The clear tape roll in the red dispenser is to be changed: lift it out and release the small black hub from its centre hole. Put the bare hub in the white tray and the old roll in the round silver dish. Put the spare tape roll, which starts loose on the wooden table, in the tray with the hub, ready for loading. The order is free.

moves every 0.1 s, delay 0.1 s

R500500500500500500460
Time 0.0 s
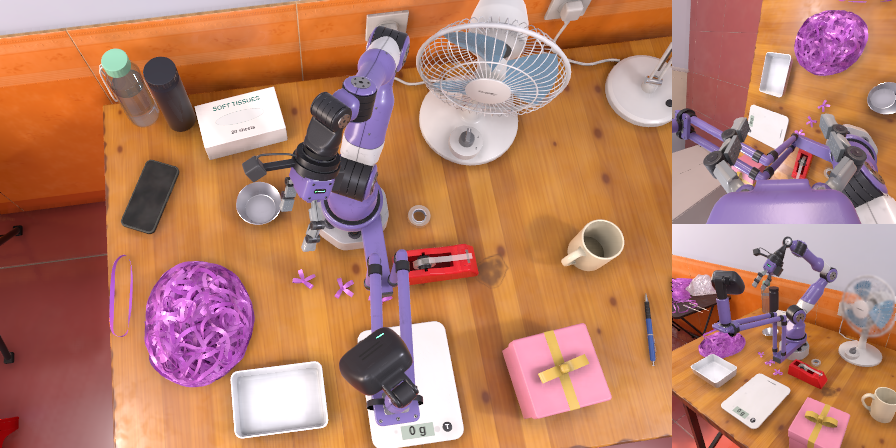C571 R482750332474581447462541583082

R498500498500502499460
R495501495501504498460
R494503489502507496500
R493505482503511493460
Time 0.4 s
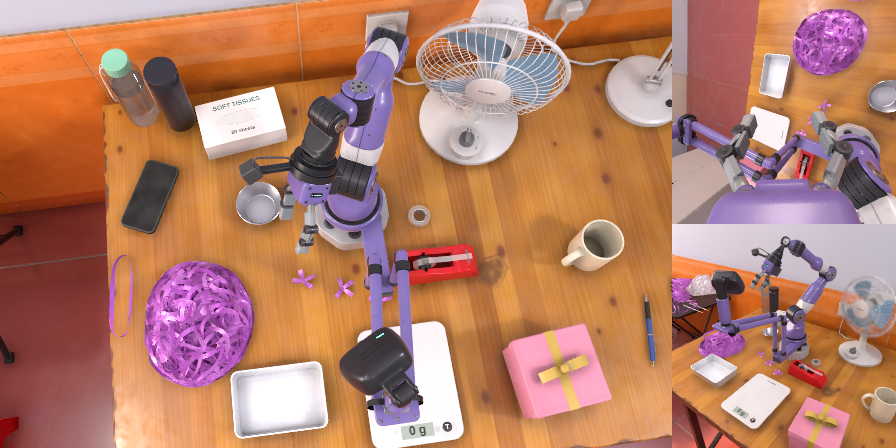C571 R481750331473582450466541585058

R492507479503514491480
R491509479502515491500
R491511479502516491500
R490513480502516490500
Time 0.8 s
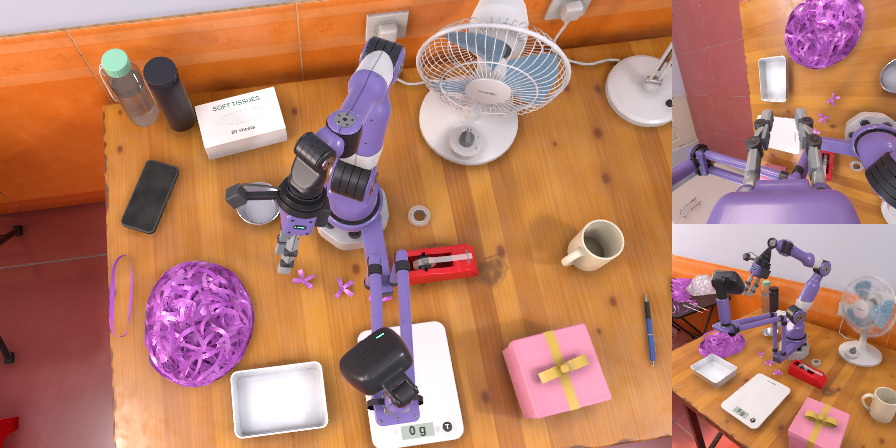C571 R477754322475588459491540591026

R489514481501516490500
R489516482500516490500
R491517482499515490500
R491518482499515490500
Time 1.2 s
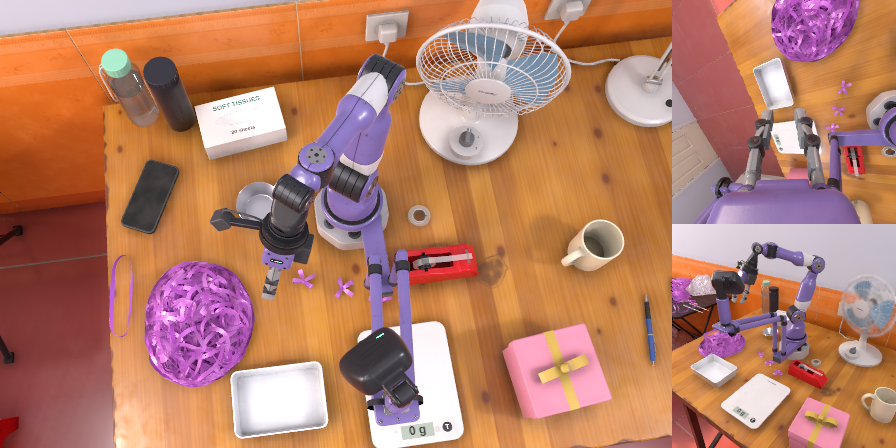C571 R472760313480592467519537591026

R490520482499516489500
R490521482498516489500
R491523481497515489500
R491525479497515489500
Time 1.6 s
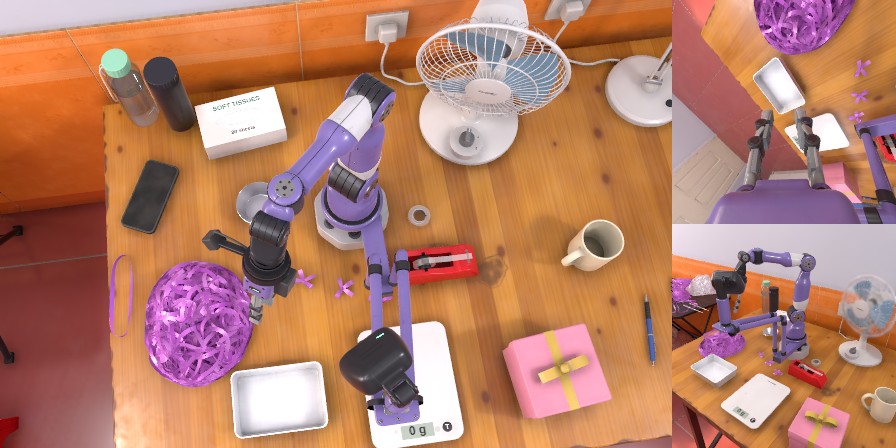C571 R468769305487594469546533583026

R490527477497515489500
R489530475497515490500
R487534473497516490500
R486538470497516490500
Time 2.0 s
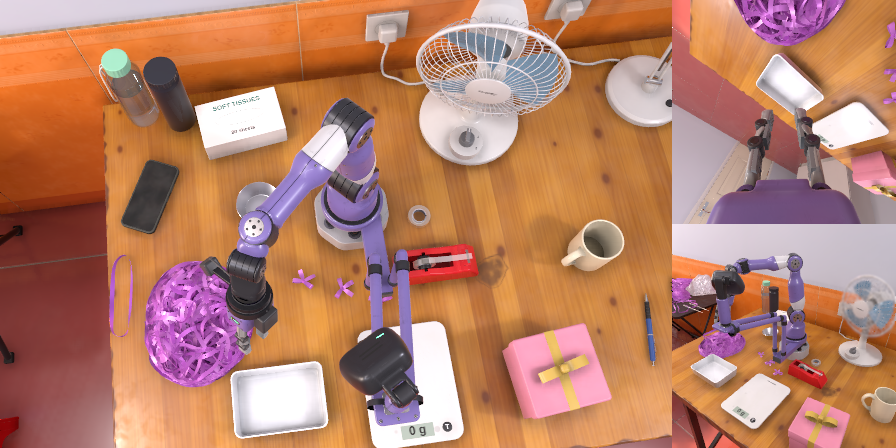C571 R464780296495595468566527570026

R486539470498516490500
R486537471499516490500
R487535473499516490500
R489531476498516490500
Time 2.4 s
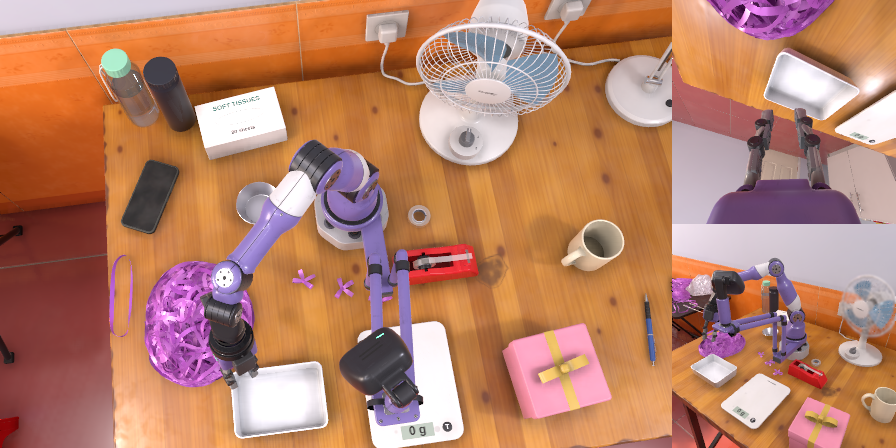C571 R456799282503594467586515549026

R490527478498516490500
R491525479499515490500
R493522481499515490500
R494518483498515491500
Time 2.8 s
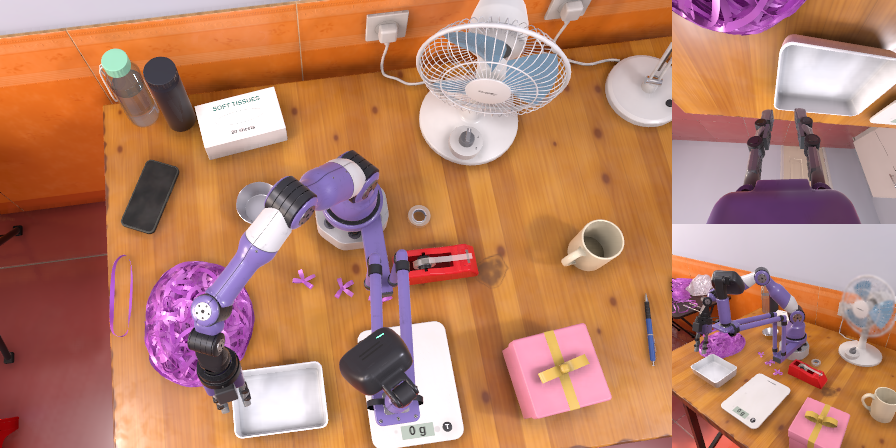C571 R452811273510593464596501527026

R495515486498512493500
R497511490499508495500
R498506494
hold
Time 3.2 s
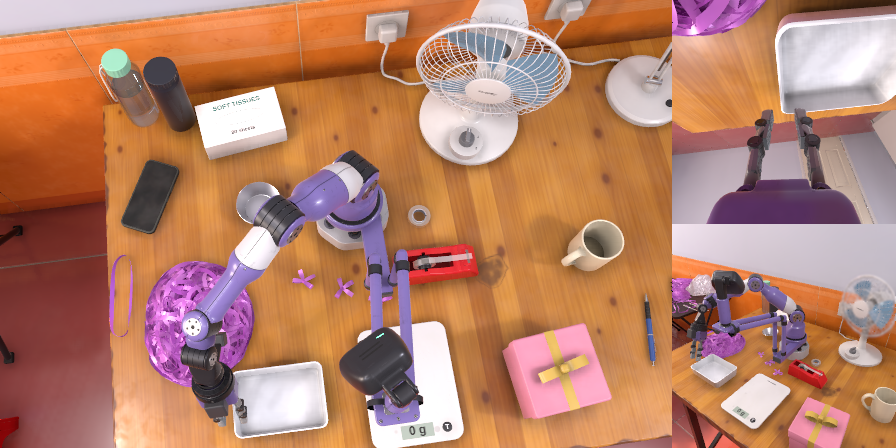C571 R451817267513591461599491512026

R500501499499501500500
R500500500
R500500500500500500500
hold
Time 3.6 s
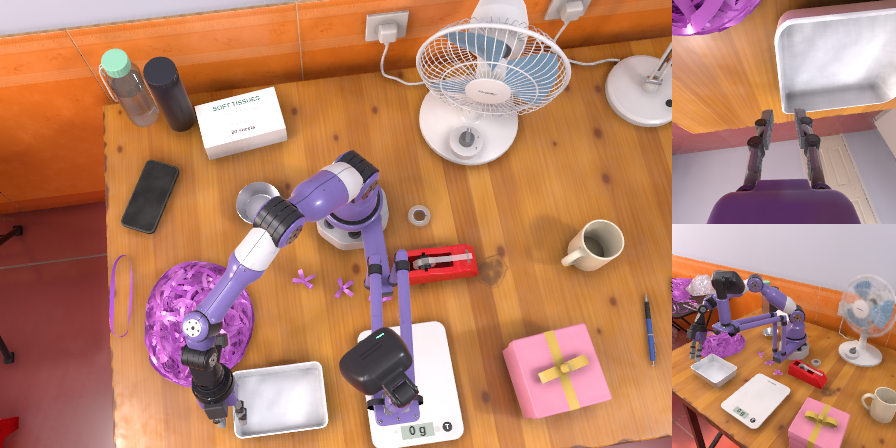C571 R450818267513591460599491511026

hold
R500501500
R500506500
R500513500
R500516500
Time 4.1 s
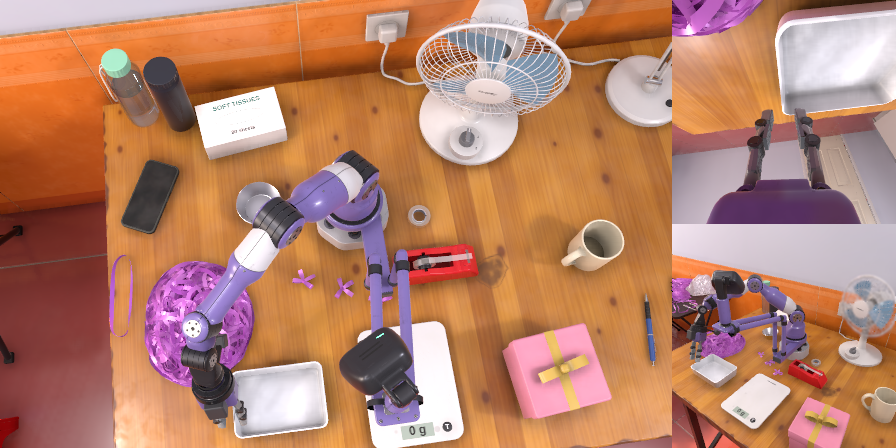C571 R450819267513591461599491512026

R500517500
R501513500
R501509500
hold
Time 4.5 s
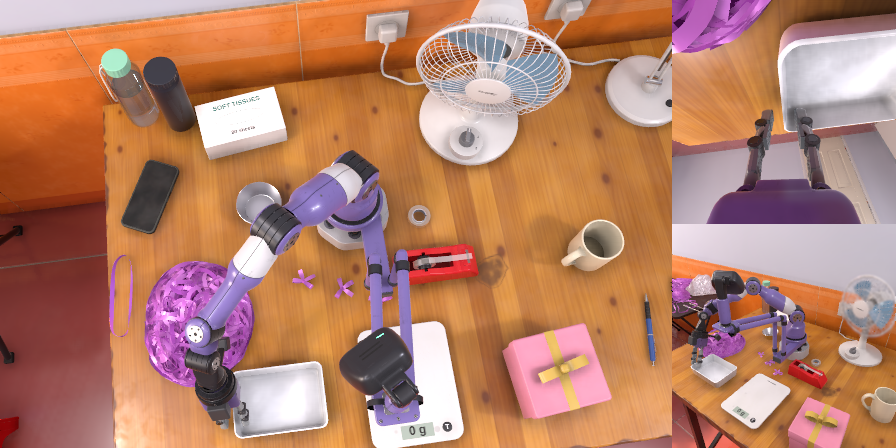C571 R451826267513591461599491512026

hold
hold
R499500500500499500474
hold
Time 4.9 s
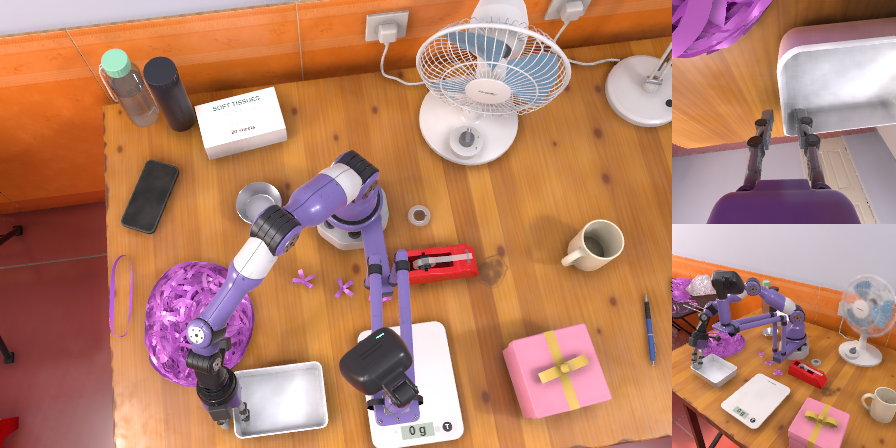C571 R451827267513591461599491512026

R500500500
hold
hold
hold
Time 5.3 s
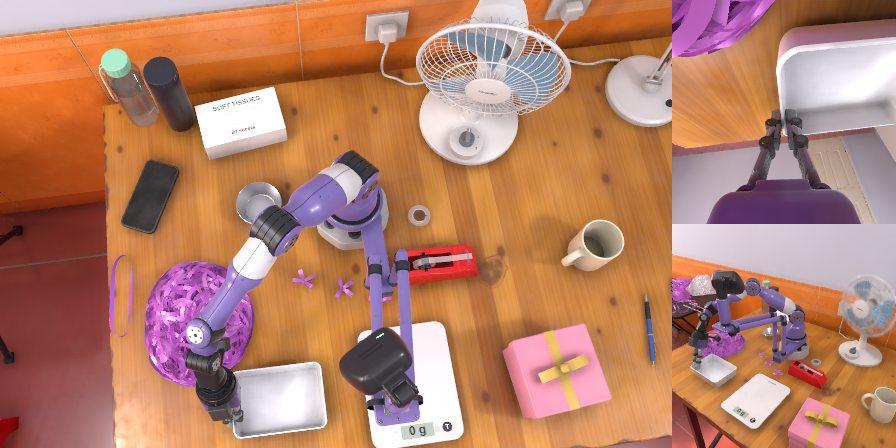C571 R451827267513591461599491512003

hold
hold
R500498500
R500494500
R500489500
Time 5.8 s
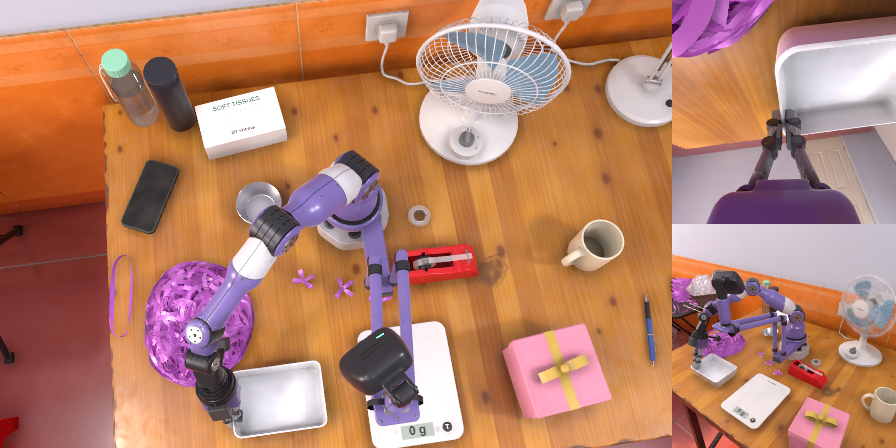C571 R451826267513591461599491512002

R500483500
R500481500
R500483500
R500489500
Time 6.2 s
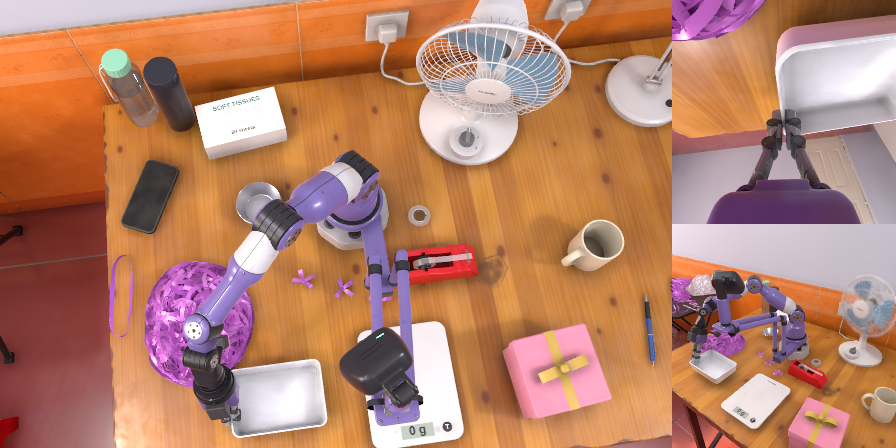C571 R451820267513591461599491512002

R500495500
hold
R500500500
hold
R500495501
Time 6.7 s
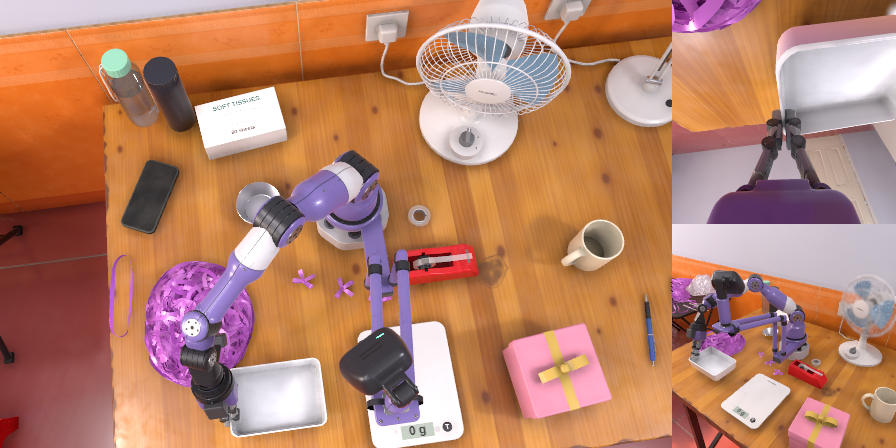C571 R451817267513591461599491512002

R500488502500501500500
R498480510503502502500
R495475522506503504500
R492476535510505505500
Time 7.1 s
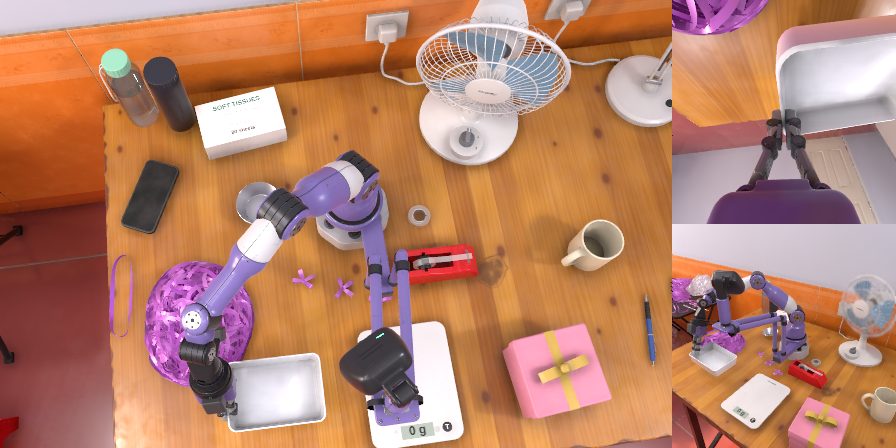C571 R450810270510592463599493510002

R491483546513506506500
R492489551516506507500
R492493554518506507500
R493495555518506506500
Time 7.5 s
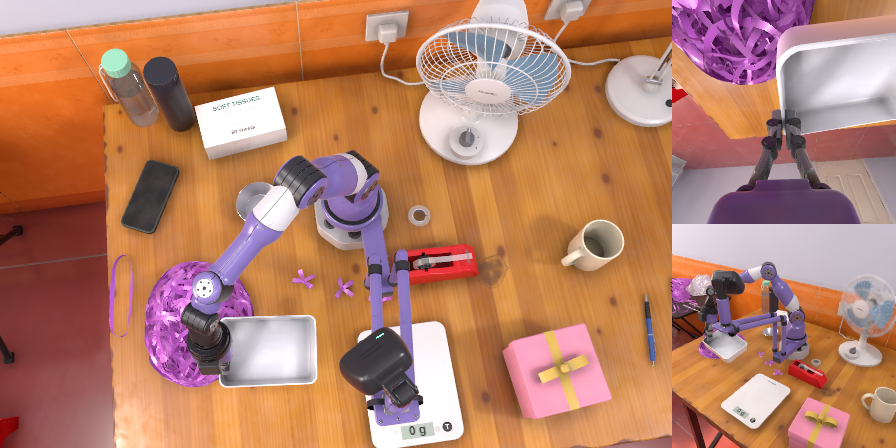C571 R447803290499598481600502501002

R494496555518506505500
R493495555518506504500
R493493556519506504500
R493493556518507504500
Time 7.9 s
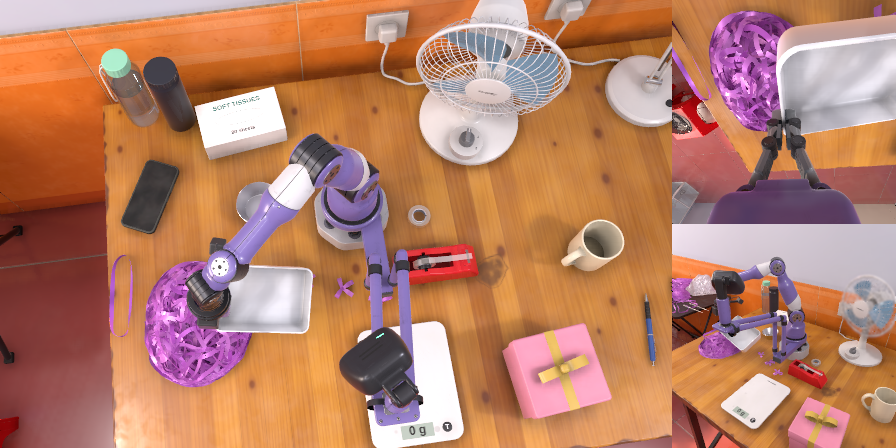C571 R444801315491599507599509494002

R492494555518508504500
R491494555518508504500
R492495555518508503500
R494497555518508503500
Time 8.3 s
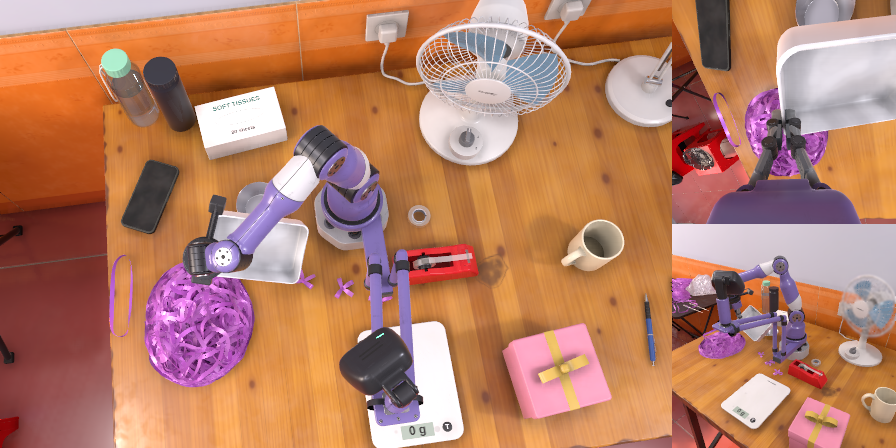C571 R440798339488594532597517486002

R496498555518508503500
R499498553518508502500
R503498551518508500500
R506498549519508499500
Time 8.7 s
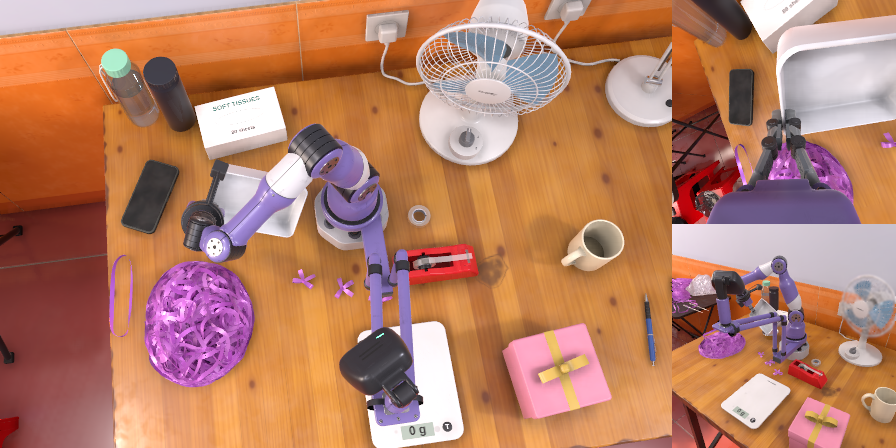C571 R439797362491583556595524479002

R509498548519508499500
R513498545518508499500
R516498543518508498500
R518498541517508497500
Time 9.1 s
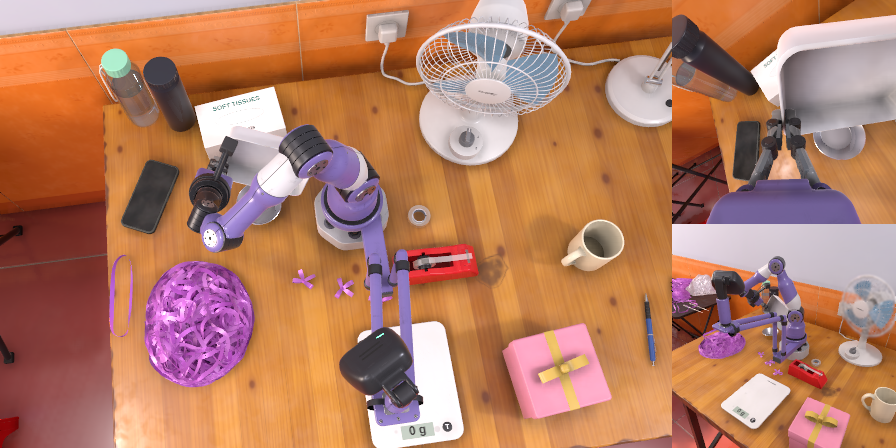C571 R443796380499568574593528476002

R521499539517509497500
R524500536517510497500
R527501532516510497500
R530502529515510497500
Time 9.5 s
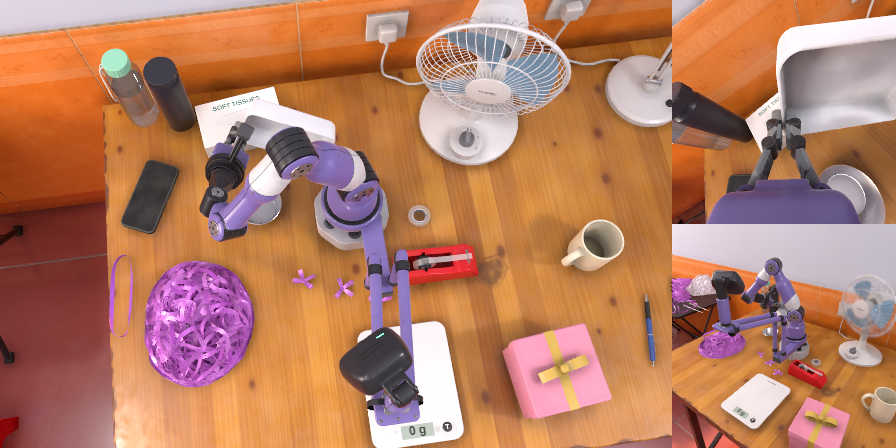C571 R454796399514544588590531470002

R533504526515511498500
R535505521515513500500
R536505516514513501500
R535505512513513502500
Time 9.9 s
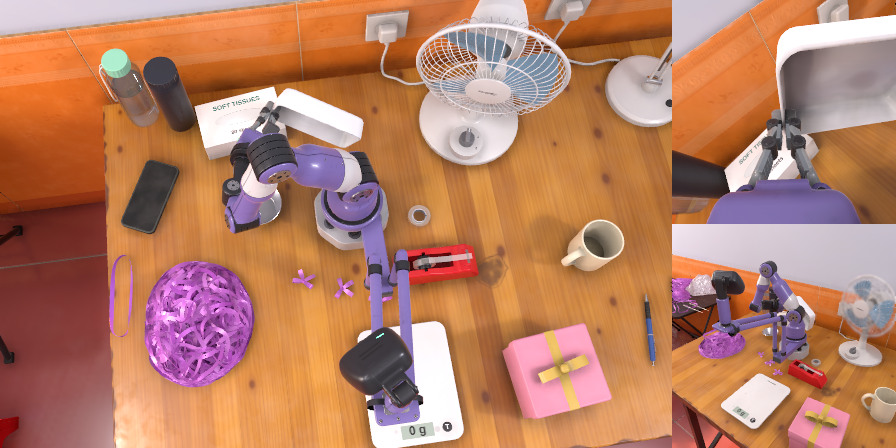C571 R469798410531524592584538462002

R535504508512514502500
R534503503512514503500
R532502500513513504500
R530501499512514503500
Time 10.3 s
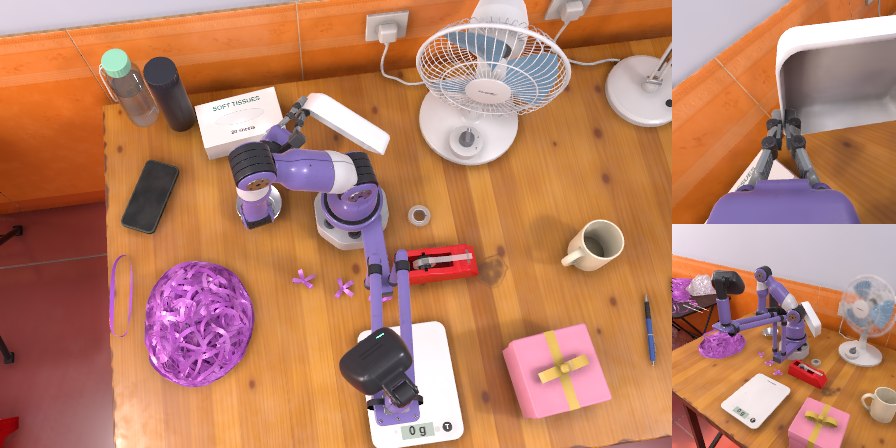C571 R484800412548508588574549455002

R528501499510515503500
R528501501506516502500
R529500503503517500500
R529500504501518500500
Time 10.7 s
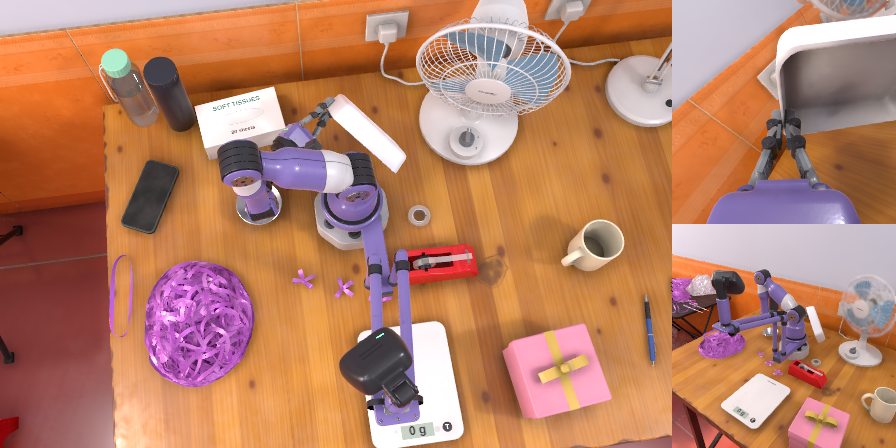C571 R497800412566499575561558446002

R529500503500519500500
R529500500500519500500
R528500498500518500500
R528500496499518500500
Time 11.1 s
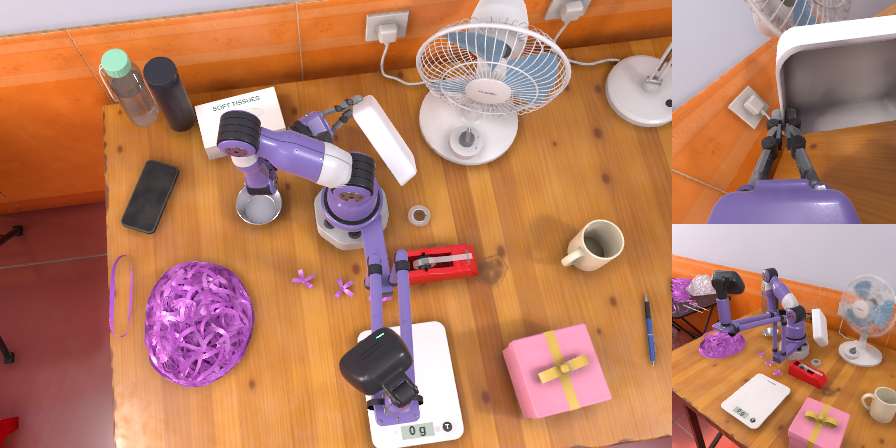C571 R510800413585499553544558432002

R528500494499519500500
R528500492500519500500
R527500490500518500500
R526500488500518500500
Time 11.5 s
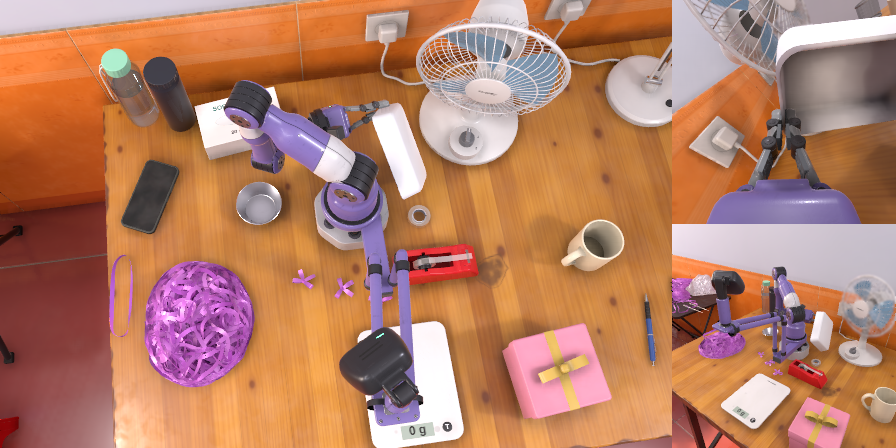C571 R522800410596499527523558422002

R526500487500519500500
R524501486499518500500
R521501484499517500500
R519500484500516499500
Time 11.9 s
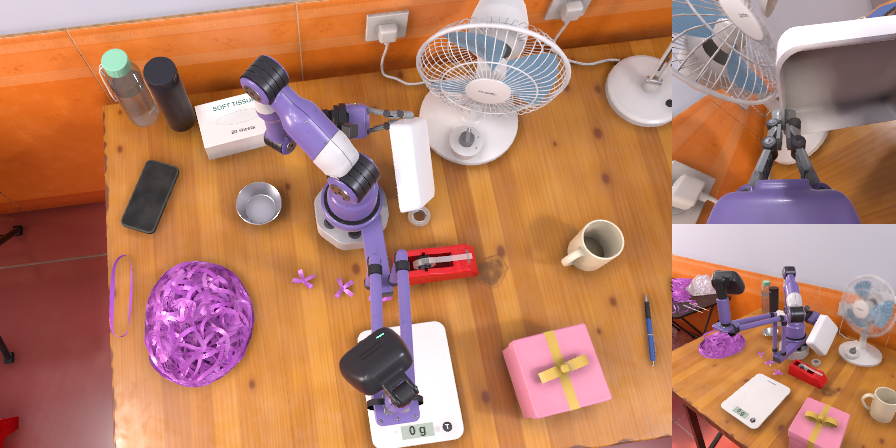C571 R533800404600500500500558418002

R516500485500514499500
R512500488500511500500
R509500491500508500500
R505500494500505500500
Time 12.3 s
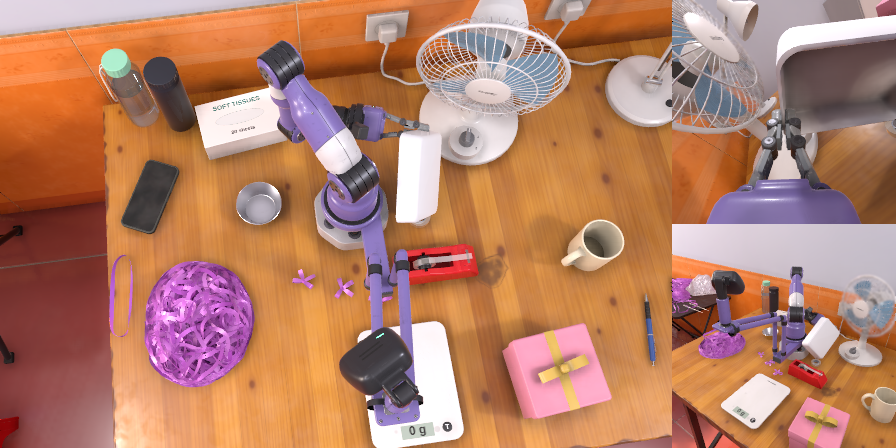C571 R540800398598499481485558420002

hold
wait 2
R501500500
hold
R500500500499500500500
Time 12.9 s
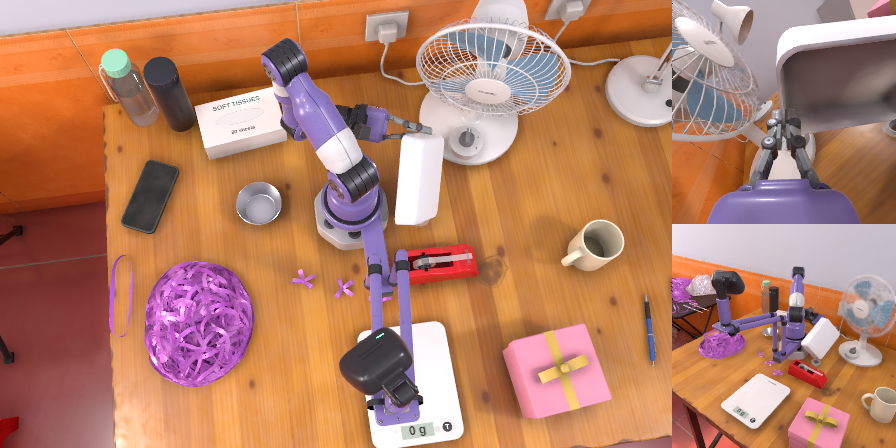C571 R540800397597499478483558421002

hold
hold
R500505500
R500511499
R500511499
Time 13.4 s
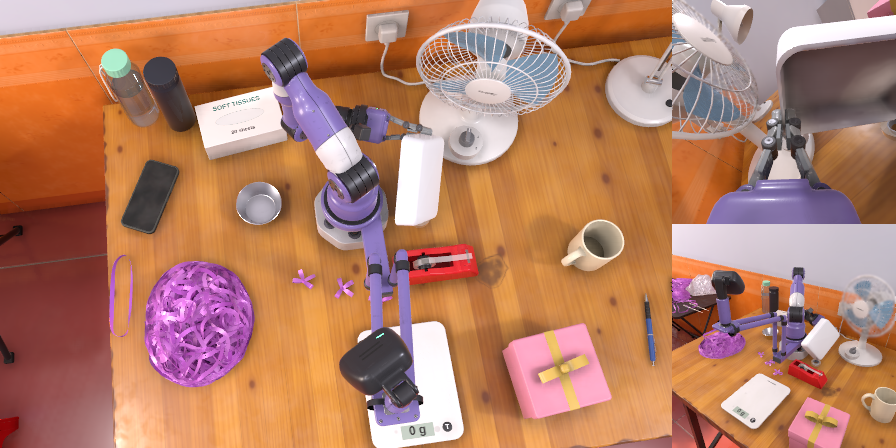C571 R540802397597499478483558420002

R500508499
R500506499
R500505500
R498503502500499501500
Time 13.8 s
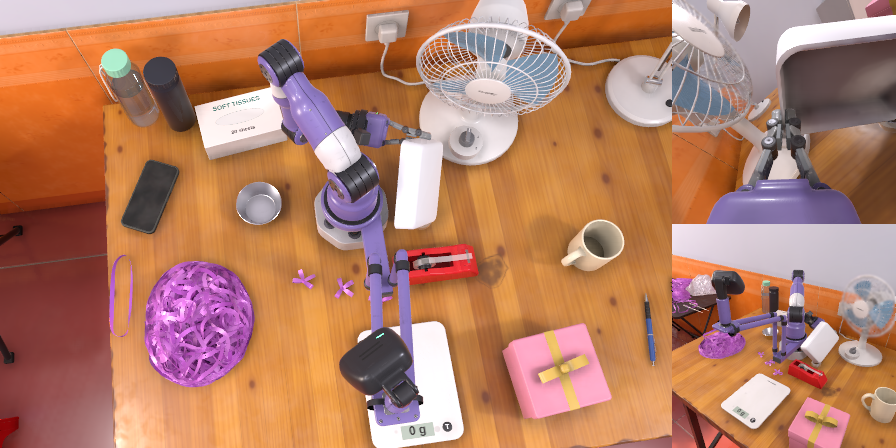C571 R540805396598499478483558420002

R496502505501496501500
R493501508501494500500
R491500509501492500500
R488500511501489500500
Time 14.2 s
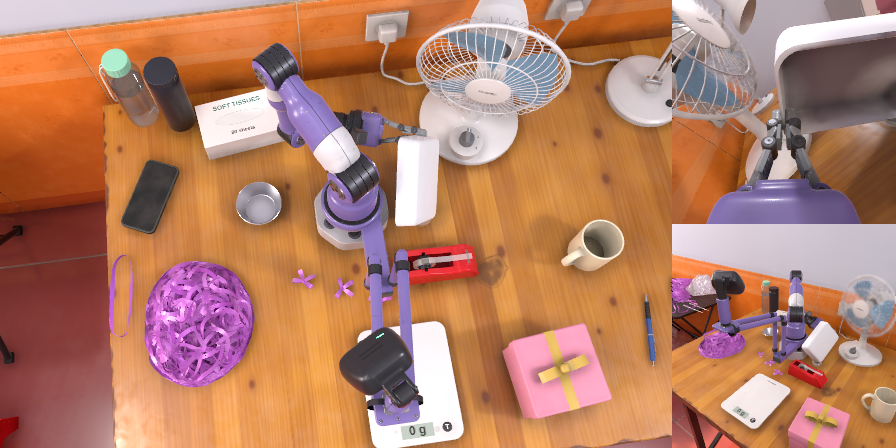C571 R539806398599499483487557419002

R486500513501487500500
R484500514501487501500
R482500514501486501500
R481500512501485500500
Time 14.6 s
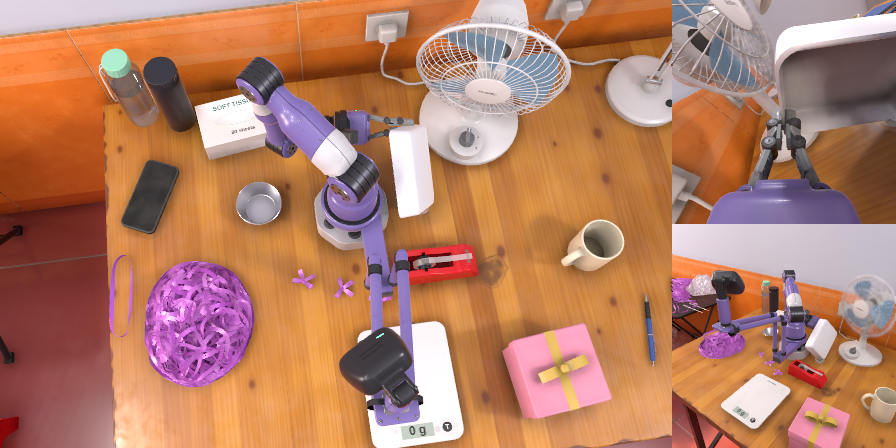C571 R531806405600499504504557418002

R481500511501485500500
R480500510501486501500
R480500510501486501500
R480501509501486501500
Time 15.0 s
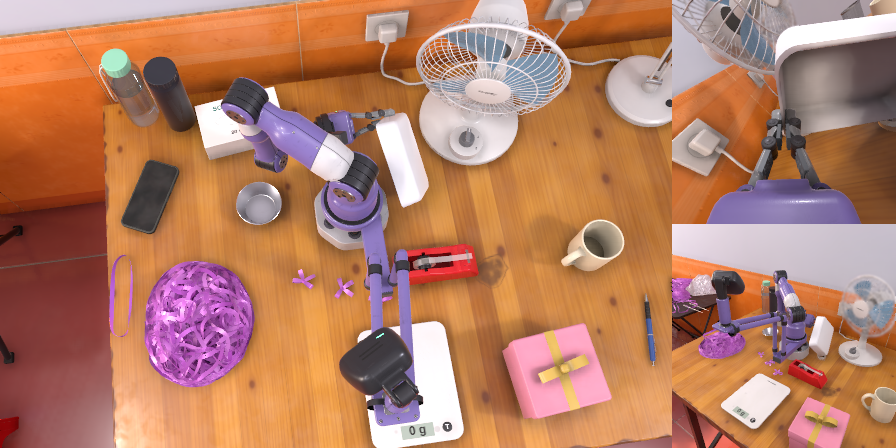C571 R523806409596499526522557421002

R480501508501485500500
R479500506501485501500
R479500505501486501500
R479500505501486501500
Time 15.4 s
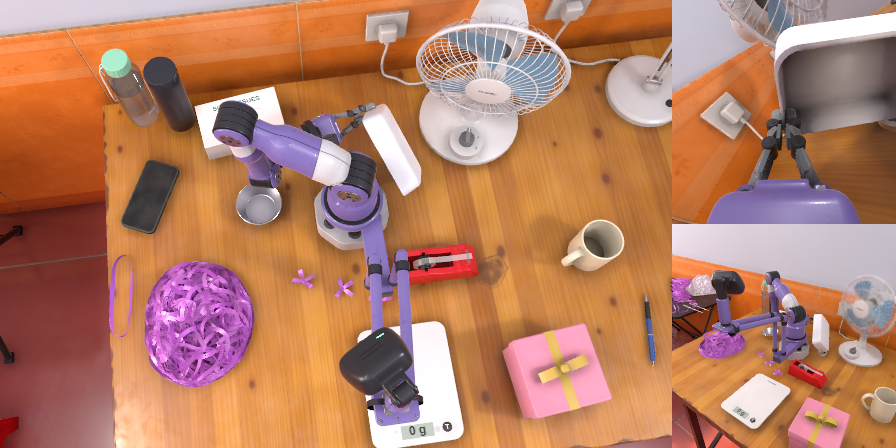C571 R514806412589499545537557427002

R479500504501485501500
R479500503501485501500
R478501502500486501500
R478501501500486501500
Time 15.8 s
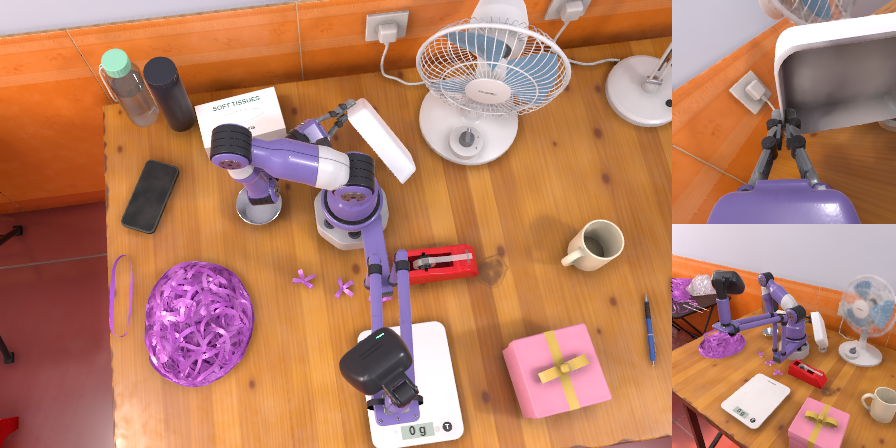C571 R504806414575499566554557439002

R479500500501486501500
R479500499501485501500
R479500498500485501500
R480500498500487501500
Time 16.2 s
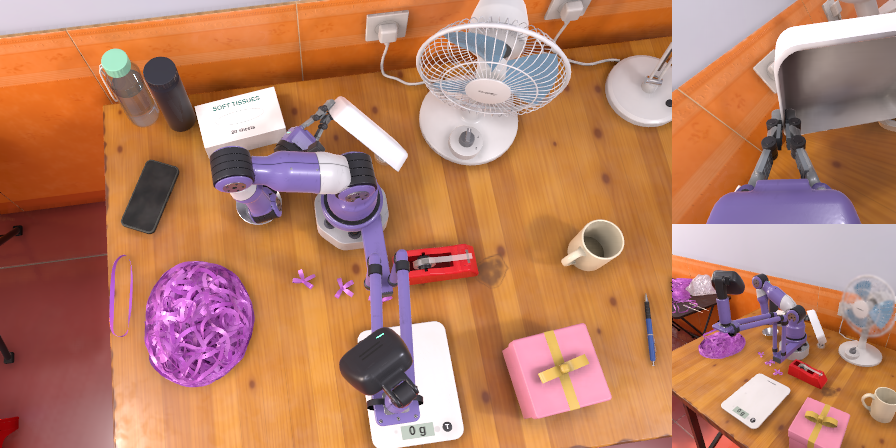C571 R494806414559499581567557452002

R482500497500488501500
R485501497500490501500
R488501497500492501500
R490500498501494501500
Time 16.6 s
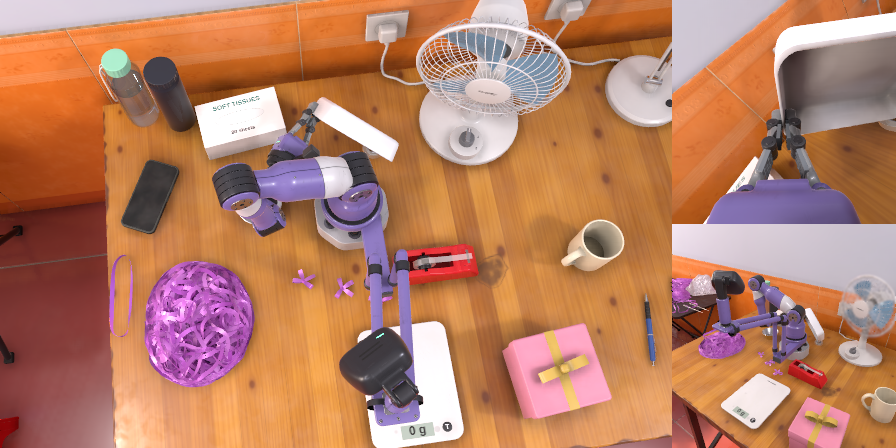C571 R487806413546499589573557463002

R493500499501495501500
R497500499
hold
hold
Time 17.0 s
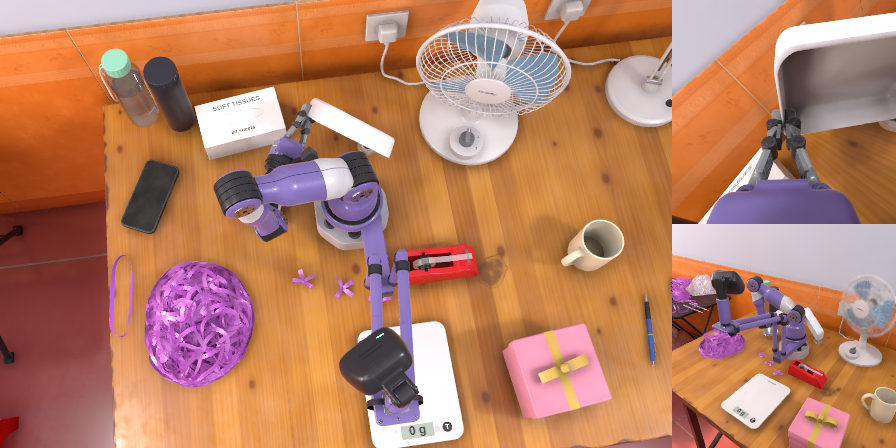C571 R484806412539499592576557469002

R500495500
R499490500499500501500
R494489498497498500500
R487492496495496499500
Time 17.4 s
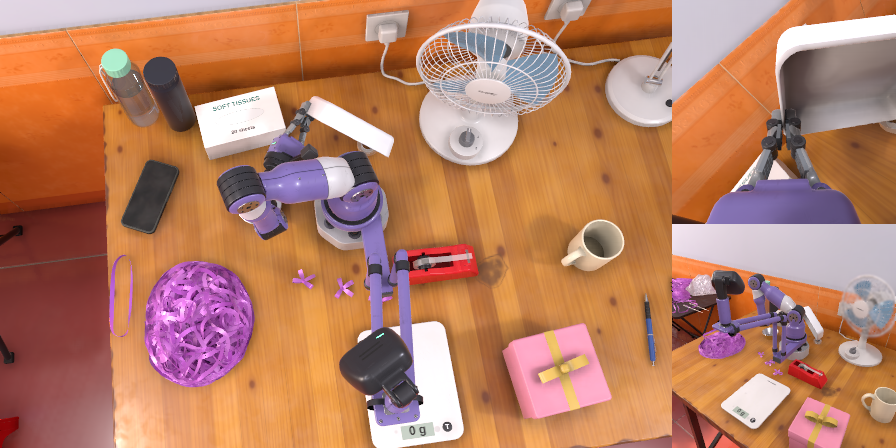C571 R484803412539501592575558468002

R479494492492494498500
R472496488488491497500
R469495484487489497500
R468494482487488497500
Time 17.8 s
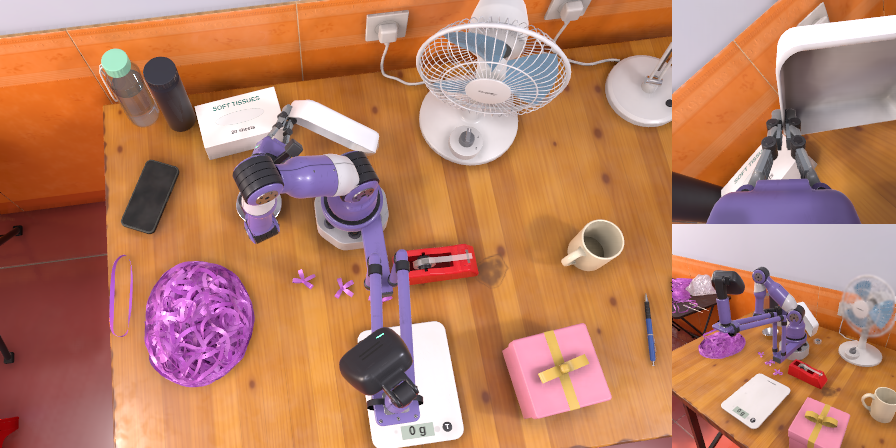C571 R474800407529514595580551468002

R468493480488487496500
R469493479489486497500
R472492477489486498500
R474492474488485498500
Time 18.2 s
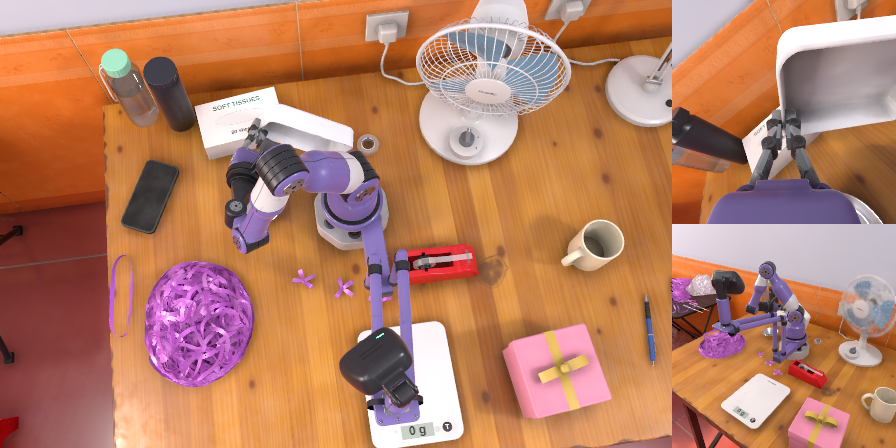C571 R460797398512531594587542476002

R475493471488485498500
R477494470488486498500
R480496468488487499500
R482497465487487499500
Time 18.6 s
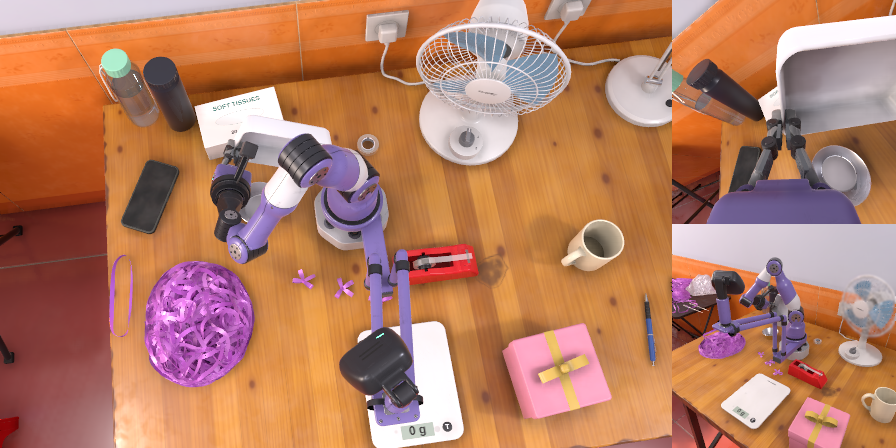C571 R449794386493548587592536487002

R485499462486487499500
R487502460485488499500
R490504458484490499500
R492505455484491499500
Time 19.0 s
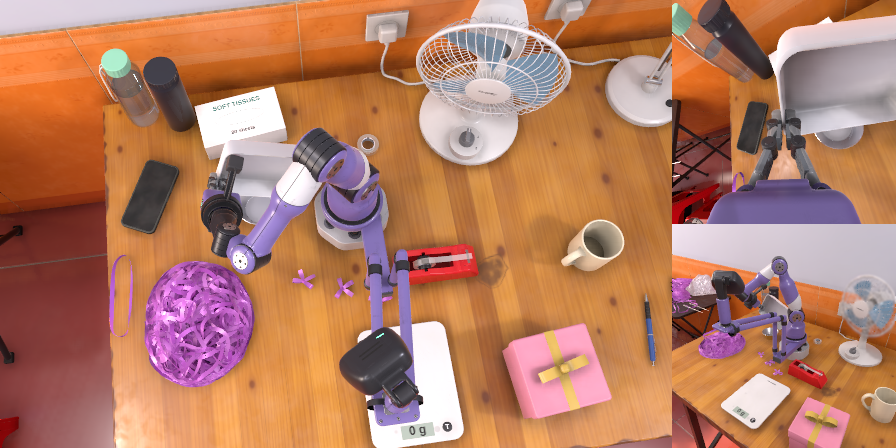C571 R443794369479565573594534497002

R495507453483492498500
R498508451482493496500
R501507450482494495500
R504507448483495495500
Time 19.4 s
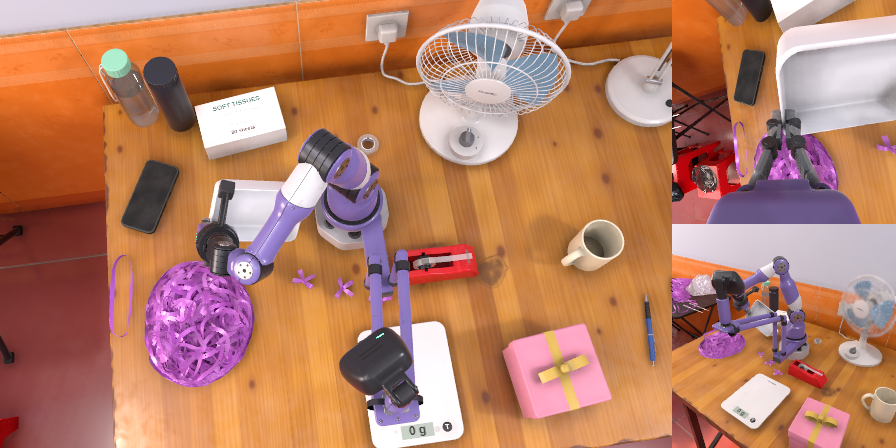C571 R441797348474582551595530500002

R506507447483495494500
R508506446483495492500
R510504445483496491500
R511504445484496491500
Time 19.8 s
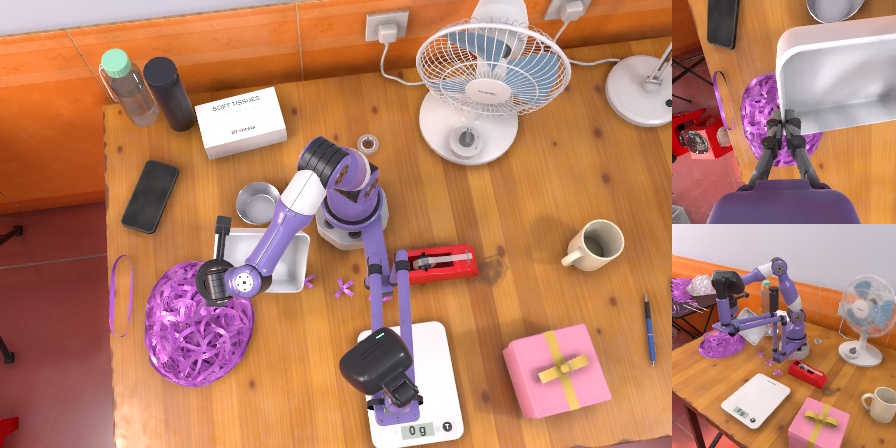C571 R443799324480594528598521500002

R511503446484495491500
R511503446484494491500
R510504446484494491500
R508506446484494492500
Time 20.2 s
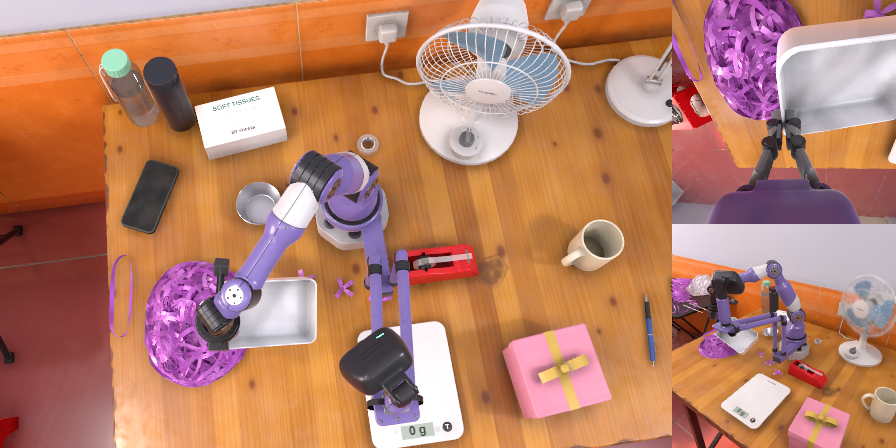C571 R448801300491599505599509504002

R506510450483495492500
R505513454482496491500
R504517459482497490500
R504521464483498490500
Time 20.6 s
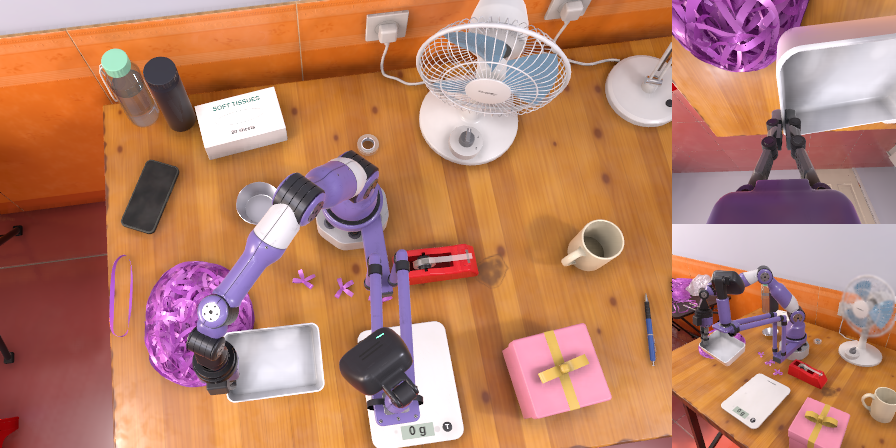C571 R450805279503598480599500511002

R504525472485500490500
R502527479488501491500
R500523488493501494500
R499517496497501497500
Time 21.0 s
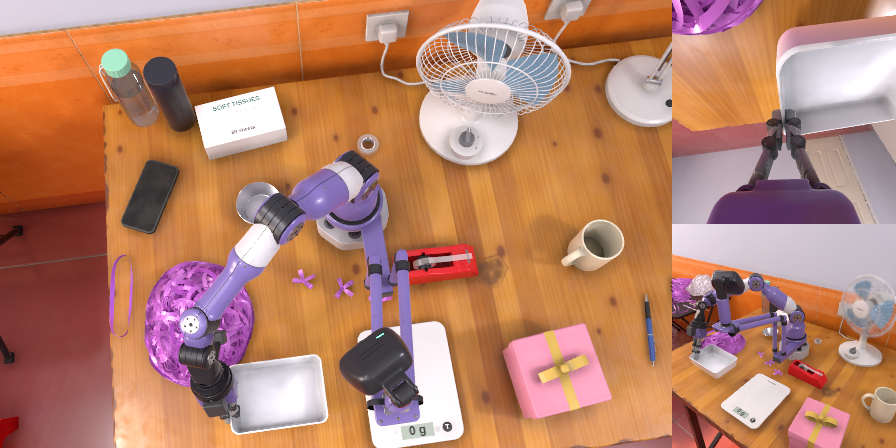C571 R451816267515591461599489512002

R499510500
hold
R500501501500500500500
hold
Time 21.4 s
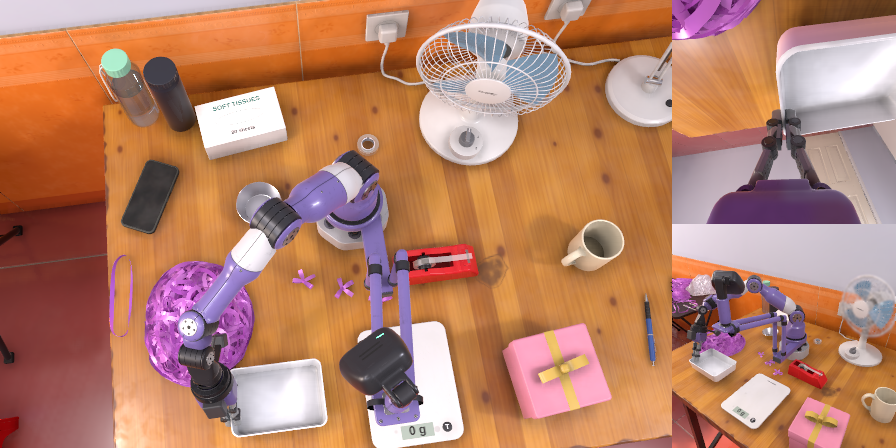C571 R451819267516590460599488512002

R500500500
hold
R500501500
R500507500
R500512500
R501513500500500499500
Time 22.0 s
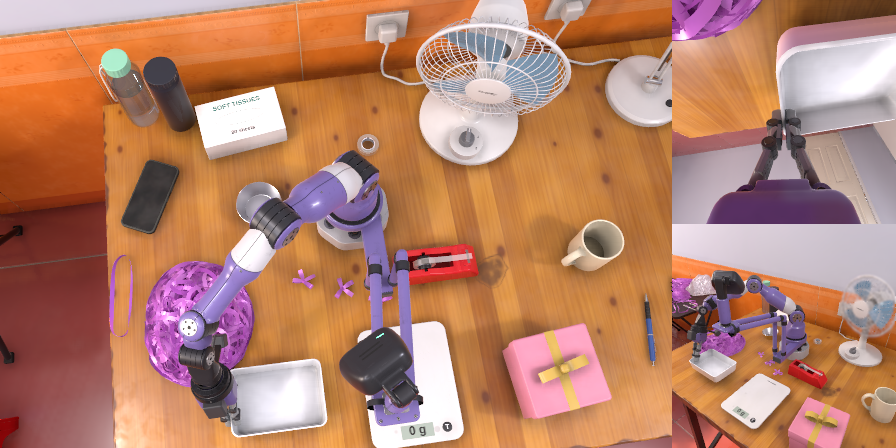C571 R451819267516590460599488512002

R501512500
R500510500
R500507500500500500516
R500504500
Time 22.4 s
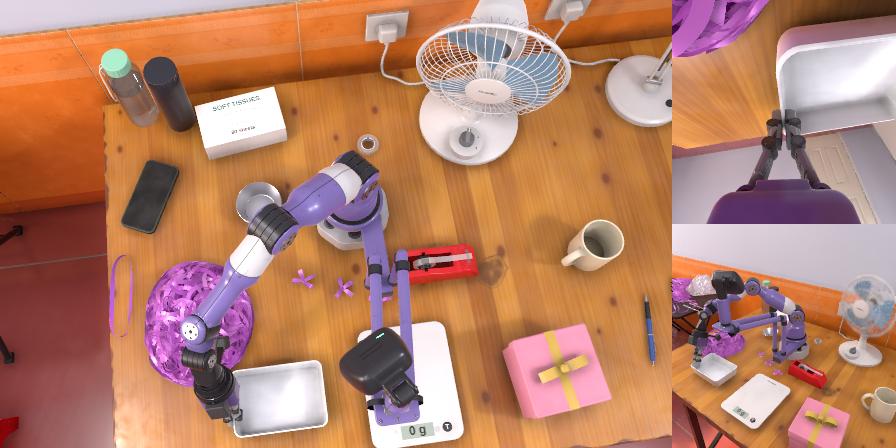C571 R451826267516590460598487512002

hold
hold
hold
hold
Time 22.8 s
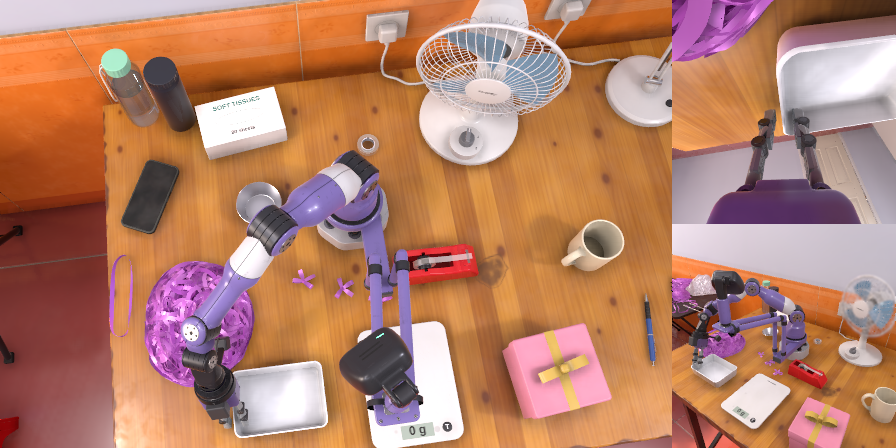C571 R451827267516590460598487512022

hold
hold
R500492501
R500483501
R500479503501502499500
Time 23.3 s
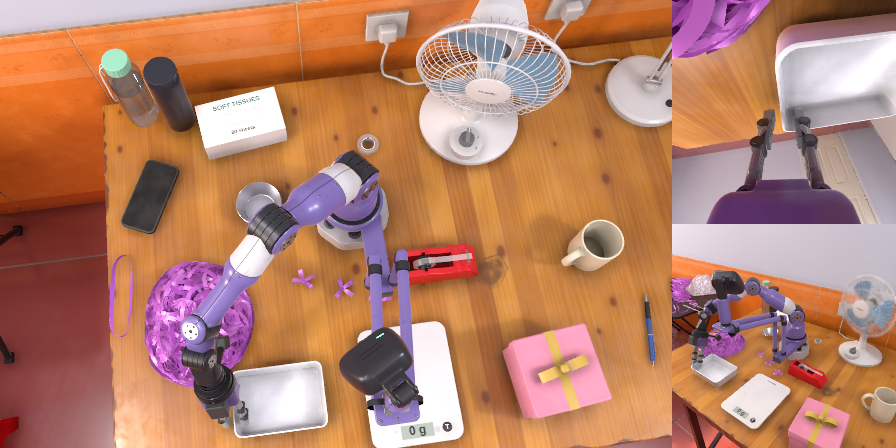C571 R451824267516590460598487512022

R500479506503504498531
R502481510506508496500
R505484514508511495500
R507489517509513493500
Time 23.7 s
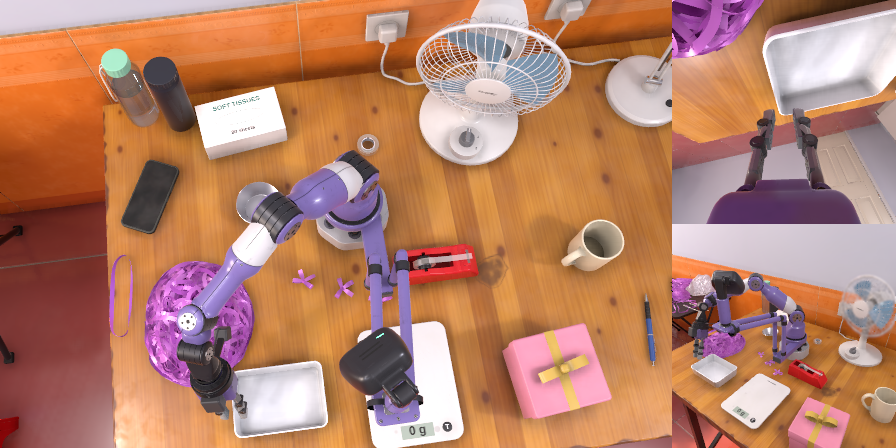C571 R452815271517592464598483502022

R509493518510513492500
R510495518510513492500
R510497518510514492500
R511499518510514492500
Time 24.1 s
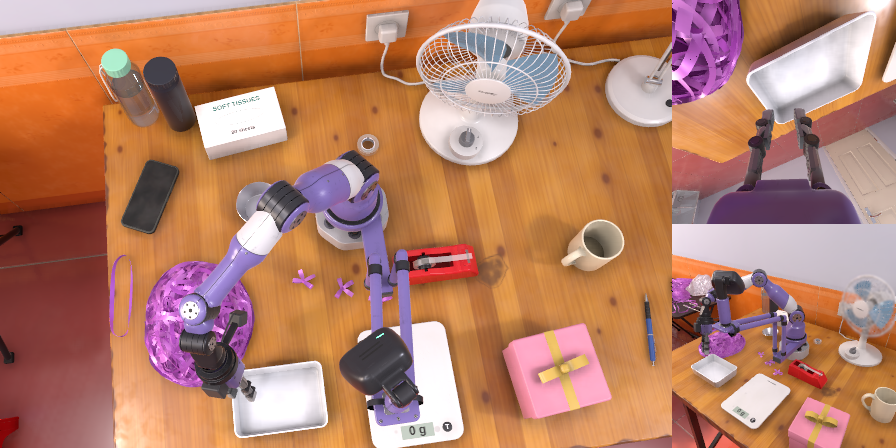C571 R455812279521594473594473479032

R512500518509513492500
R512501518509513492500
R513502519510513492500
R513502520510513492500
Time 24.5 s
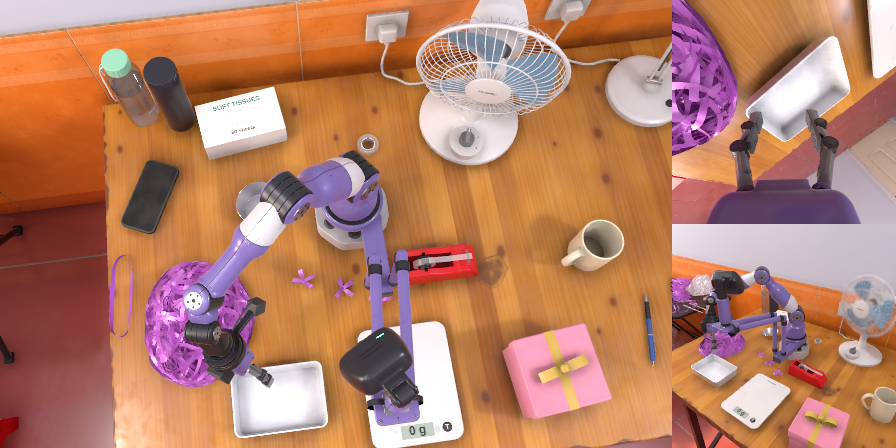C571 R461812287527594481584467456053

R514503520510513492500
R515504520510513491500
R515505521510513491500
R516504521510513492500
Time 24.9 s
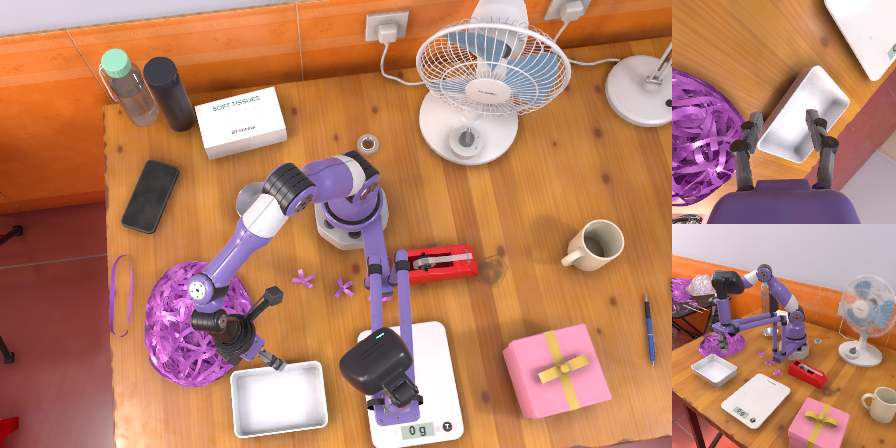C571 R467813295536593488568465435053

R516504522509513492500
R516505522509513491500
R516505522509514491500
R517505523509514491500
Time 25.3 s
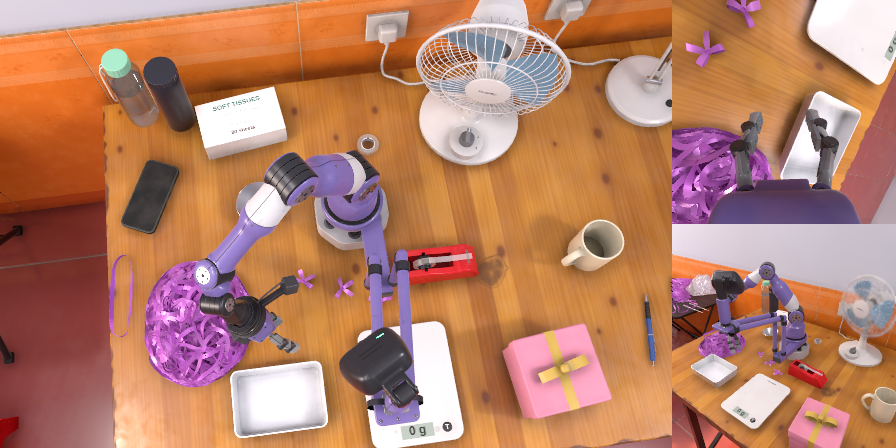C571 R473815304544589492551467420053

R517505523509513492500
R516505523510513492500
R516506523510513491500
R516506522509513492500
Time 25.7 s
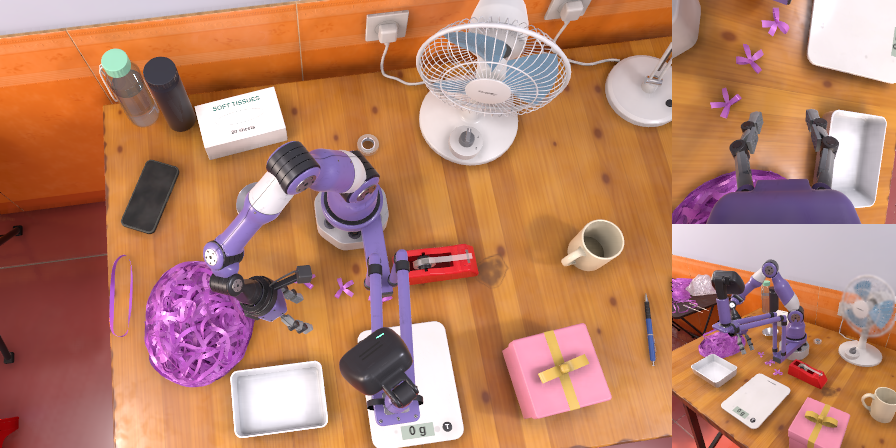C571 R482818315555583493526475407053

R516506521509513492500
R515506520510513492500
R515506519510513492500
R515505517510512492500
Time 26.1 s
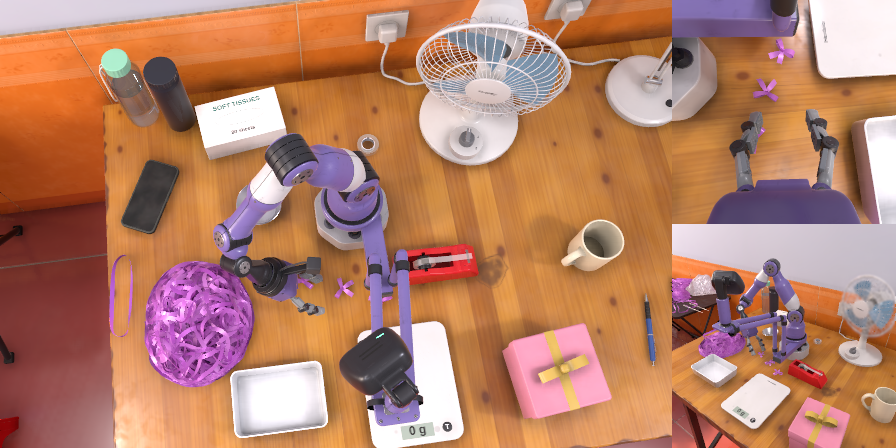C571 R489820324564577492503487401053

R513505514509510493500
R510506509506507495500
R507505506504504497500
hold
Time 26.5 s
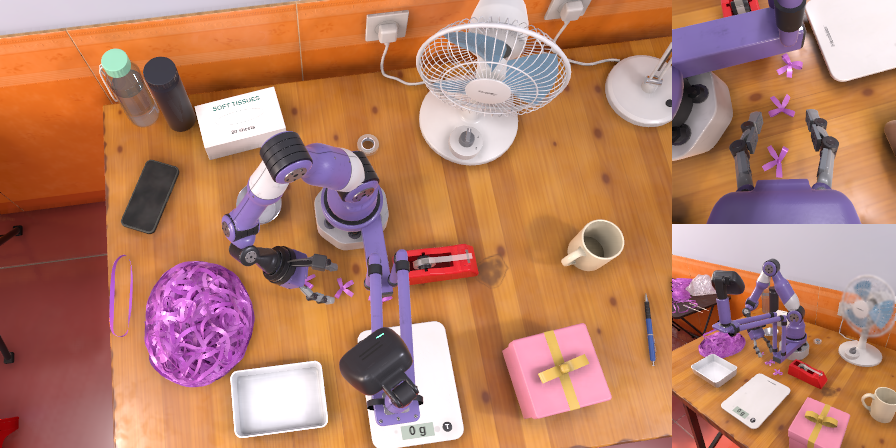C571 R494823330570571491489498401053

R500501501501500500500
hold
hold
hold
R502505499
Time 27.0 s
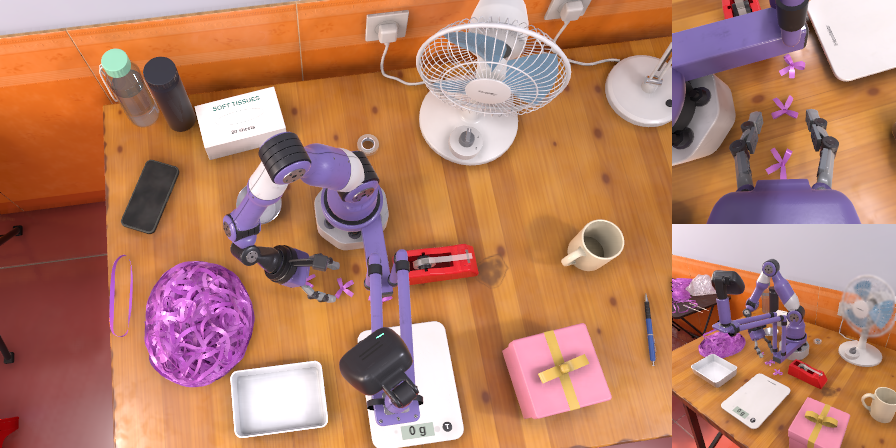C571 R495823330570571492488500401053

R503511499
R504515500
R503515500
R502512500
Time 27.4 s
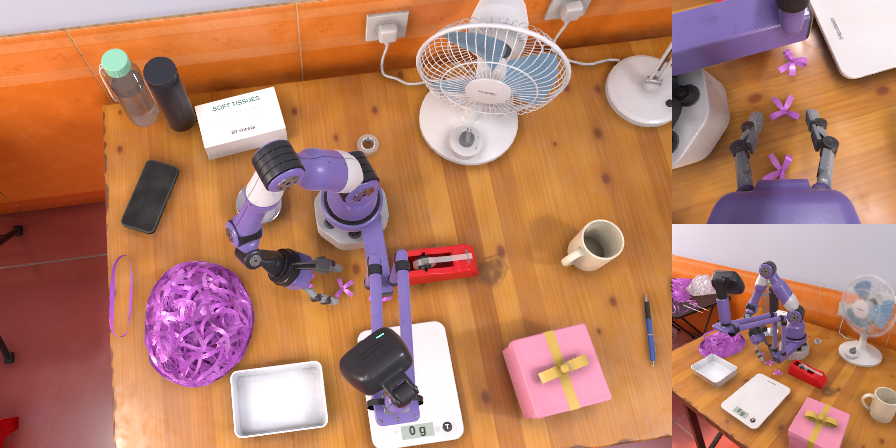C571 R496828330570571492488500401053

R501508500
hold
hold
R500500500500500500484
hold
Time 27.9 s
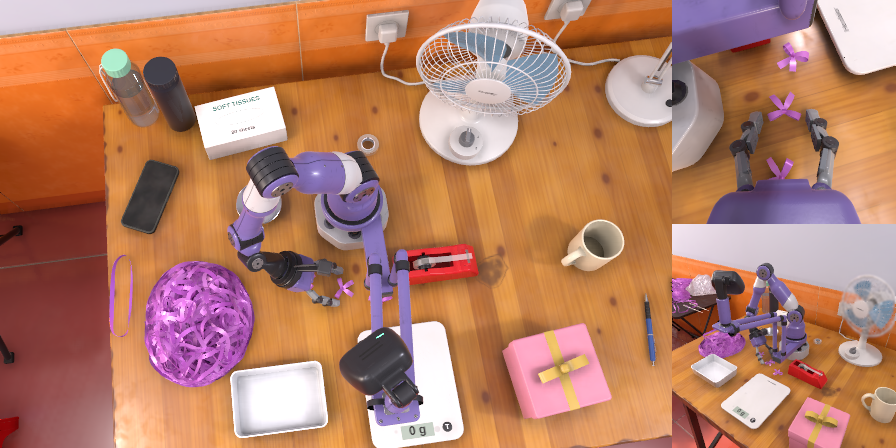C571 R497831330570571492488500401053

hold
hold
hold
hold
hold
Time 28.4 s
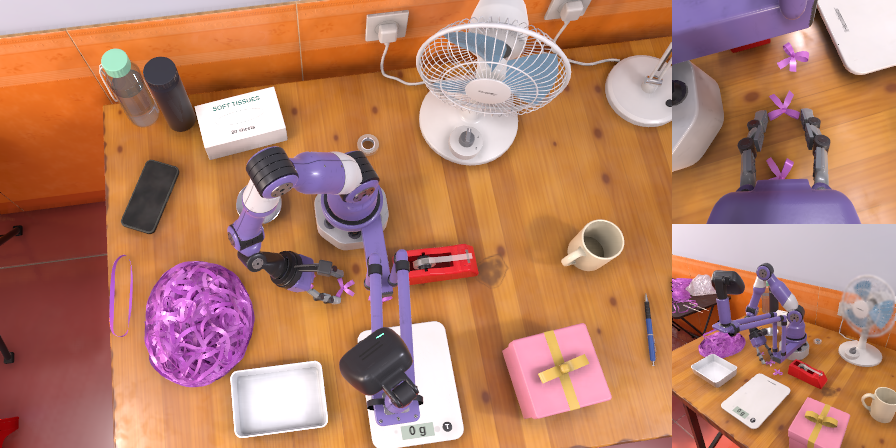C571 R497831330570571492488500401040

hold
hold
R500500500500500500495
hold
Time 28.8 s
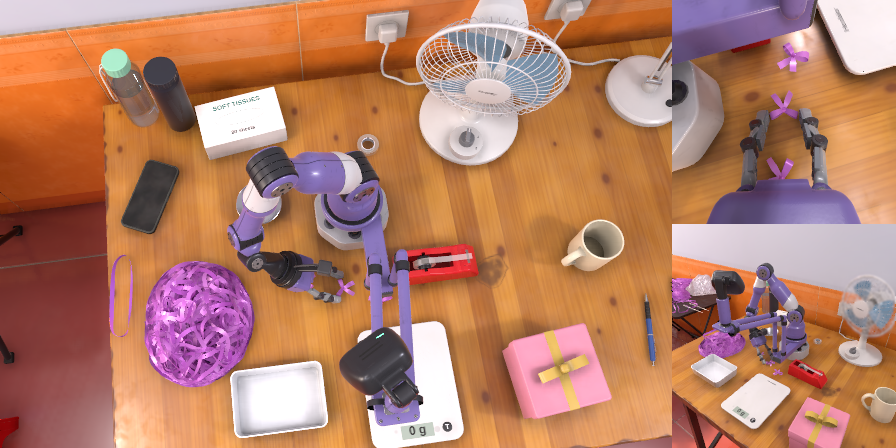C571 R497831330570571492488500401038

hold
hold
hold
hold
hold
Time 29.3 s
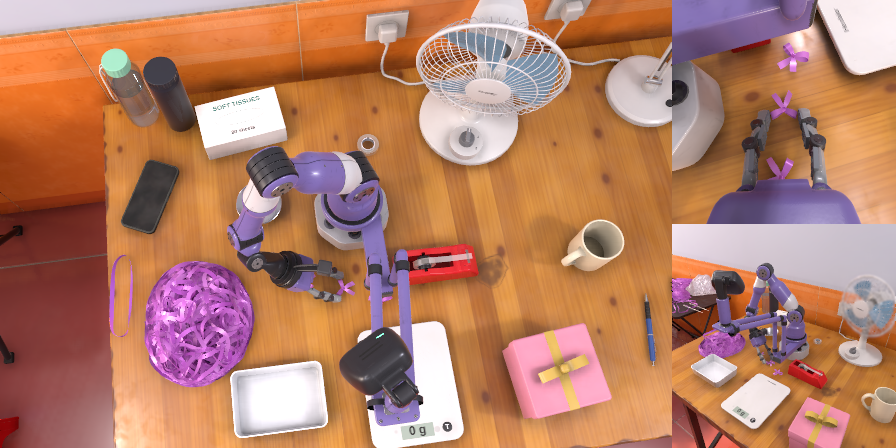C571 R497831330570571492488500401035

hold
R501496494
R501493487
R501496480
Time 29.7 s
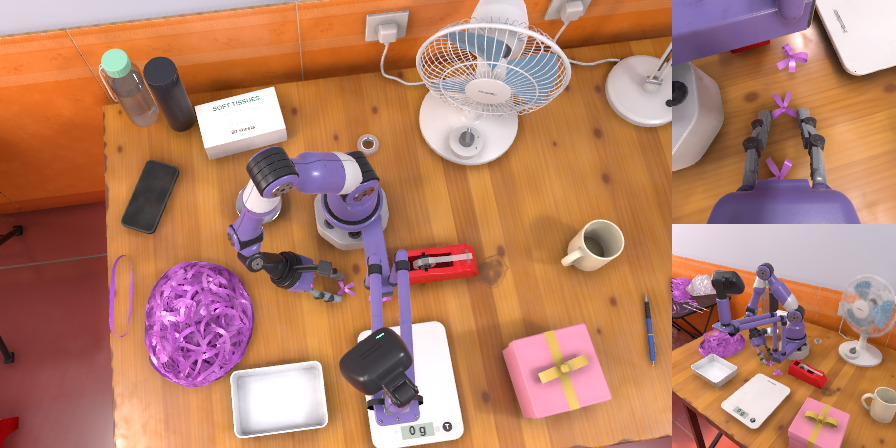C571 R497830329570571492488500401034

R501501476
R501504481
R500505490499501500517
R500504496
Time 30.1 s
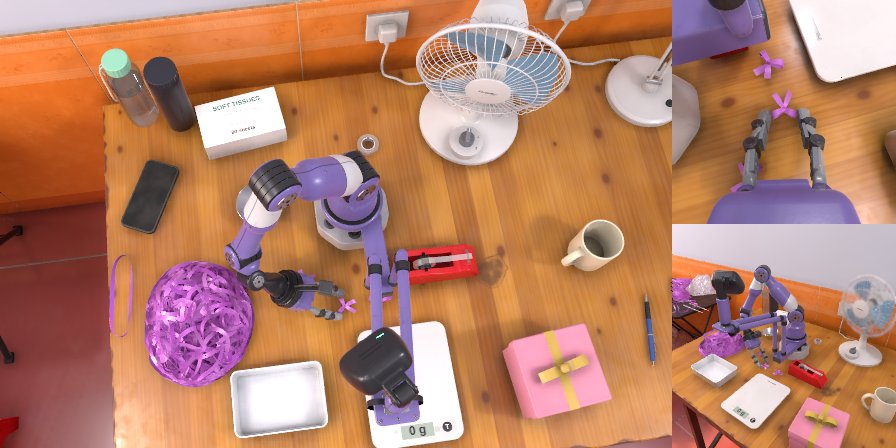C571 R497830320570571492489500401034

hold
R499500500500500500500
hold
hold
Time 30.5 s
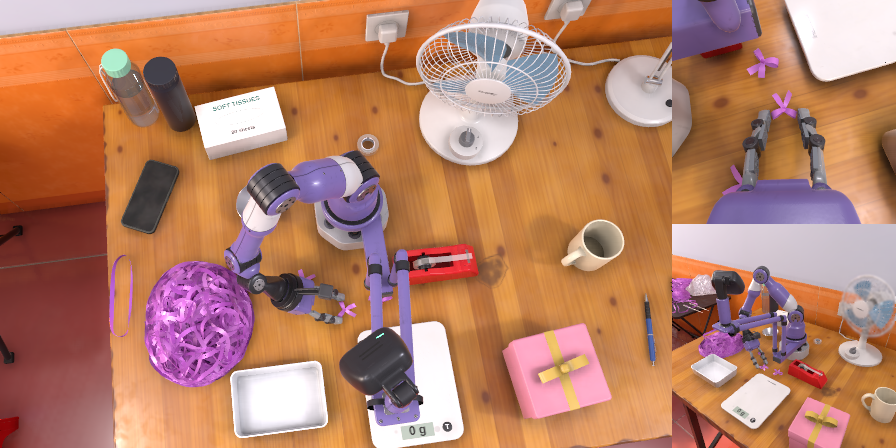C571 R497831319570571491488500401037

hold
hold
R501494500500500500517
R501488501500499498500
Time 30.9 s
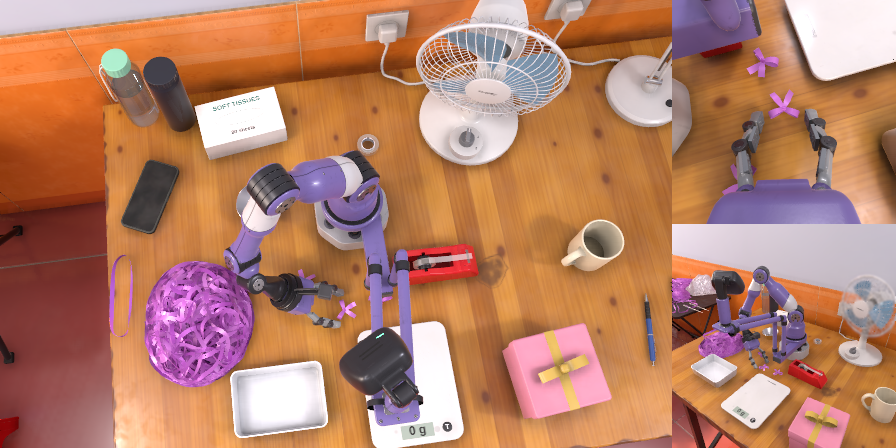C571 R497831319570571491488500401051

R502488503500497495500
R504492506501495491500
R506495510501494487500
R507496513500493485500
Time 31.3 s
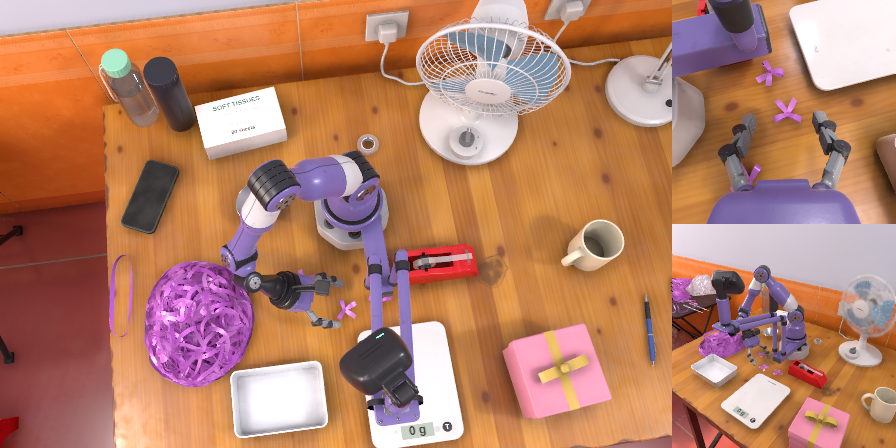C571 R498826320575565495492501400068

R510498516500492484500
R511499519501491485500
R511500520501491486500
R511501518500493487500
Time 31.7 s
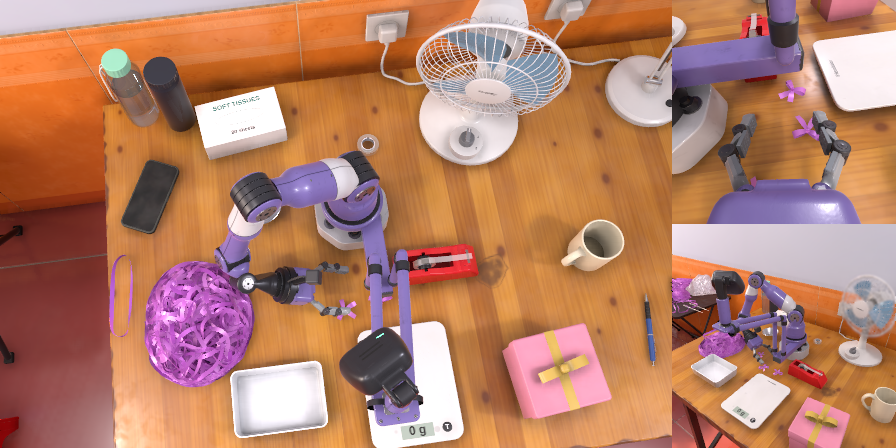C571 R502825327588546505504502400068

R509502514500495491500
R506502510500497495500
R503501505500498498500
hold
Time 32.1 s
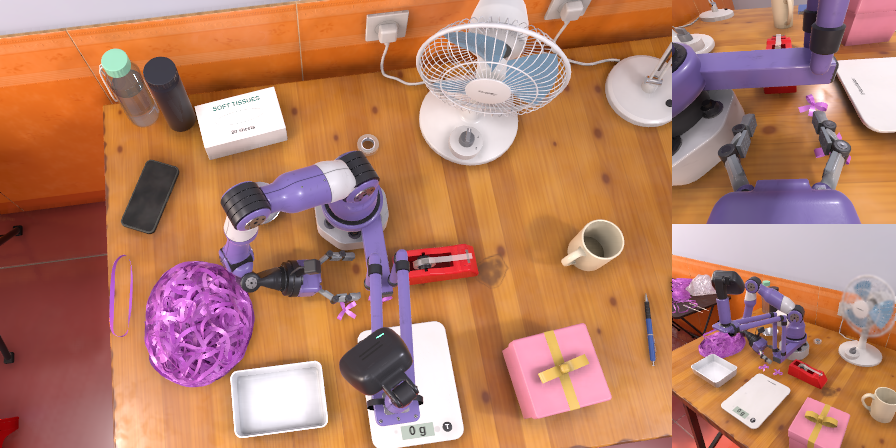C571 R506826334594533512512500401068

hold
hold
hold
R508501501500500498500
R516501503500500497500
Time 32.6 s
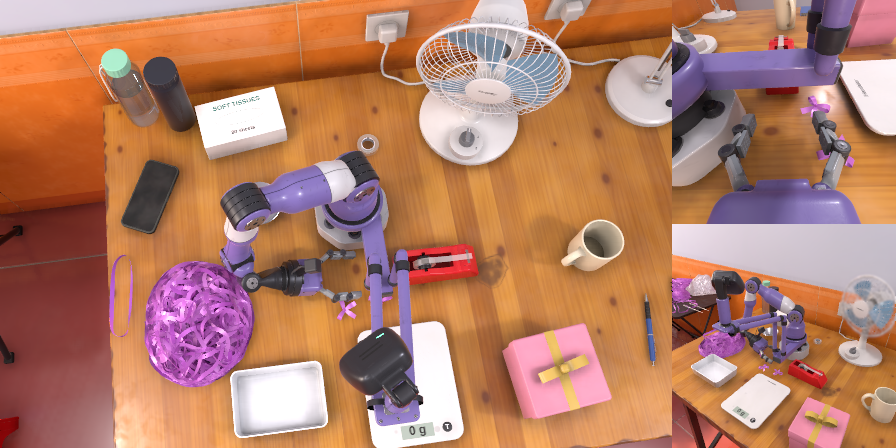C571 R506826334594533513513500401068

R521501503501500495500
R522501503501500494500
R523500505501500496500
R523500505
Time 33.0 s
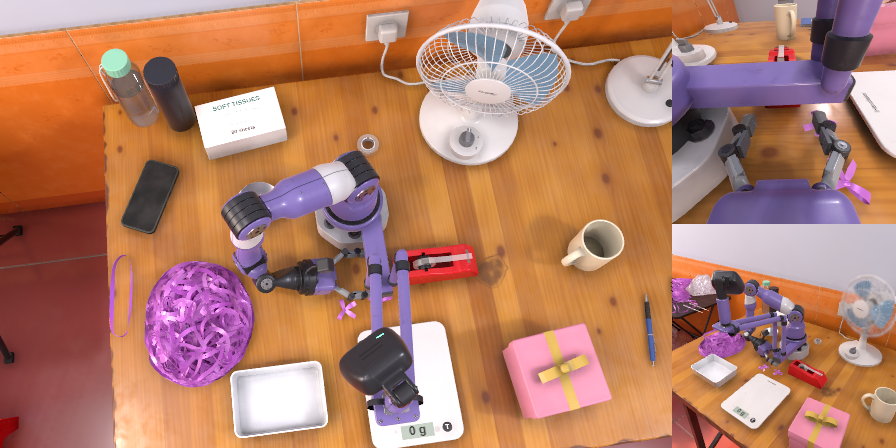C571 R515827335596526513514500401068

R520500504
R516500504
R511500503
R507500501
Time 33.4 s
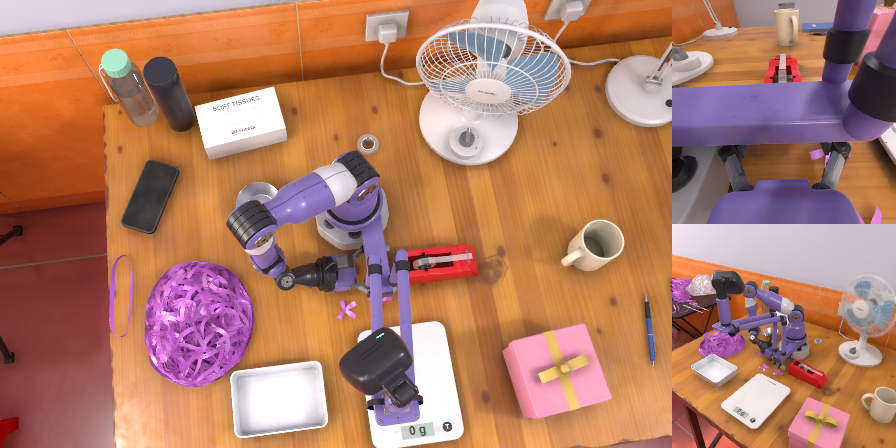C571 R524827337596525513513500401068

R505500500
R505499501
hold
R501500500
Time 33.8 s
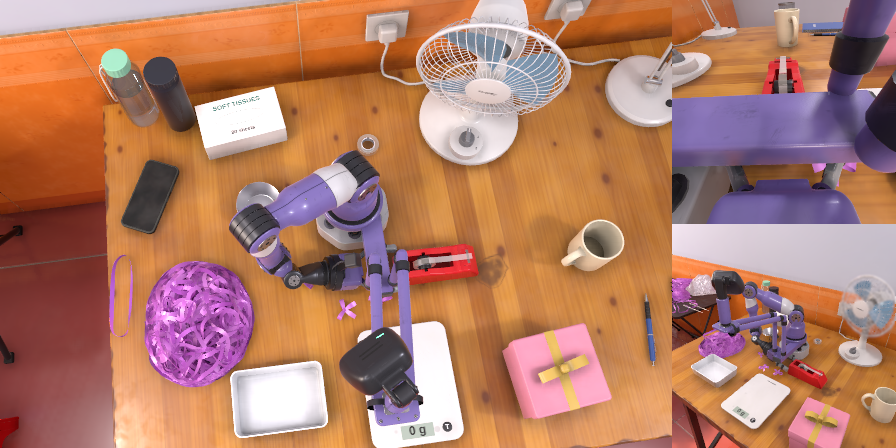C571 R527827338596525513513500401068

hold
R500500500500500499460
R500500500500500499460
R500500500500500500460
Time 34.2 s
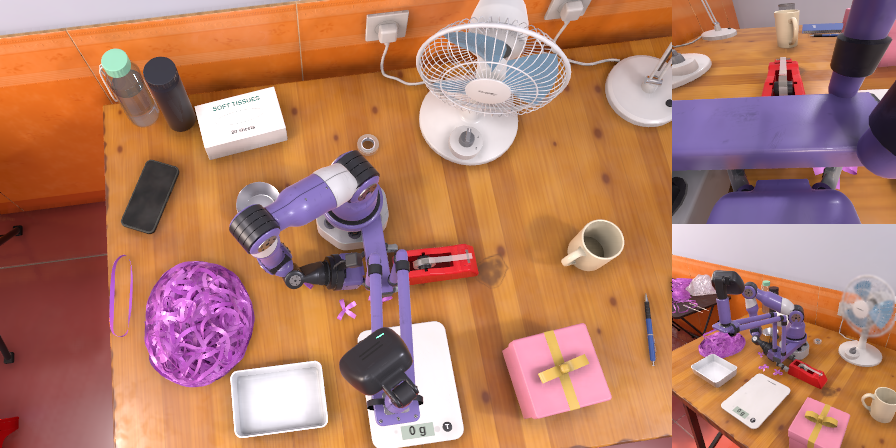C571 R527827338596524513513500401068

hold
R500500500500500500460
R500500500500500500490
R500500500500500500490
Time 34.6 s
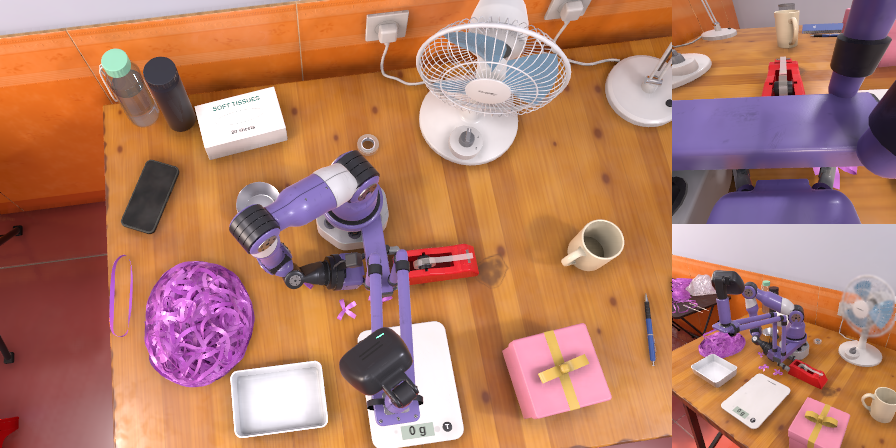C571 R527827338596524513513500401058

R500500500500500500490
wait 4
R495500500
R489500500
R483500499
R480500498
R480500498499500503500
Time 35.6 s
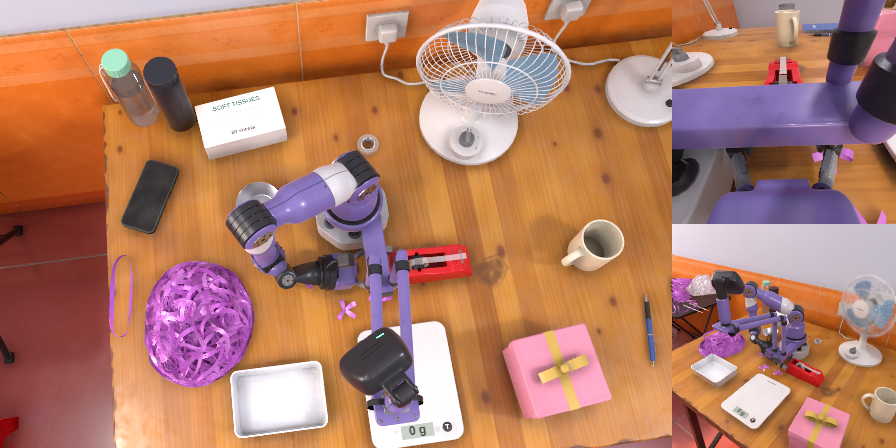C571 R522827338596524513513500401058

R480500498499500506500
R478500497499500509500
R478500496498500510500
R479500496498500511500
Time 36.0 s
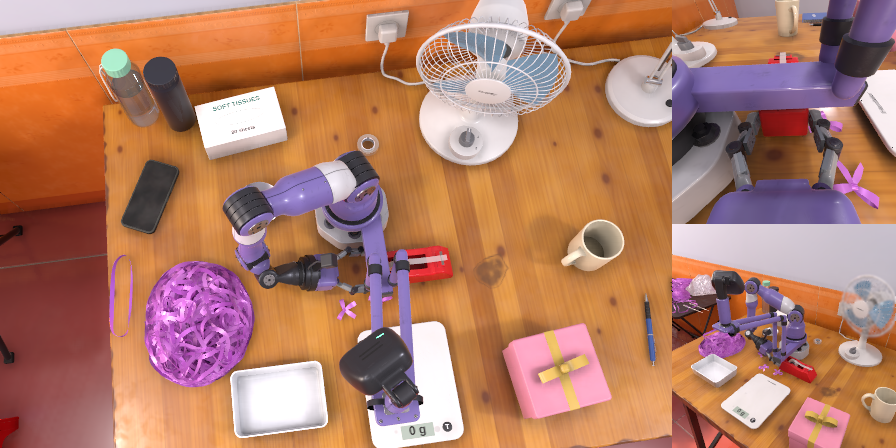C571 R513826337594531513513500401058

R479500497498500512500
R479500497498500512500
R479500496498500512500
R479500496498500512500
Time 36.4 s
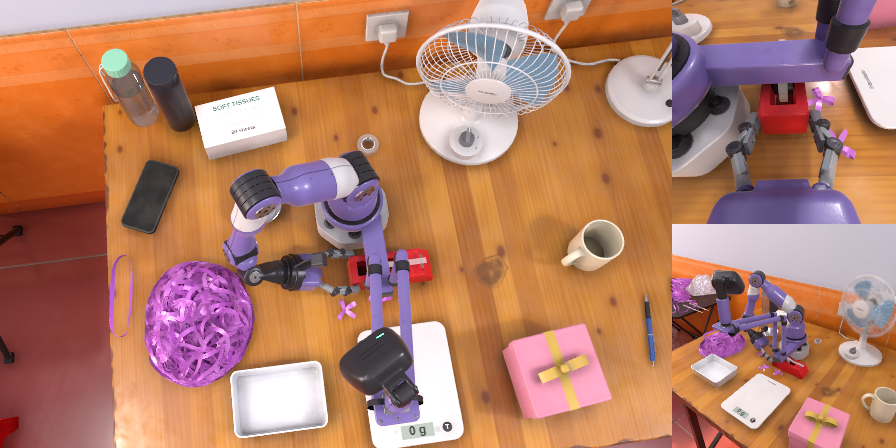C571 R504826336587547512513500401058

R480499497498500510500
R482500498499500508500
R485500498499500506500
R488499498499500505500
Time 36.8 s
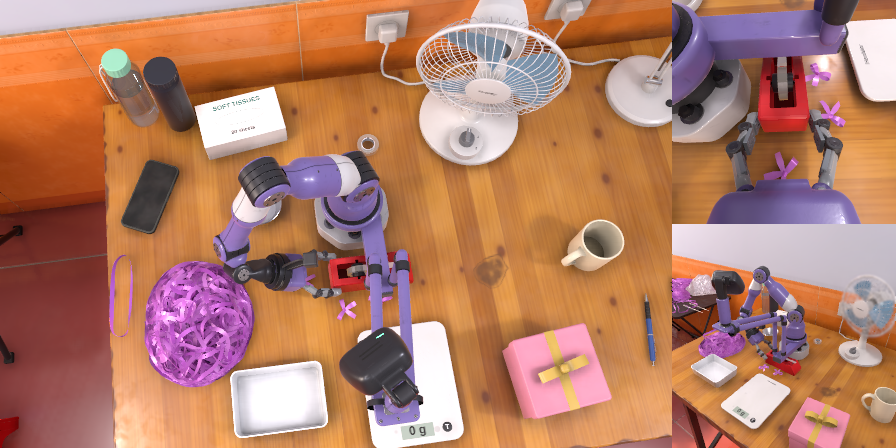C571 R495826334579560511513500401058

R491499498
R495500499500500502500
hold
hold
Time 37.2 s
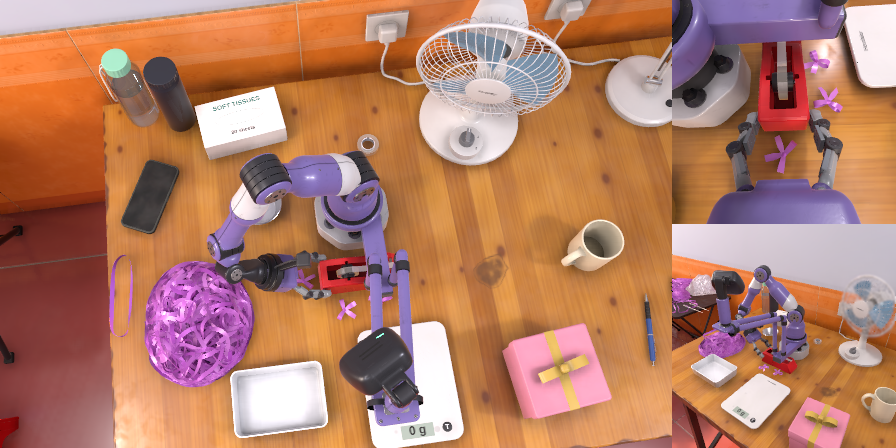C571 R491826334576564510513500401058

R500500500500500500514
R500500500500500500508
hold
hold
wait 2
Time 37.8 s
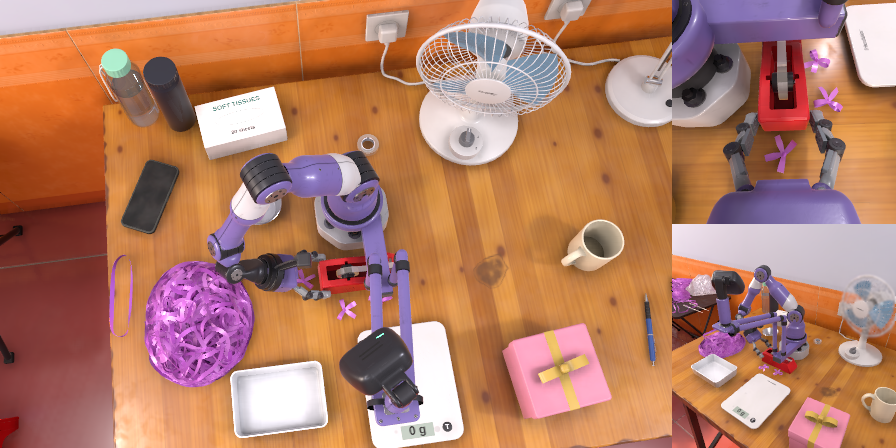C571 R491826334576564510513500401066

R500499500
R500492500500500501500
R501484500500500502460
R506476501499500504460
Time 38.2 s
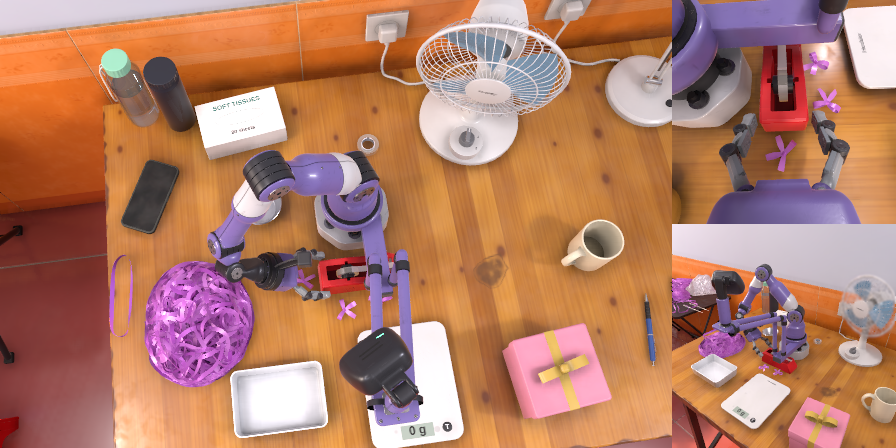C571 R491824334575565510513500401064

R512471502499500506466
R518476503499500507500
R522483503499500506500
R522490503499500503500
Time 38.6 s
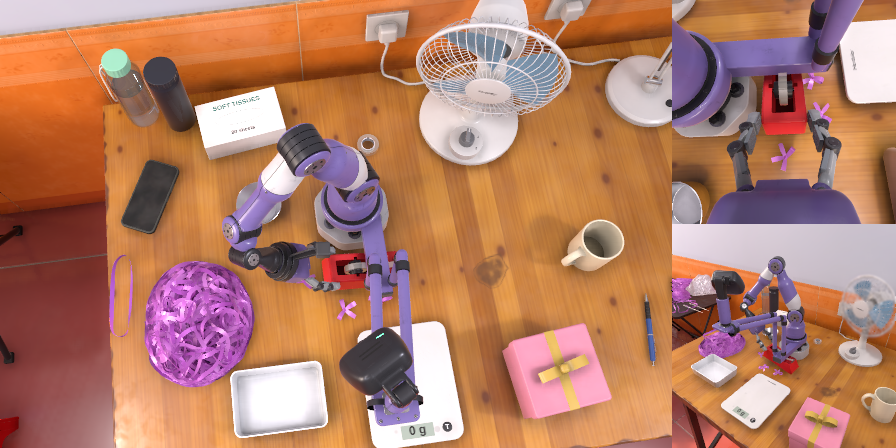C571 R496814334567574509513500401056

R499499500500500501500
hold
R499499500500500500500
hold
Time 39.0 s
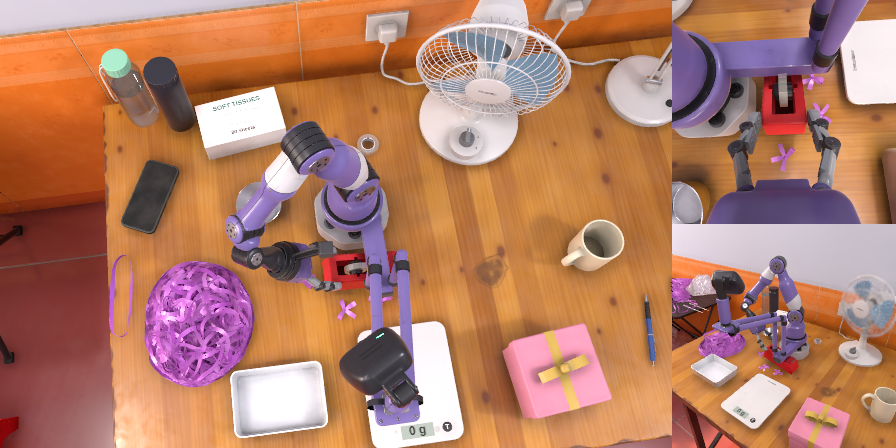C571 R496814334567574509513500401056

hold
R498502500500500497500
R497505500501500495500
R496507499501500493500
R495509499501500492500
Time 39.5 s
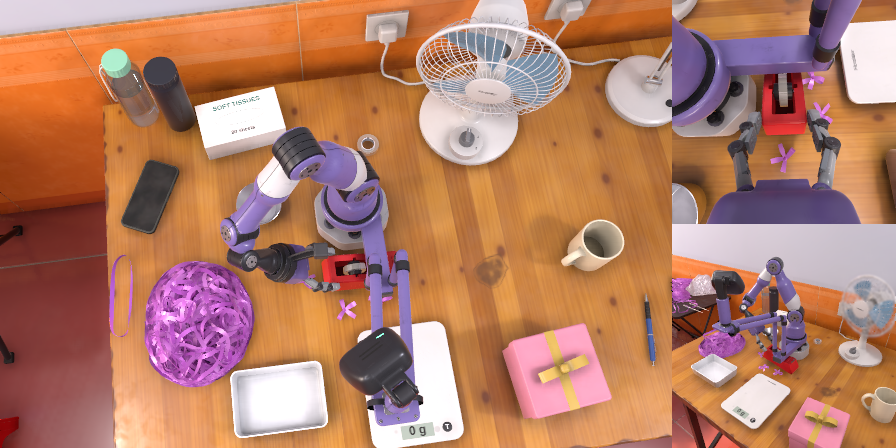C571 R495816334571570509513500401056

R495510499501501492500
R496509499501501493500
R497508500501500495500
R498506500500500497500
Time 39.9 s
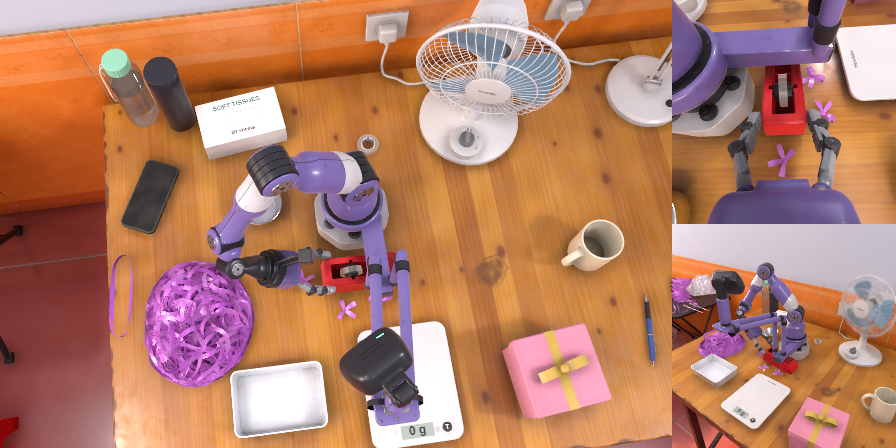C571 R493820334579561510513500401056

R498504500500500498500
R499503500500500498514
R499502500
hold
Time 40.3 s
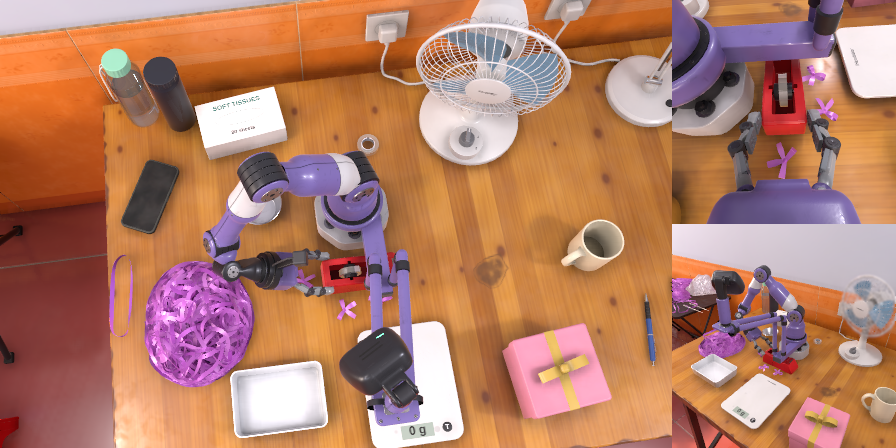C571 R492822334581557510512500401056

hold
hold
hold
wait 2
R501494500500500502500
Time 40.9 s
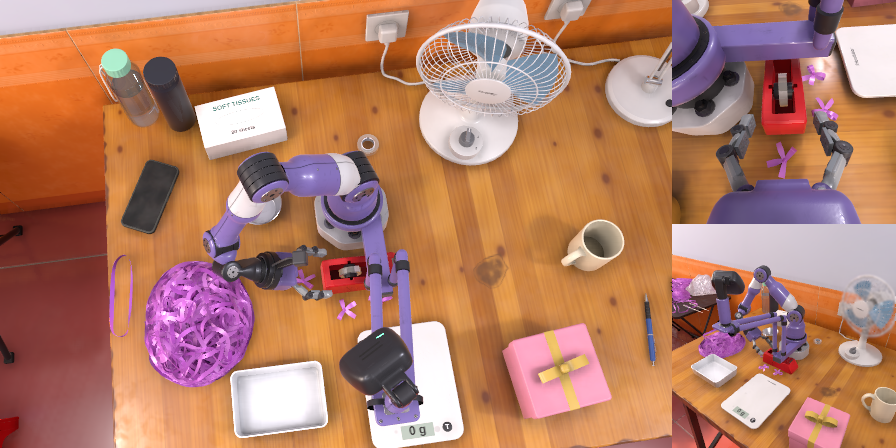C571 R492822334581558510513500401070

R502486500500500504500
R507481501499500508500
R513479502498500510460
R518484502498500510460
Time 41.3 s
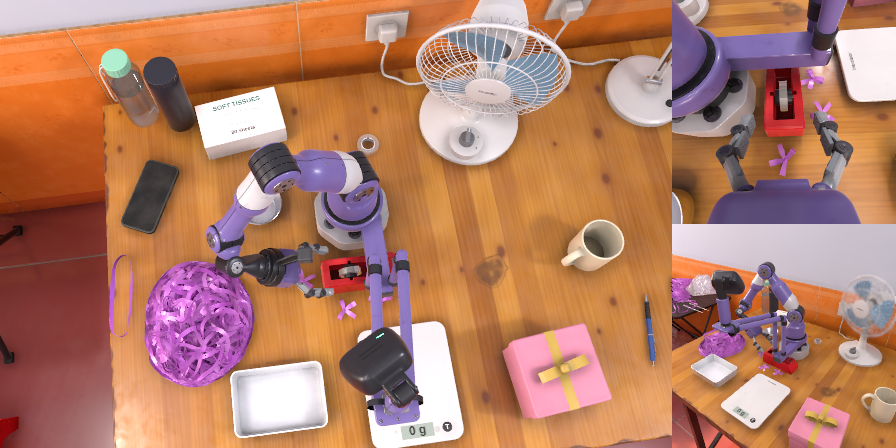C571 R493817334577563510513500401070

R521491503499500509460
R518496503499500507500
R512499502499500504500
R506500501500500502463
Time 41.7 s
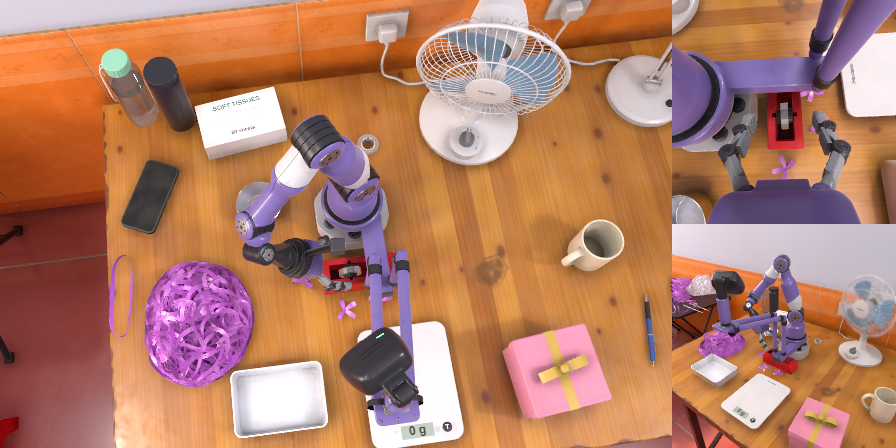C571 R502812335567574508513500401061

hold
hold
hold
hold
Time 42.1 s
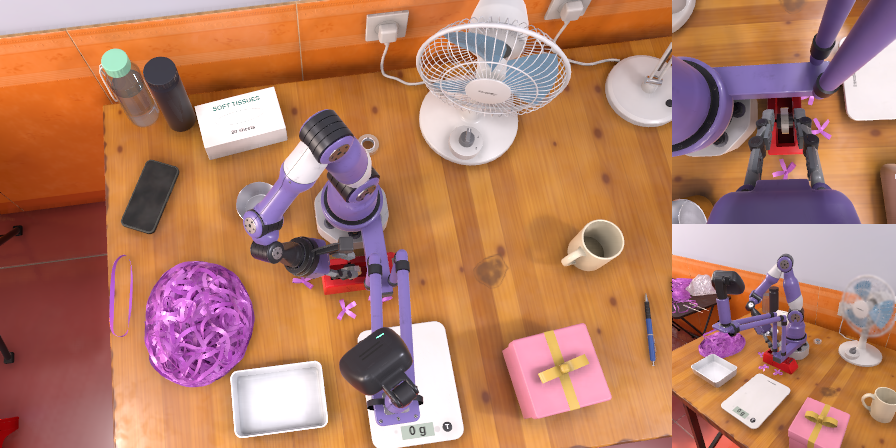C571 R503812335565575508513500401024

R500506499
R500511500
R500511501
R500509500
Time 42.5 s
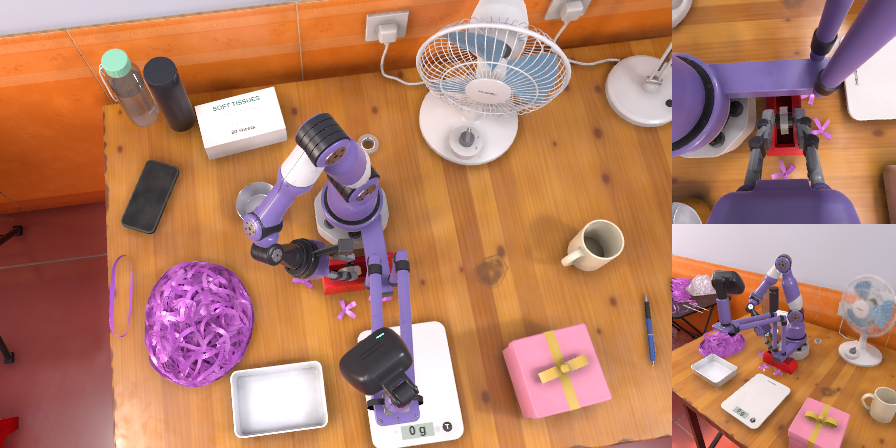C571 R503814335565575508513500401024

R500507500
R500506500
hold
hold
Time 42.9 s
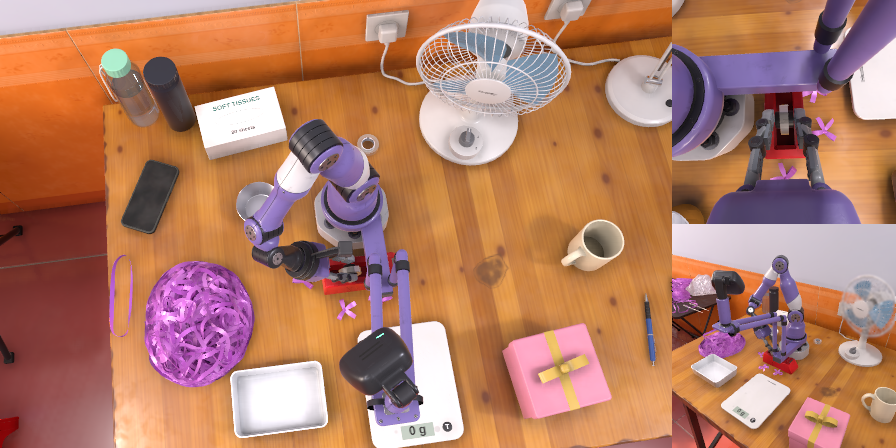C571 R503818335565575508513500401024

R499500500500500500476
hold
R500500500
hold
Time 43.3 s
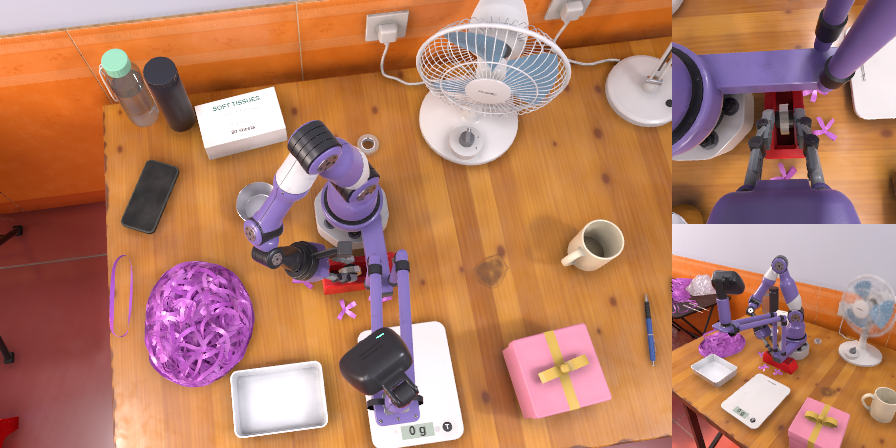C571 R503818335566575509513500401024

hold
hold
R500499500
R500495500
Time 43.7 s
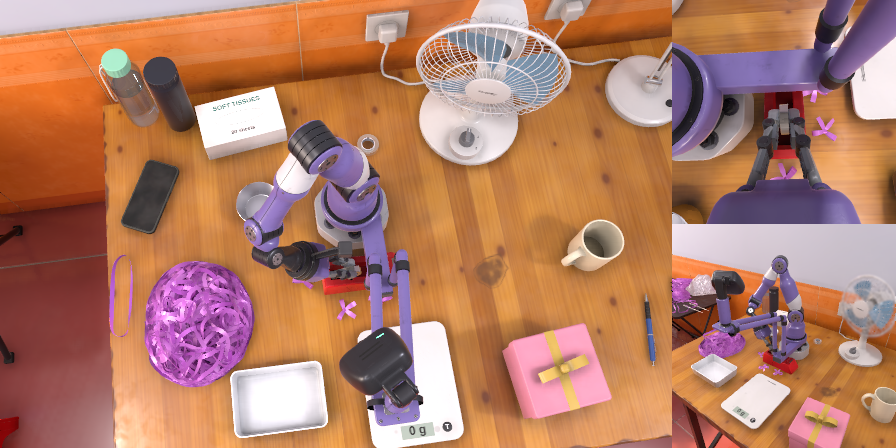C571 R503818335565575509513500401010

R500489500
R500483500
R500479500
R500479500
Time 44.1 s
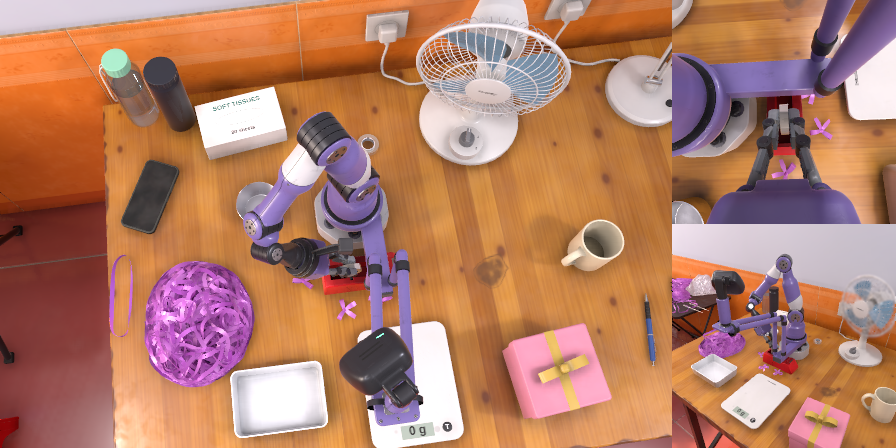C571 R503812335565575508513500401010

R500483500
R500490500
hold
R500500500500500500500
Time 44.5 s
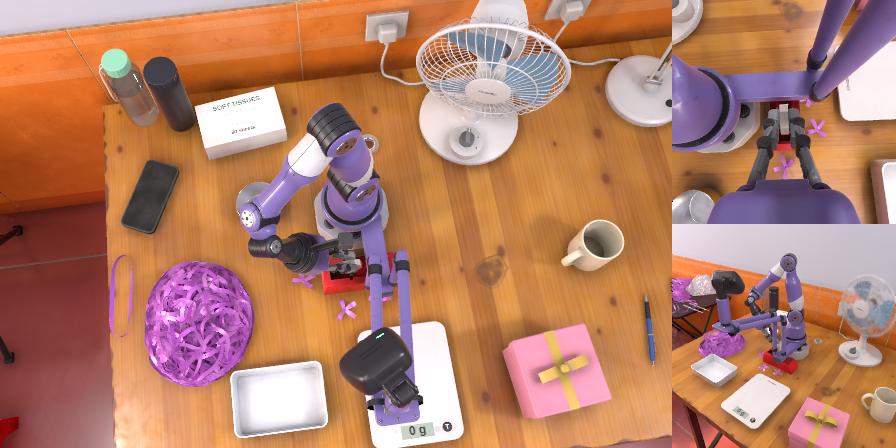C571 R503806335565575508513500401010

hold
R500499500
R497493500500500501500
R492487499499500503500
R485483493499503505500
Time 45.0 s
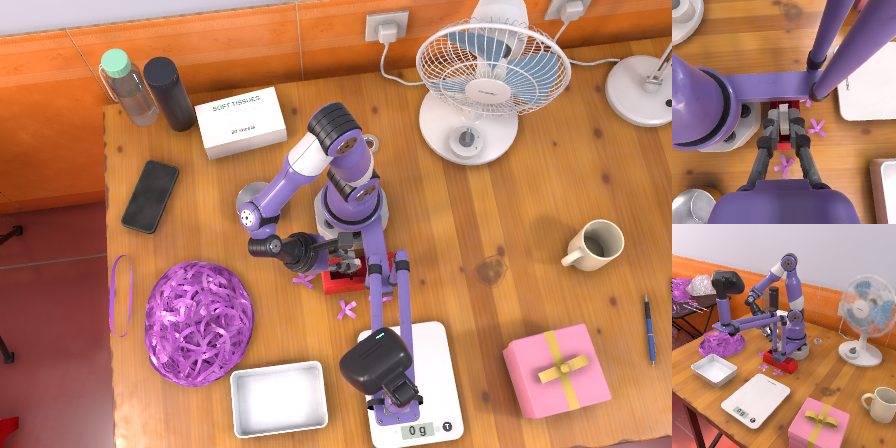C571 R502805335565576508513500401010

R479482486499507507500
R479486478500512505500
R481491472500516503500
R483496468499517500500
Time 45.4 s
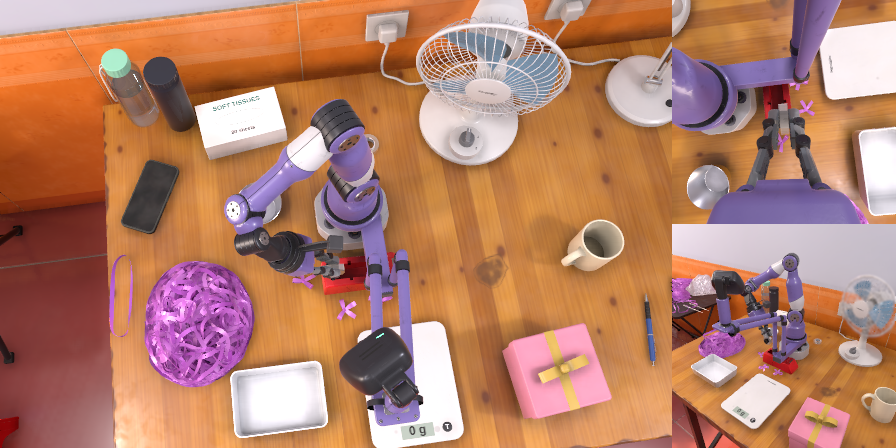C571 R494798330558581502502500400010

R485500466498517498500
R487503464497517497500
R488504461496517496500
R487507457495516494500
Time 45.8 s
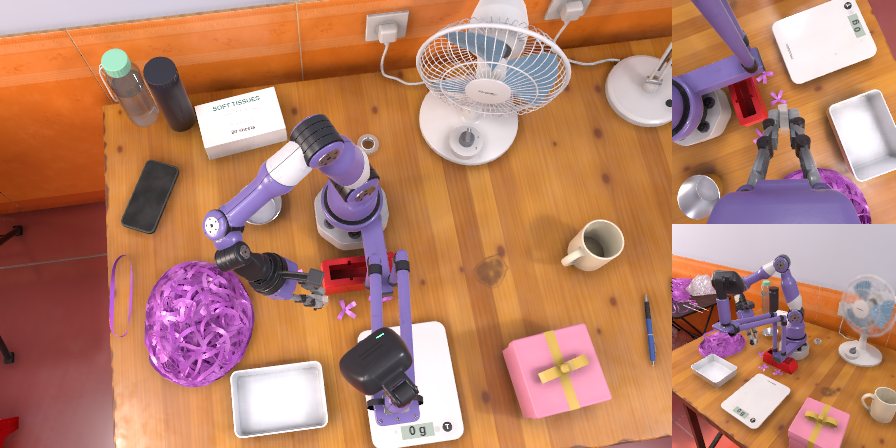C571 R487797315558580486478499402010

R487511455493515494500
R487515454491514495500
R487518455490513495500
R489519462490510497500
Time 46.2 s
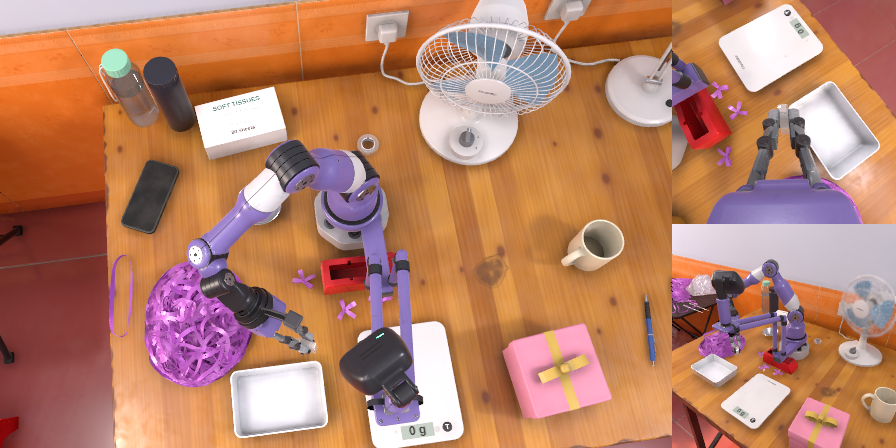C571 R482802296560573466457494410010

R491518470492507499500
R494515480495505500500
R497511489496503500500
R498506496
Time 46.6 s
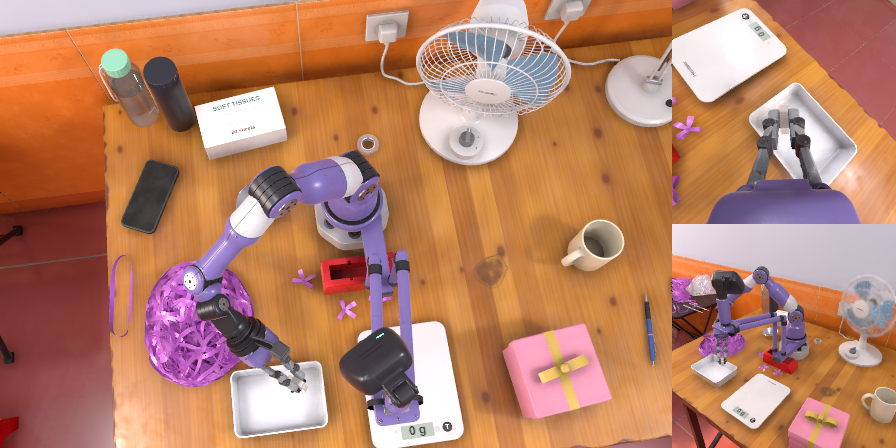C571 R478810283558566452448486416010

R499503499
hold
R500500500
hold
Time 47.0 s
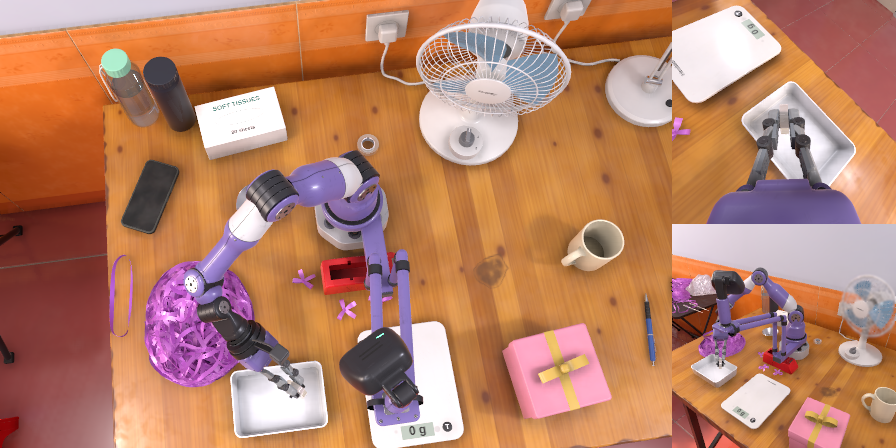C571 R478811282557565450447484417010

R500503500499498501500
R500506500497497503500
R500510500495495505500
R500514500494492506500
R500516500493491506500
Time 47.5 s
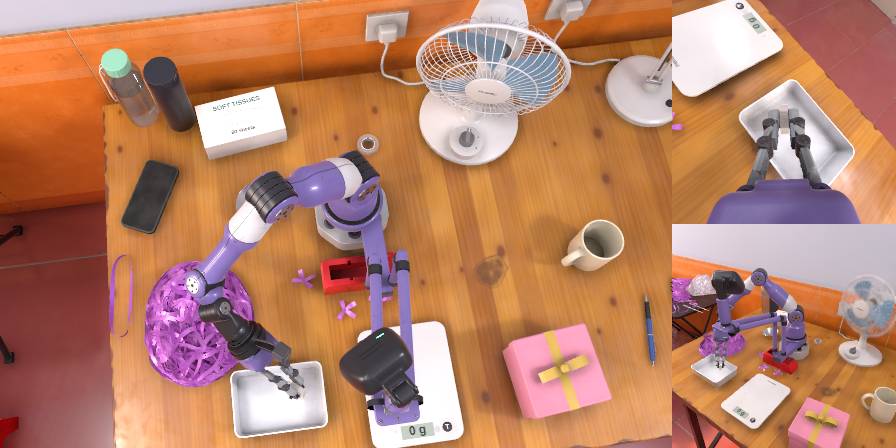C571 R477814281557566450451478415010

R500515500493492506500
R500511500495495505500
R500507500495495504500
R500503500488487510500
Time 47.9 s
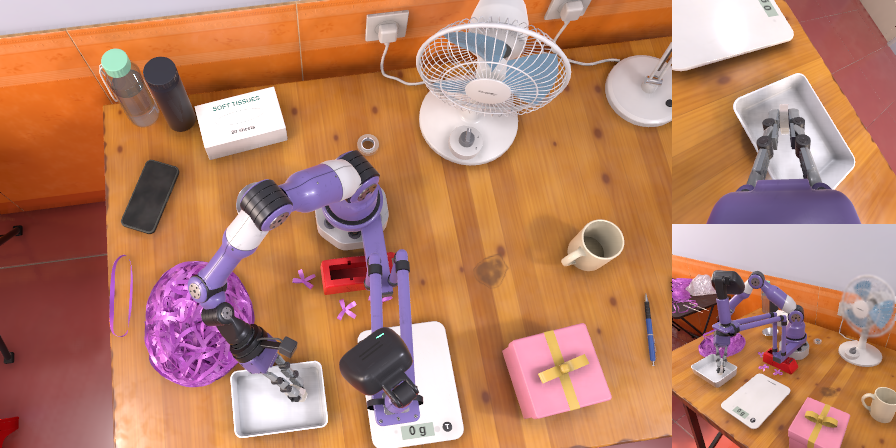C571 R478820281557566451464466413010

R499500500480477517500
R499500500475471522500
R500500500472468524500
R501500500473469523500
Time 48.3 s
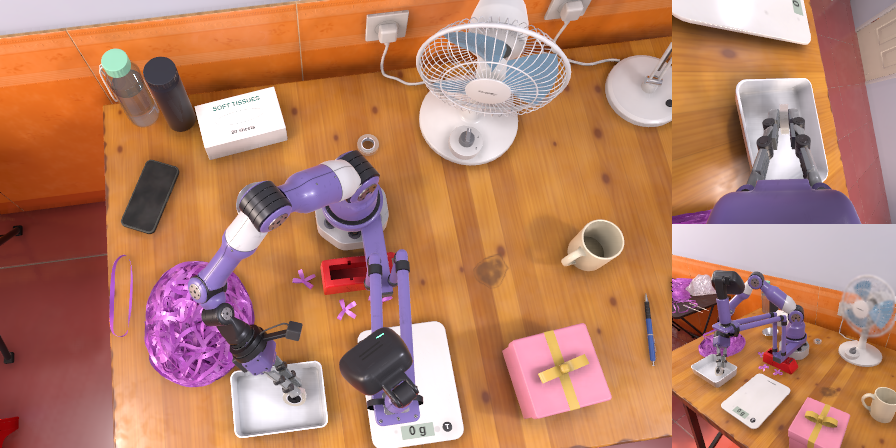C571 R477821281557566450501439421010

R500500500476472520500
R500500500485483512500
hold
hold
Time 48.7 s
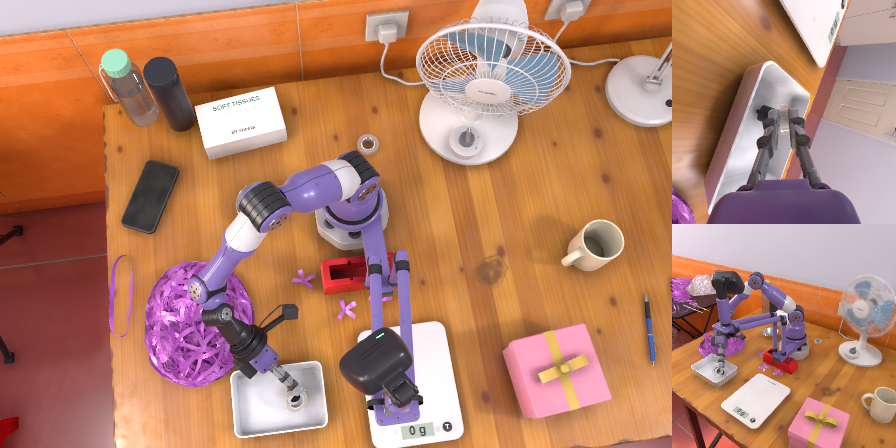C571 R477821281557565451545425452010

R500500500500500500500
hold
hold
R502492498
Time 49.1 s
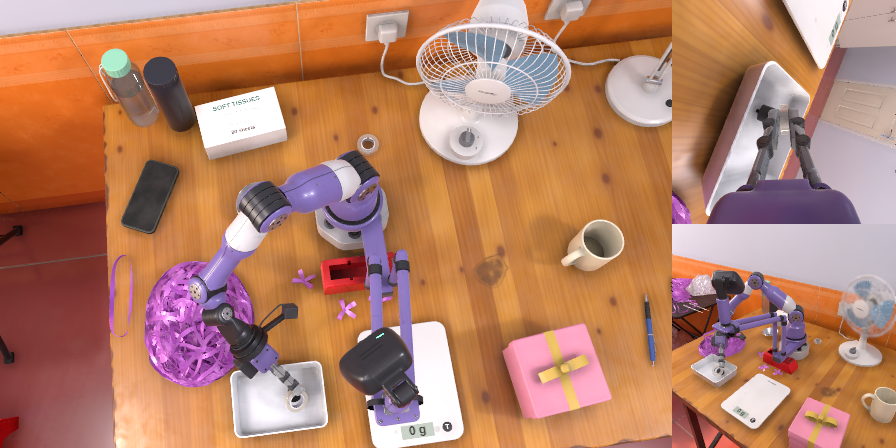C571 R478821281557565450547424455010

R504482496500500501500
R504473496500500503500
R502467497501499505500
R496470500502499510500
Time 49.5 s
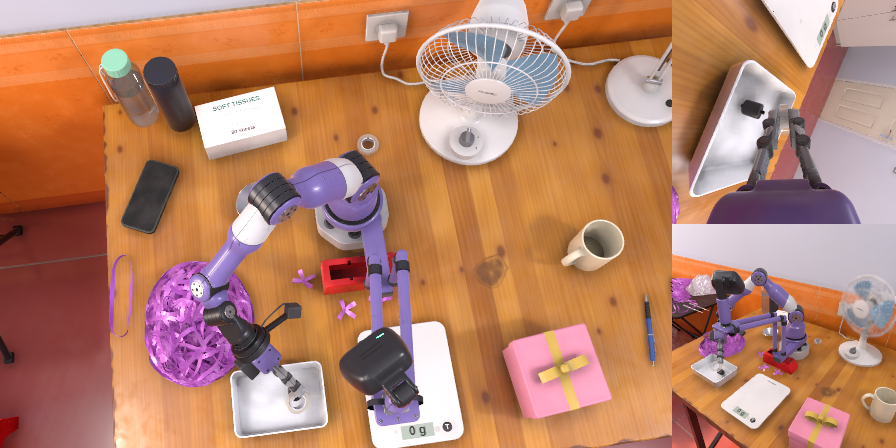C571 R479812280555568451550426454010

R489478504503500515500
R484486508504501517500
R481491511505501518500
R480495514506500518500
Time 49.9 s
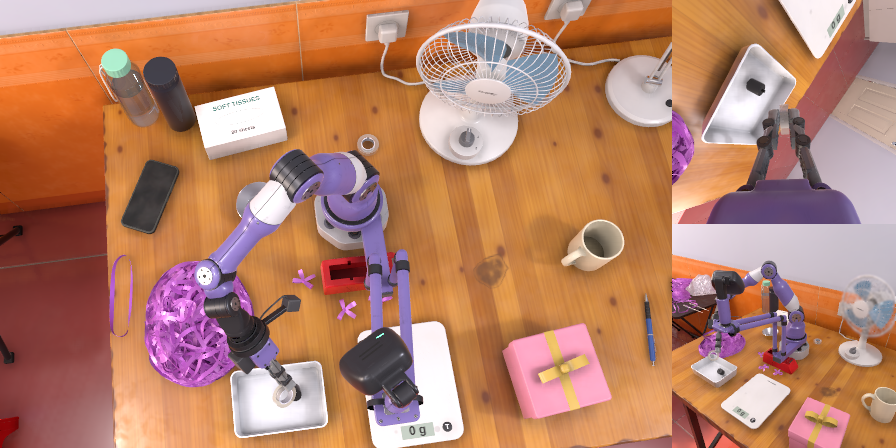C571 R473803283538581455564442450010

R479496516506500517500
R478497521508501517500
R477498525509501517500
R478498529511501516500
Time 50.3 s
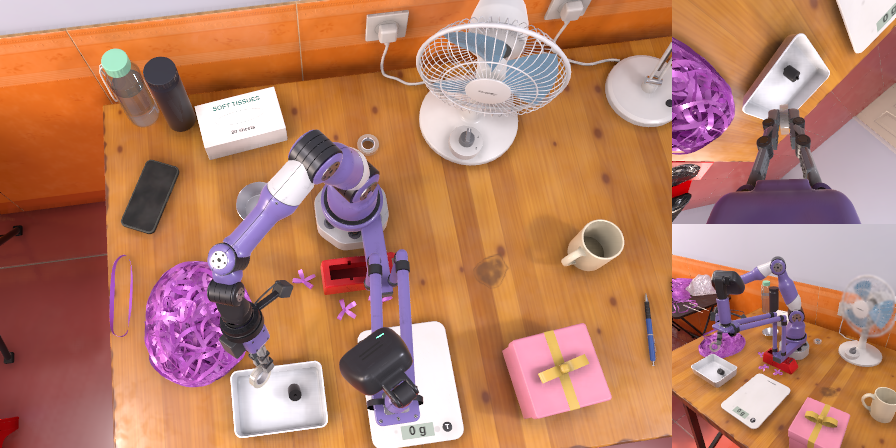C571 R464801291515592464576466445010

R479499533513501515500
R481499538514501514500
R483498543515502512500
R486498547516502510500
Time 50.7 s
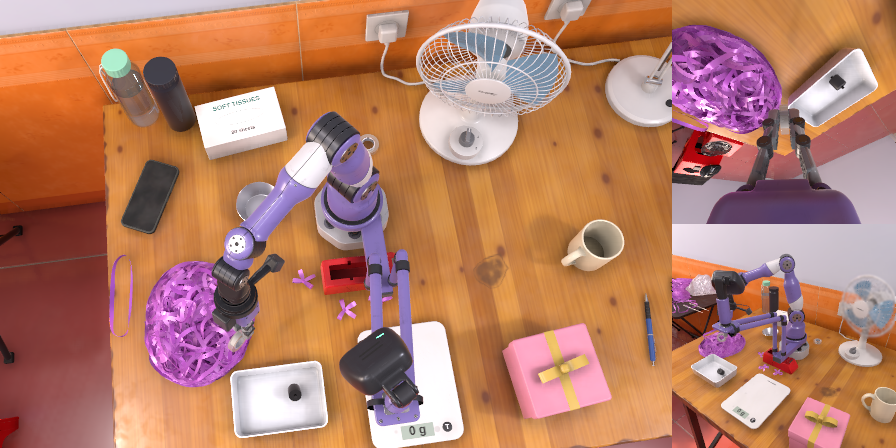C571 R455800307494598481580493440010

R490499550518502508500
R495500553519502506500
R499500555520503505500
R503501556520503503500
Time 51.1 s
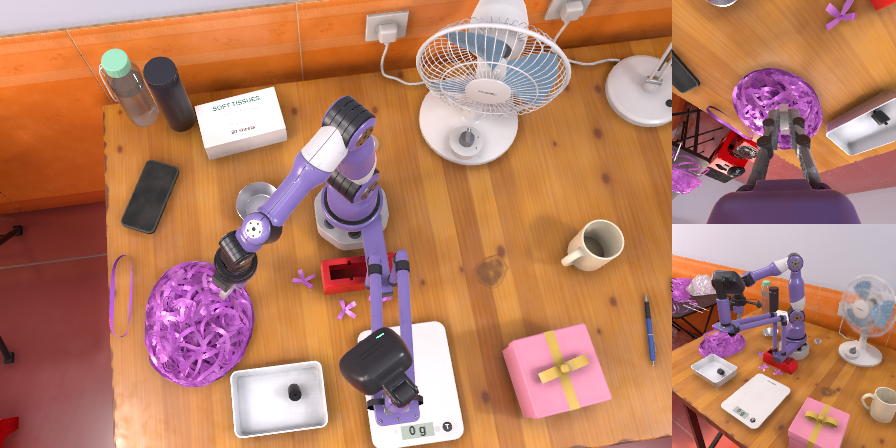C571 R452800329484598506577517439010

R507502555520503501500
R509503553520504499500
R510503551520504498500
R511506548520503498500
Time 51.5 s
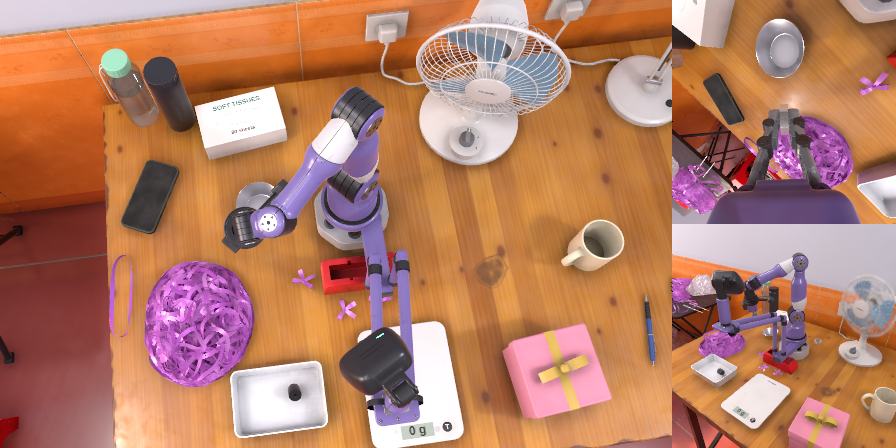C571 R456800353485593534574534442010

R510509543519503498500
R507515534517502498500
R504519525513500498500
R502518514508500499500
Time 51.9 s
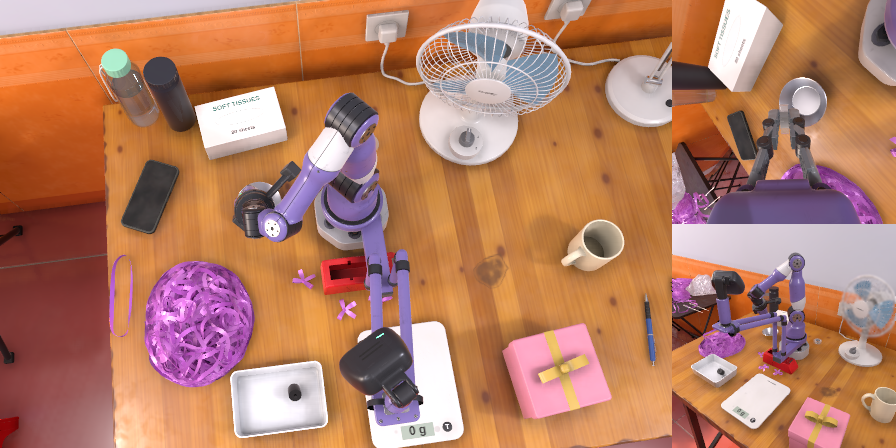C571 R459805369489581557573545449010

R501515506
R501509502
hold
hold
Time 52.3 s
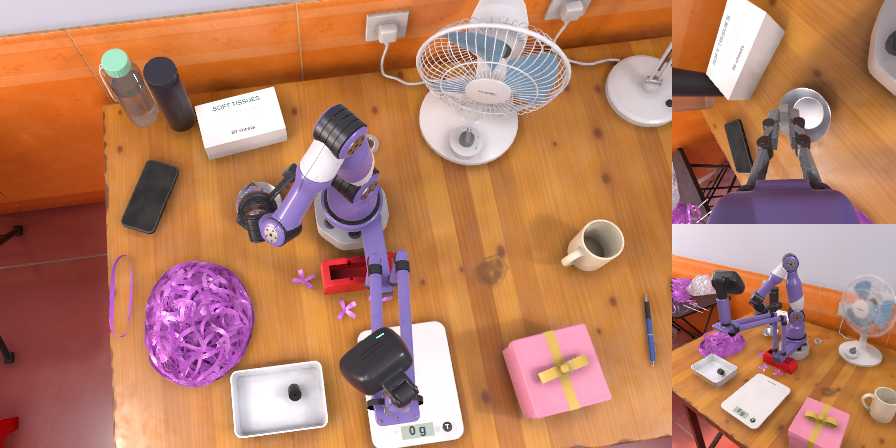C571 R460811372489579561574547452010

R500508500
R500516500
R501521500
R501521500
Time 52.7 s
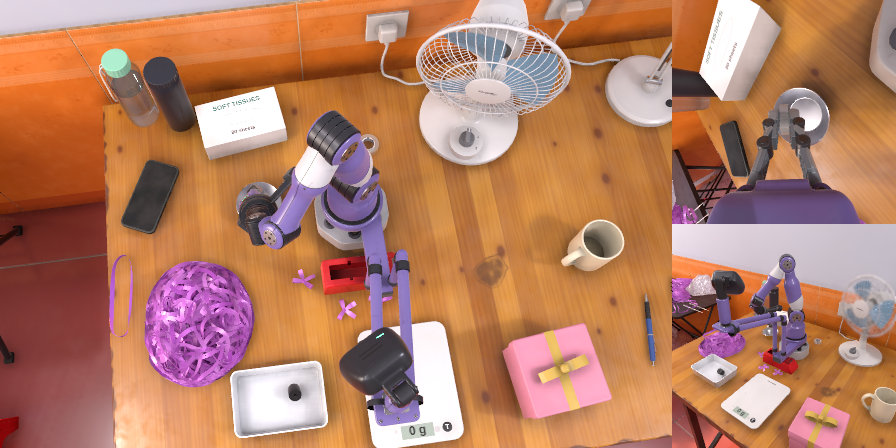C571 R460814372490578561574547452010

R500516500
R500509499499500500514
R500504499500500500508
R500501500
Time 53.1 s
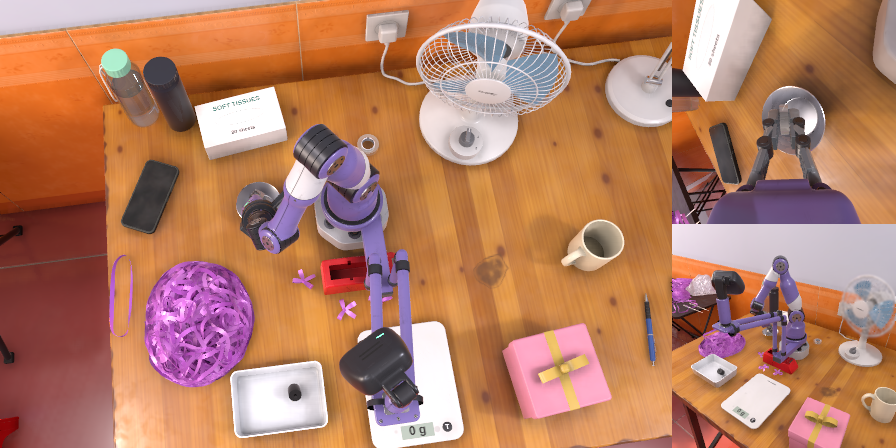C571 R460822372489579561574547451010

hold
hold
hold
hold
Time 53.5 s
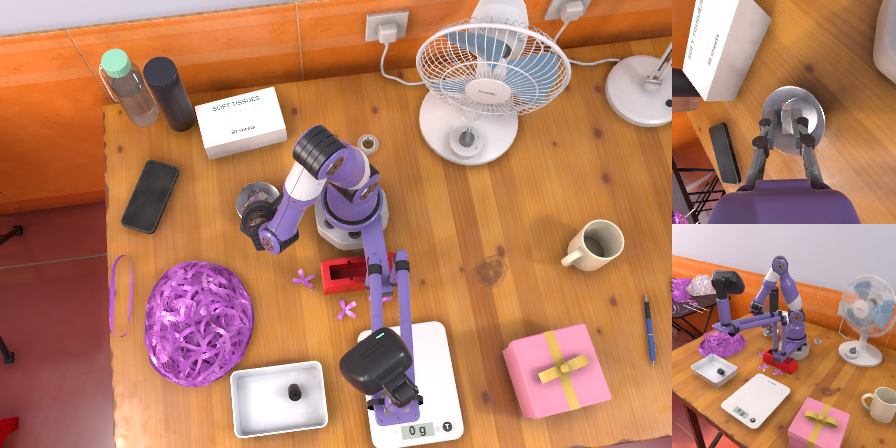C571 R460822372489579561574547452018

hold
R501495496
R502489493
R502482495500501499500
R503478500500504498500
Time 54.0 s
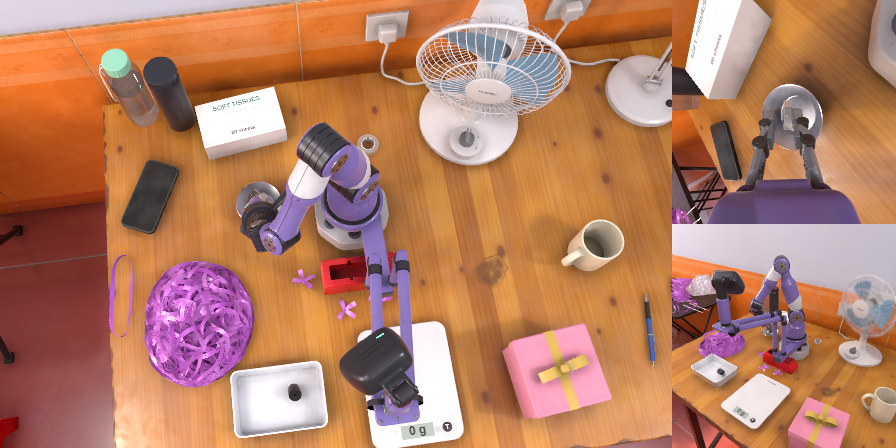C571 R461819371489579561574547452018

R507479510499508496500
R510483521499512493540
R512488528499515492540
R514494532499517491540
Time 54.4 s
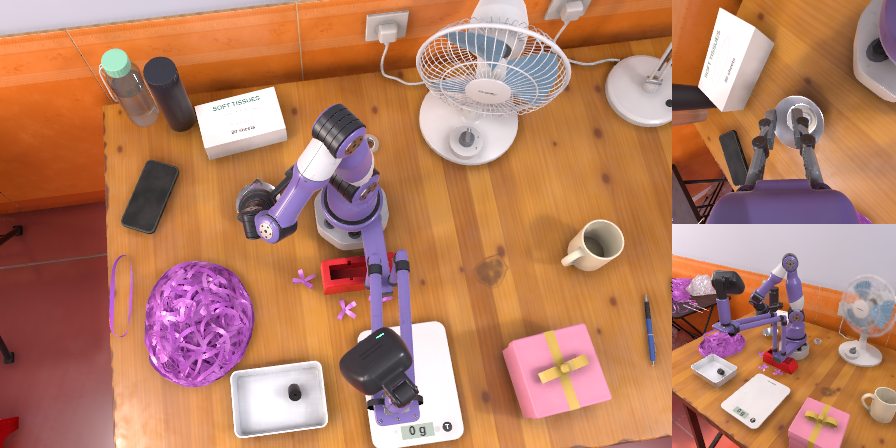C571 R463810375501580560571542443018

R517498534500517491540
R519500534499517491500
R523503533498517491500
R526504531498517492500
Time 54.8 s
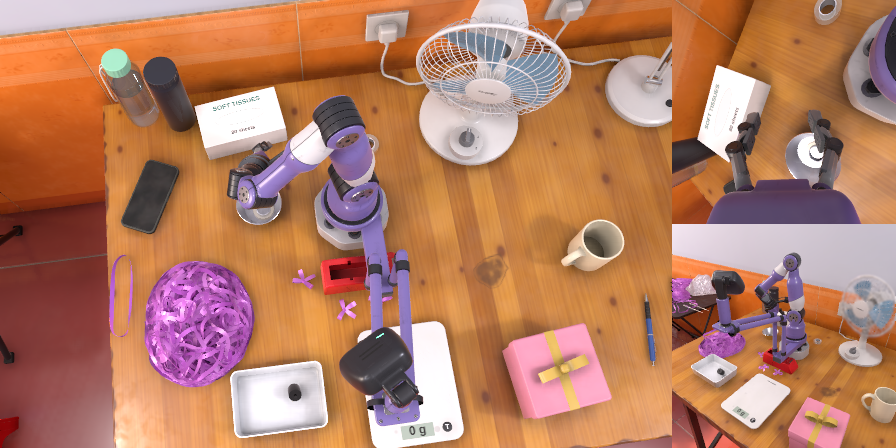C571 R471809389527580554559531425059

R529505529498517492500
R532507526496517492500
R535508522495516493500
R537509518495516494500
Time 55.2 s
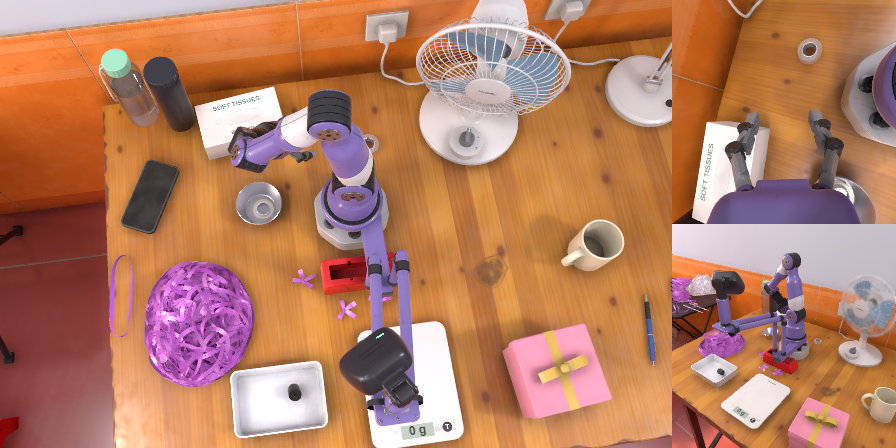C571 R483812401549578539540520411059

R539511513494516494500
R540512508493516495500
R537512504494515496500
R531511501495513497500
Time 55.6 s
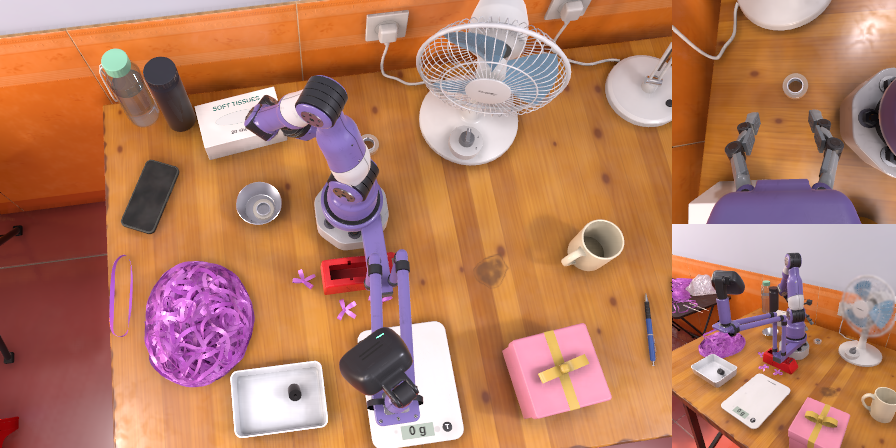C571 R500817407562577517518507402059

R523510499496509498500
R514509498497505499500
R507505499
R502502499
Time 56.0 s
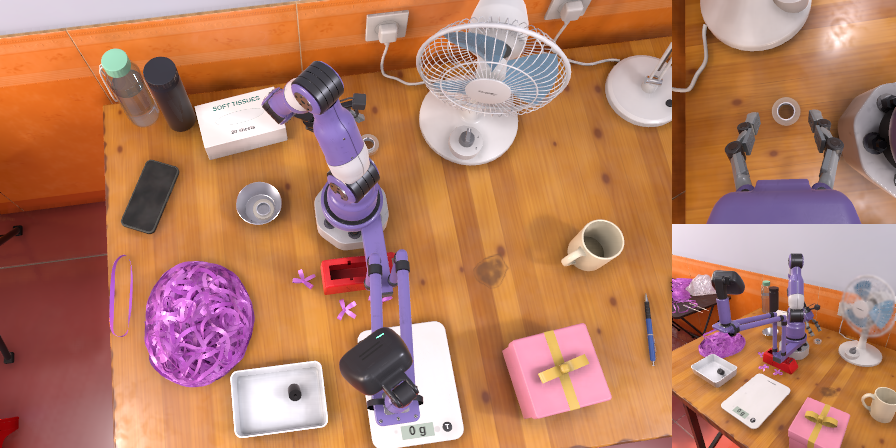C571 R511821407565576502503500400059

hold
hold
hold
R502506500
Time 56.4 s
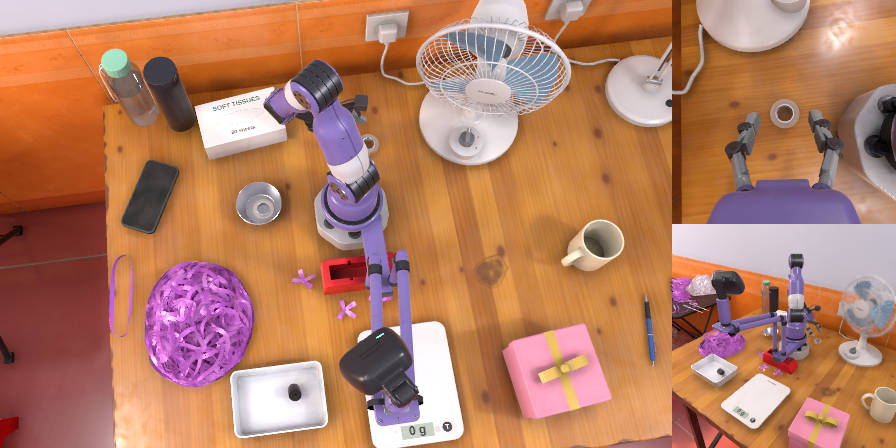C571 R511822407565576502503500400059

R504513500500501500500
R506517500
R505518500
R503514499
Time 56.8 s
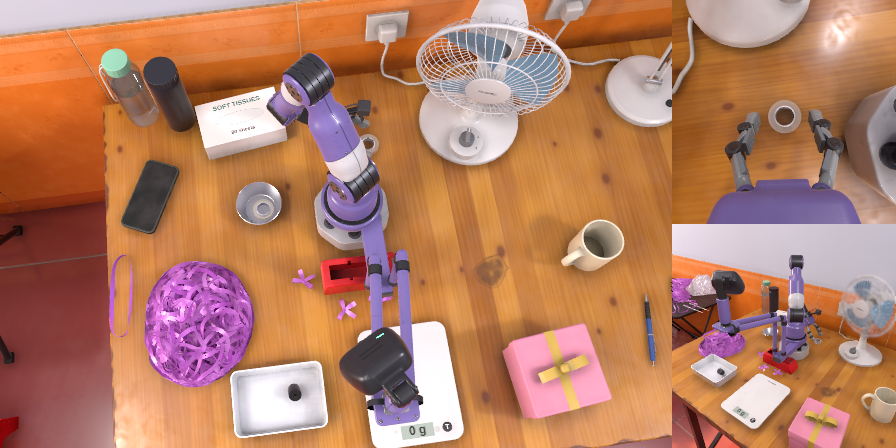C571 R513828407566575501502500400059

R502509500
R501504500
hold
hold
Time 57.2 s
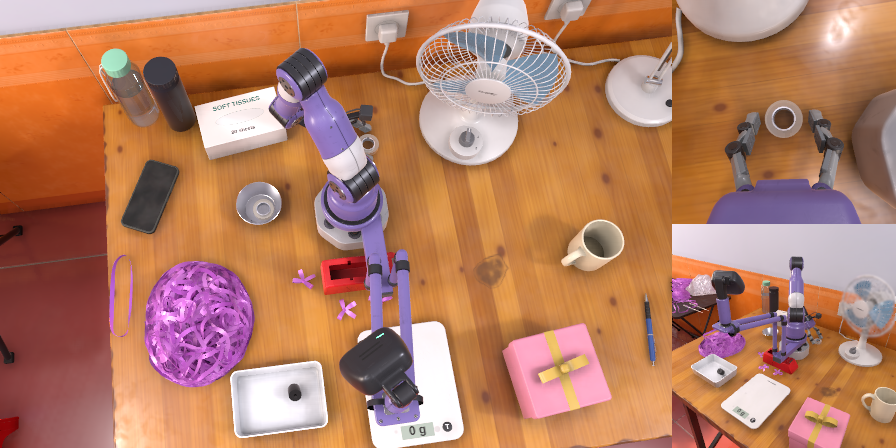C571 R514831407566575501502500400059

R500500500500500500460
R500500500500500500460
R500500500500500500460
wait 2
R500500500500500500460
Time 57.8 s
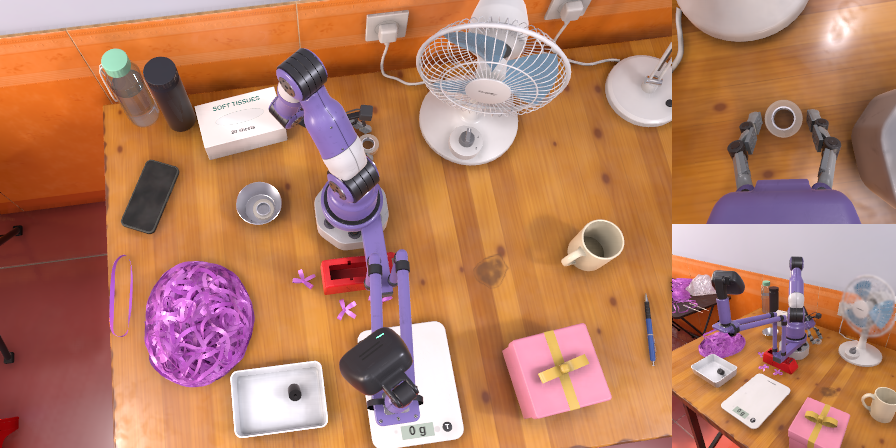C571 R514831407566575501502500400048

R500498501500500500490
R498488501500500500490
R497478500500500500490
R497475500
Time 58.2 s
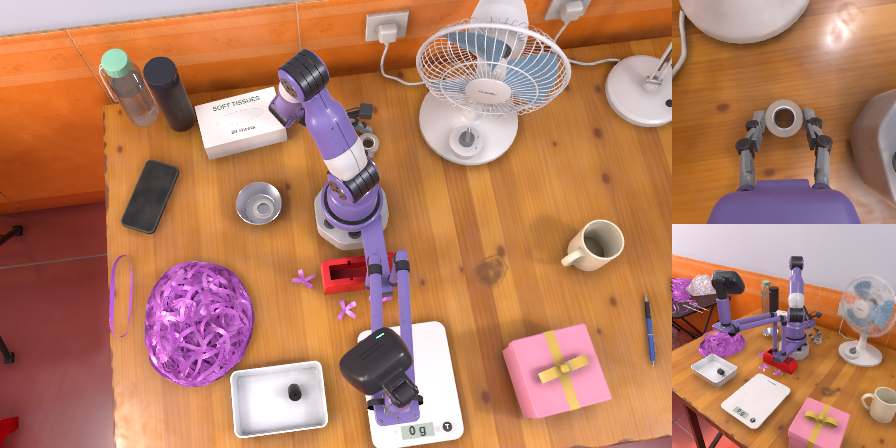C571 R514829407566576501502500400045

R498477500
R499486499
hold
R500500500
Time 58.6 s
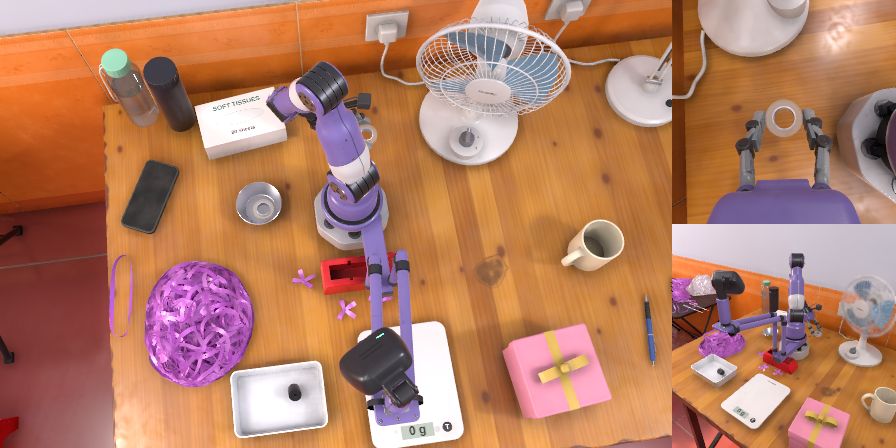C571 R512820407565576502502500400045

hold
hold
hold
R499491499500500501500
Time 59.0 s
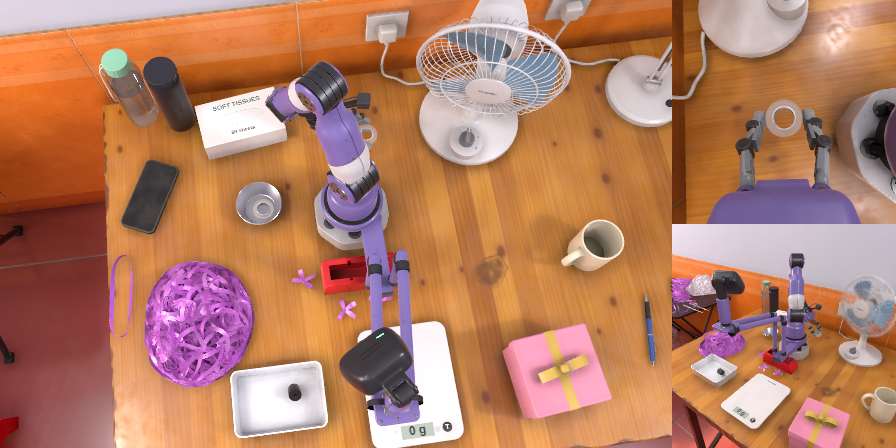C571 R512820407566575501502500400045

R496482498500500502500
R487473496500500506500
R477467494500501510500
R466469492502501514500
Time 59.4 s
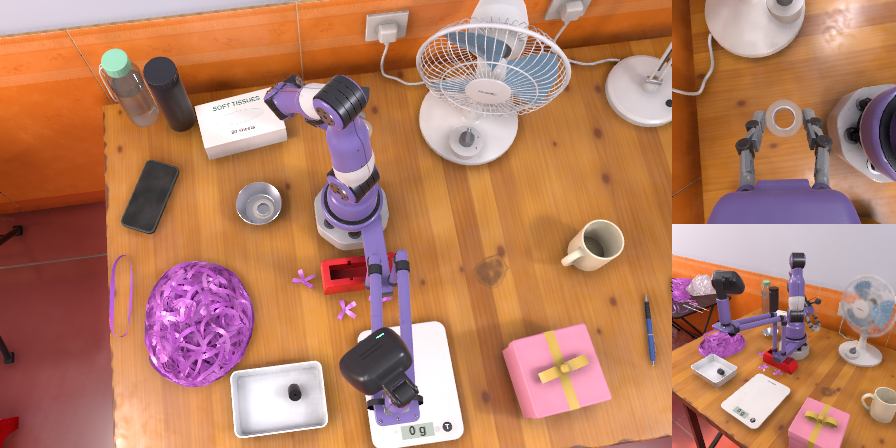C571 R508810406560580502502501400045

R457475490503501516500
R452481490503502516500
R449484489503502516500
R448486487504502516500
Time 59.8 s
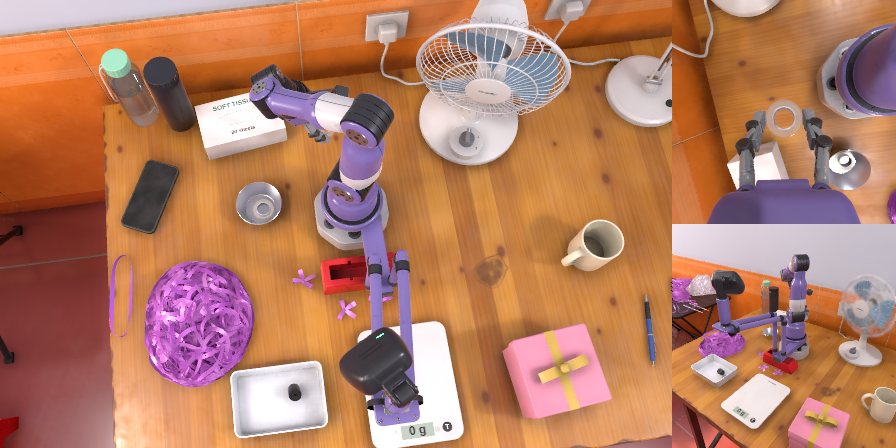C571 R492801402543590505500506400045

R448488485503502515500
R449490481502503514500
R450492477501504513500
R452493473500504512500
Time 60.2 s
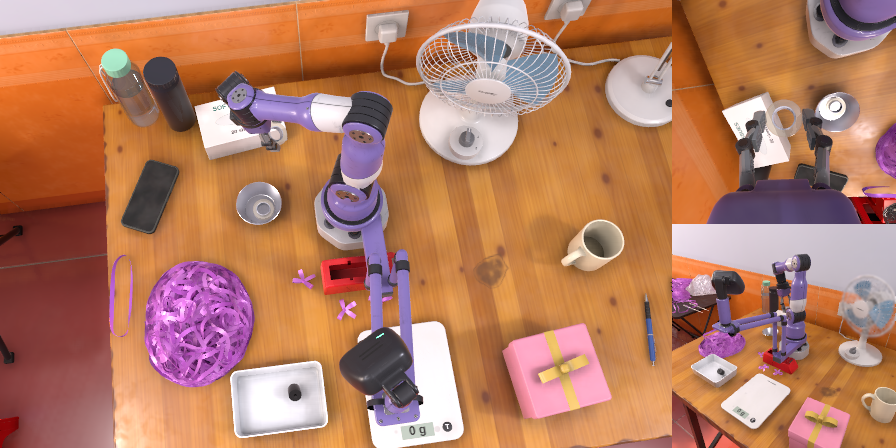C571 R466795394522597511494512401045

R454495469499504511500
R457497465497504510500
R461499461496504509500
R465500458495505509500
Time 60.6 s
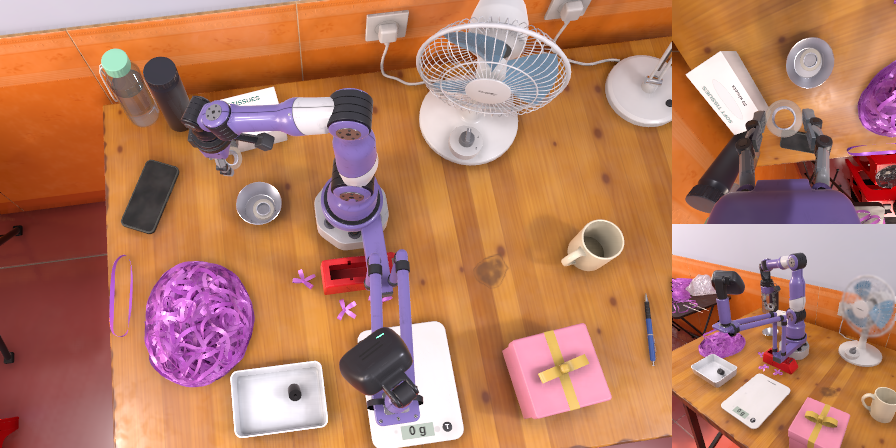C571 R447793380508599509486510401045

R468502455494506508500
R472504452493506506500
R476505450492505504500
R482506448491505503500
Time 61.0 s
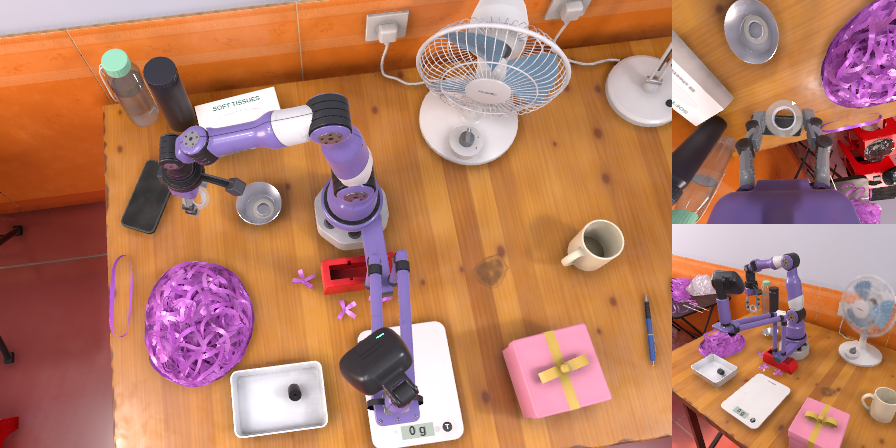C571 R433795360499600502477502403045

R487507446490506502500
R492508445490506500500
R497509445490506498500
R502510445489507496500
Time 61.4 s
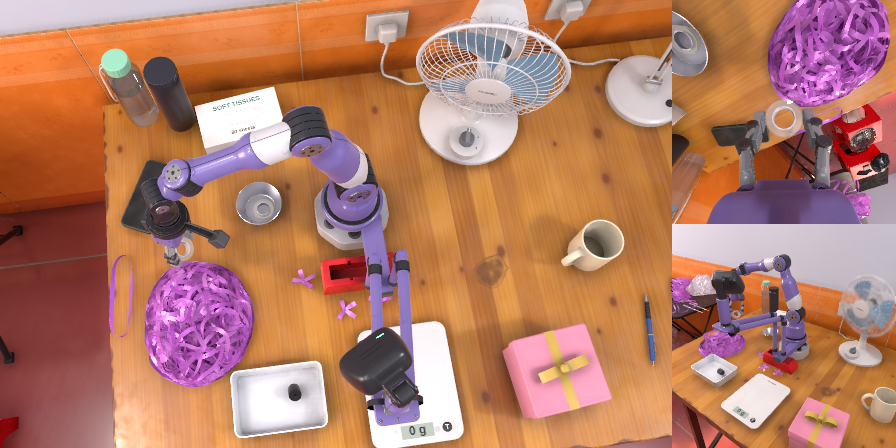C571 R428798337498599490469490406045

R507511446489507494500
R513511447490506493500
R517511448491506491500
R521512450492507489500
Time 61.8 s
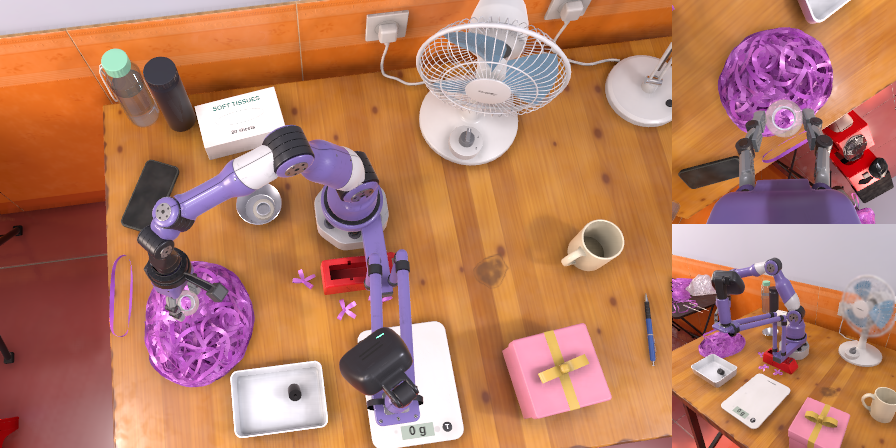C571 R432803314505597476458481411045

R525513452493507488500
R530513455493506486500
R534514458494506484500
R537514461496506483500
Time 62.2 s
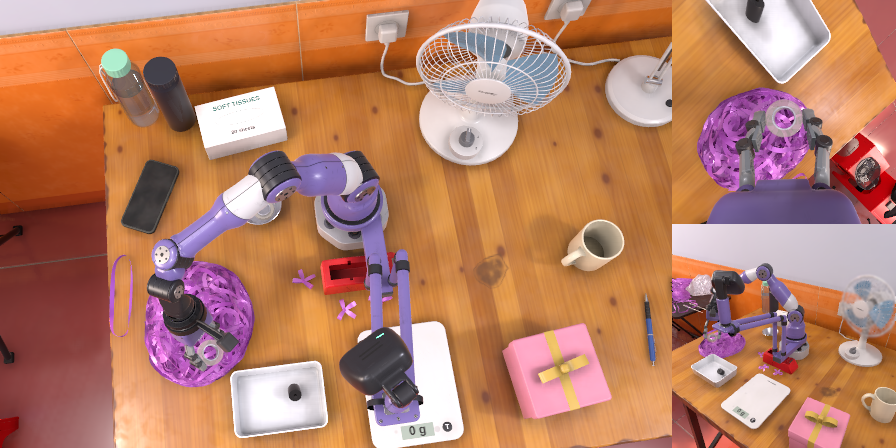C571 R443808293520592466446482418045

R539514465498506483500
R537515472499505484500
R532514478500504485500
R522512486501503489500
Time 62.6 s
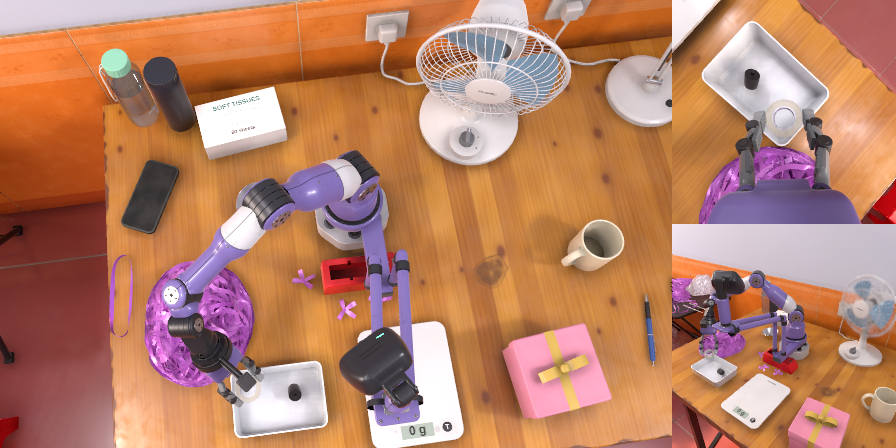C571 R459815279538584462437494423045

R513511493500502494500
R506506497500501497500
R502502499
hold
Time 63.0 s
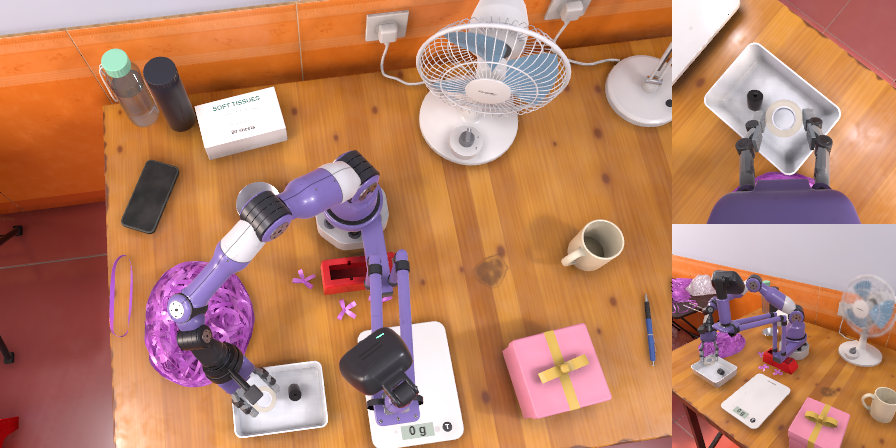C571 R464818276544581462434500425045

hold
R500508500
R500517500
R500522500
R500522500
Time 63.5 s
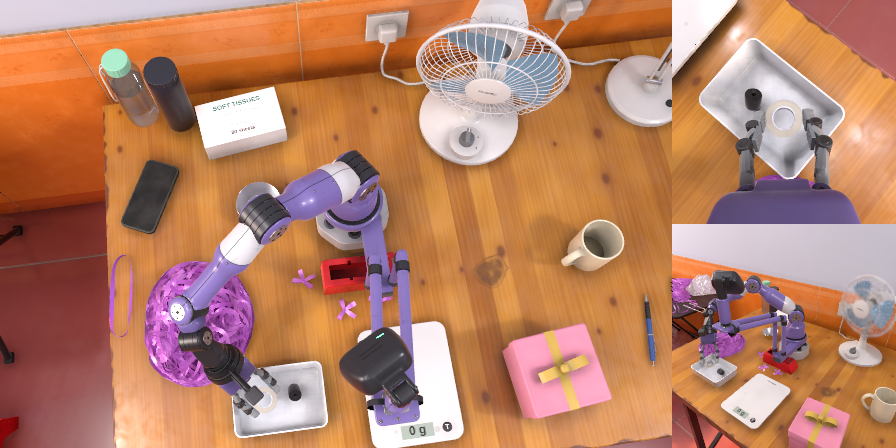C571 R464822276545581462435500424045

R500517500
R500510500499500500515
R500504500499500500510
R500501500
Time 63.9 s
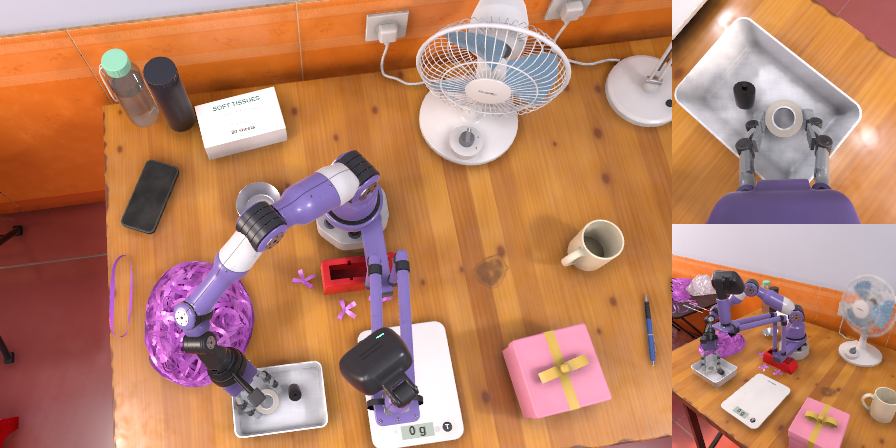C571 R464830276545581461435500424045

hold
hold
hold
hold
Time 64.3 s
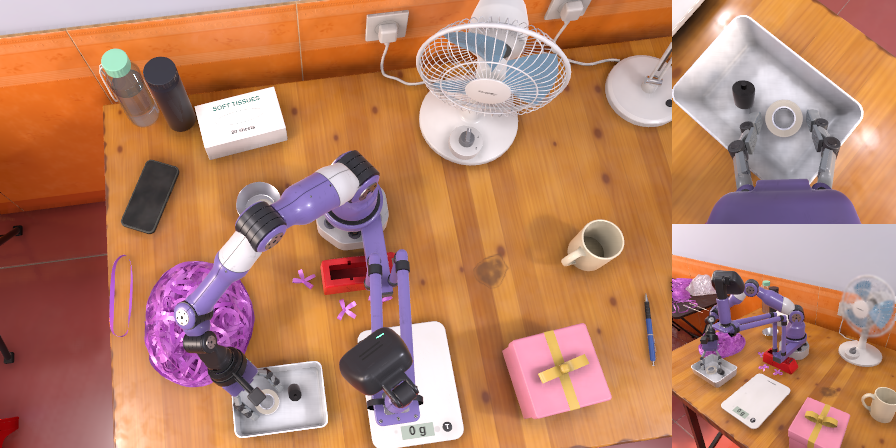C571 R464830276545581461435500424055

hold
R500492500
R500484500
R500480500
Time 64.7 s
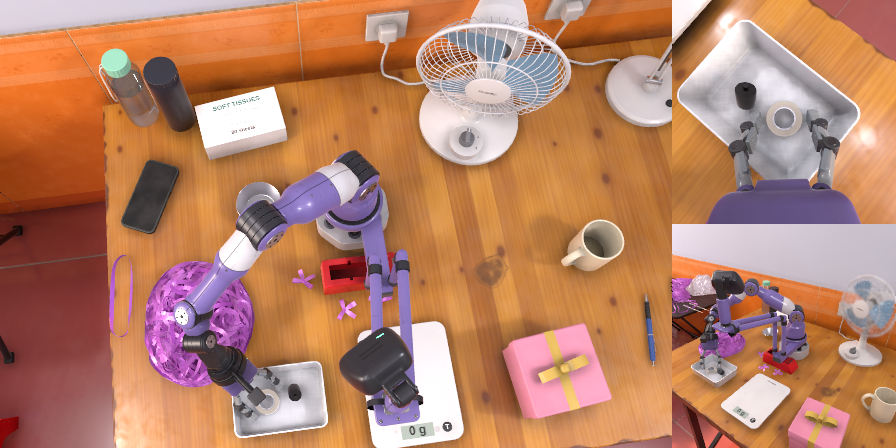C571 R464827276545581461435500424055

R501480502500499500500
R506481508500495498500
R511482515499491496500
R513485524499487496500
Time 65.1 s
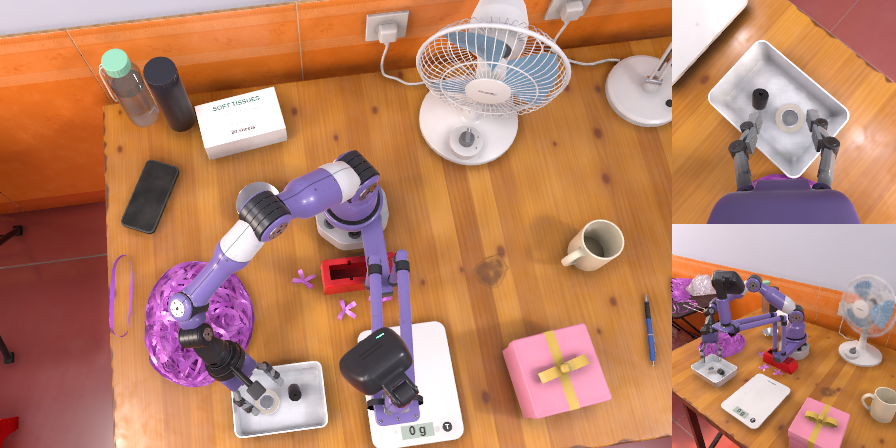C571 R466819278548580463438501421055

R514489533499484496476
R514495540499483496500
R513502545499483496500
R513507547499482495500
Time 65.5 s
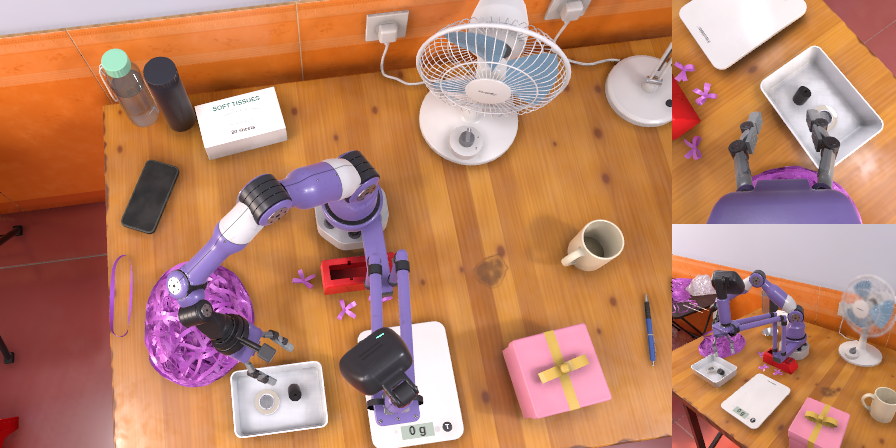C571 R472815293559576473458501409051

R514510547500482494500
R513511545500483494500
R511511542499483495500
R511511540499482495500
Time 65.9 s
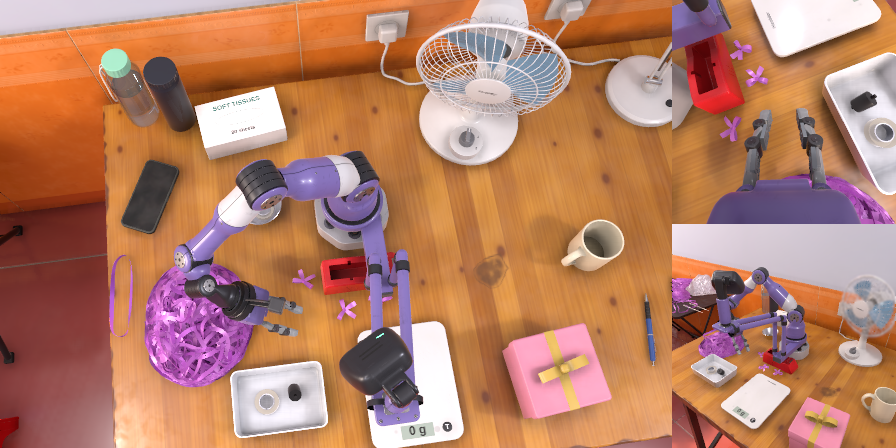C571 R477819313570571488482502402031

R510512537500482495500
R509511532500484496500
R508510527500487497500
R507507520500491498500
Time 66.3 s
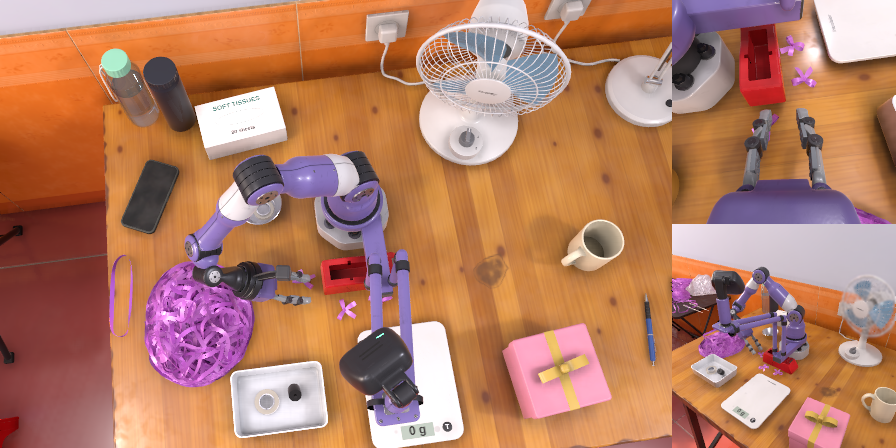C571 R482824328575566504506500400031

R506505513500494499500
R503503507
R501501502501499500500
hold
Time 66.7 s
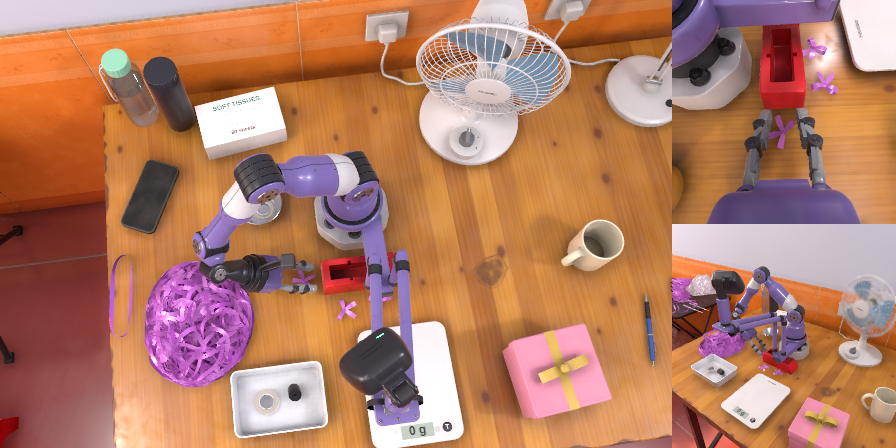C571 R484826333576565509513500401031

hold
hold
R503501501
R506501501
R508500501
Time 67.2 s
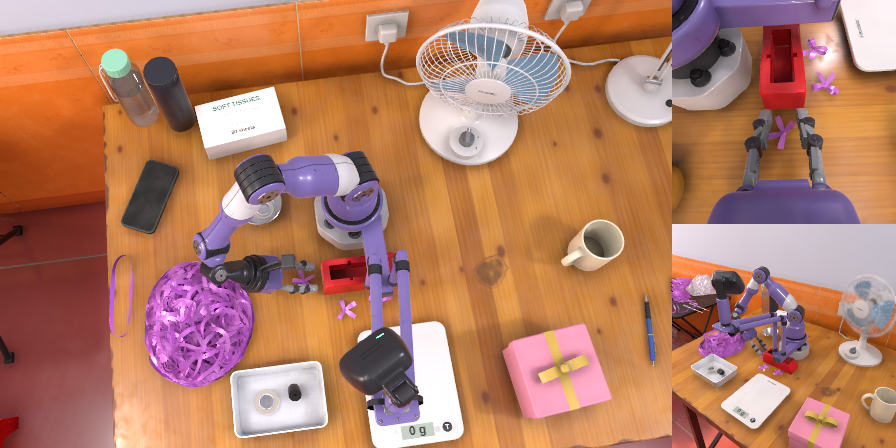C571 R484826333576564510513500401031

R509500501
R510500502500500499500
R510500502500500497500
R512500502501500496500
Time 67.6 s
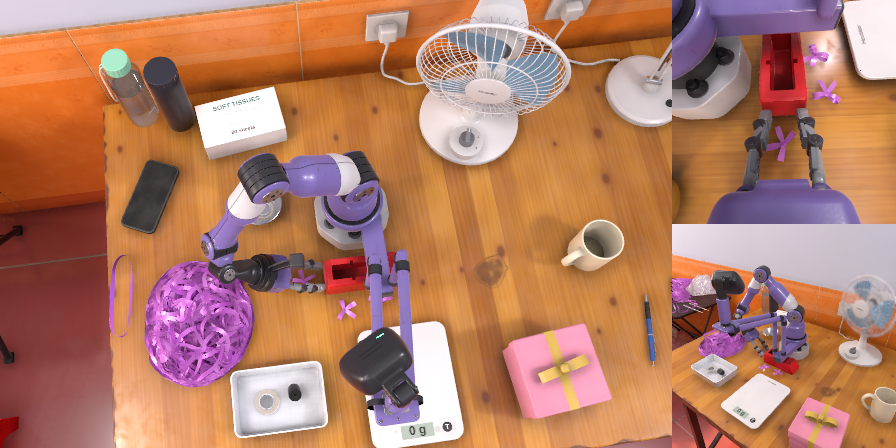C571 R488826334576564510513500401031

R513500502501500495500
R515501502501500494500
R516501502501500493500
R517501503501500492500
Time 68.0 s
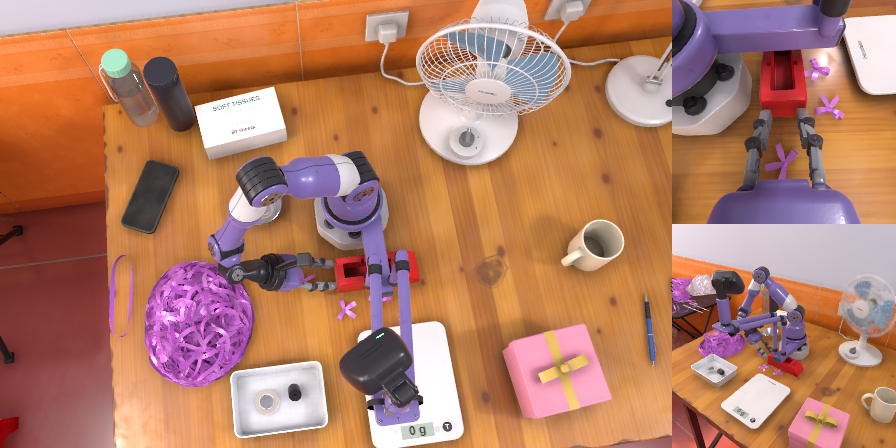C571 R494826334581558511513500401031

R518501503501500491500
R520501503501500490500
R522501503501500489500
R523501503502500490500
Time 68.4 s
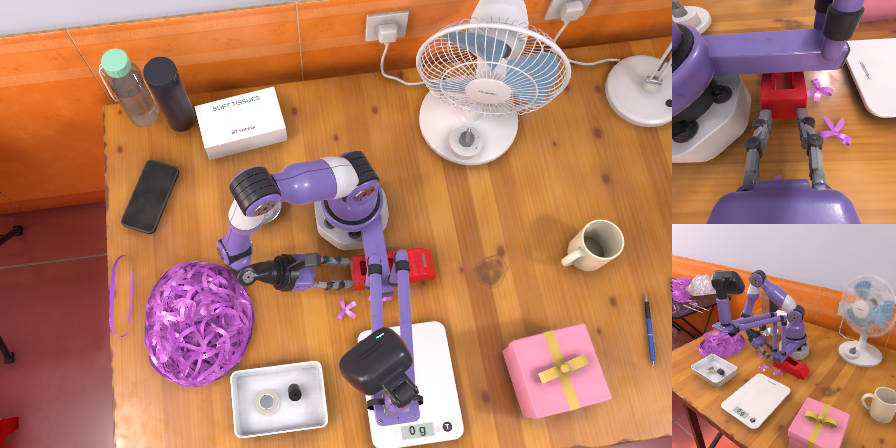C571 R502827335588546512513500401031

R523501504502500491500
R522501504501500492500
R521501503500500495500
R519500503500500498500
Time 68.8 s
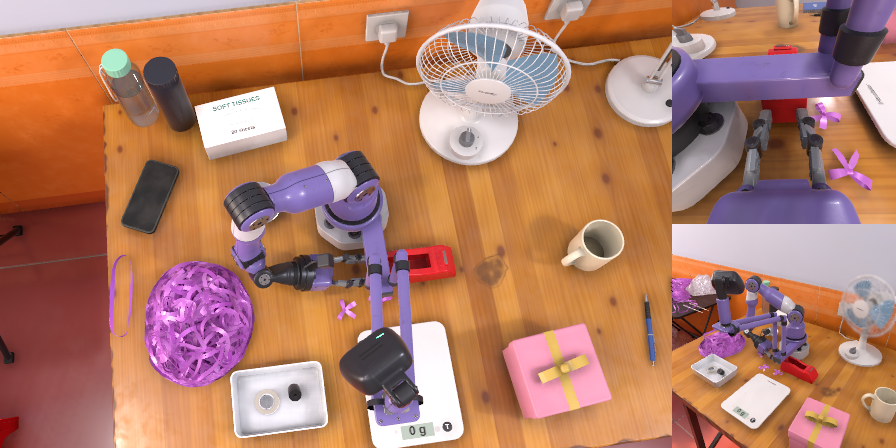C571 R513827337594533513513500401031

R517500502
R513500502
R510500502
R508500501
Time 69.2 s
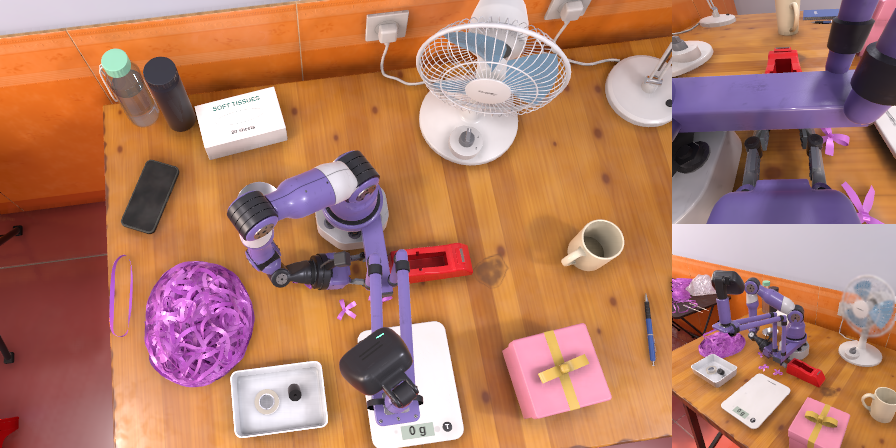C571 R520827338594531513514500401031

R506500500
R503500500
hold
hold
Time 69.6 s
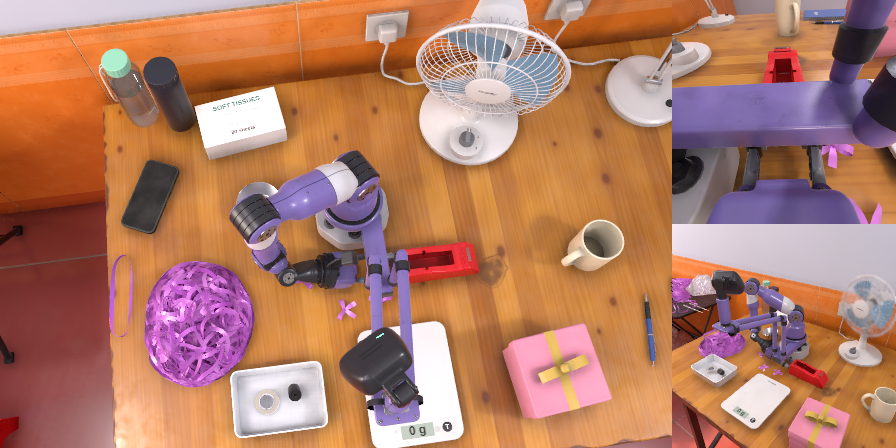C571 R523827338594531513513500401031

hold
R492500499
R484499498
R478499497
R475500497500500501500
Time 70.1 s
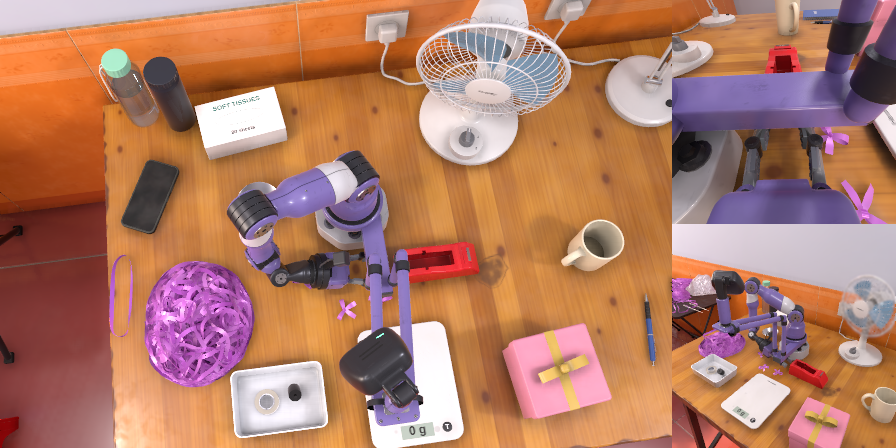C571 R518827338594531513513500401031

R473500496499500505500
R471499495498500510500
R469498494498500514500
R468497493497500517500
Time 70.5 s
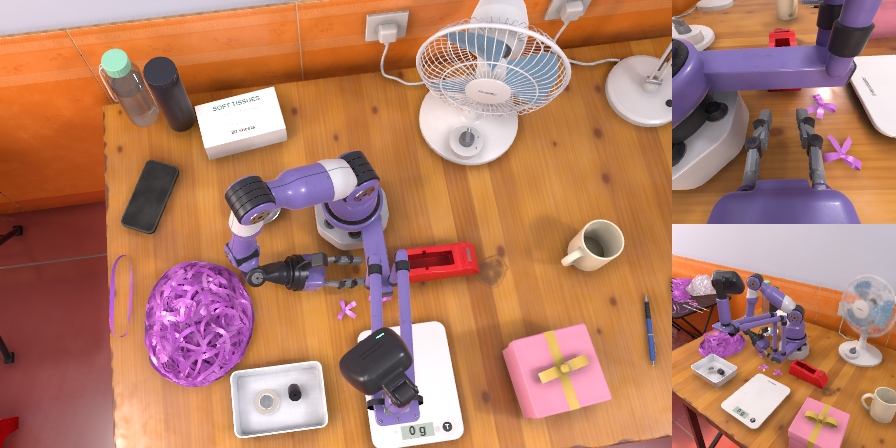C571 R506827336590541512513499401031

R469494491496499518500
R472491489496499518500
R475489487495499517500
R476487486494499517540
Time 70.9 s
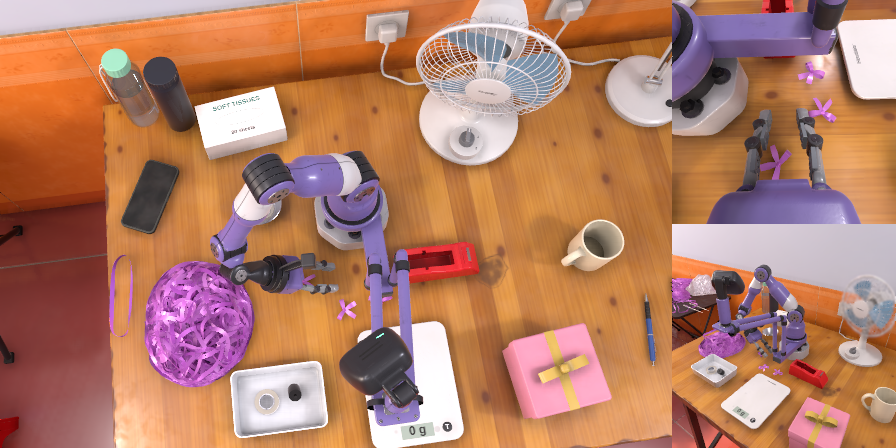C571 R492823332576565509514498401031

R478484486493499517540
R480482486492499517540
R482480485492499517540
R484478485492499516540
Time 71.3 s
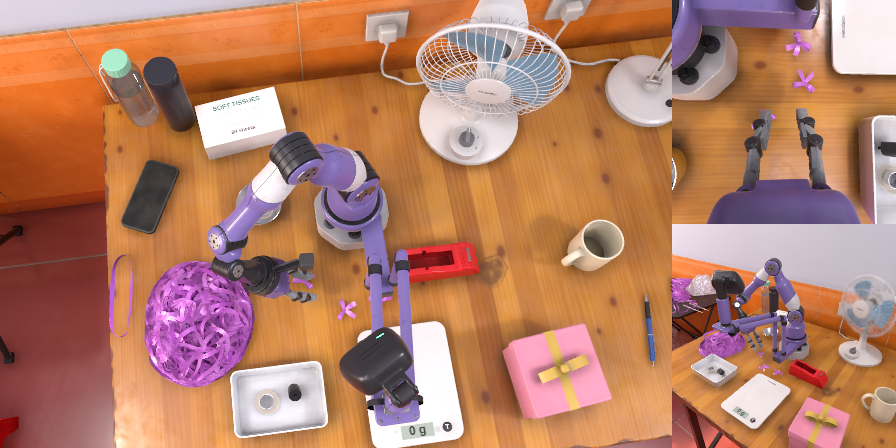C571 R483816326556583503517491402031

R487479487492500514540
R490481489493500511540
R493486492495500508536
R496491494497500505500
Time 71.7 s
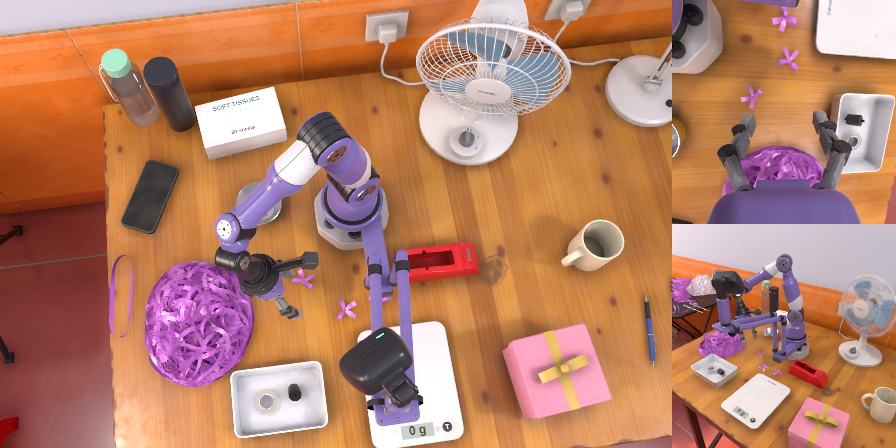C571 R478808321540592494520485403068

R498496497498500502500
hold
R500500500
hold
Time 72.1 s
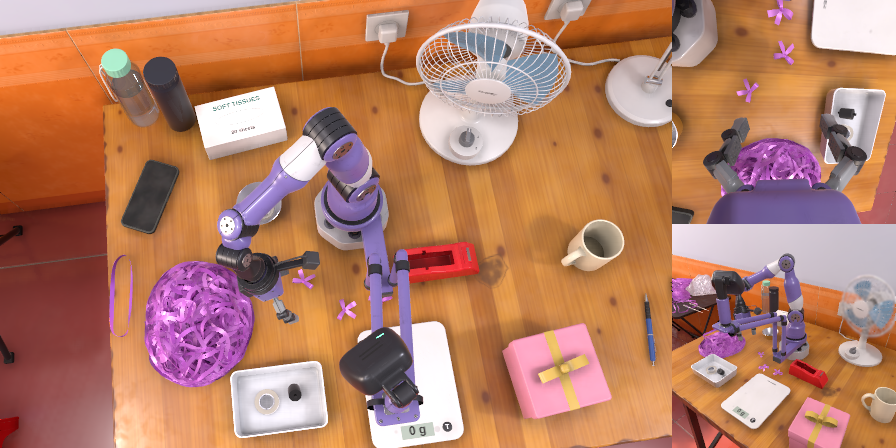C571 R476805319535593491521483404082

hold
hold
hold
hold
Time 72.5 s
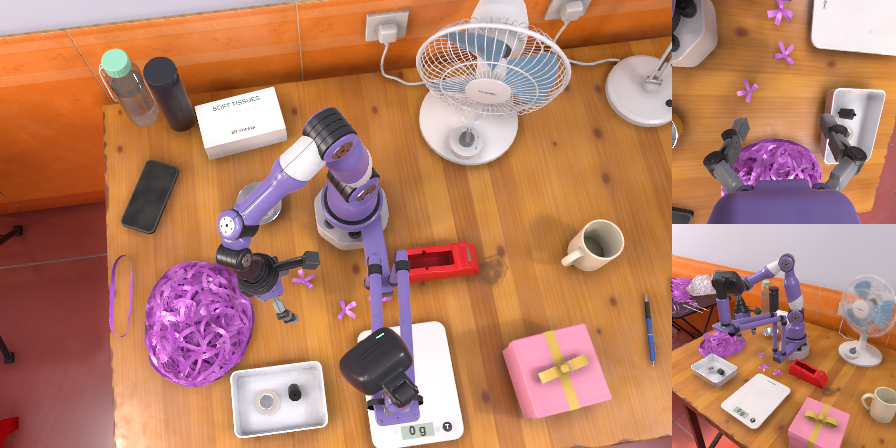C571 R476805319535593491521483404082

hold
hold
hold
hold
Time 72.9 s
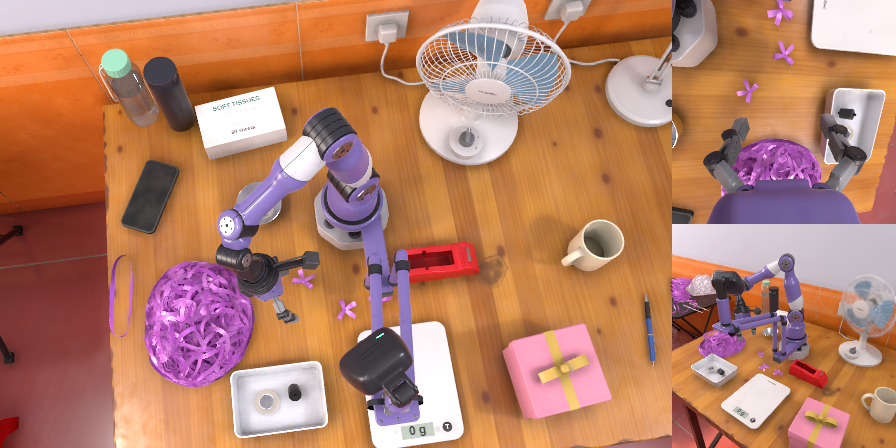C571 R476805319535593491521483404082

done
